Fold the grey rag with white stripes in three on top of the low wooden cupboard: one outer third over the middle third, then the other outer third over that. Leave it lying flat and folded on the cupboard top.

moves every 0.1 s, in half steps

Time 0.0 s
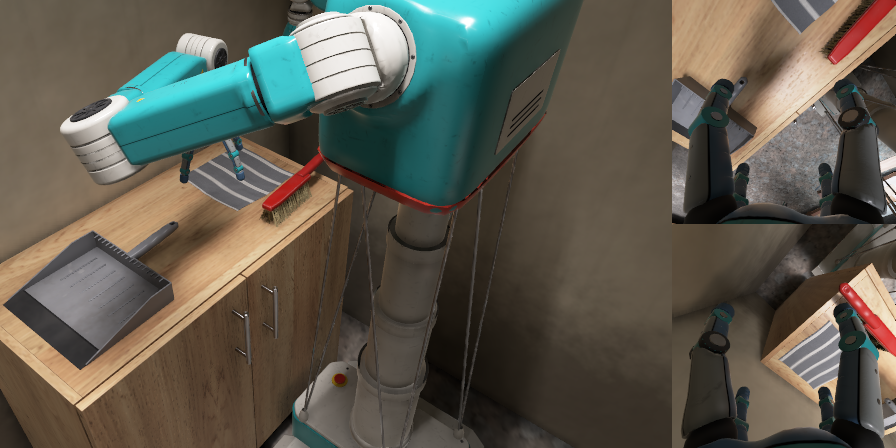C540 R492660592499600500442499419126t500427623i572500623m500572623r428500623e562622577 L456659485501600500559500581126t500573623i573500623m500427623r427500623e438604414

R502498500 L502498500
Li502500499r498500499
Li508500496r492500496
Li514500492r486500492
Li519500488r481500488
Li516500489r484500489
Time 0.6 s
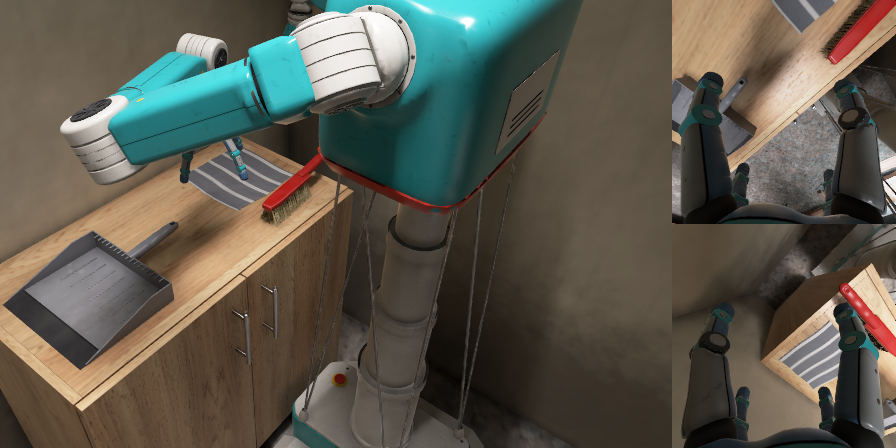C540 R492660592499600500442499419126t500427623i572500623m500572623r428500623e562622577 L456659485501600500559500581126t500573623i584500617m500427623r416500617e438604414

Li511500492r489500492
Li506500495r494500495
Li502500498r498500498
R501496498 Li502500499r498500499
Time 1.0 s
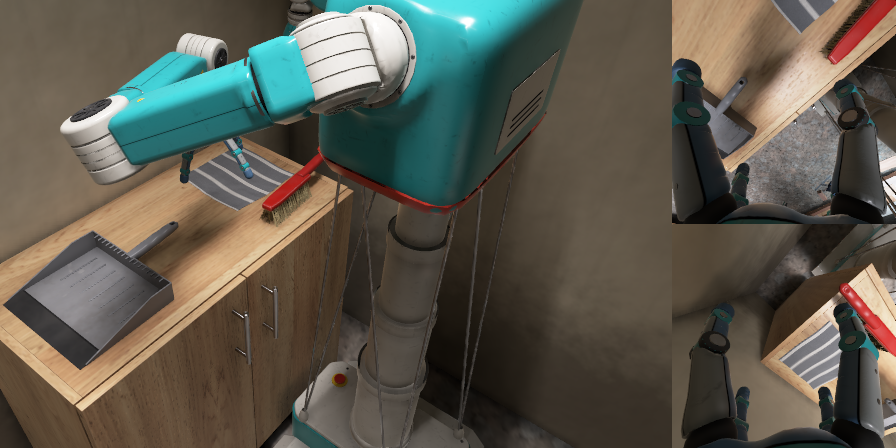C540 R492660592499600500442499419126t500427623i572500623m500572623r428500623e562622577 L456659485501600500559500581126t500573623i595500609m500427623r405500609e438604414

Ri502500499r498500499 Li501500500r499500500
Ri509500496r491500496
Ri512500494r488500494
Ri520500488r480500488
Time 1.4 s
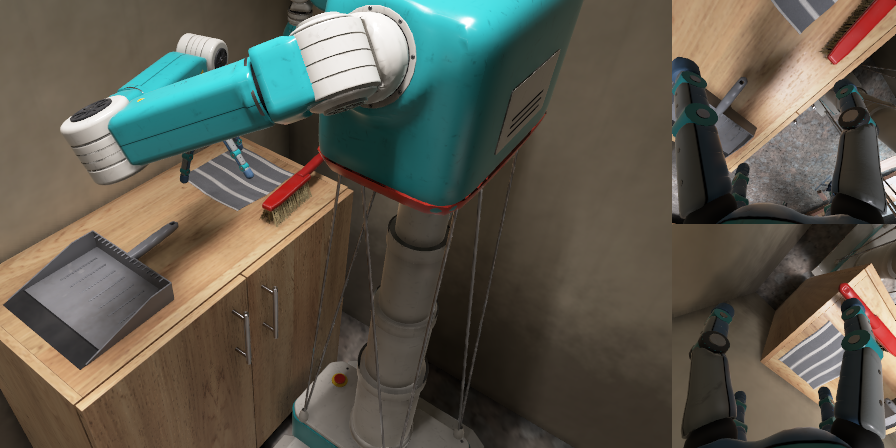C540 R492660592499600500442499419126t500427623i579500620m500572623r421500620e562622577 L456659485501600500559500581126t500573623i596500608m500427623r404500608e438604414

hold
Ri512500491r488500491
hold
hold
R502498500500498500500t500501500i502500498m500499500r498500498 Lt500499500m500501500
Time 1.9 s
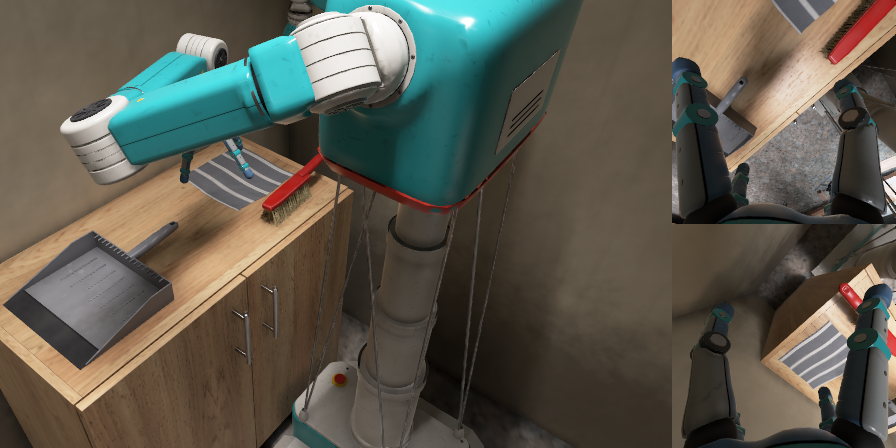C540 R492660592499600500442499419126t500427623i594500610m500572623r406500610e562622577 L456659485501600500559500581126t500573623i596500609m500427623r404500609e438604414

R501500496500484500500t500509500m500491500 L499500502500492500500t500491500m500509500
R500504494500470500500t500512500m500488500 L498504507500484500500t500488500m500512500
R500506490500464500500t500511500m500489500 L496506509500482500500t500489500m500511500
R501508487500464500500t500508499m500490499 L493508512500482500500t500492500m500511500
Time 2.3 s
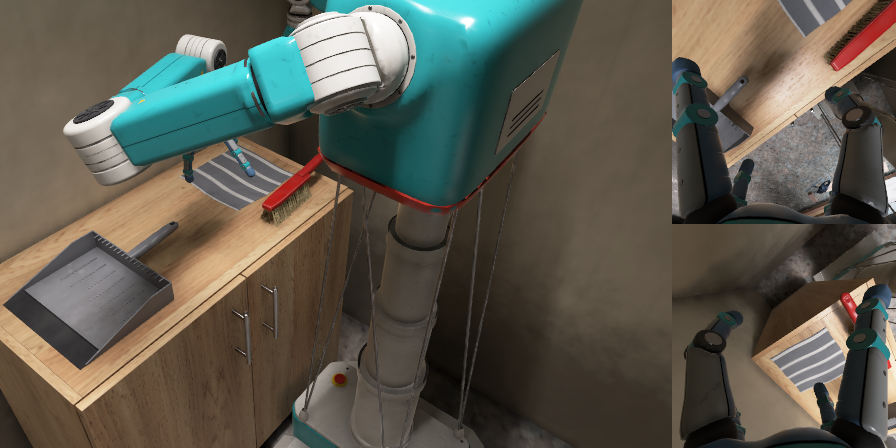C540 R492662591500600500458500409110t500438623i594500611m500561624r406500611e562622578 L456660486501600500551500586110t500561623i596500609m500438623r404500609e439605415

R502510485500464500500t500506500m500490500 L491510515500482502500t500494500m500511500
R502514483500464500500t500505500m500489500 L492512516500484502500t500495500m500511500
R501516481500464500500t500506500m500488500 L491516521500484500500t500495500m500511500
R501518479500464500500t500507500m500489500 L489518523500482500500t500494500m500511500
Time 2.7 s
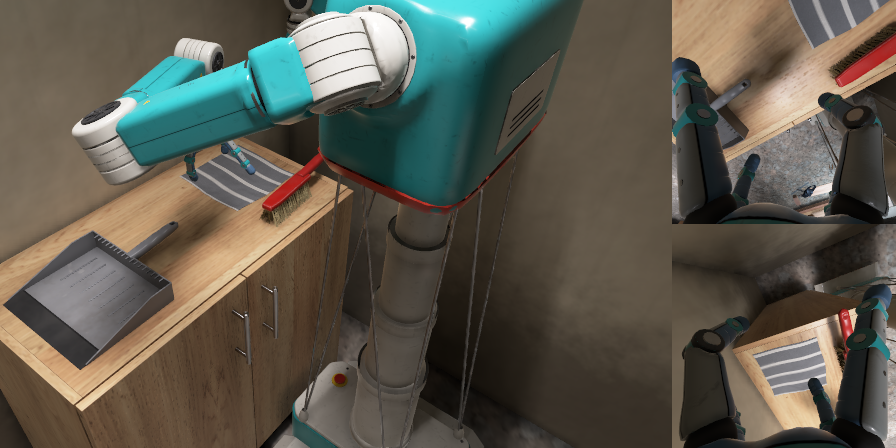C540 R492665588500600500481500402093t500445623i594500611m500551623r406500611e563622578 L454663489501600499541500591093t500555624i596500609m500449623r404500609e440607419

R501520477500464500500t500508500m500489500 L488518526502482500500t500493500m500511500
R501520477500464500500t500508500m500488500 L487518524502482501500t500492500m500512500
R501520477500462500500t500508500m500488500 L487518524500482502500t500492500m500512500
R501518477498464500500t500507500m500488500 L488518526500482500500t500492500m500512500
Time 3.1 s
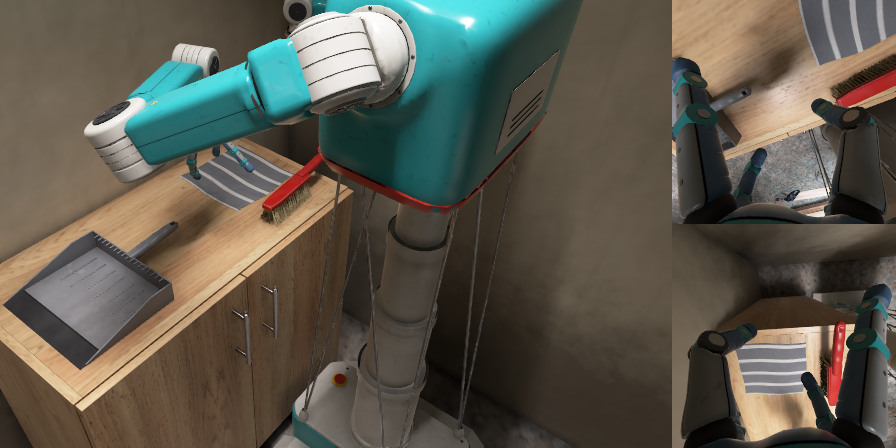C540 R492670582500600500513500401068t500455623i594500611m500536624r406500611e564623578 L450669496501600500526500597069t500546624i596500609m500463624r404500609e442610424

R501518477498464500500t500510500m500494500 L488518526500482500500t500491500m500506500
R499520478500464500500t500512500m500494500 L488518526500484502500t500488500m500506500
R498520476500464500500t500512500 L488518526500484502500t500487500
R496518476500464500500t500503499m500494498 L490518525500482500500t500496499m500506498
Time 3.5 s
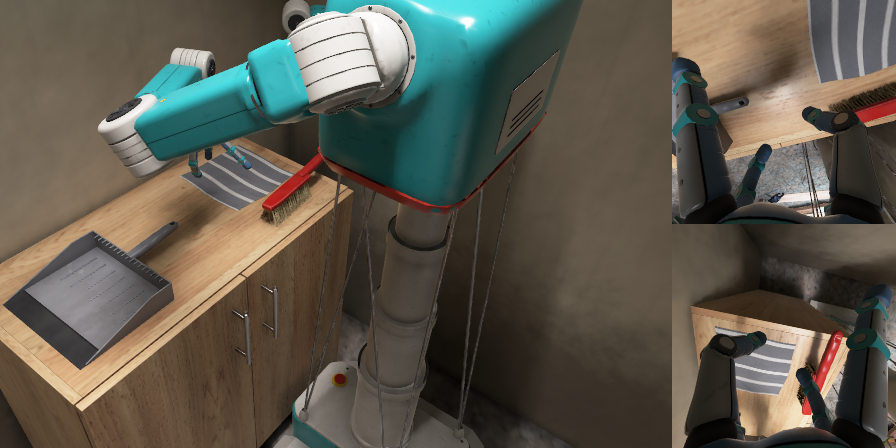C540 R491675577500600500540500408047t500468623i594500610m500528624r406500610e564624577 L447673502500600500513500599048t500533624i596500609m500471624r404500609e444612430

R496516476500464502500t500511496i500500499m500481493r500500499 L492518527502482500500t500489496i498500501m500519493r502500501
R494516475500464502500t500503499i502500498m500496499r498500498 L492518527502482500500t500496499i500500499m500504499r500500499
R494516475500464500500t500511497i500500499m500488496r500500499 L495518528500482502500t500489497i499500501m500511496r501500501
R490514476500464500500t500499502i503500497m500509503r497500497 L499516529500482502500t500501502i502500498m500491503r498500498
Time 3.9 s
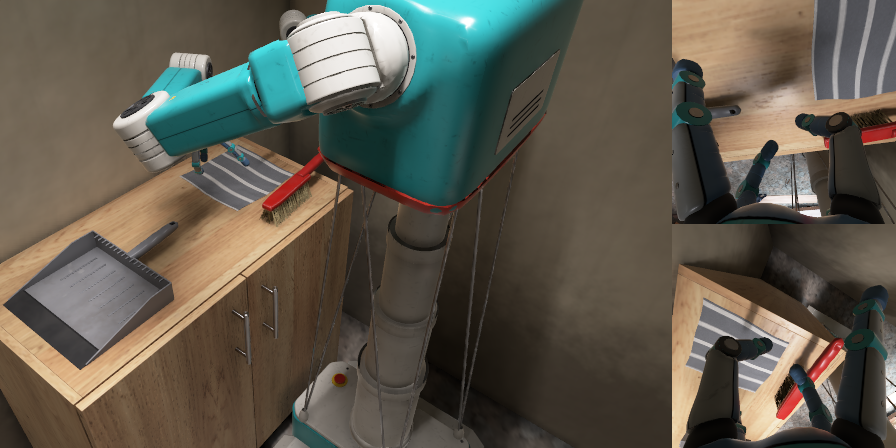C540 R489679572500600500564500423030t500475621i593500612m500518620r407500612e562624576 L445678508501600500499500600030t500525622i595500609m500481621r405500609e447613436

R488512476500464500500 L503516528500482500500
R488510476500464500500i506500495r494500495 L505514530500482500500
R486510477500464500500 L510512531500484502500i502500498r498500498
R484508477500462500500i503500497r497500497 L513510528500484502500
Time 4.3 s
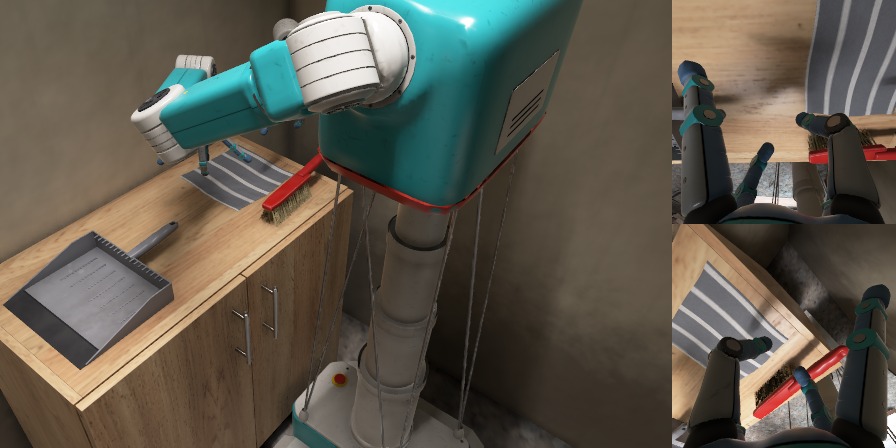C540 R486683567500600500583500444039t500474623i595500610m500526623r405500610e558623575 L446682515500600500485500599039t500526623i593500611m500474623r407500611e452614444

R485506479500462500500i502500498r498500498 L514508525500482500500i503500497r497500497
R487504481500464500500 L514506521500482500500i503500497r497500497
R487502483500464500500i502500498r498500498 L513504519500482502500i503500497r497500497
R490502486500464500500i503500497r497500497 L512504516502482501500
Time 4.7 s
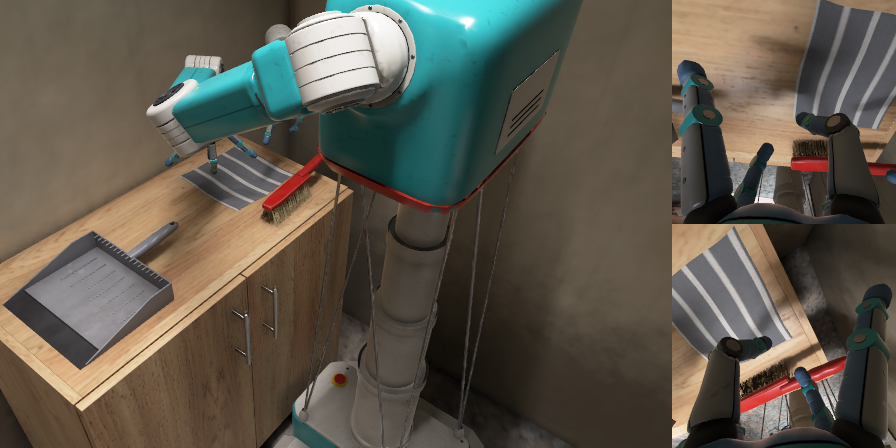C540 R483684563500600500594500466039t500473623i594500610m500526623r406500610e554622573 L449684519500600499474501596040t500527623i594500611m500474623r406500611e456615450

R493502489500464500500 L509502512502482500500
R494500491500466500500 L509502510500484500500
R499500494500480500500 L506500507500490500500
hold
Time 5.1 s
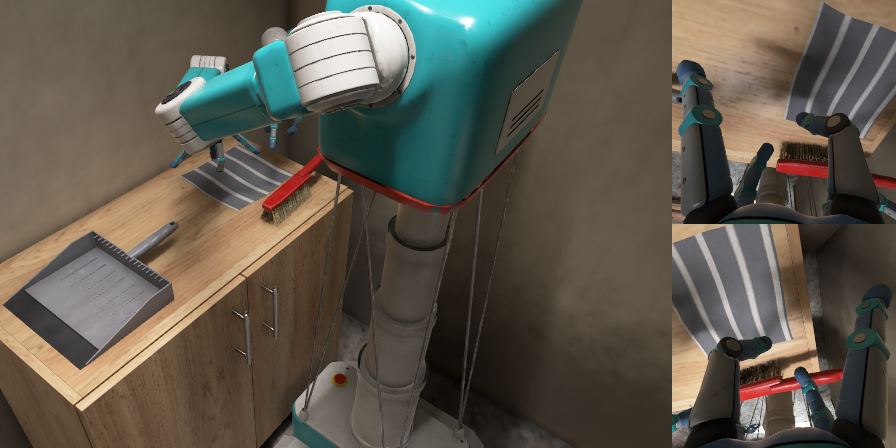C540 R481685561500600500600500492039t500473623i594500610m500526623r406500610e552620573 L450685523500600500461500592040t500527623i594500611m500474623r406500611e458615452

L501496498
hold
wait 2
R502496500
R502494500 L503494497
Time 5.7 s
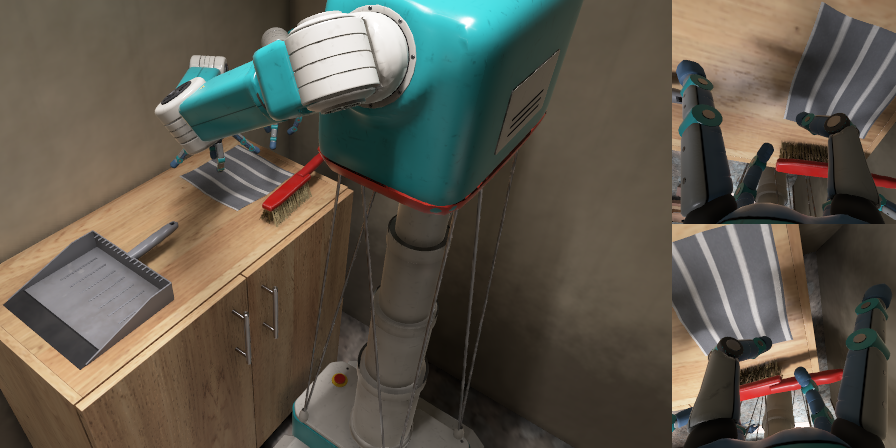C540 R481685561500600500600500492039t500473623i594500610m500526623r406500610e552620573 L450685522500600500461500592040t500527623i594500611m500474623r406500611e458615452

hold
hold
L500498500
hold
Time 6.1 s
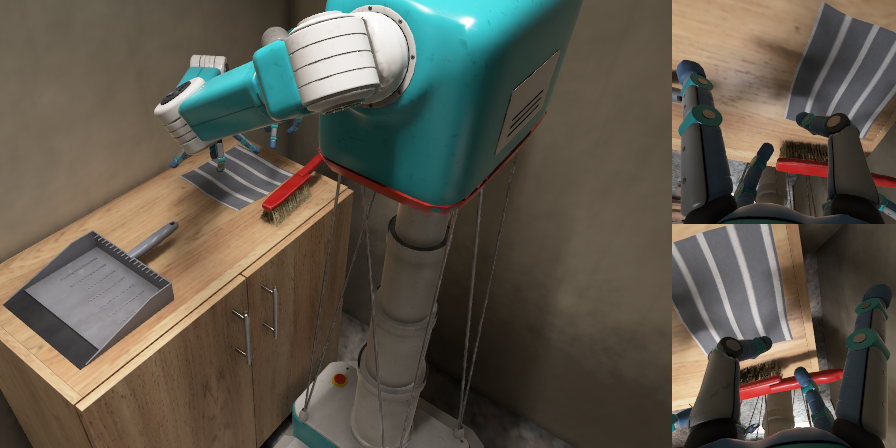C540 R481685561500600500600500492039t500473623i594500610m500526623r406500610e552620573 L451685522500600500461500592040t500527623i594500611m500474623r406500611e458615452

L502496500
R501496498e503508497
Re504510499
hold
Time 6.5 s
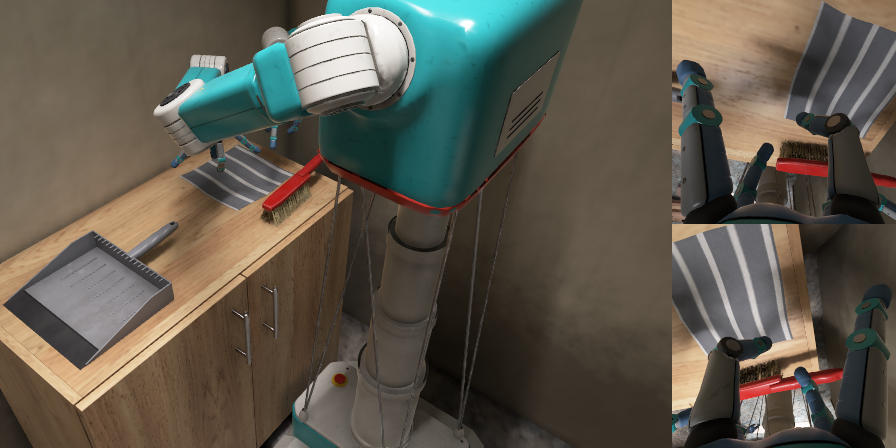C540 R481685561500600500600500492039t500473623i594500610m500526623r406500610e553621573 L451685522500600500461500592040t500527623i594500611m500474623r406500611e457616452

R502496500e501508504 Le498512499
Re501514506 Le497516497
Re501516506 Le493516496
Re500514506 L500494500e493514498
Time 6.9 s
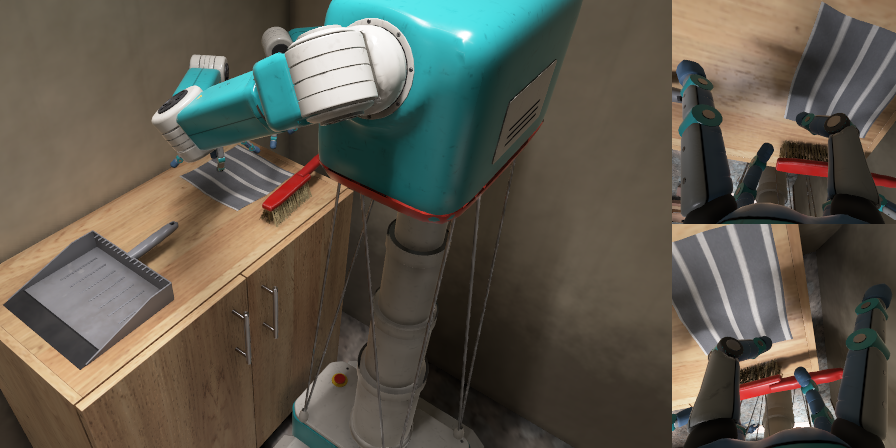C540 R482685561500600500600500492039t500473623i594500610m500526623r406500610e553624574 L451685522500600500461500592040t500527623i594500611m500474623r406500611e456618451

Re500516508 Le493516498
Re500518508 Le491518498
Re498520509 Le491520496
Re498522509 Le489522497
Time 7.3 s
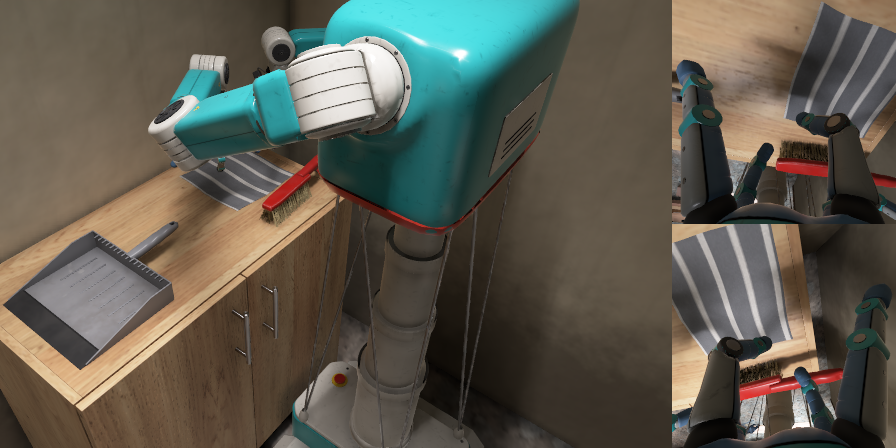C540 R482685561500600500600500492040t500473623i594500610m500526623r406500610e553628576 L451685522500600500461500592040t500527623i594500611m500474623r406500611e454622450

Re498522509 Le489522497
R502496500e498524509 Le489522499
Re498524509 Le489524499
R500496498e496526509 L501496498e489526499
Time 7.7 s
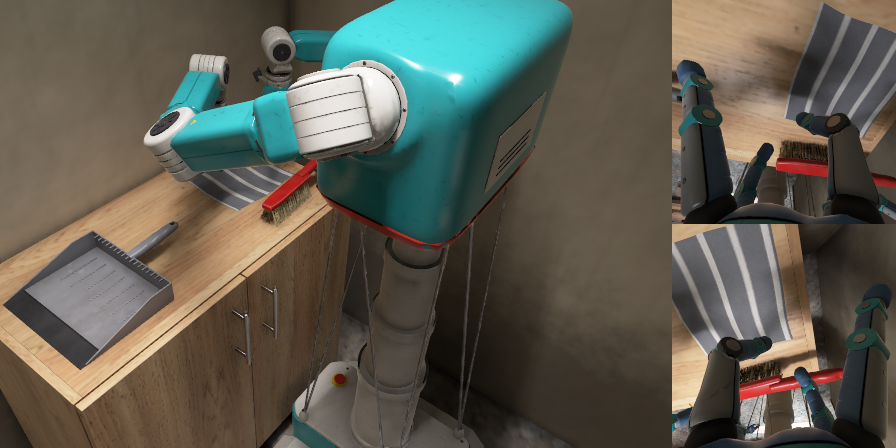C540 R482685561500600501600500492040t500473623i594500610m500526623r406500610e552633578 L451685522500600500461500592040t500527623i594500611m500474623r406500611e452628450

Re496526507 Le490526500
Re496526507 Le490524500
Re496524509 Le490524502
Re494526510 L502496500e490526502
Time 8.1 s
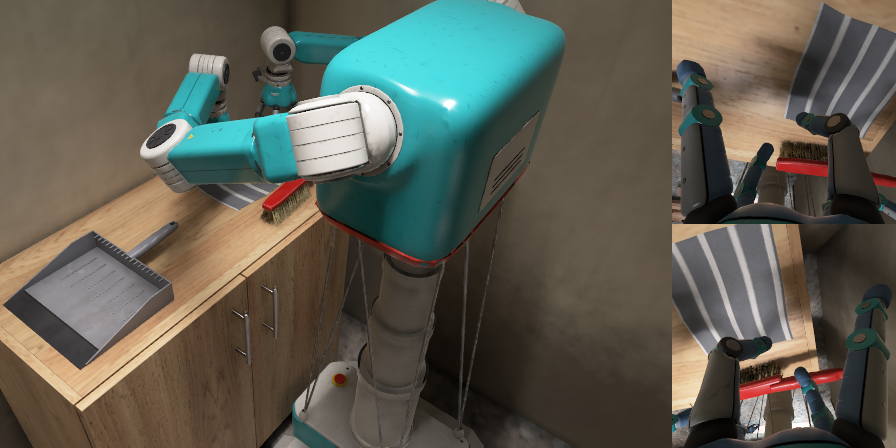C540 R482684561500600500600500492040t500473623i594500610m500526623r406500610e551639580 L451684522500600500461500592040t500527623i594500611m500474623r406500611e450633450

Re494528508 Le490526502
Re494528508 Le490526502
Re494526508 Le491526504
Re493526506 Le493526504
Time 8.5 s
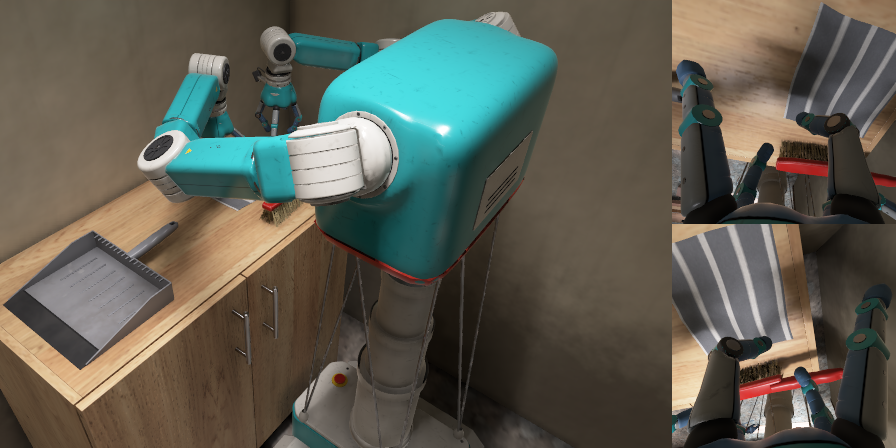C540 R482685561500600501600500492040t500473623i594500610m500526623r406500610e550645581 L451684522500600500461500592040t500527623i594500611m500474623r406500611e448639450

Re491524506 Le493524504
Re491524506 Le493522504
R500496498e491524506 Le493522504
Re491524504 Le493524506
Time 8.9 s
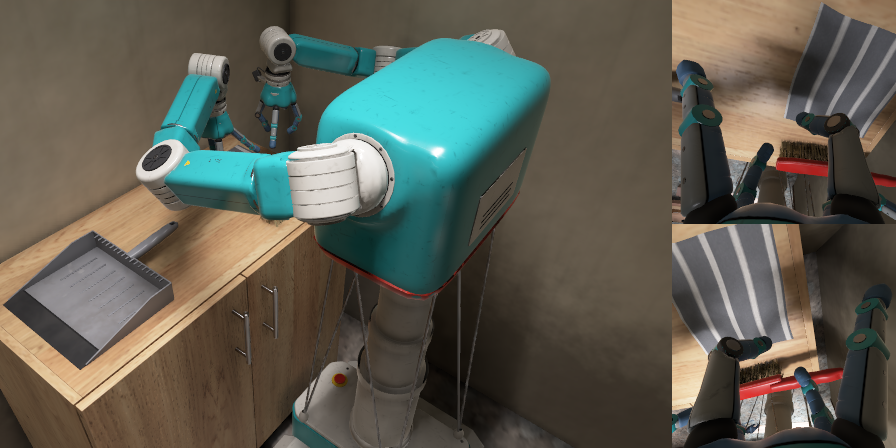C540 R482684561500600501600500492040t500473623i594500610m500526623r406500610e548650583 L450684522500600500461500592040t500527623i594500611m500474623r406500611e446644451

Re491524504 Le493524506
Re491524506 Le493522506
Re491524506 Le493522506
Re491524504 L503498497e493524506
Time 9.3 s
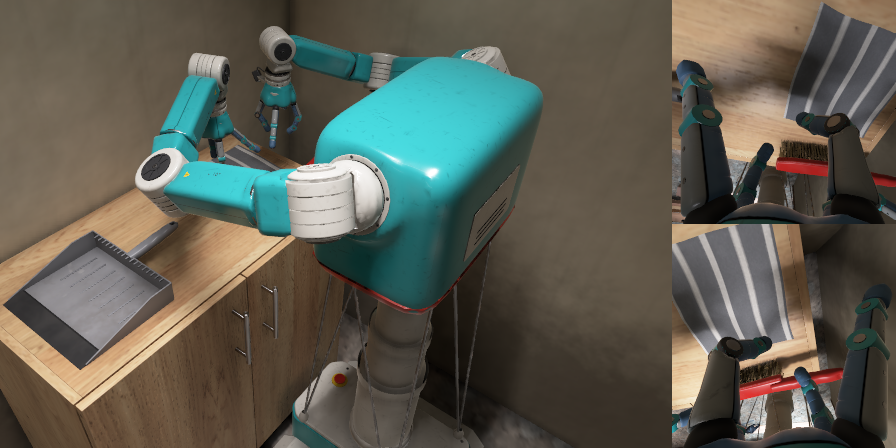C540 R481684561500600501600500492040t500473623i594500610m500526623r406500610e546655584 L451684522500600500461500592040t500527623i594500611m500474623r406500611e444649453

Re491520506 Le493522506
Re492514510 Le494522508
R502498500e493512512 Le494522510
R502498500498500500500e493510512 Le496522507
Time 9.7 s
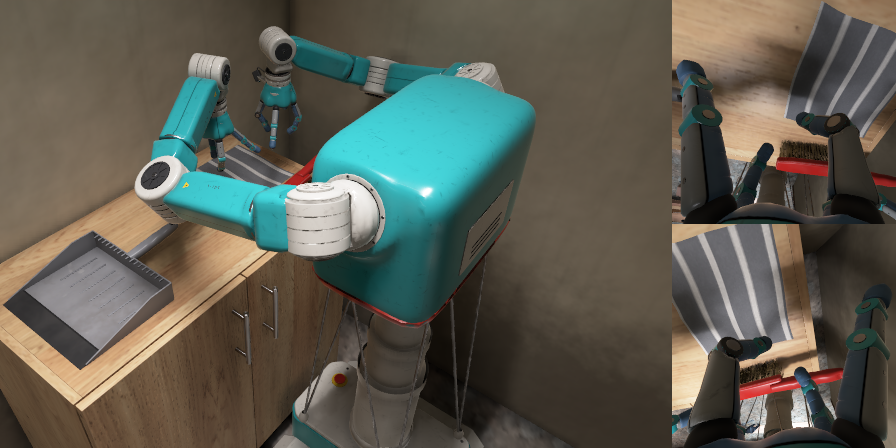C540 R482685561500600500600500492040t500473623i594500610m500526623r406500610e544659586 L451684522500600500461500592040t500527623i594500611m500474623r406500611e443654454

Re494506510 Le496518507
Re496502507 L502498500e497514505
Re495502505 Le497512505
Re495502505 Le497512505
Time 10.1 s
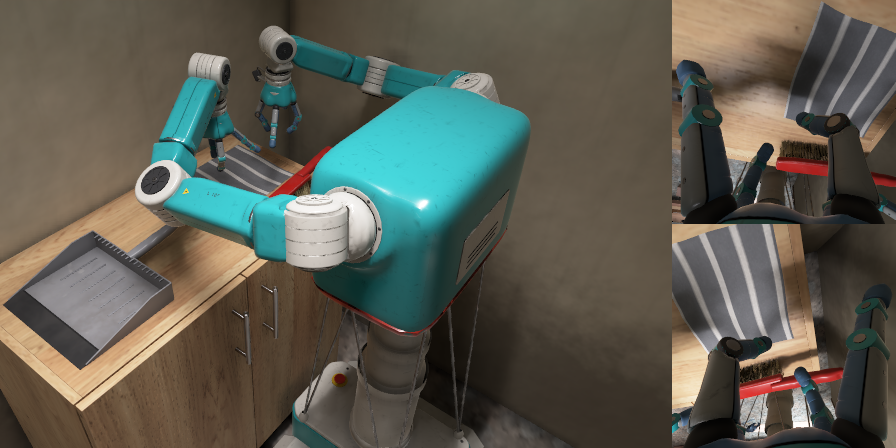C540 R482684561500600500600500492040t500473623i594500610m500526623r406500610e543660588 L451684522500600500461500592040t500527623i594500611m500474623r406500611e442657455

Re497502505 L502500500e497512505
Le499508502
R501500498
Re499502502 Le498504500
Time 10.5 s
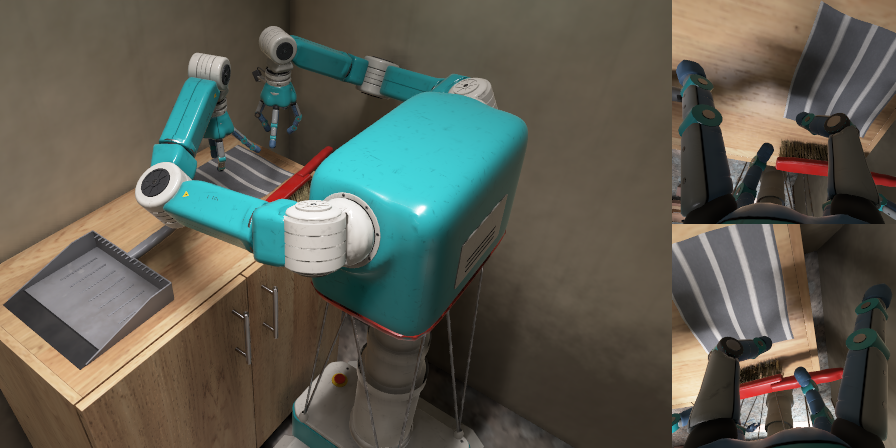C540 R482685561500600500600500492040t500473623i594500610m500526623r406500610e542660589 L451684522500600500461500592040t500527623i594500611m500474623r406500611e442659456

hold
R500498500
hold
hold
hold
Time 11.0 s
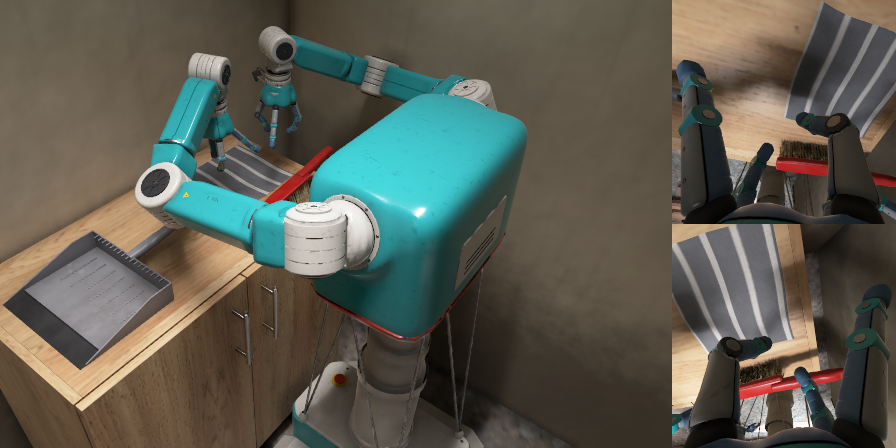C540 R481685561500600500600500492040t500473623i594500610m500526623r406500610e542660589 L451684522500600500461500592040t500527623i594500611m500474623r406500611e442659456

R509516496e510502508 L510518500e497504495
R517536492e520502514 L522536499e493506489
R520554491e525502518 L529552499e495508487
R522564488e527500518 L531564499e493506487
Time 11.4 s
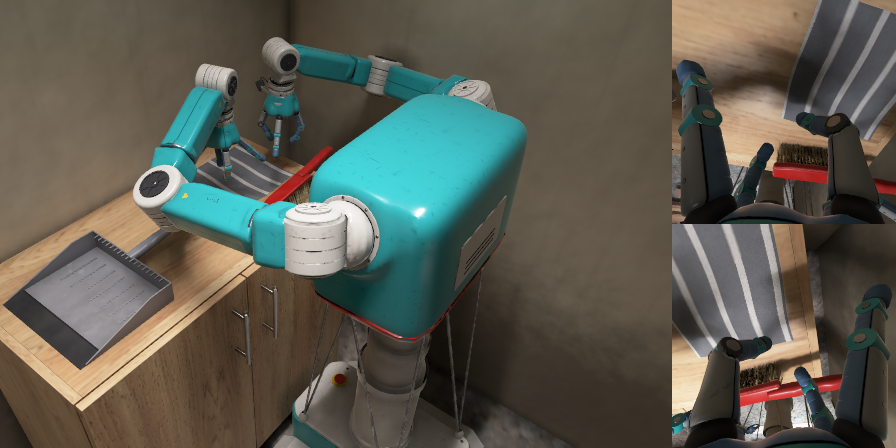C540 R484692560500600500600500492040t500473623i594500610m500526623r406500610e546660592 L454692522500600500461500592040t500527623i594500611m500474623r406500611e441660455

R517568492500498500500e522498515 L522570499e493502487
R510568498e517496510 L512570499e495502489
R508558506e512504505 L509562502500500502500e498510492
R503478503e498500499 L503478503500500500500e500500502
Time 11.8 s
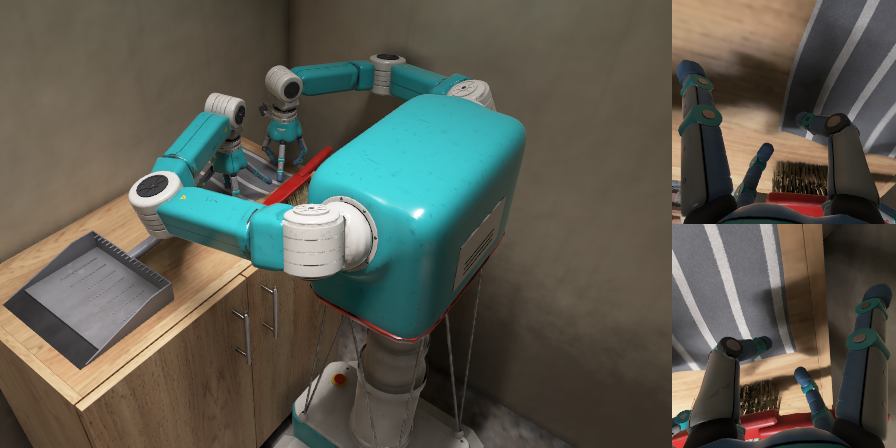C540 R486707558501600500600499494040t500473623i594500610m500526623r406500610e549660594 L457708522500600500461500592040t500527623i594500611m500474623r406500611e440661452

hold
R505484503
L502500500
hold
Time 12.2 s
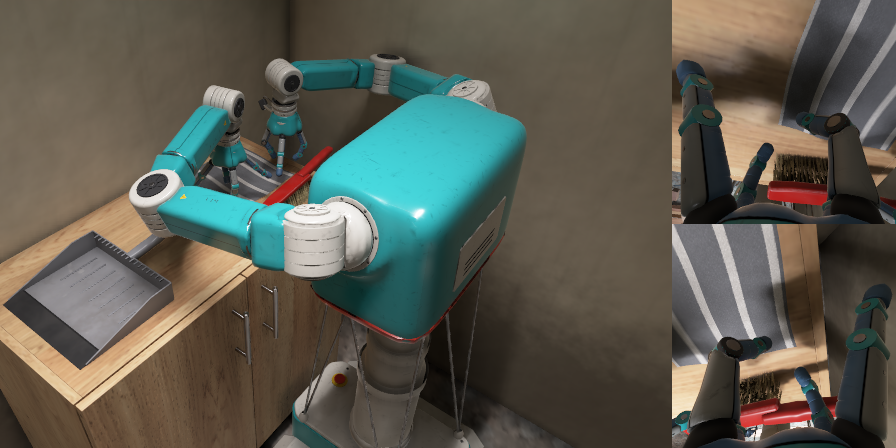C540 R485702557500600500600500494040t500473623i594500610m500526623r406500610e548660593 L457702522501600500461500592040t500527623i594500611m500474623r406500611e440660453

R501498498
R496498493
R493496489
R492496485
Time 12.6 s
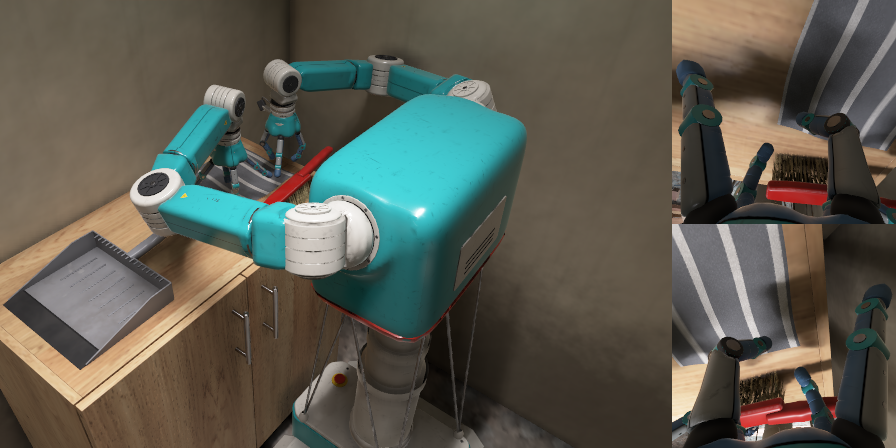C540 R484702556500600500600500493040t500473623i594500610m500526623r406500610e547660592 L457702522500600500461500592040t500527623i594500611m500474623r406500611e440660453

hold
hold
hold
hold
hold
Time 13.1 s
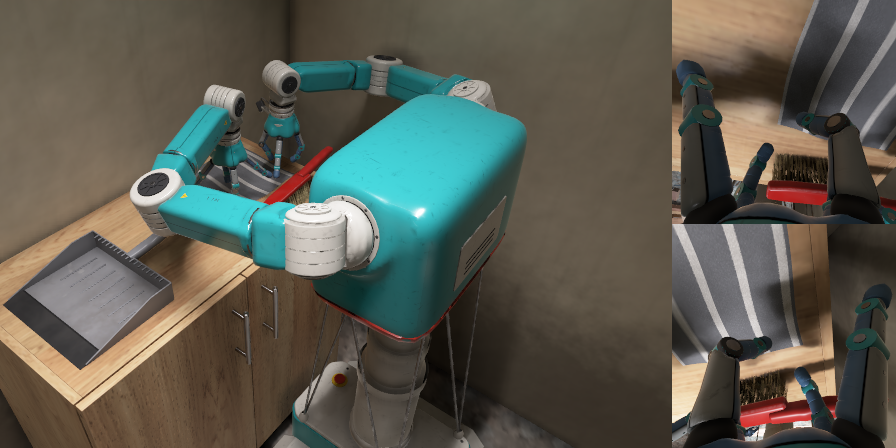C540 R484702555500600500600500493040t500473623i594500610m500526623r406500610e546660592 L457702522500600500461500592040t500527623i594500611m500474623r406500611e440660453

Re498528492
Re496552483
R501498498e494558477
R501498498e494554475
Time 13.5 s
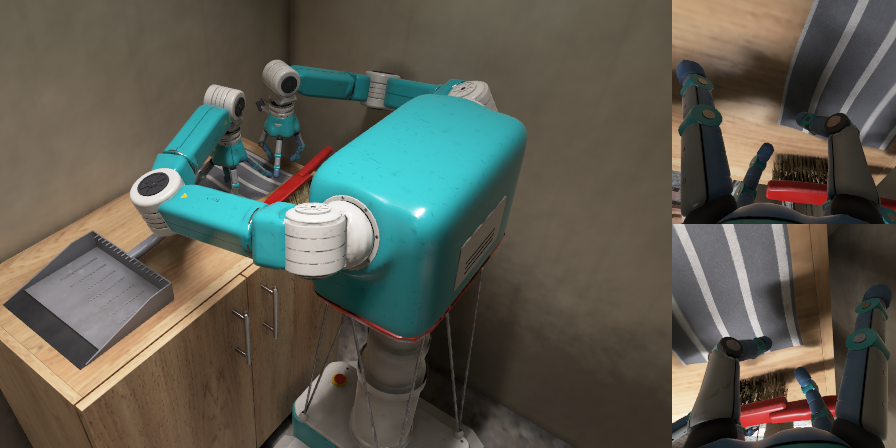C540 R484702555500600500600500493040t500473623i594500610m500526623r406500610e545669589 L457702522500600500461500592040t500527623i594500611m500474623r406500611e440660453

Re495542479
hold
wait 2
L502498500
R502498500
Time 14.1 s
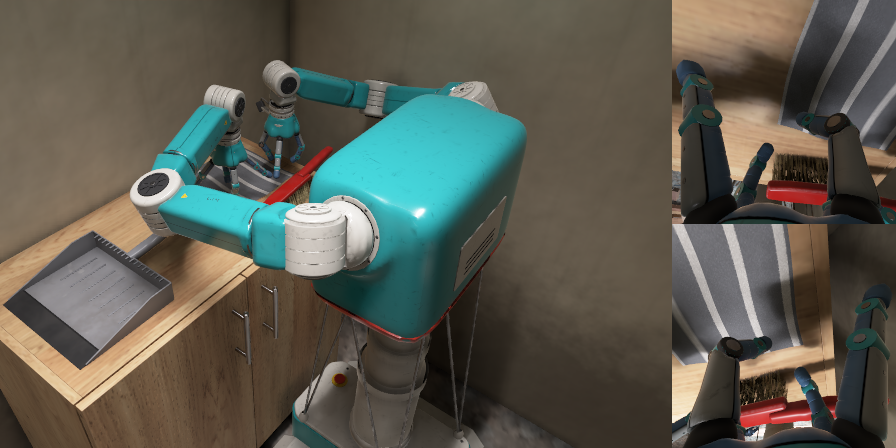C540 R484702555500600500600500493040t500473623i594500610m500526623r406500610e545674586 L457702522500600500461500592040t500527623i594500611m500474623r406500611e440660453

Re503498497 L502500500e502496500
Re505492495 Le504490499
R501498498e507488494 Le505488497
Re507488496 Le505488497
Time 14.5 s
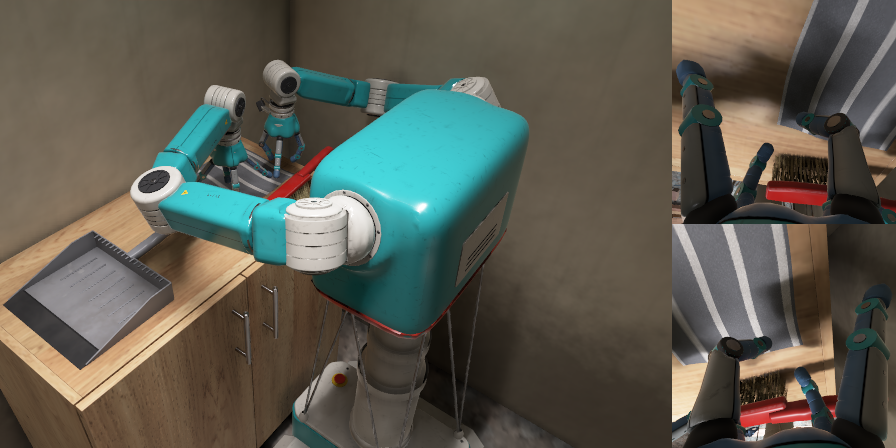C540 R484702555500600500600500493040t500473623i594500610m500526623r406500610e546672585 L457702522500600500461500592040t500527623i594500611m500474623r406500611e440658453

Re509484496 Le505486497
R502500500e509480496 Le507484496
Re511478493 Le507480496
Re511478493 Le509480496
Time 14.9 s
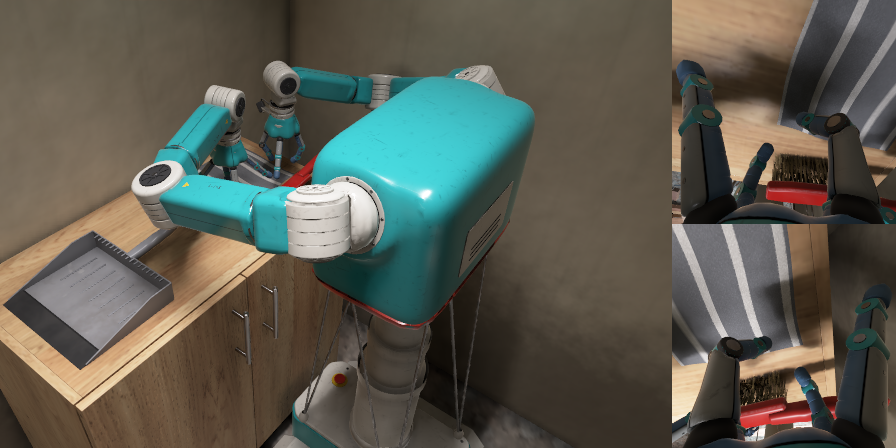C540 R484702555500600500600500493040t500473623i594500610m500526623r406500610e548668584 L457702522500600500461500592040t500527623i594500611m500474623r406500611e442654452

Re511476493 L500500498e510478498
Re509476494 Le510478498
Re509476494 Le510478498
Re508476492 Le510478498
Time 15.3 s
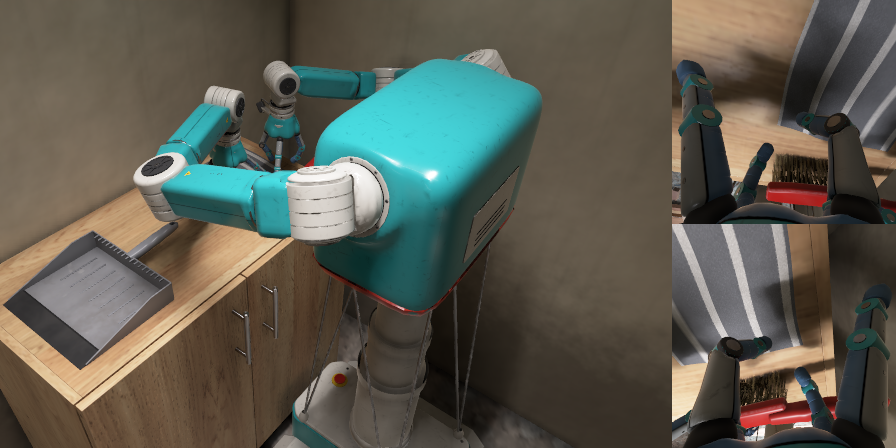C540 R484702555500600500600500493040t500473623i594500610m500526623r406500610e550663583 L457702522501600500461501592040t500527623i594500611m500474623r406500611e444650451

Re508474492 Le510478500
Re508474492 L502496500e510478500
R502496500e506476492 Le510478500
Re506478492 Le508480500
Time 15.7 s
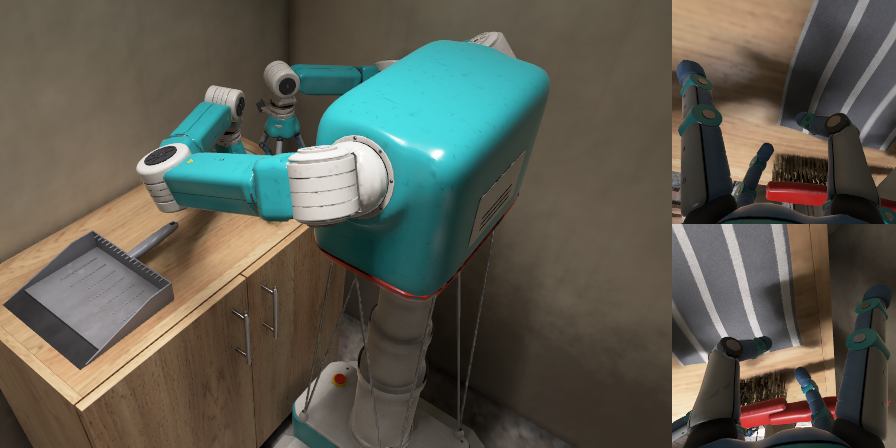C540 R484702555500600500600500493040t500473623i594500610m500526623r406500610e552657581 L457702522501600500461500592040t500527623i594500611m500474623r406500611e446644451

Re504480493 Le508484500
Re503484495 Le506486500
R502496500e503486495 Le506488500
Re501490496 L502494500
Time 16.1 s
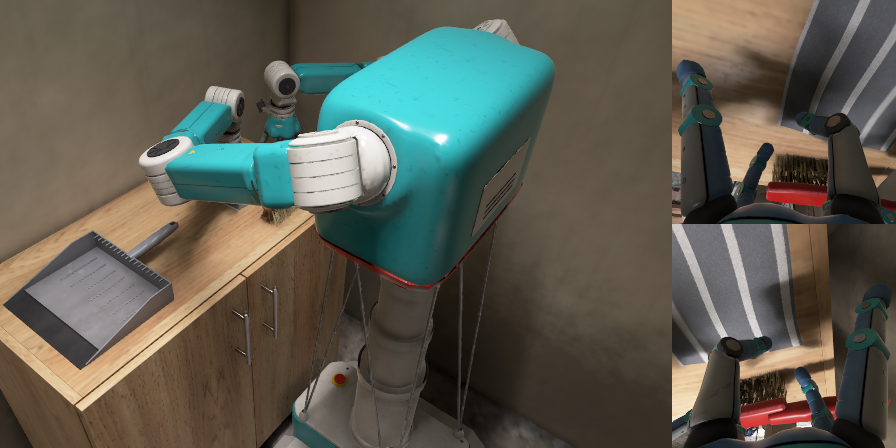C540 R484702555500600500600500493040t500473623i594500610m500526623r406500610e552653580 L457702522500600500461500592040t500527623i594500611m500474623r406500611e447641451

hold
hold
hold
hold
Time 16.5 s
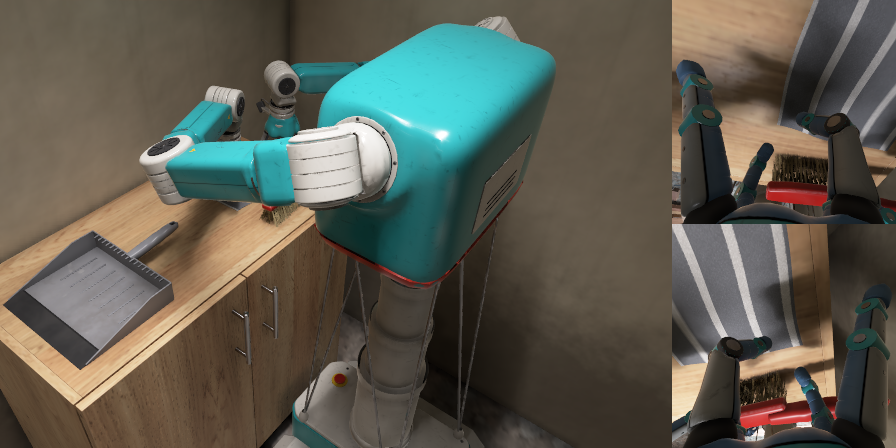C540 R484702555500600500600500493040t500473623i594500610m500526623r406500610e553653579 L457702522500600500461500592040t500527623i594500611m500474623r406500611e448641451

R506502507 L501506498
R509512512 L501518498
R510522514 L504524499
R510526514 L502526500500500502500
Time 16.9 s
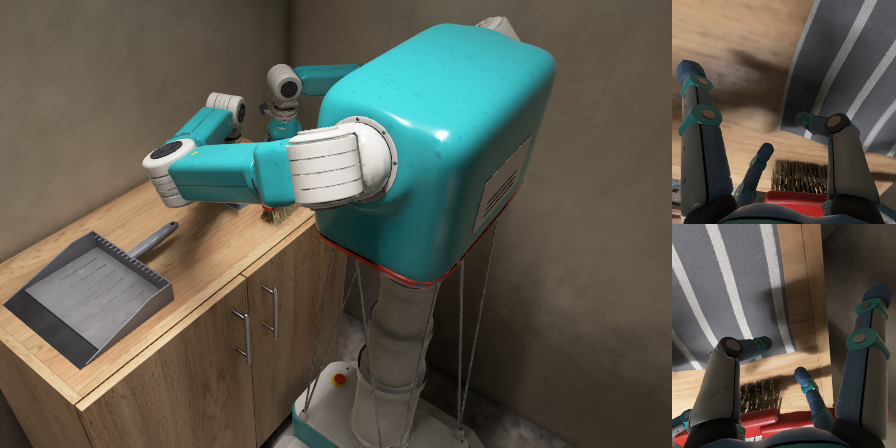C540 R485706558500600500600500493040t500473623i594500610m500526623r406500610e554653580 L458707522500600500461500592040t500527623i594500611m500474623r406500611e448642451

R508526508 L502526500
R505522503502500500500 L502522500
R502512500 L501510498
hold
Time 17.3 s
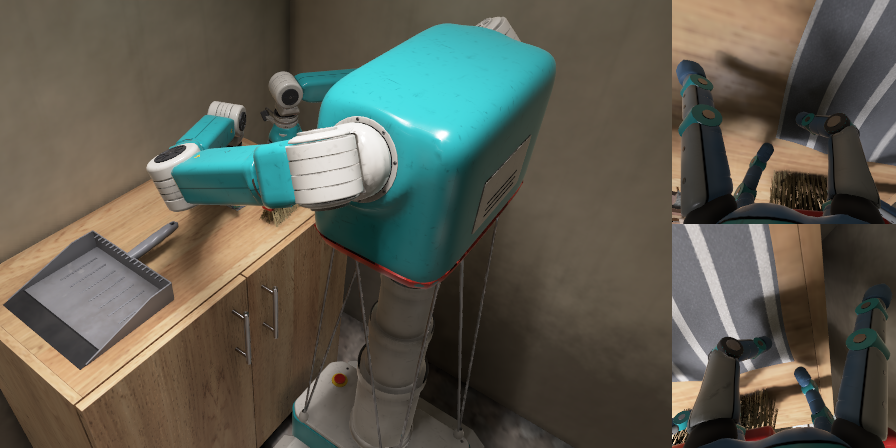C540 R486710559500600500600500493040t500473623i594500610m500526623r406500610e556655580 L458711522500600500461500592040t500527623i594500611m500474623r406500611e450644451

hold
L502498500
R501498498
R501504498 L504504499
R501510496499502502500 L504510499
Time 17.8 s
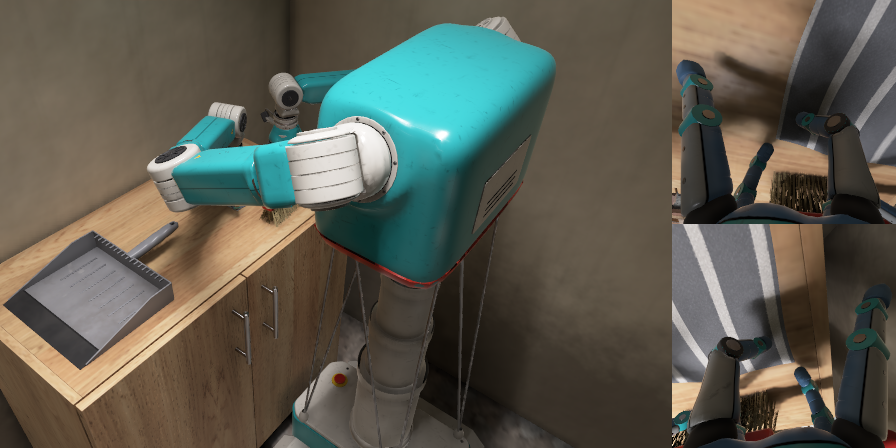C540 R486711559500600500600500493040t500473623i594500610m500526623r406500610e556655579 L458712522500600500461500592040t500527623i594500611m500474623r406500611e450645451

R503510495 L504510499
R503508497 L504508501
R501508498 L502508500
R500506500 L502506500
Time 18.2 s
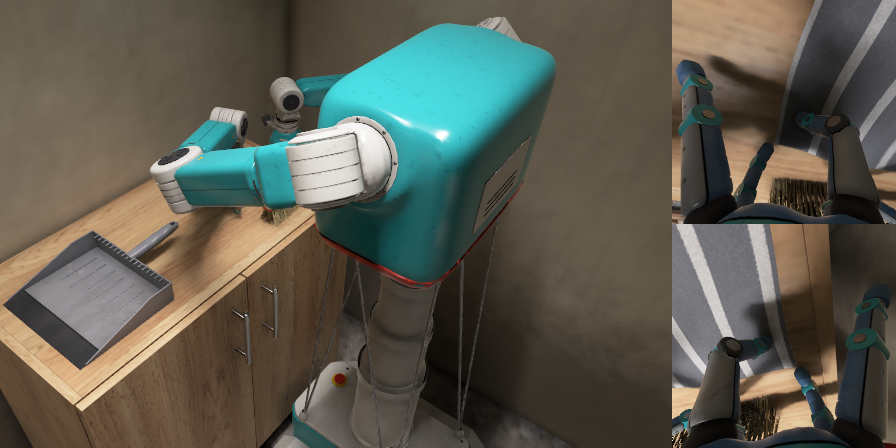C540 R486713558499600500600501492039t500474623i594500610m500526623r406500610e556657579 L458714522500600500461500592040t500527623i594500611m500474623r406500611e451646451

R502506500 L502504500
R502504500
R502502500
Rt500499501
Rt500498501m500501501
Lt500501500
Lm500500501
R502502500
hold
Rt500498501 Lm500499501
Rt500501501i502500498m500498501r498500498 Lt500498501i502500498m500502501r498500498
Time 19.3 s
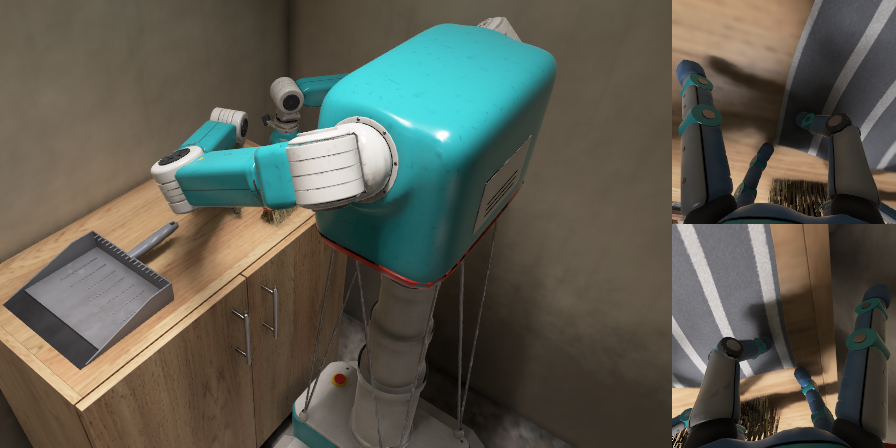C540 R486713558499600500600501492039t500474623i594500610m500526623r406500610e556657579 L458714522500600500461500592039t500527623i594500611m500474623r406500611e451646451

R501502498t500503499i501500499m500495499r499500499 L502500500t500497499m500505499
R500502498t500505498i499500501m500492497r501500501 L502500501t500495498i499500501m500508497r501500501
R499502496t500507497i497500503m500489496r503500503 Lt500493497i497500503m500511496r503500503
R499500496t500506498i495500504r505500504 L504500501t500496499i495500504m500506498r505500504
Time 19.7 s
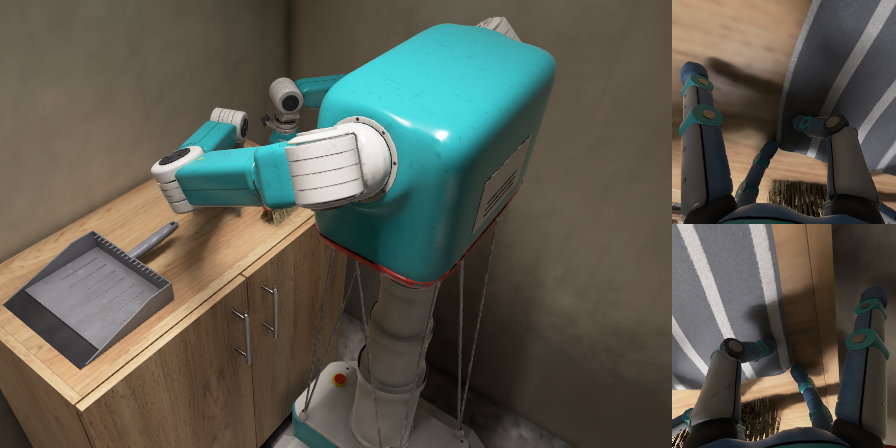C540 R486714558499600500600501492025t500479621i592500612m500518620r408500612e556657578 L458715522500600500461500592025t500521621i592500613m500482620r408500613e451646452

R501498496i494500504r506500504 L504498501t500496499i495500504m500505498r505500504
R499500496t500503500i495500504m500497500r505500504 L504498501t500497500i495500503m500504499r505500503
R499500494i495500503m500498500r505500503 L502500501i496500503r504500503
R499500494i495500503m500498500r505500503 L502500501t500498500i497500502r503500502
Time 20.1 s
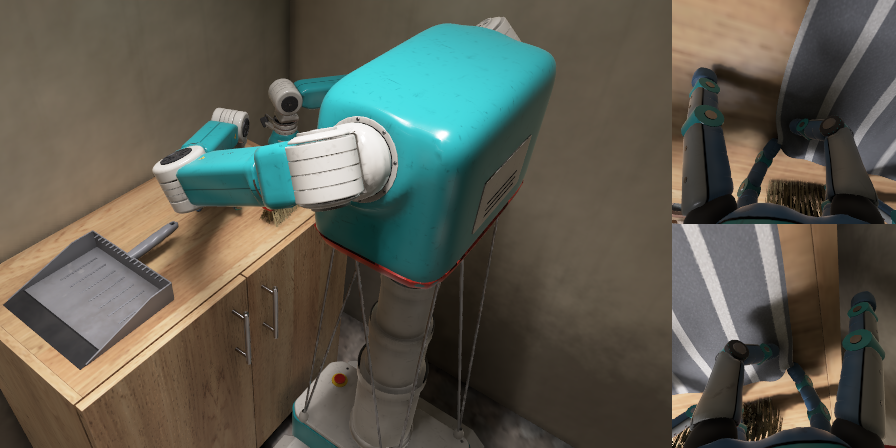C540 R485714557499600500600501492018t500484620i587500616m500515620r413500616e555657578 L459715523500600500461500592018t500518621i586500616m500486619r414500616e452646452

R499502496t500502500i497500502m500497499r503500502 L502500501t500498500i495500503m500502500r505500503
R499502496i496500502r504500502 L502502501i497500502m500502500r502500502
Ri496500502r504500502 L504502501t500499500i498500501m500502500r502500501
R500500498t500500501i497500502m500498500r503500502 L504500501t500499501i498500501m500502500r502500501
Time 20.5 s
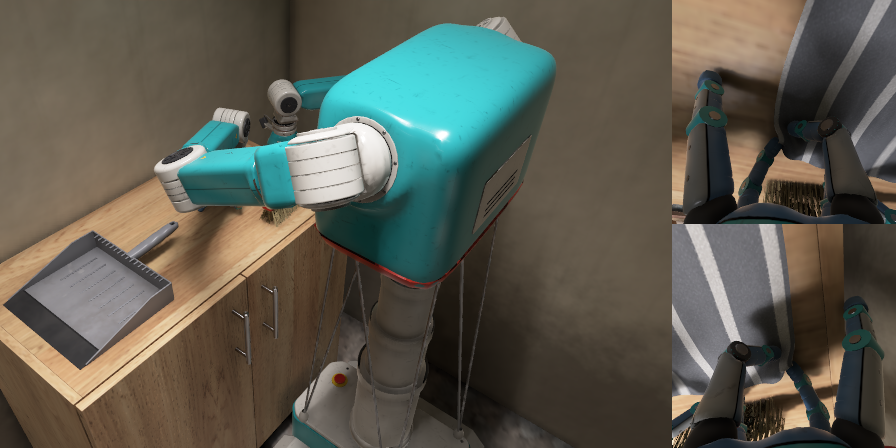C540 R485714556499600500600501492012t500487619i581500619m500512619r419500619e555657578 L459715523500600500461500592013t500515620i583500619m500488619r417500618e452646453

R499500496t500500501i497500502r503500502 L504500501m500502500
R499502496i497500501r503500501 Lt500499501i498500501m500502500r503500501
Rt500500501i499500500m500498500r501500500 L502502500i498500501m500502500r503500501
Lt500499500i498500501m500502499r503500501
Rt500500501i498500501r502500501 Li498500501m500502499r504500502
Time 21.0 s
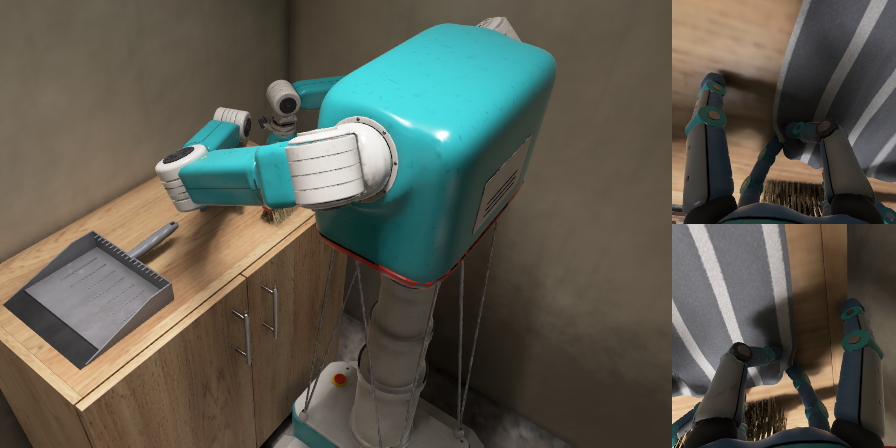C540 R484714556499600500600501492008t500489619i579500620m500510619r421500620e554657577 L460715524500600500461499592008t500512620i580500620m500491619r421500620e453646453

Rt500500501i497500501m500498499r503500501 Lt500499501i498500501m500502500r504500502
Rt500500501 L501500498i498500501
Rt500500501r503500501
Rm500499500 Lt500499500m500502499
Rt500500501i499500501m500499500 Li499500500m500502499
Lt500499500
Rt500500501m500499500 Li499500500m500502500
Rm500499500 Li498500501
Rt500500501m500498500
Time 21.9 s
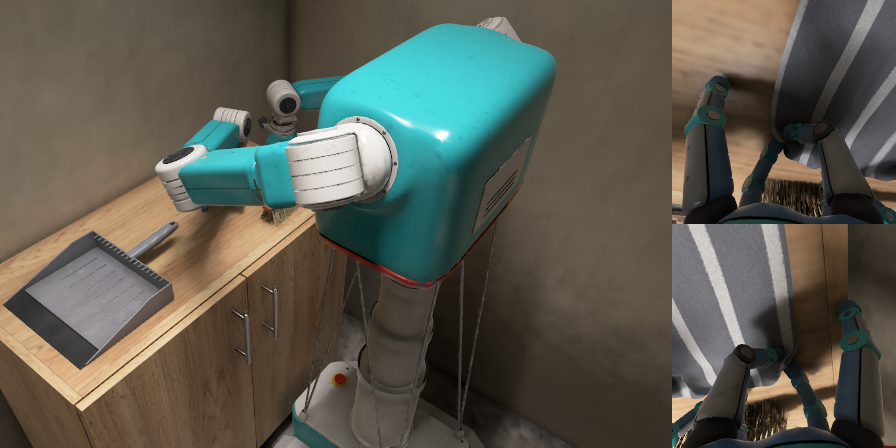C540 R484714556499600500600501492003t500491619i576500622m500507619r424500621e554657577 L460715524500600501461500592002t500509620i576500621m500494619r422500621e452646453

Ri499500500 Lt500499500
Rt500500501 Lm500502499
R502500500500500498500t500501501m500498500 L500498498498498500500
R502496500499498496500 L500494498498494500500t500499500
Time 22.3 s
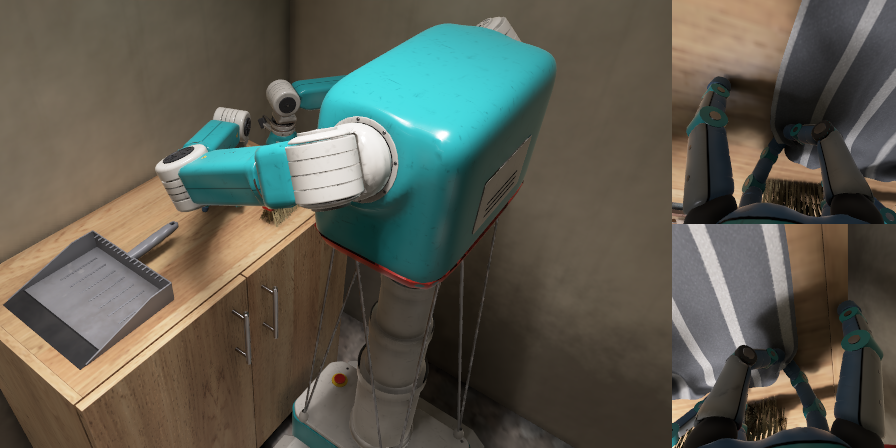C540 R484714556499600500600501492001t500492620i576500622m500506619r424500621e554657577 L460715524500600500461500592001t500509620i576500622m500494619r422500621e452646453

R502492500t500501500 L500490500498486500500
R502486500t500502500m500497499 L500484500500478500500
R503480497t500502499 L501480498502474500500
R502478493 L502480493500472500500
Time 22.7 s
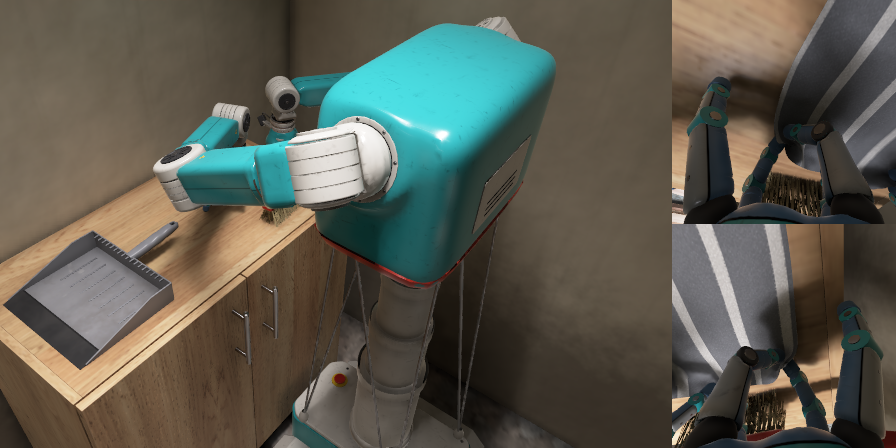C540 R485712556501600499600499493001t500492621i575500622m500506620r425500622e554656578 L460713524500600500447500585001t500509620i575500622m500494619r424500622e452646453

R499478496t500502499m500496498 L499478494500472500500
R494478501 L494476500500472500500
R491476504 L491478504500474500500
R491476506498502500500 L491478506502472500500
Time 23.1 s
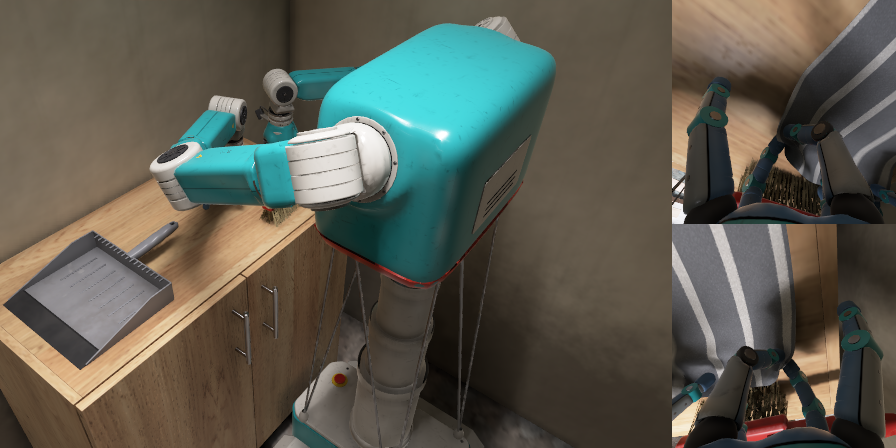C540 R483707556501600499600499493000t500492621i575500622m500506620r425500622e552654578 L458708524501600500429501570001t500509620i575500622m500494619r424500622e451645452

R493478506498508500500 L493476506502472500500
R493476506500518500500 L493476506500472500500
R495474503500526500500 L495474505500474500500
R497474503500528500500 L495474503502474500500
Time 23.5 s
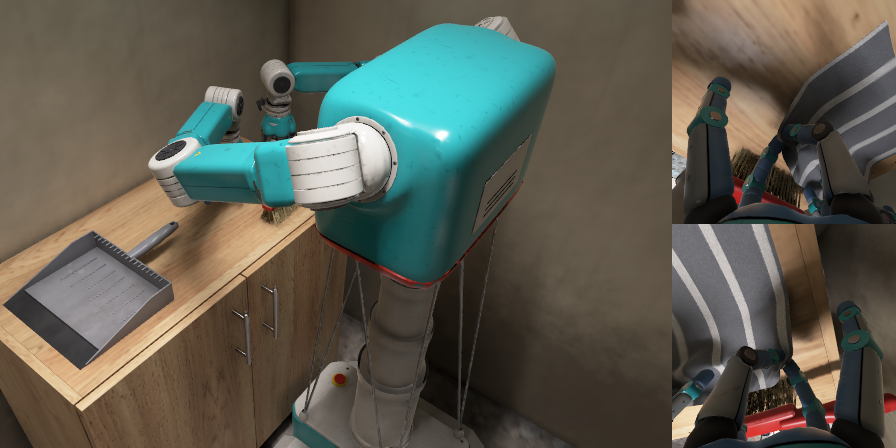C540 R481702557500600498598499478000t500492621i575500622m500506620r425500622e551652578 L456703525501600501416500554001t500509620i575500622m500494619r424500622e450643453

R499474502500528500500 L494474501502472500500
R499474502500528500500 L496474501500472500500
R499474502500528500500 L497474503500472500500
R498476500500528500500 L499474502502474500500
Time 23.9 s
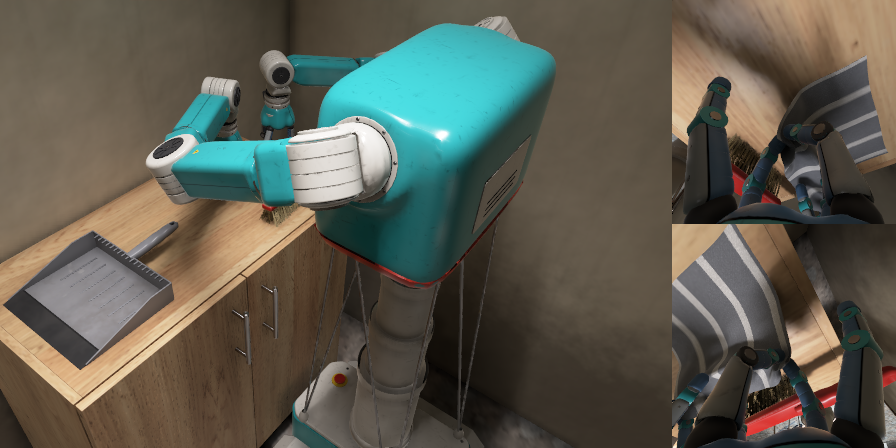C540 R481697558500600498591499458000t500492621i575500622m500506620r425500622e550651579 L455698526501600501406500534001t500509620i575500622m500495619r424500622e450642453

R498474500500528500500 L499474502502472500500
R498476500500528500500 L496478501500472500500
R499478502500528502500 L499480502500480500500
R500482502500526502500 L498482500500488500500
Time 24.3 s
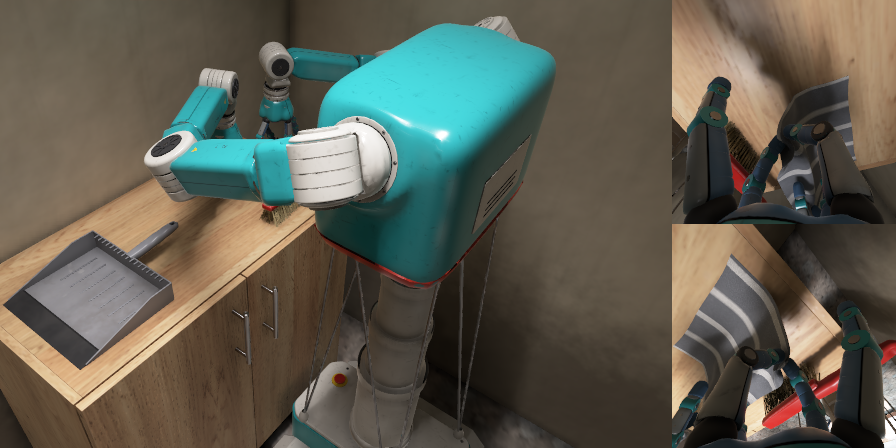C540 R480692559499600498579500439000t500492621i575500622m500506620r425500622e550651579 L454693527501600502402500517001t500509620i575500622m500495619r424500622e449641453

R502484500500528500500 L500484500
R502486500498528500500e501490506 L500486500
R500492500500518500500e502486508 L500490500
R500496500500508500500e501492504
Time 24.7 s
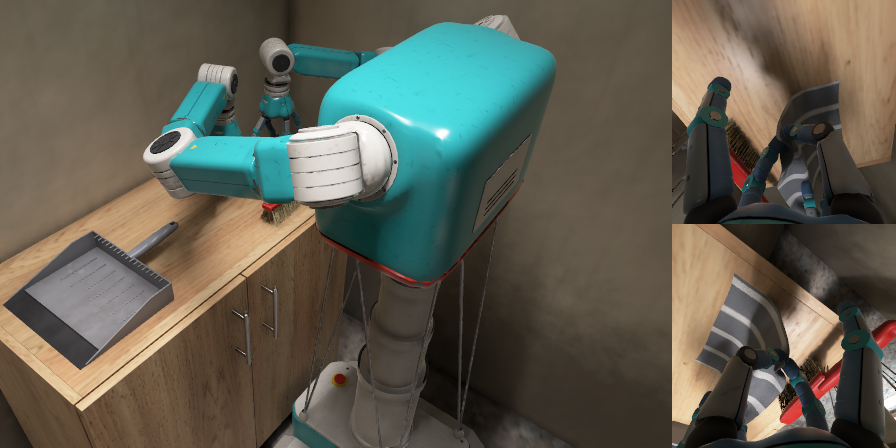C540 R480691559499600498568499427000t500492621i575500622m500506620r425500622e550649579 L454691527501600502401501516000t500509620i575500622m500495619r424500622e449639453

hold
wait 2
R502496500
L502496500502500501500t500499500
hold
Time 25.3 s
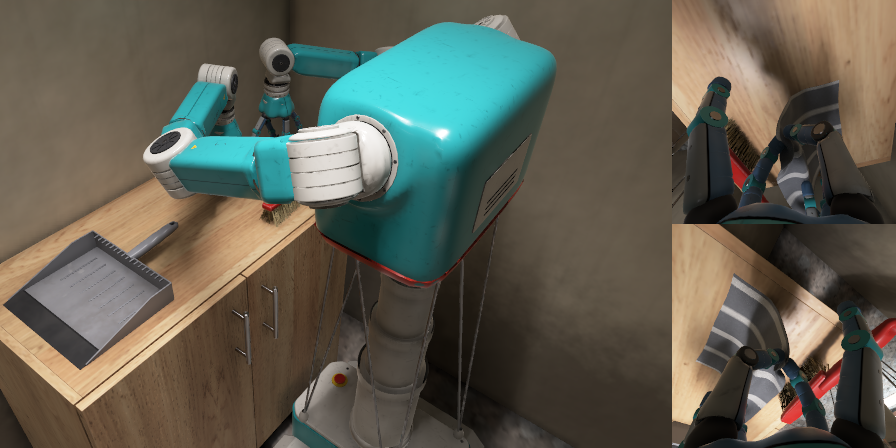C540 R480691559499600497568499427000t500492621i575500622m500506620r425500622e550649579 L454691527500600503401500516000t500508620i575500622m500495619r424500622e449639453

L501498498500500500500m500502500
hold
Lt500498499
Lm500503499
L502496500
hold
Lt500497499
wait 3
R502498501496506493500 L501498498494500493500m500503498
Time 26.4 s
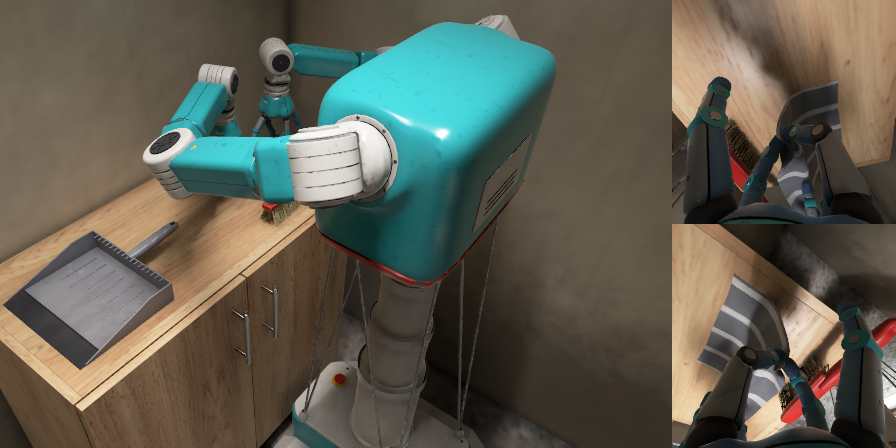C540 R480691559499600497568499427000t500492621i575500622m500506620r425500622e550649579 L454691527501600502401500516000t500508621i575500622m500495620r424500622e449639453

R505498503492512483500e483486498 L500498498488500484500
R505498503489516480500e480474503 L500498500487498481500
R505498505489516480500e480472503 L502498500487498481500
R505496505489516480500e482472500 L501498496485500483500
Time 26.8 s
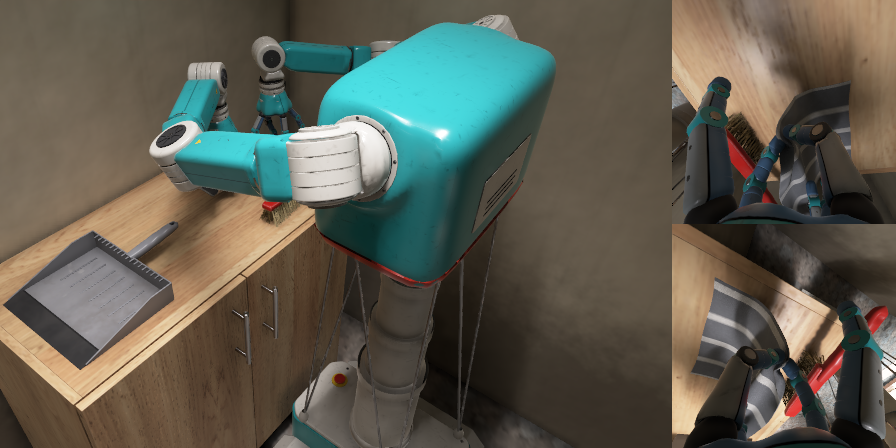C540 R481691559512599489559484421000t500492621i575500622m500506620r425500622e546645580 L454692527514599493402515515000t500508621i575500622m500495620r424500622e451638458

R505498503489516480500e479472499 L501498498485500483500
R503498505489516480500t500503499 L500500498485500483500
R503498505489516480500e481484490 L500500498485500483500
R505498503489516480500e479480491 L501498498487498483500
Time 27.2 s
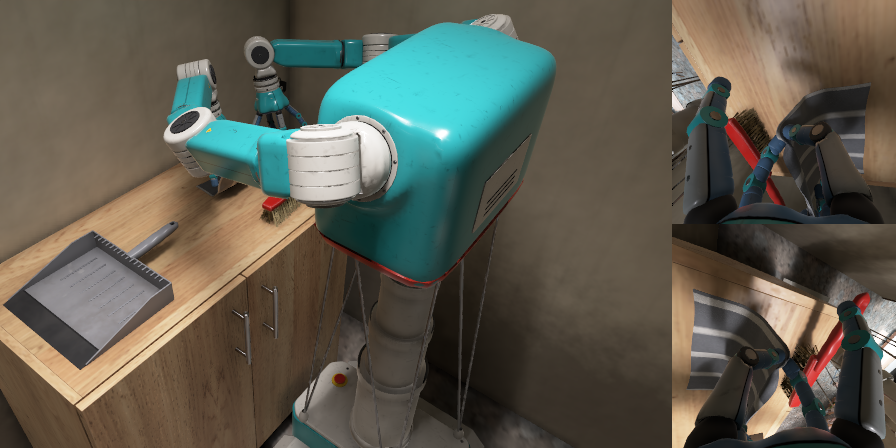C540 R482691560525594478545469416000t500492621i575500622m500506620r425500622e541640578 L454692526527595482405529512000t500508621i575500622m500495620r424500622e456635465

R505496505489514482500 L501498498487498483500
R505498503493508489500e489486497 L501498496491500490500
hold
hold
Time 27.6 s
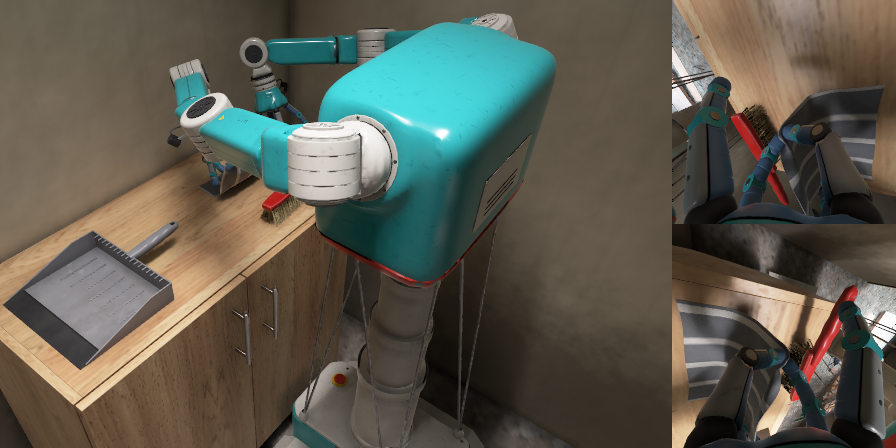C540 R483691561531590471536461416000t500492621i575500622m500506620r425500622e539637577 L455692526535591476408538510000t500508621i575500622m500495620r424500622e461632471

hold
hold
hold
hold
R503504497504504501500 L501504498501498504500
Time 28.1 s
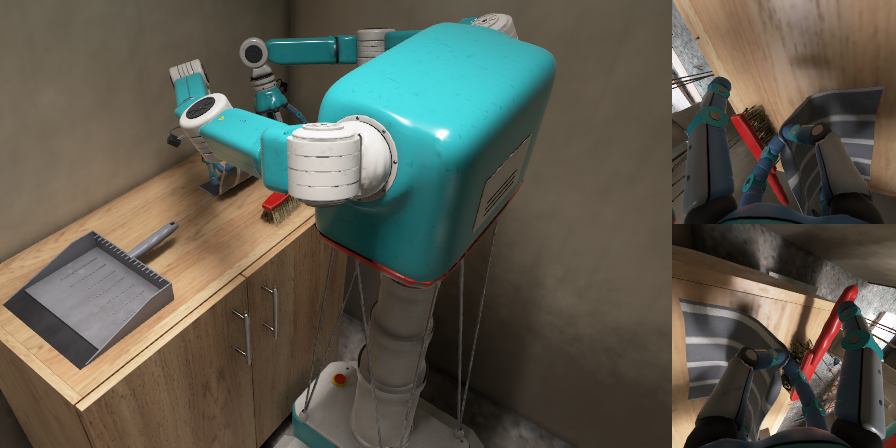C540 R483691561531591471536461416000t500493621i575500622m500506620r425500622e539637577 L455692526534591476408537510000t500508621i575500622m500495620r424500622e461632471

R507512494507506504500 L505512497502496508500
R510520491510506506500 L510522491504494509500
R514526490512504507500 L512528491507494511500
R514530488513504509500 L514530488507494513500
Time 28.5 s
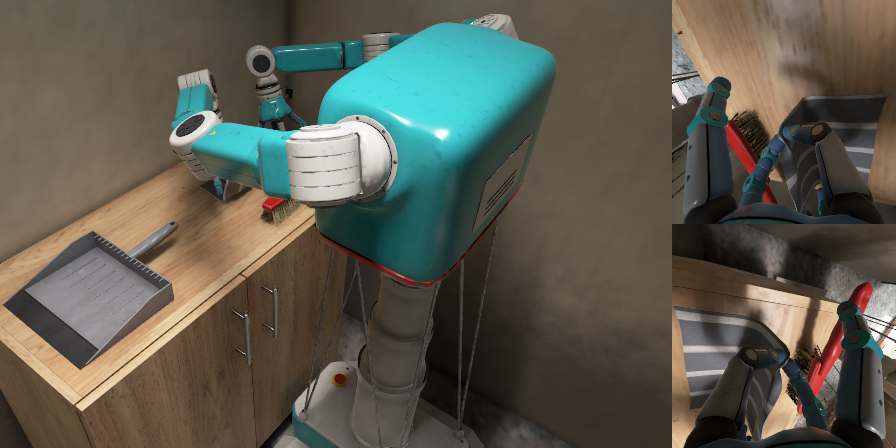C540 R485697559526594478534470411000t500492621i575500622m500506620r425500622e542640579 L456698524528594481405529507000t500508621i575500622m500495620r424500622e458637465

R514532488513504509500 L514530490507492513500
R514530490513502509500 L514530490508492515500
R512530491513502511500 L512530491508492515500
R509532494513502511500 L506532492509492512500
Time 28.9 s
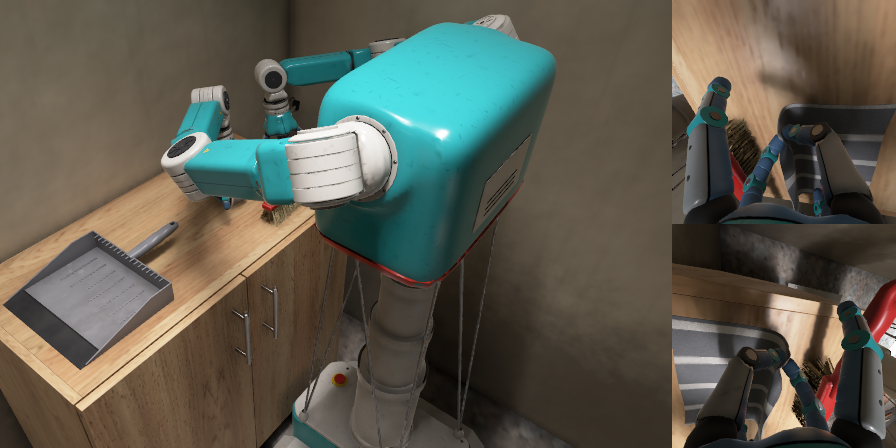C540 R487704557518598487534482408000t500492621i575500622m500506620r425500622e547644581 L459705523519598488402519502000t500508621i575500622m500495620r424500622e455644458

R503530497513504509500 L503530497509494512500
R500524500510504508500 L498524500507494513500
R499516502509502510500 L497516503507494511500
R499506502511500512500t500499500i505500498m500501500r494500498 L498506500509496512500t500501500i505500497m500499500r495500497e500516484
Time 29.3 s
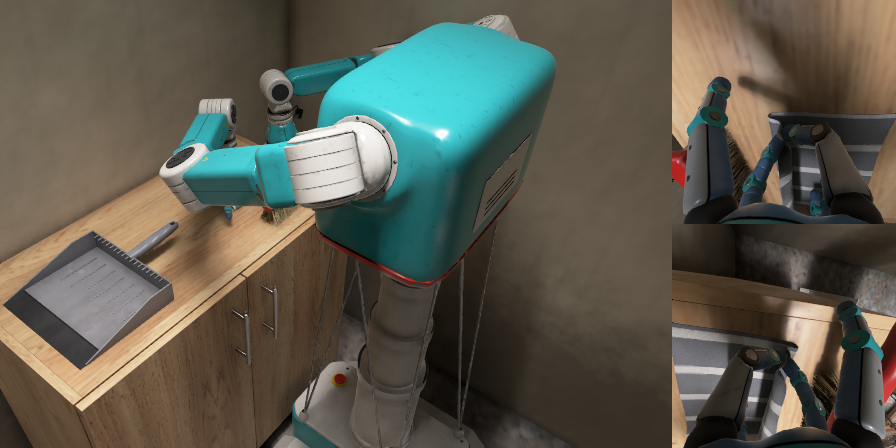C540 R486710558510599495533491406000t500492621i575500622m500506620r425500622e550647581 L458711523510599495401510499000t500508621i575500622m500495620r424500622e454647455

R500500502512500514500t500495501i514500492m500505502r486500492 L500500498512498514500t500505501i512500494m500494502r487500493
R495500503512500514500t500485502i516500491m500516503r485500491 L494500501512498514500t500515502i520500487m500483503r484500491
R485502508510498514500t500486502i516500489m500516503 L489500507512500514500t500514502m500483503r487500491
R485504508506498509500r490500492 L492504508m500487502r492500493
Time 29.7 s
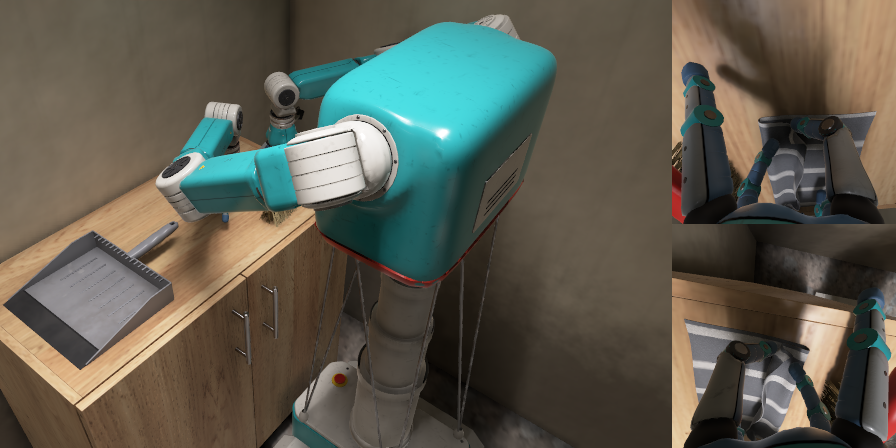C540 R484710559500600503534502406027t500479623i592500612m500519623r410500613e551647582 L456711524500600503400501499027t500521623i593500612m500481623r409500613e453649451

R491506504t500496500r493500494 L495508505i503500497r495500495
R495502505 L493502504i503500497r493500494
R497494511 L488492503i503500497
R495488514i501500499 L486488501i503500497
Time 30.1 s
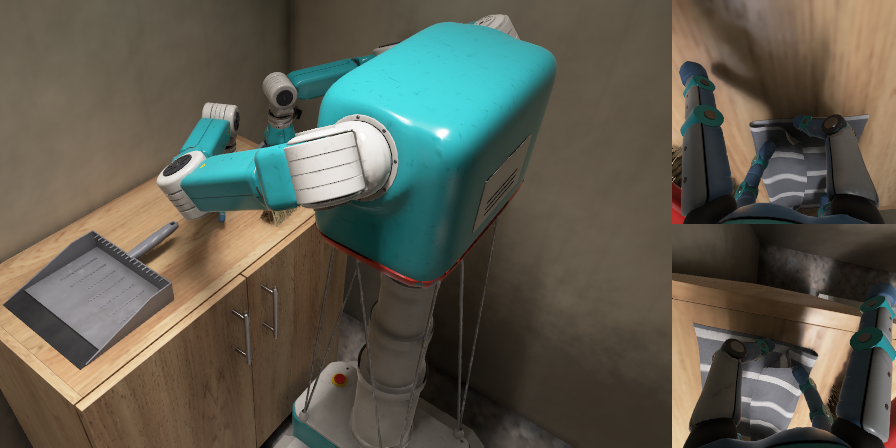C540 R482711561500600503534503406033t500477623i596500609m500523623r404500608e551647582 L454712525501600503400501499033t500523623i593500612m500477623r404500609e454649451

R495486514 L484486502r498500498
R496490516 L484490502
R496496517 L484496500
R496500517 L484502500
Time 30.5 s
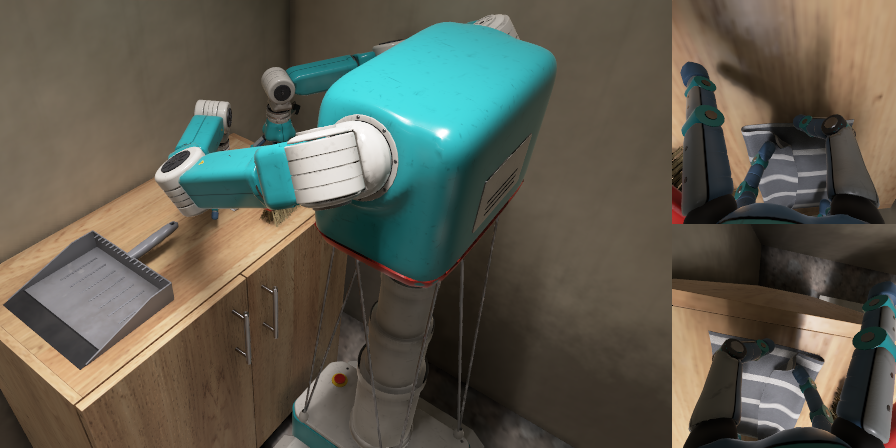C540 R481710565500600503534503406033t500477623i596500608m500523623r404500608e550646582 L450711526501600503400501499033t500523623i592500612m500477623r403500608e453648452

R496504516 L484504502500500502500
R496506516 L486506501
R497508513 L487508499
R498506509 L490508500
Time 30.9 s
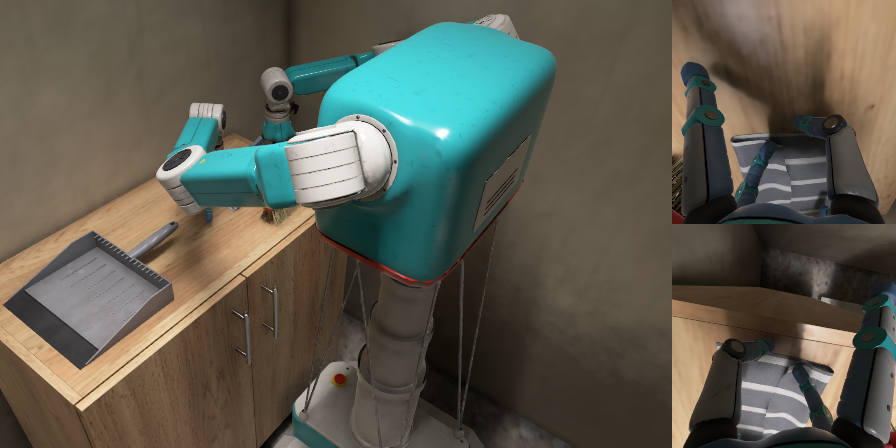C540 R480712568500600503534503406033t500477623i596500608m500523623r404500608e550646582 L447713526500600504400500499033t500523623i592500612m500477623r403500608e453647453

R500506506 L494506500
hold
L500498498
hold
hold
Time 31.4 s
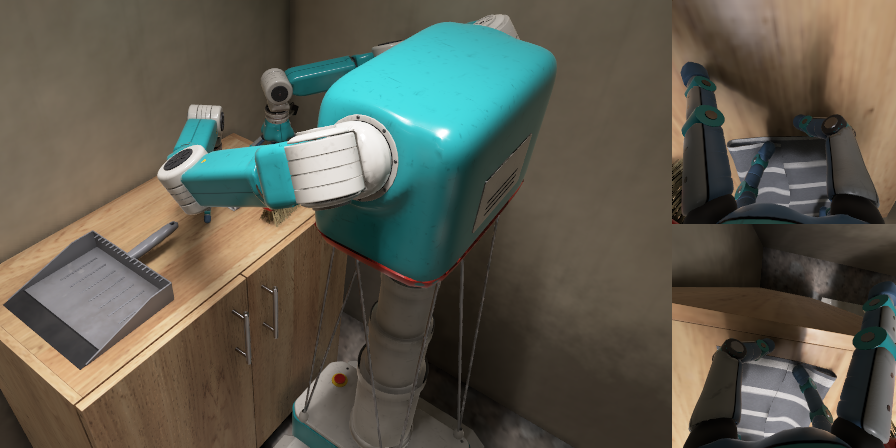C540 R480713569500600503534503406033t500477623i596500608m500523623r404500608e550646582 L446714526500600504400500499033t500523623i592500612m500476623r403500608e454647453

R500488498 L500488500
R500476498500502500500t500496500m500504500 L502476500500498500500t500504500m500497500
R500462500500510502500 L502462500500494500500
R498454500499518502500 L500454502502490500500
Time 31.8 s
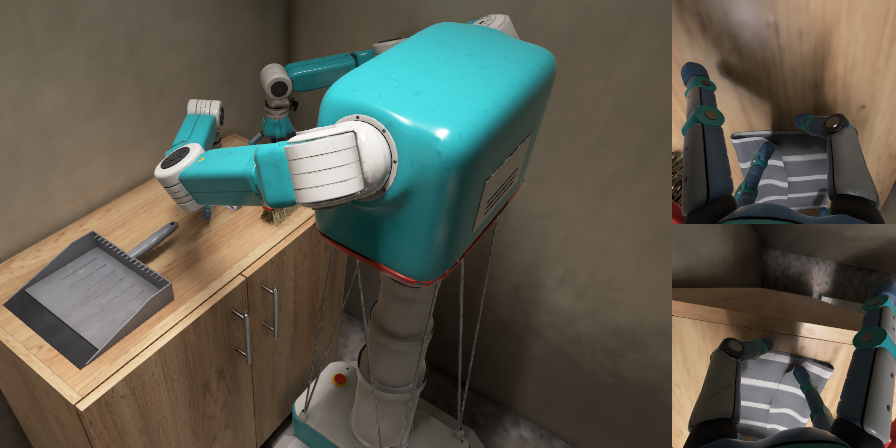C540 R480708569500600503531503405038t500474623i596500608m500525623r404500608e550644583 L446710526500600504400500497037t500526623i592500612m500475623r403500608e452646453

R490456502497522503500 L497454511502486500500
R481462505499522502500 L493460520500486500500
R469472510499522502500 L491470531500488500500
R462480512499522504500 L487480540500488500500
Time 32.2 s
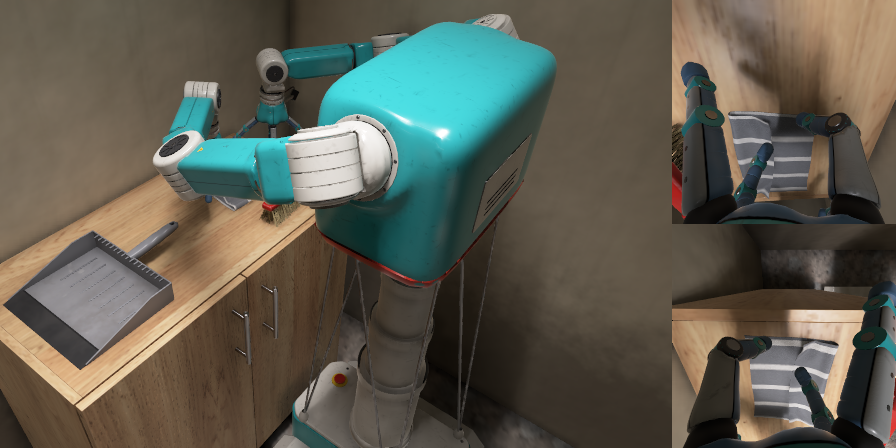C540 R475701570498600502514502401041t500473623i596500608m500527623r404500608e547641583 L444702531500600504401500487040t500527623i592500612m500474623r403500608e453641457

R458486513499522504500 L484488543502486500500
R457490511499522504500 L485490541502486501500
R467494508499522502500 L489492532500486502500
R477494508499520502500 L493494522500488500500
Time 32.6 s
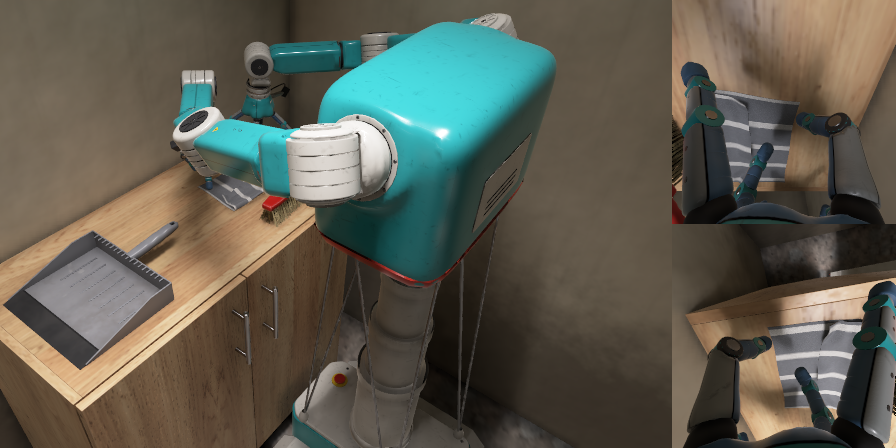C540 R466699573496600501497501400041t500473623i596500608m500527623r404500608e541639578 L441700540499600504403500476040t500527623i592500612m500474623r403500608e460635468

R489496505499512502500 L497496513
L501496504502498501500
hold
R501496498
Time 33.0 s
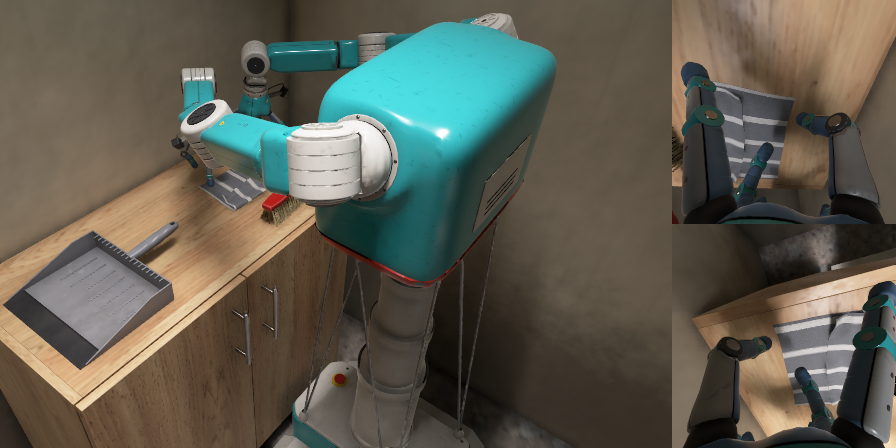C540 R464699574495600500492500400041t500473623i596500608m500527623r404500608e539639577 L440700542499600505404500473040t500527623i592500612m500474623r403500608e461634470

hold
R502508500e501520498 L502508500e499506502
R501526498e502546493 L501526498e494518501
R501540498e502558491 L500538498e494526501
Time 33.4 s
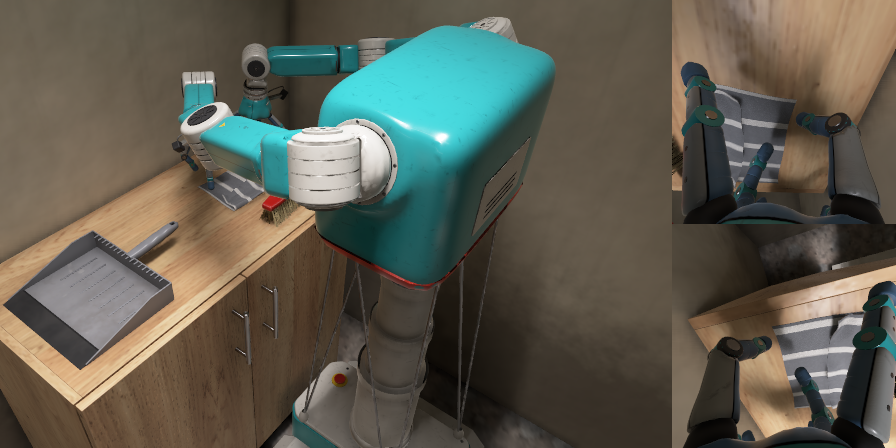C540 R465702573495600500492500400041t500473623i596500608m500527623r404500608e540644576 L440703541499600505404500473040t500527623i592500612m500474623r403500608e461636470

R502542500e502556493 L500540500e497528505
R501536498e501552496 L502534500e495526503
R501522498e501546498 L501520498e487520499
Re500524500 L501504498500500500500e489506499
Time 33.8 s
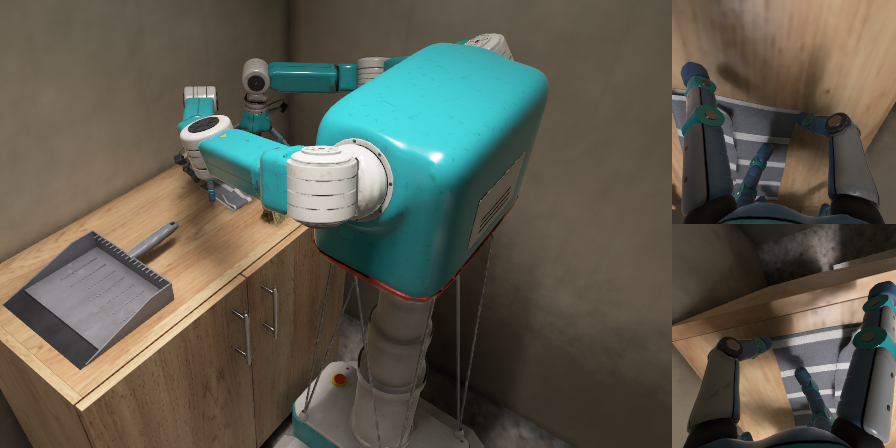C540 R464710573495600500492500400041t500473623i596500608m500527623r404500608e540655575 L440711541498600505404500473040t500527623i592500612m500474623r403500608e459642470

L502498500
hold
hold
hold
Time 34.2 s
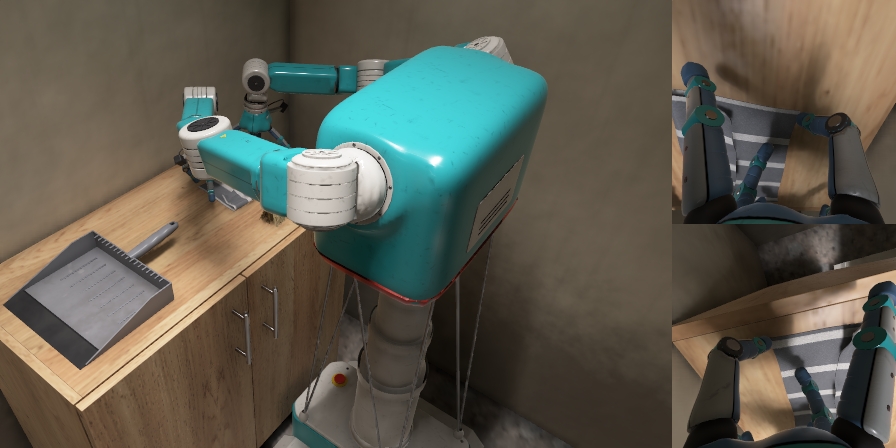C540 R464710574495600500492500400041t500473623i596500608m500527623r404500608e540655575 L440711541499600505404500473040t500527623i592500612m500474623r403500608e459641470

R501500498 L501500498
R501504498 L503504497
R499508496502498501500 L503508495
R499510496 L501510496500498500500
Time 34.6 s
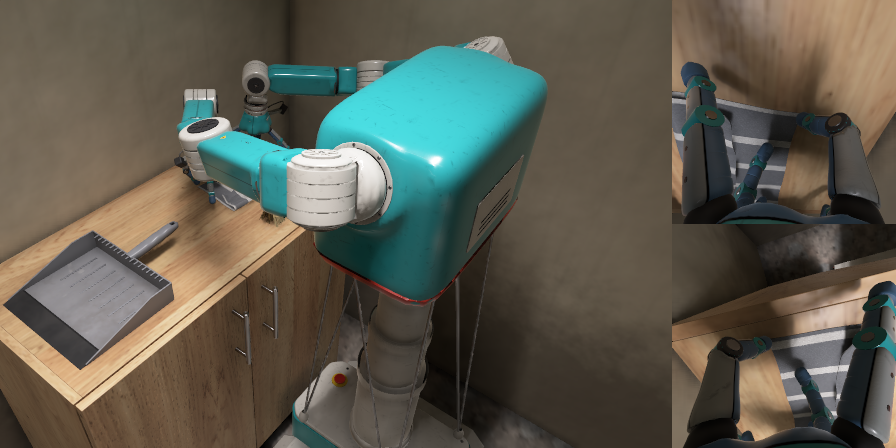C540 R464711573495600501493501400041t500473623i596500608m500527623r404500608e540656574 L440712541499600505404500473040t500527623i592500612m500474623r403500608e459642470

R501508498500500500500 L501508498
R502508500 L502508500
R501506498 L502506500
R501504498 L502504500
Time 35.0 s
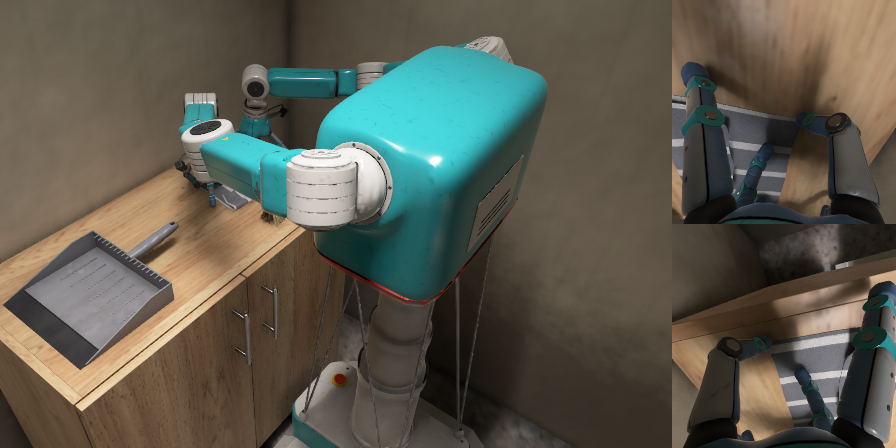C540 R464713573495600501493500400040t500473623i596500608m500526623r404500608e540657574 L440714541499600505404500472039t500527623i592500612m500474623r403500608e460643470

hold
R500504500 L500502498
L500502498m500498501
R502502500
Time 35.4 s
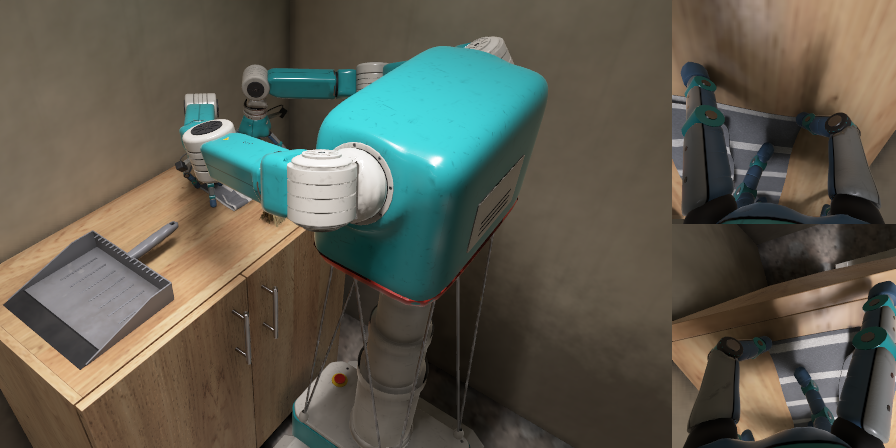C540 R464714573494600501493500400039t500473623i596500608m500526622r404500608e539657573 L440715541499600505404500472039t500527623i592500612m500474623r403500608e460643471

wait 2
Lt500499500m500500501
R500502498t500504499i498500501m500496499r501500501 L502502501t500496499i503500497m500506499r502500502
R499502496t500507498i495500504m500491498r503500503 Lt500493498i499500500m500510497r505500504
R499502496i495500504r505500504 L503502503t500493498i497500502
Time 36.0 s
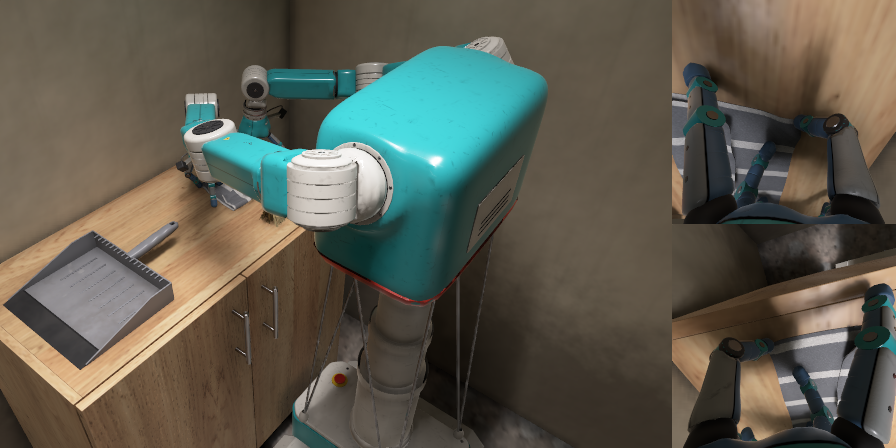C540 R464714572494600501493500400031t500478622i594500611m500522621r405500610e539657573 L441715541499600505404501472029t500522622i590500614m500479621r406500610e461643471

R499502496t500505498i495500504m500493498r505500504 L503500503t500495498i496500503m500508497r505500504
R499500496t500504499i495500504m500494498r505500504 L505498503t500497499i497500502r505500504
R497500497i495500504m500496499r505500504 L507500502t500497499m500504499r505500504
R497500495i494500504r506500504 L505500503t500498500r506500504
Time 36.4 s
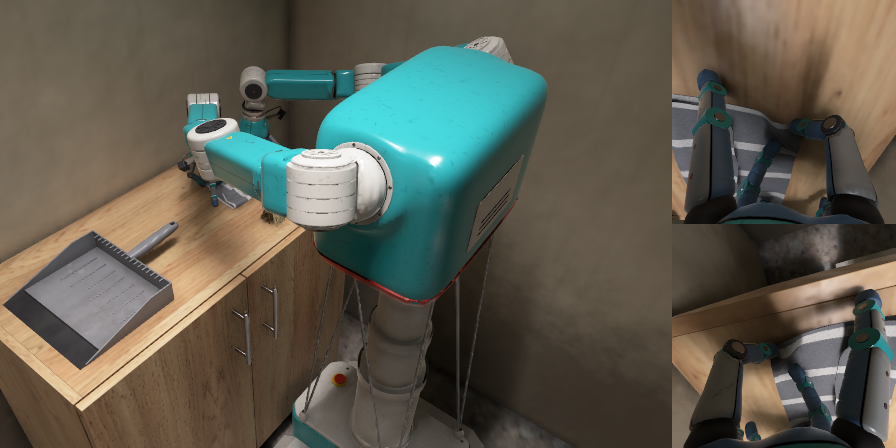C540 R463714572495600501493501400020t500482620i588500615m500515620r411500614e538657572 L441715542499600505404500472018t500518620i584500618m500486619r412500615e462643472

Rt500502500i494500504m500498500r506500504 L505500503i501500500r506500504
R499500494i494500504m500498500r506500504 L505500505t500499500m500502500r506500504
R497500495t500502500i494500503m500498500r506500503 L505500505t500498500r506500503
R496502493t500502500i494500503m500498500r506500503 L505500505r505500503
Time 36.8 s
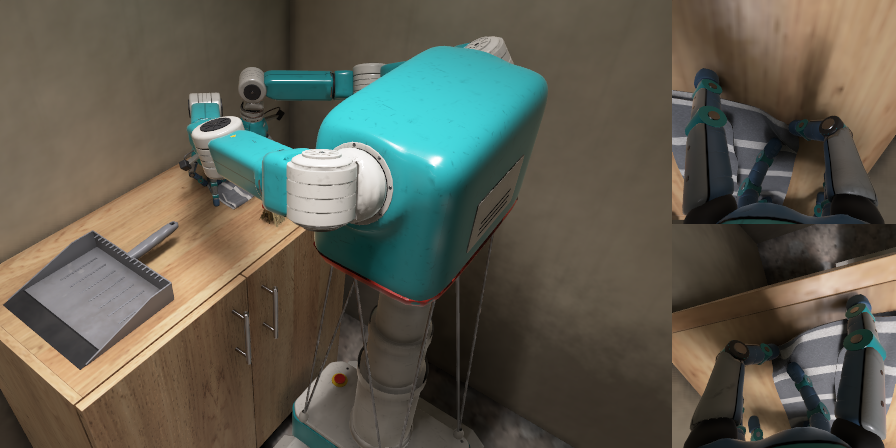C540 R462714571495600501493501400016t500484620i582500619m500513619r418500619e538657572 L442715543498600505404500472015t500516620i585500617m500488619r419500619e464643473

Rm500498500r506500503 L505500505i498500501m500501500r504500502
R499500494t500502500i494500503r505500502 L505500505t500499500i497500502m500502500r504500502
R497502495m500498500r504500502 L505500505
Rt500502500i494500503 Lt500499501i496500502
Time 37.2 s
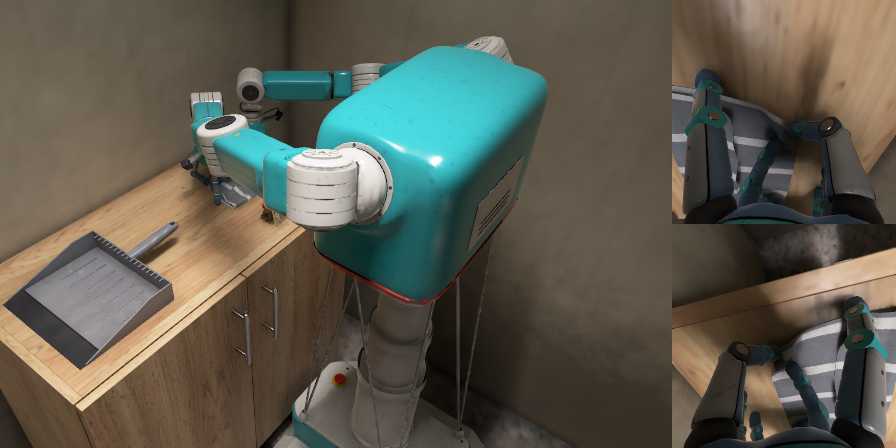C540 R462714570495600501493501400012t500486620i581500619m500511619r424500621e537656571 L443715544498600505404500472012t500514620i585500618m500489619r423500621e466643475

Rm500498500 Lt500499501i498500501m500501500r502500501
R501500498 L502502500m500501500
R501502498t500502500 Lt500498500i496500502m500502500
Rm500498499
Lt500498500m500502500r501500500
Rt500501500 Lt500498500i495500503
Rt500501500 Lm500502499
Rm500499500
Lt500499500i496500502
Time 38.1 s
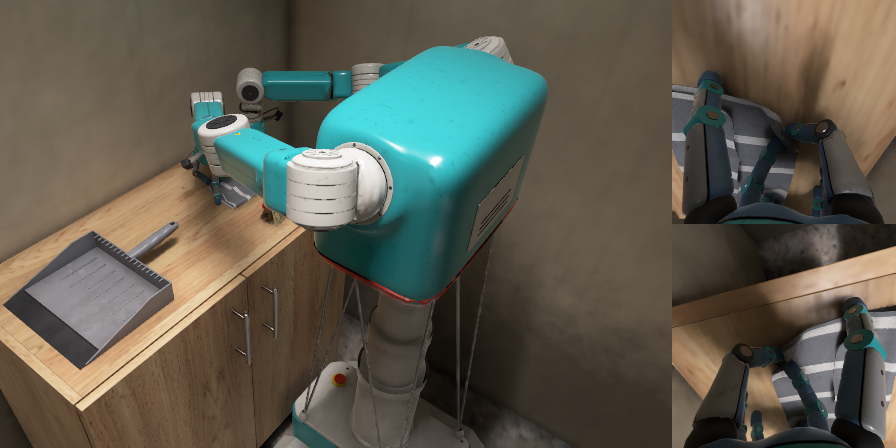C540 R462714570495600501493501400005t500489620i580500620m500508619r424500622e536656570 L443715544499600505404500472004t500510620i583500619m500493619r425500622e466643475

Rt500501500 Lm500501500
R500498498m500499500 L502498500
R501492498 L502490500i495500502
R505482497t500501500m500499500 L503482497t500499500i495500502m500501500
R511472493m500499500 L509472494i495500502
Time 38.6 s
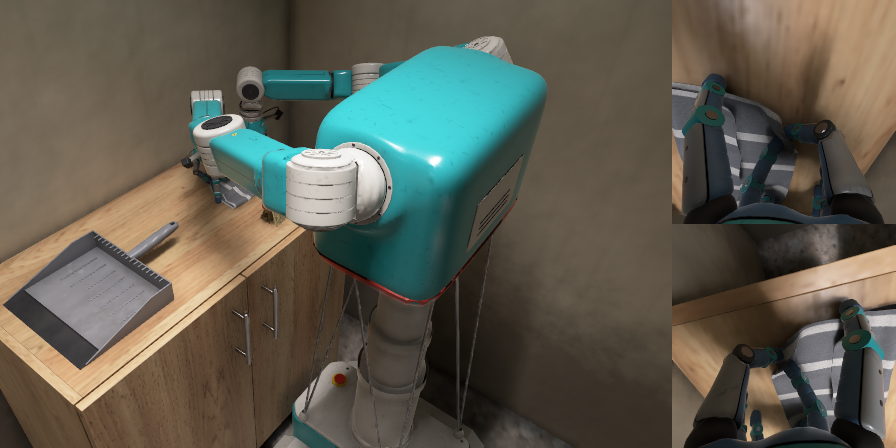C540 R462713570495600501493501400004t500490620i577500621m500508619r425500622e537656571 L443714544499600505404500472003t500510620i578500620m500493619r425500622e463642474

R514468488t500501500 L514468488m500501500
R517470485t500501500m500498500 L518470483t500499500i498500501m500501500
R521474485 L520474481m500502500
R524476482t500502500 L522476480t500499500
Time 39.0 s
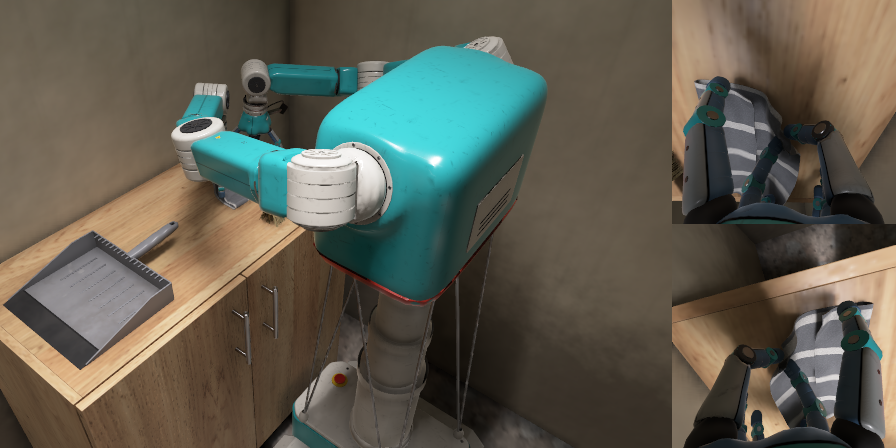C540 R465707567494600501493501400002t500491620i576500622m500506619r424500622e540656575 L447708541499600505404500472002t500509620i576500621m500494619r425500622e455641467

R522478482 L522478482
R517482485m500498500 L519482485t500498500m500502499
R512488489t500502499m500498499 L512488491
R507494494m500497499 L505492497
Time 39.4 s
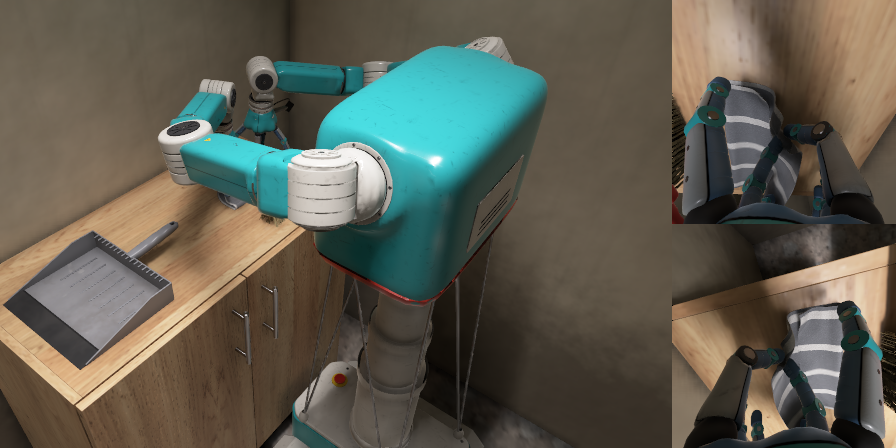C540 R469704564494600501493501400001t500492621i576500622m500506619r425500622e543657577 L450705538499600505404500472001t500509621i575500622m500494619r425500622e451640463

R504496499 Lt500498499m500503499
hold
L501498498t500498499
Lt500497499
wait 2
Lm500504498
Rt500503499
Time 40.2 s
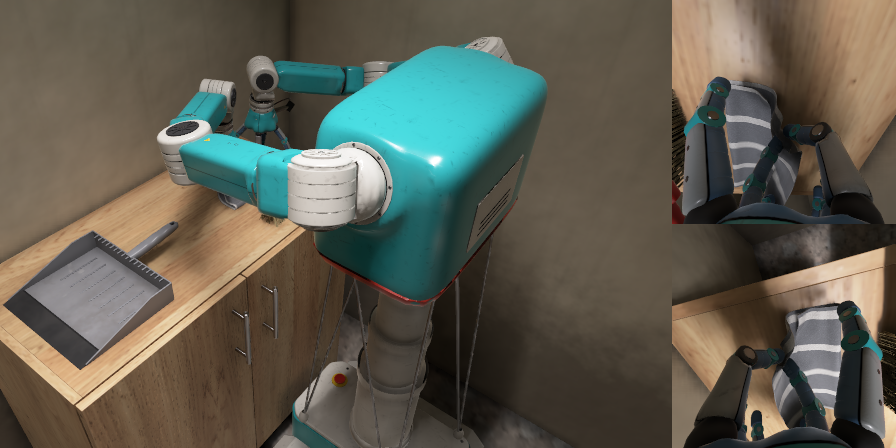C540 R469703564495600501493500400000t500492621i576500622m500506620r425500622e543657577 L451704538499600505404500472001t500508621i575500622m500494620r425500622e451640463

hold
hold
hold
Rm500497499
hold
hold
Rt500503499
Rm500496498
hold
Rt500504498
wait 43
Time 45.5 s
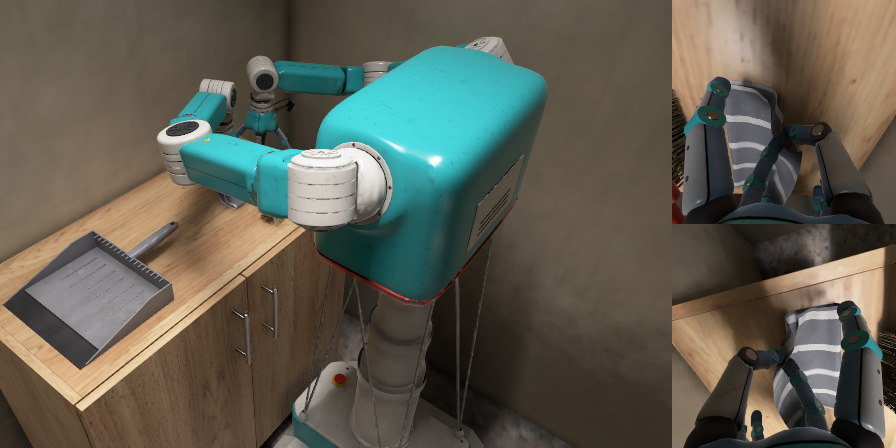C540 R469703564495600501493500400000t500492621i576500622m500506620r425500622e543657577 L451704538499600505404500472001t500508621i575500622m500494620r425500622e451640463

hold
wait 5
R503498497500492498500 L503496497498510500500
R506498499499486496500 L503496495496520501500
R506496499 L504496493498526500500
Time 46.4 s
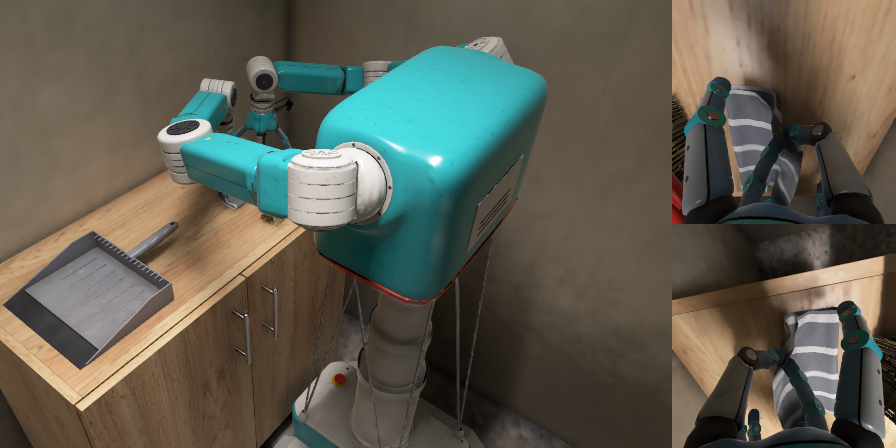C540 R470704563496600500498500400000t500492621i576500622m500506620r425500622e543657577 L451704537499600504402500479001t500508621i575500622m500494620r425500622e451639463

R506496499 L504498493500532500500
R507496496500498500500 L504498491500536500500
R507496496 L504496493500536500500
R506498499500494500500 L502496493500536500500
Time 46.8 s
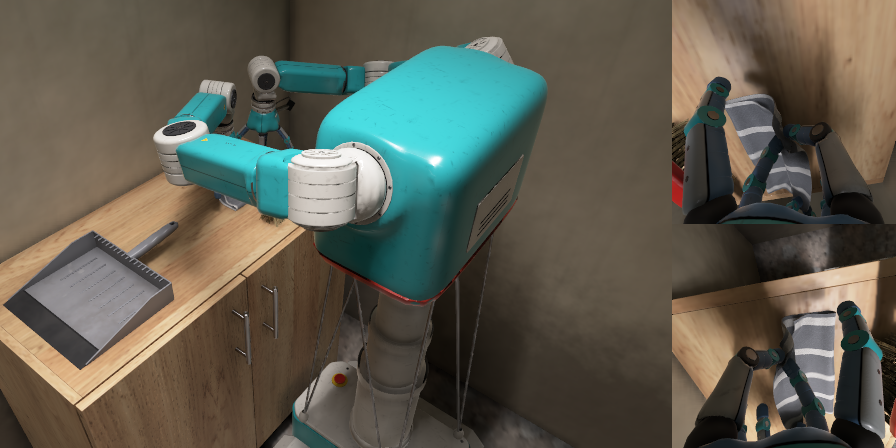C540 R471703563496600500500500400000t500492621i576500622m500506620r425500622e544657577 L451704535500600504400500509001t500508621i575500622m500494620r425500622e450639462

R506498499500488500500 L502498493500536500500
R508498498500476500500 L504498493498536500500
R508496498500468500500 L504498493498534500500
R506496499500466500500 L504496493500534500500
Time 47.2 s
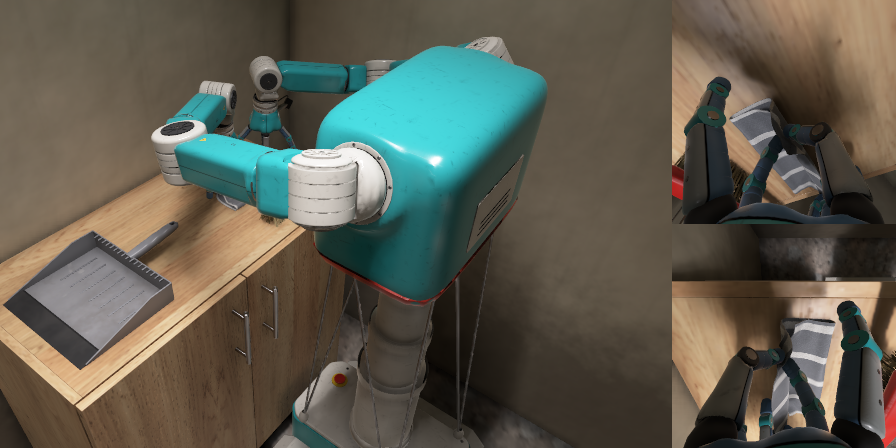C540 R472703563496600499520500402000t500492621i576500622m500506620r425500622e545657578 L452704534501600503407500536001t500508621i575500622m500494620r425500622e449639461

R506498499500464500500 L502496491500536500500
R506498499500464500500 L502498491500536500500
R508496498498464500500 L504496493500534500500
R511496495497464497500 L508498490500534498500
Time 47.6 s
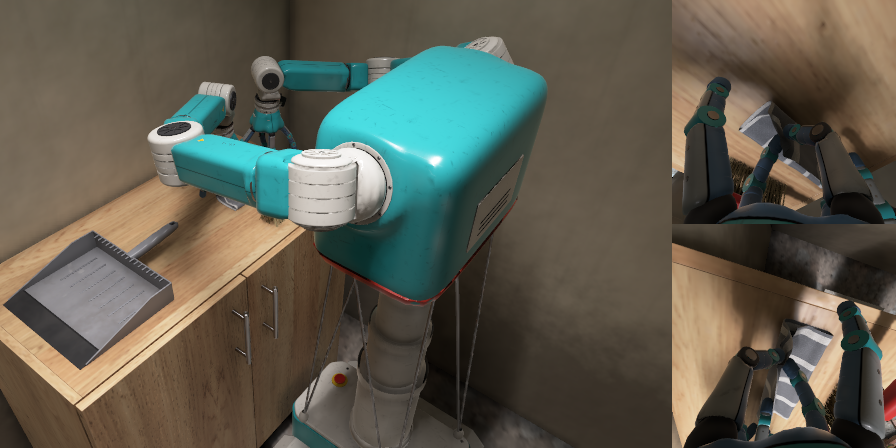C540 R473703562497600498543500410000t500492621i576500622m500506620r425500622e546656580 L452704533502600503418500557001t500508621i575500622m500494620r425500622e448638460

R513498495497466495500 L511498487497536495500
R515500494494466493500 L513502485494536491500
R517504494489464490500 L515504484493536489500
R517506492489464490500 L515506486495534487500
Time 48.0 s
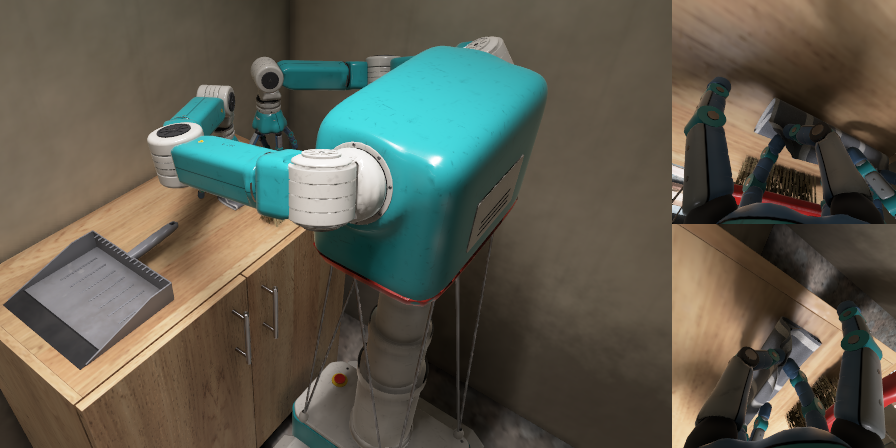C540 R477705561505600492568491427000t500492621i576500622m500506620r425500622e545655581 L456705529509600497440508579001t500508621i575500622m500494620r425500622e448639459

R514506490490468492500 L513506486495532487500
R509502494493480496500 L508502492496520493500
R503498497 L505498497
hold
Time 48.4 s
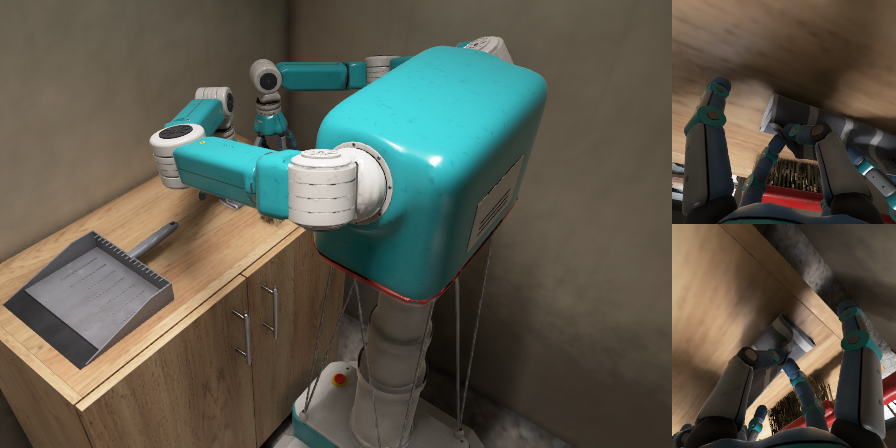C540 R478705560509599489577486437000t500492621i576500622m500506620r425500622e545654580 L457706528514599494450512586001t500508621i575500622m500494620r425500622e449640460

hold
hold
R509502496497490495500 L507504494497500495500
R515506492492480492500 L514508488493500489500
R516510490489484490500 L517510485493500487500
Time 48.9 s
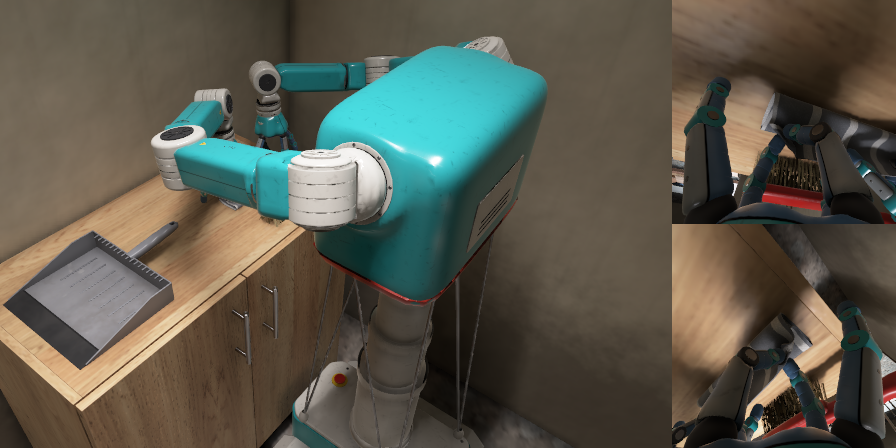C540 R480706559513598487580482443000t500492621i576500622m500506620r424500622e544655580 L459708527518598491451517585001t500508621i575500622m500494620r425500622e449641460

R516510490491494490500 L516510488493500489500
R511504493496500493500t500499500i505500497m500500499r495500498 L511506493t500501500i505500498m500499500r494500498
R503500497t500496501i512500494m500505502r486500492 L503500497t500504501i514500492m500495502r488500494
R499498494501500498500t500485502i516500491m500516503r484500490 L492498500t500514502i516500491m500483503r485500491
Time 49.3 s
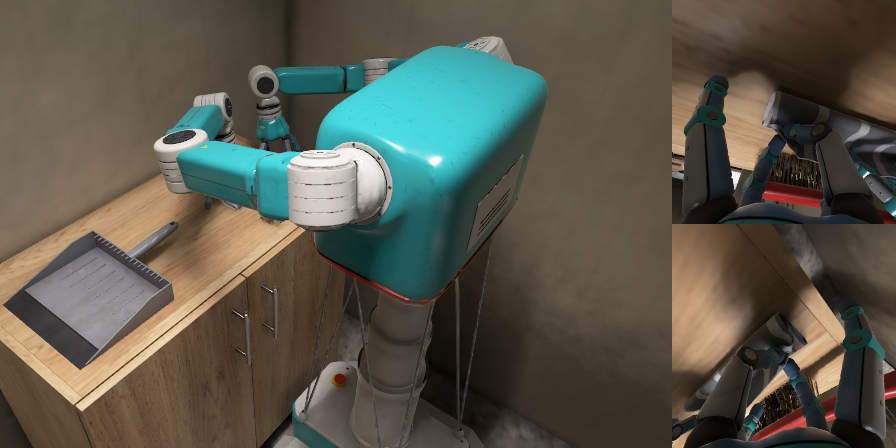C540 R482708558518597483581476446002t500491622i580500620m500507620r420500620e544655579 L461709525522597488451522585003t500510621i580500620m500493620r419500620e450643460

R495498489499500496500t500493502i514500491m500510503r486500491 L486498503t500507502i514500491m500490503r488500491
R494502491499500494500t500488501m500514502r489500492 L493502504t500512501i510500492m500486502r491500493
R497508495499500494500t500497500i504500496m500505501r494500495 L502508501500498500500t500503500m500495501r492500494
R503502497499502494500t500495500i504500497m500505500 L507504494498494500500t500506500m500493500r495500496
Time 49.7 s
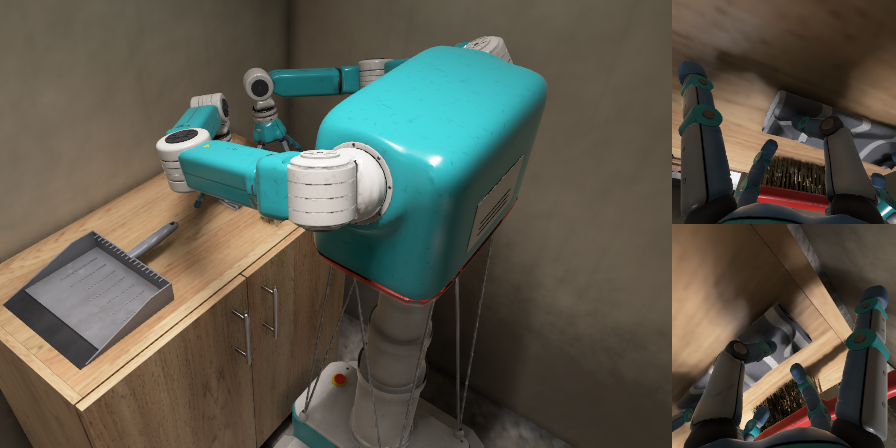C540 R481709556522596482580472446029t500479623i593500611m500521623r405500609e541655576 L459711526523597488451522584029t500522623i593500611m500479623r407500611e451643461

R510494500500506494500t500500499i503500497m500501500 L508496490498490500500t500501500i502500498m500498500
R515488501501508496500t500501500 L505490488499488502500i502500498
R516488500500508494500m500499500 L507488486497486503500t500496500i504500497m500503500
R516492500500508494500t500503499i502500498m500494498r501500501 L507492486497484503500t500496499i503500497m500506498r501500501
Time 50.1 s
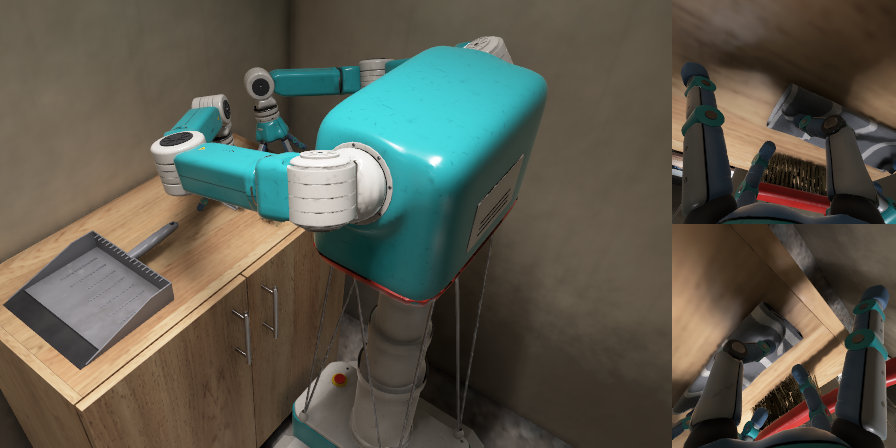C540 R483708556526595481575468442029t500479623i593500611m500522623r404500608e542655577 L460709524522597488443523579032t500522623i592500612m500477623r404500609e449643459

R516496500500508494500t500503500i503500497m500496500r499500500e507494511 L507498486496484501500t500497500i504500496m500504500r499500500
R519500501500508494500t500503499m500496499r500500501e507492513 L506502484496486501500t500498499i503500497m500504499
R517504502499508496500t500505498i501500499m500493497r504500504e509498510 L507506486499486502500t500495498i501500499m500507497r503500503
R518508500499506496500t500501500i504500497m500499500r501500500e511500510 L507508486499486502500t500499500i504500497m500501500r501500500
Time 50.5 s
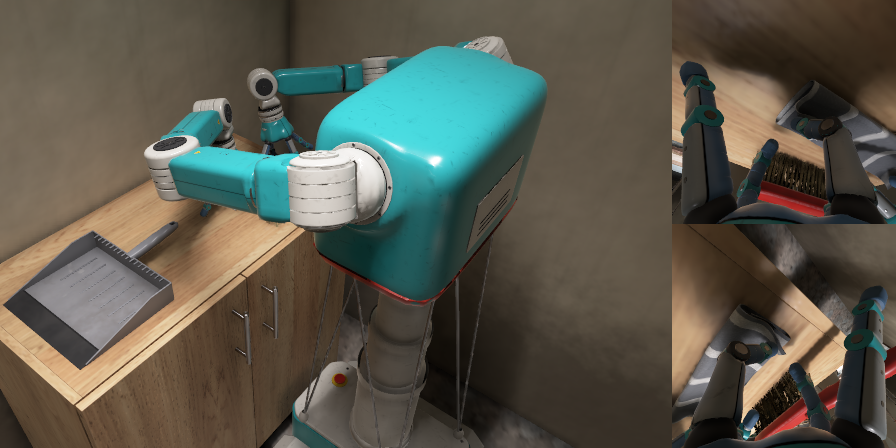C540 R487709556528594480570465438021t500483622i592500612m500516622r404500609e543654579 L461710521522597489434523572022t500518622i593500612m500483622r405500609e447644456

R518508500501506498500t500503499i503500498m500495498r501500501e511500512 L506508484496488501500t500497499i502500498m500505498r501500500
R514508499502504500500t500498501i504500496m500502501r498500498e510500508 L505508486498490500500t500502501i504500496m500498501r498500498
R510506500502504500500t500502499i502500498m500496498r501500501 L506506492t500497499i502500498m500504499r498500498
R504502499t500499501i502500498m500501501r499500499 L503502495500498500500t500501501i504500497m500498501r496500497
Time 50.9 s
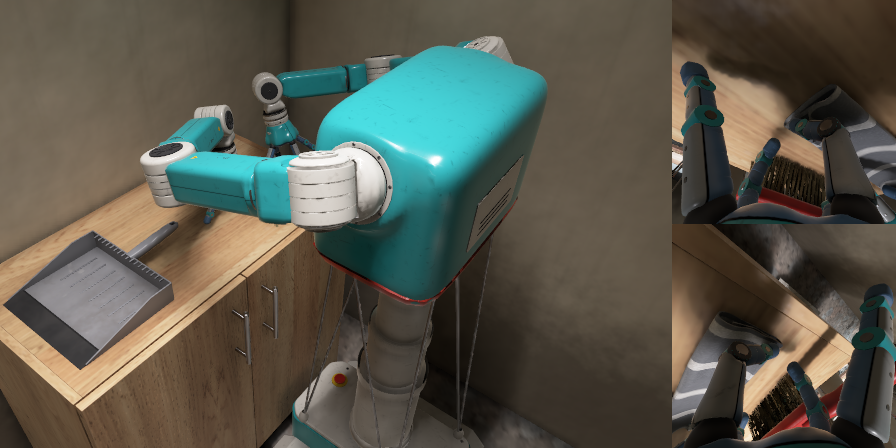C540 R490711556529594480567465435017t500484622i594500610m500514621r405500610e546654581 L462713518522597489429524566019t500517622i592500612m500485621r408500612e446645453

Rt500503499i499500501m500496499r501500500 Lt500497499i502500498m500504499r498500498
Rt500504499i495500504m500495498r502500502 Lt500502501i504500497m500497502r496500497
Rt500498501i501500499m500504502r497500497 Lt500501501
Rt500497502r497500497
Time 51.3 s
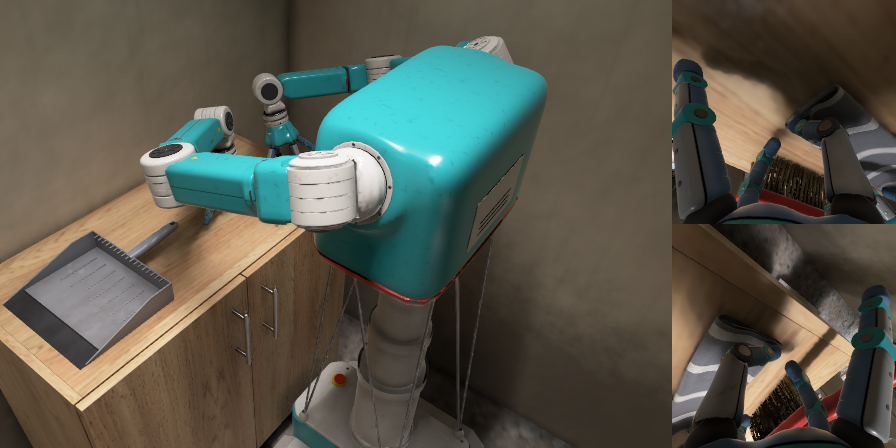C540 R490711556529594480567465435011t500486621i593500612m500511620r408500612e546655581 L462713518523597489429524566019t500517622i595500609m500485622r404500609e446645453

Rr496500496
hold
R502496500t500498500m500503500 L502496500t500502500m500498500
R502486500m500502500r499500499 L502484500
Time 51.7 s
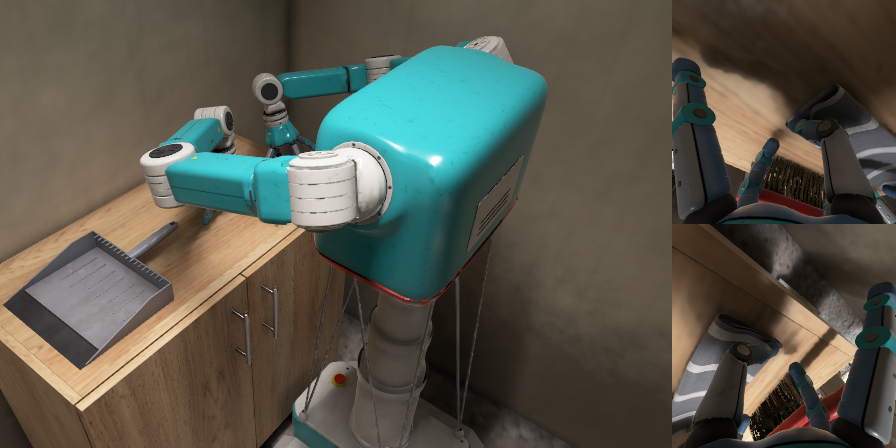C540 R490711556529594480567465435021t500483623i596500609m500517623r405500609e546655581 L462713518523597489429524566021t500517623i596500609m500483623r405500610e446645453

R500474500 L500468500r498500498
R498458500 L498448500
R497446503e494464516 L498432500t500503500m500497500
R497438503e493450520 L498422499t500511500m500489500
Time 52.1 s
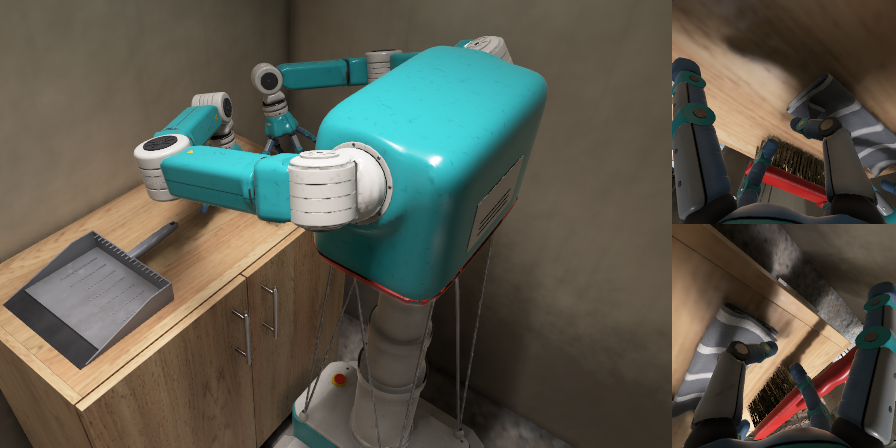C540 R489703557529594480567465435024t500481623i596500609m500519623r404500608e545650583 L462703518522597489429524566024t500519623i596500609m500481623r405500610e443640453

R497434503t500497500m500503500e492444518 L494418493t500518500m500482500
R495432503t500489500m500511500e493446514 L489422482t500515500
R493432506t500482500m500518500e490446511 L484428469
R493436512t500485500e494446510 L476440454
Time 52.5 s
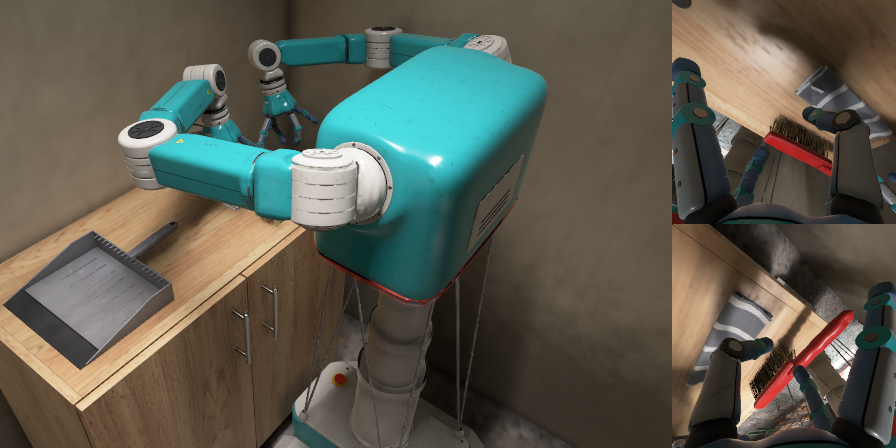C540 R488689558529594480567465435041t500472623i596500609m500527623r404500608e543638586 L459686515522597489429524566057t500536623i596500609m500465623r405500610e439631448

R493438522e499442511 L470450444
R493446529e498450507 L469460440
R494450532e499464504 L469468440
R495460528e496470501 L475476450498500500500
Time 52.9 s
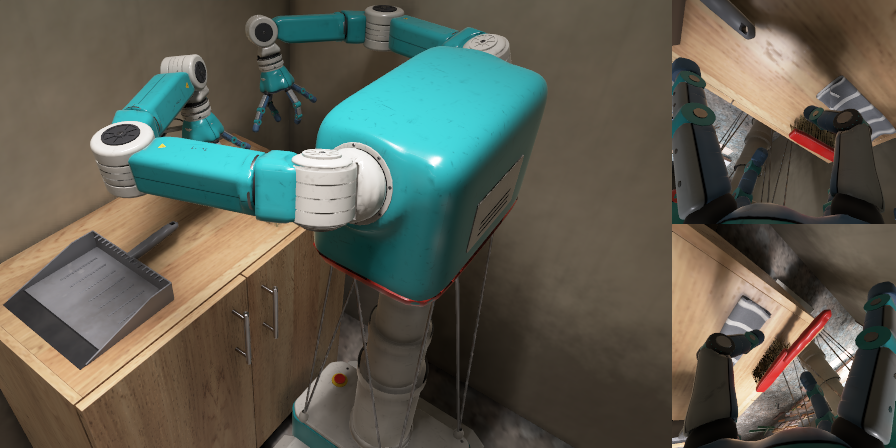C540 R486677564529593480567465435060t500463623i596500609m500537623r404500608e542627588 L452677502522597489429524566060t500537623i596500609m500464623r405500610e433627436

R496470524e498470500 L481482464
R499484515e502478501 L489488480e496500483
R501492504 L498494490e499506494
hold
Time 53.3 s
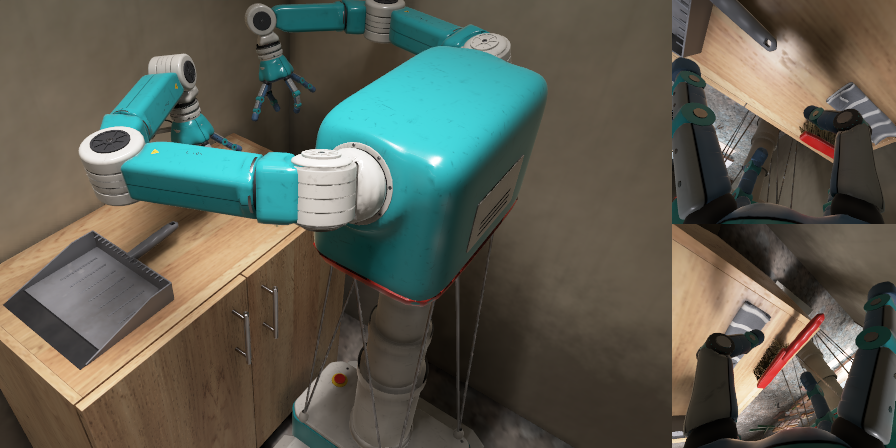C540 R486674568529593480567465435061t500463623i596500609m500537623r404500608e542623588 L449675497522597488429524566060t500537623i596500609m500463623r405500610e432626431

hold
L507502513500498498500t500498500m500503500r499500499
L511510528498496499500t500489500m500511500
L516516541497496497500t500488500m500512500
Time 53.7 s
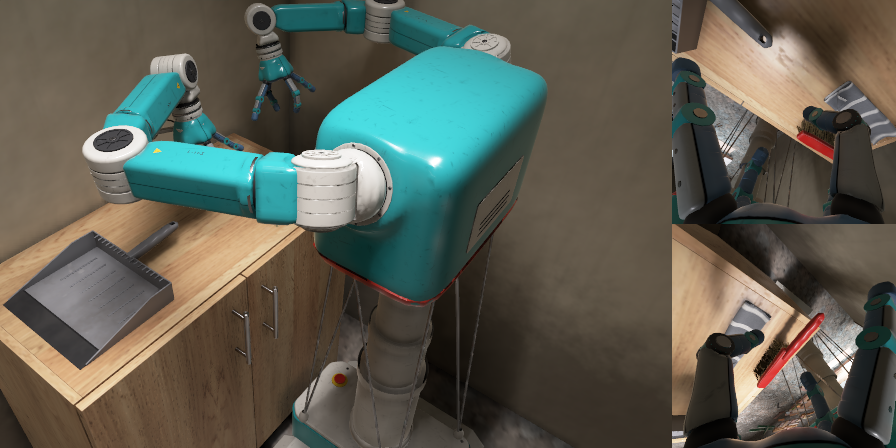C540 R486673567529593480567465435061t500463623i596500609m500537623r404500608e542623588 L450677500523596488428526564055t500534623i596500609m500466623r406500610e433627434

L521520550497498497500t500488500m500512500
R502498500 L524524556497498497500t500495500m500504500r498500498
L525528560497496497500t500495499i498500502m500507498r499500499
L523532558498496499500t500497500i500500499m500503500r498500498
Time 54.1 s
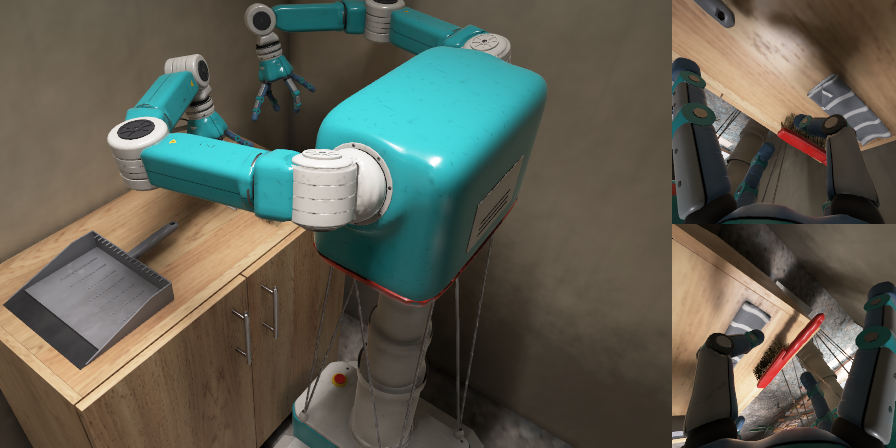C540 R486674567529593480567465435061t500463623i596500609m500537623r404500608e542623588 L455682512527595486427530562034t500523623i596500609m500476623r406500611e438630447

L522538554498498499500t500498499m500503499
L521544550497498497500t500496499i499500501m500507498r499500499
L520546547497496497500t500500501i502500498m500501500r497500498
L517550543t500497499i502500498m500504498r498500499
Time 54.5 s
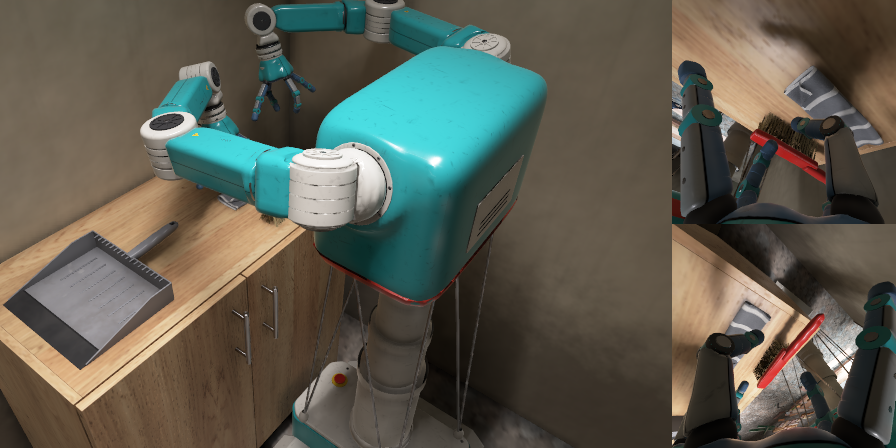C540 R486674568529593480567465435061t500463623i596500609m500537623r404500608e542623588 L459692524529594484427533559024t500519622i594500611m500482622r406500611e447635460

L516556539500498500500t500499501i503500497m500499502r497500497
L513560528500498500500t500498499i502500498m500502500r499500499
L508562515t500500501i503500497m500499502r499500499
L503550505500500500500t500498499i502500498m500503499
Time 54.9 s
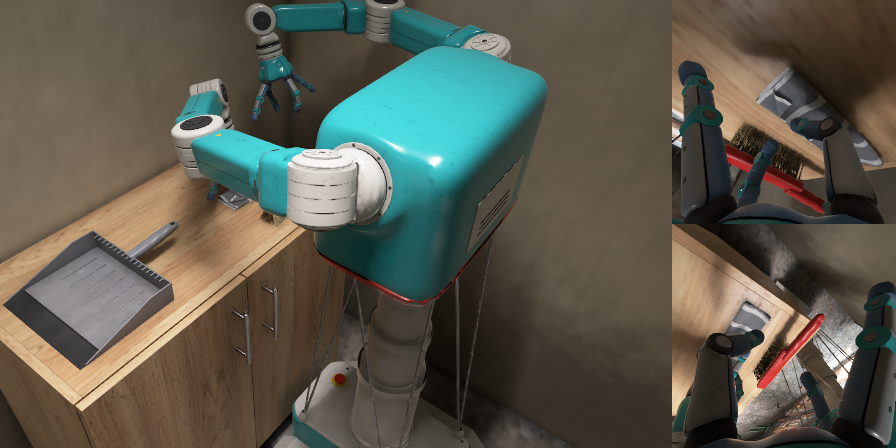C540 R486674568529593480567465435061t500463623i596500609m500537623r404500608e542623588 L462706530530594483426534558023t500518622i593500611m500482622r406500610e457641469

L502532500t500501501i503500497m500499501
L501518496r497500497
L500510492t500501501
L501504489
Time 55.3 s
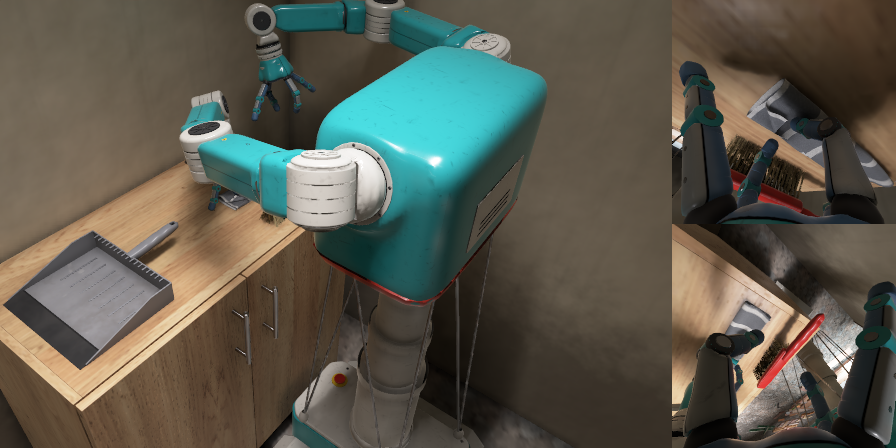C540 R486674568529593480567465435061t500463623i596500609m500537623r404500608e542623588 L462712530530594483427534559024t500519623i593500612m500482623r405500610e459643469

L502500485
L502496483r498500498
L502494483
L504490483r497500497
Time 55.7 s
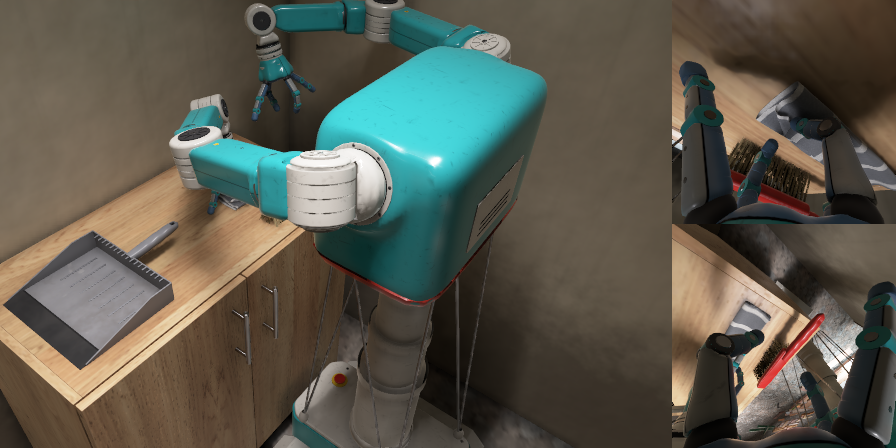C540 R486674567529593480567465435061t500463623i596500609m500537623r404500608e542623588 L462712526530594483426534559024t500519623i593500612m500481623r406500610e455644465

L503488481r497500497
L503488481
L505490480
L505492478
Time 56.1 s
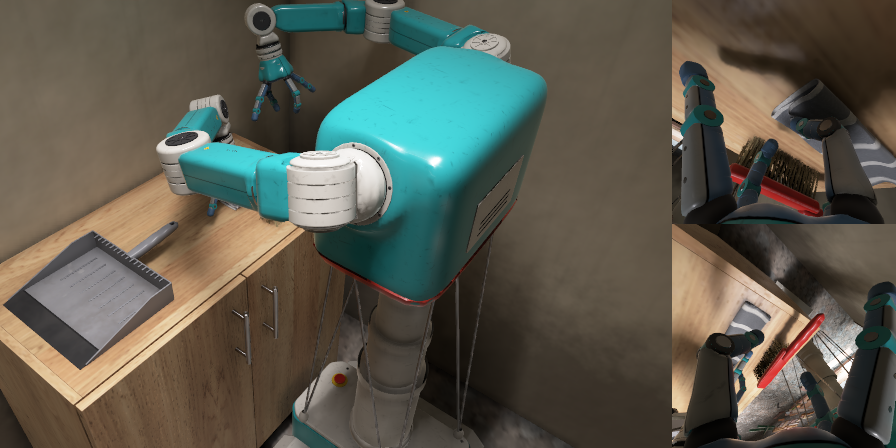C540 R486674568529593480567465435061t500463623i596500609m500537623r404500608e542623588 L463710522530594483426534558024t500519623i593500612m500481623r406500610e450644460

L505496478
L503502481
L504506483
L501508487
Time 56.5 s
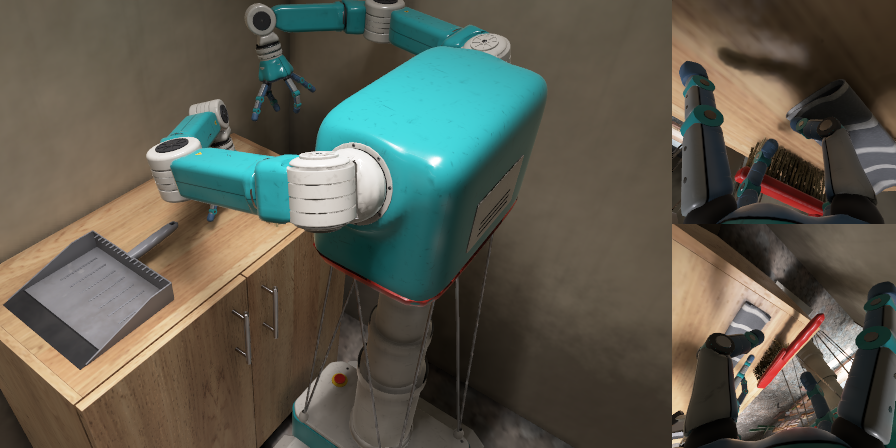C540 R486674568529593480567465435061t500463623i596500609m500537623r404500608e542623588 L463711518530594483426534558024t500519623i593500612m500481623r406500610e447645456

L500508494
hold
L501494498
L501480498
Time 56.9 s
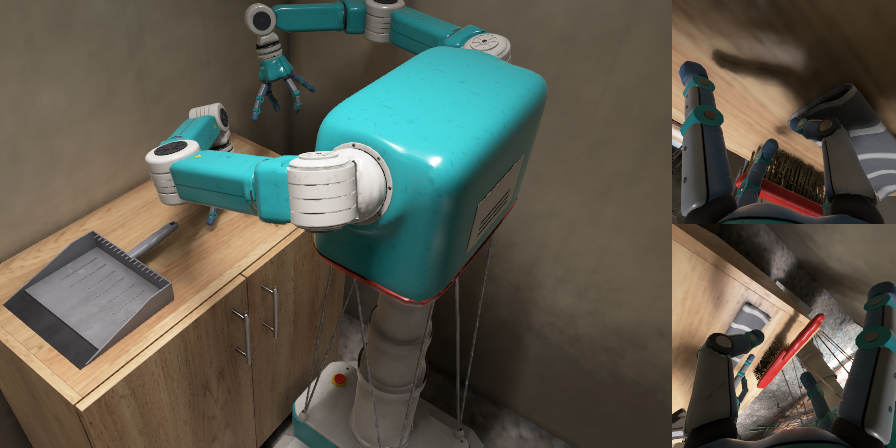C540 R486674568529593480567465435061t500463623i596500609m500537623r404500608e542623588 L463712517530594483426534558023t500518623i593500612m500481623r406500610e447645455

L500464500
L502454500
L502454500
L502470500
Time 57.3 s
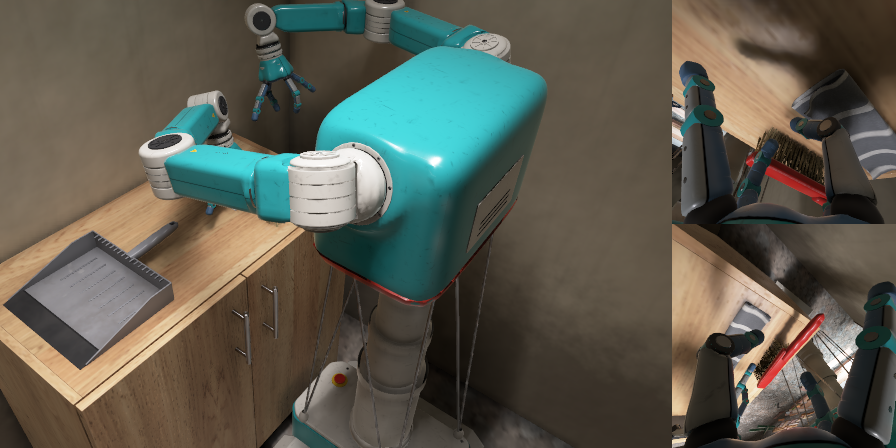C540 R486674568529593480567465435061t500463623i596500609m500537623r404500608e542623588 L463703517530594483426534558024t500518623i593500612m500481623r406500610e445641455

hold
L501496498
hold
L501494498
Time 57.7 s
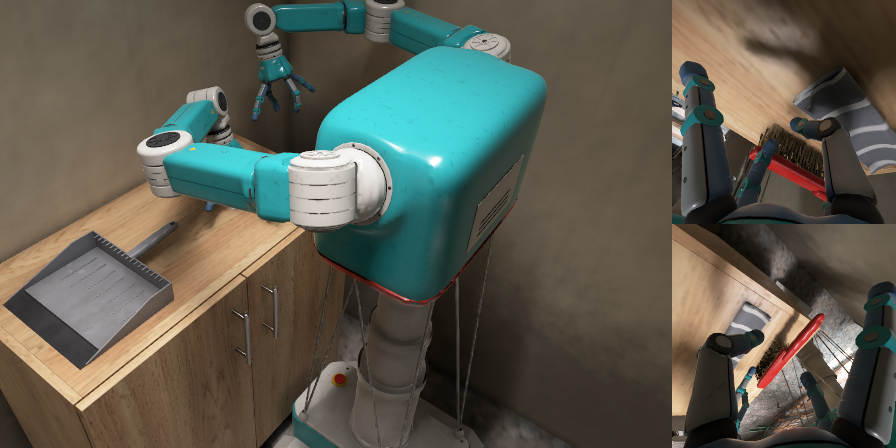C540 R486674568529593480567465435061t500463623i596500609m500537623r404500608e542623588 L463702517530594483426534558024t500518623i593500612m500481623r406500610e445640455

L500476498
L497454497t500504500m500496500
L492432492t500512500m500488500
L485418483t500518500m500482500
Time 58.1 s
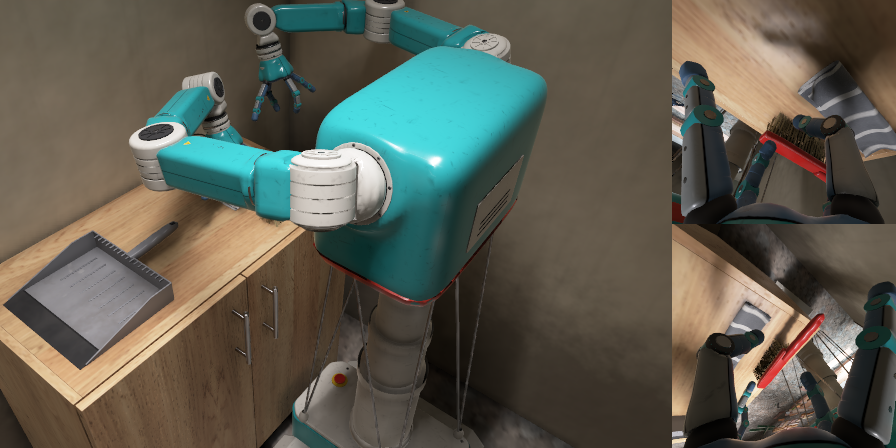C540 R486674568529593480567465435061t500463623i596500609m500537623r404500608e542623588 L461691516530594483426534558036t500525623i593500612m500476623r406500610e443636453

L477422466
L467436449
L459448436
L458460432e473488433
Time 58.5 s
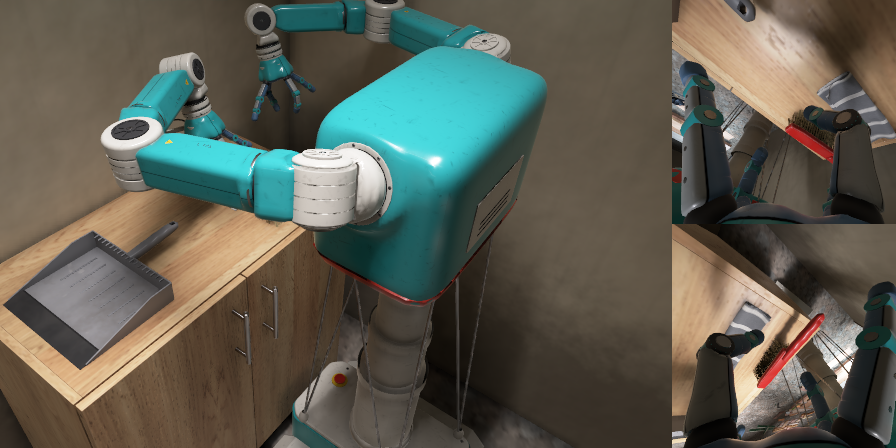C540 R486674567529593480567465435061t500463623i596500609m500537623r404500608e542623588 L453678505530594483426534559060t500537623i593500612m500463623r406500610e436628443

L465470443
L475478457
L488488478
hold
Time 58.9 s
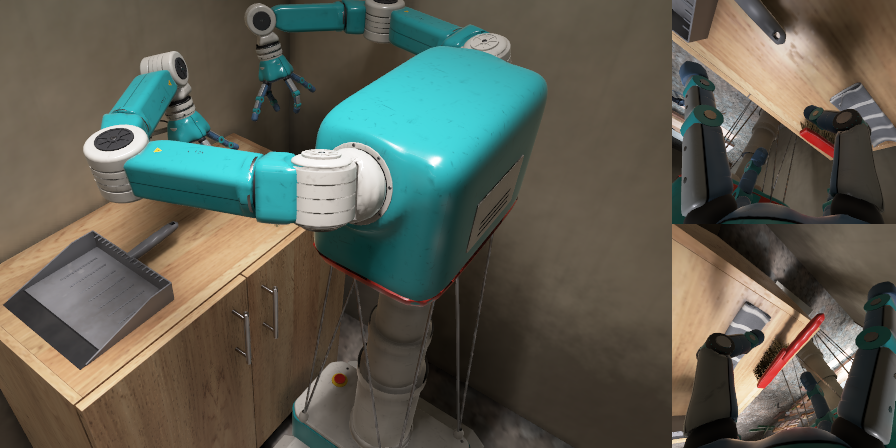C540 R486674567529593480567465435061t500463623i596500609m500537623r404500608e542623588 L449675497530594483426534559061t500537623i593500612m500463623r406500610e433627433

L500496498
hold
hold
L502498500
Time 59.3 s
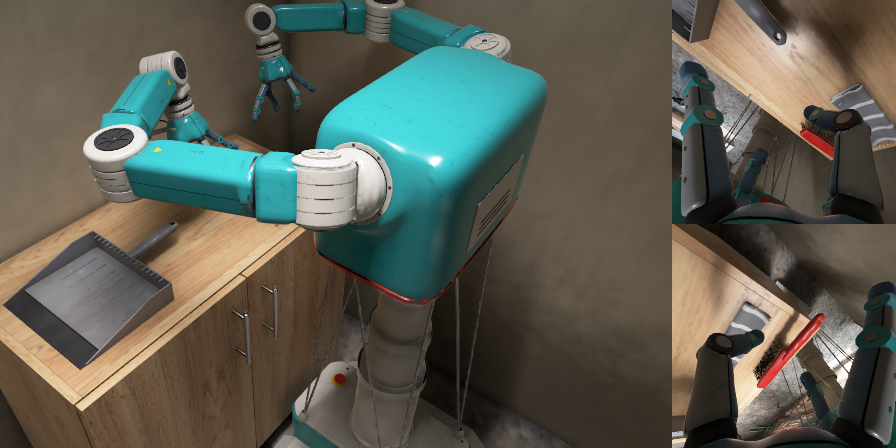C540 R486674567529593480567465435061t500463623i596500609m500537623r404500608e542623588 L448674497530594483427534558061t500537623i593500612m500463623r406500610e433627433

hold
hold
hold
hold
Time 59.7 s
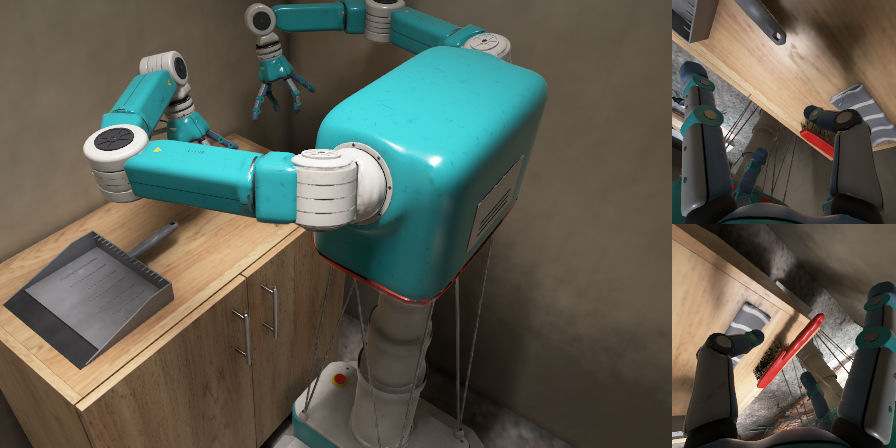C540 R486674567529593480567465435061t500463623i596500609m500537623r404500608e542623588 L448675497530594483427534558061t500537623i593500612m500463623r406500610e433627433

hold
hold
hold
hold
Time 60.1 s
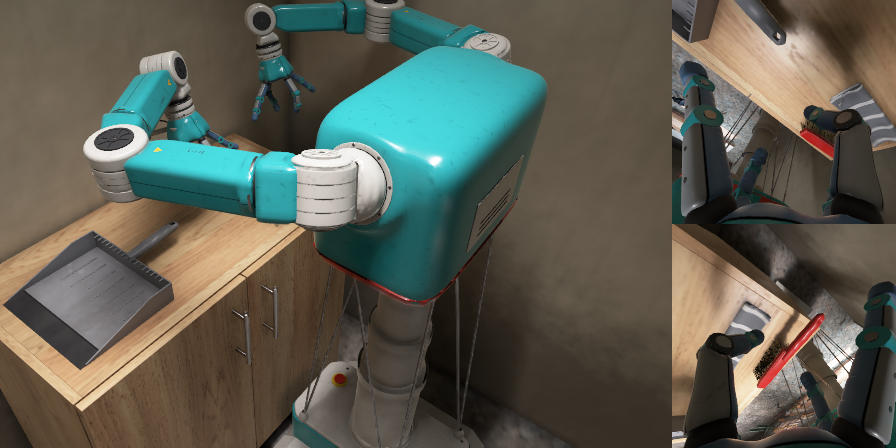C540 R486674568529593480567465435061t500463623i596500609m500537623r404500608e542623588 L448675497530594483427534558061t500537623i593500612m500463623r406500610e433627433

done
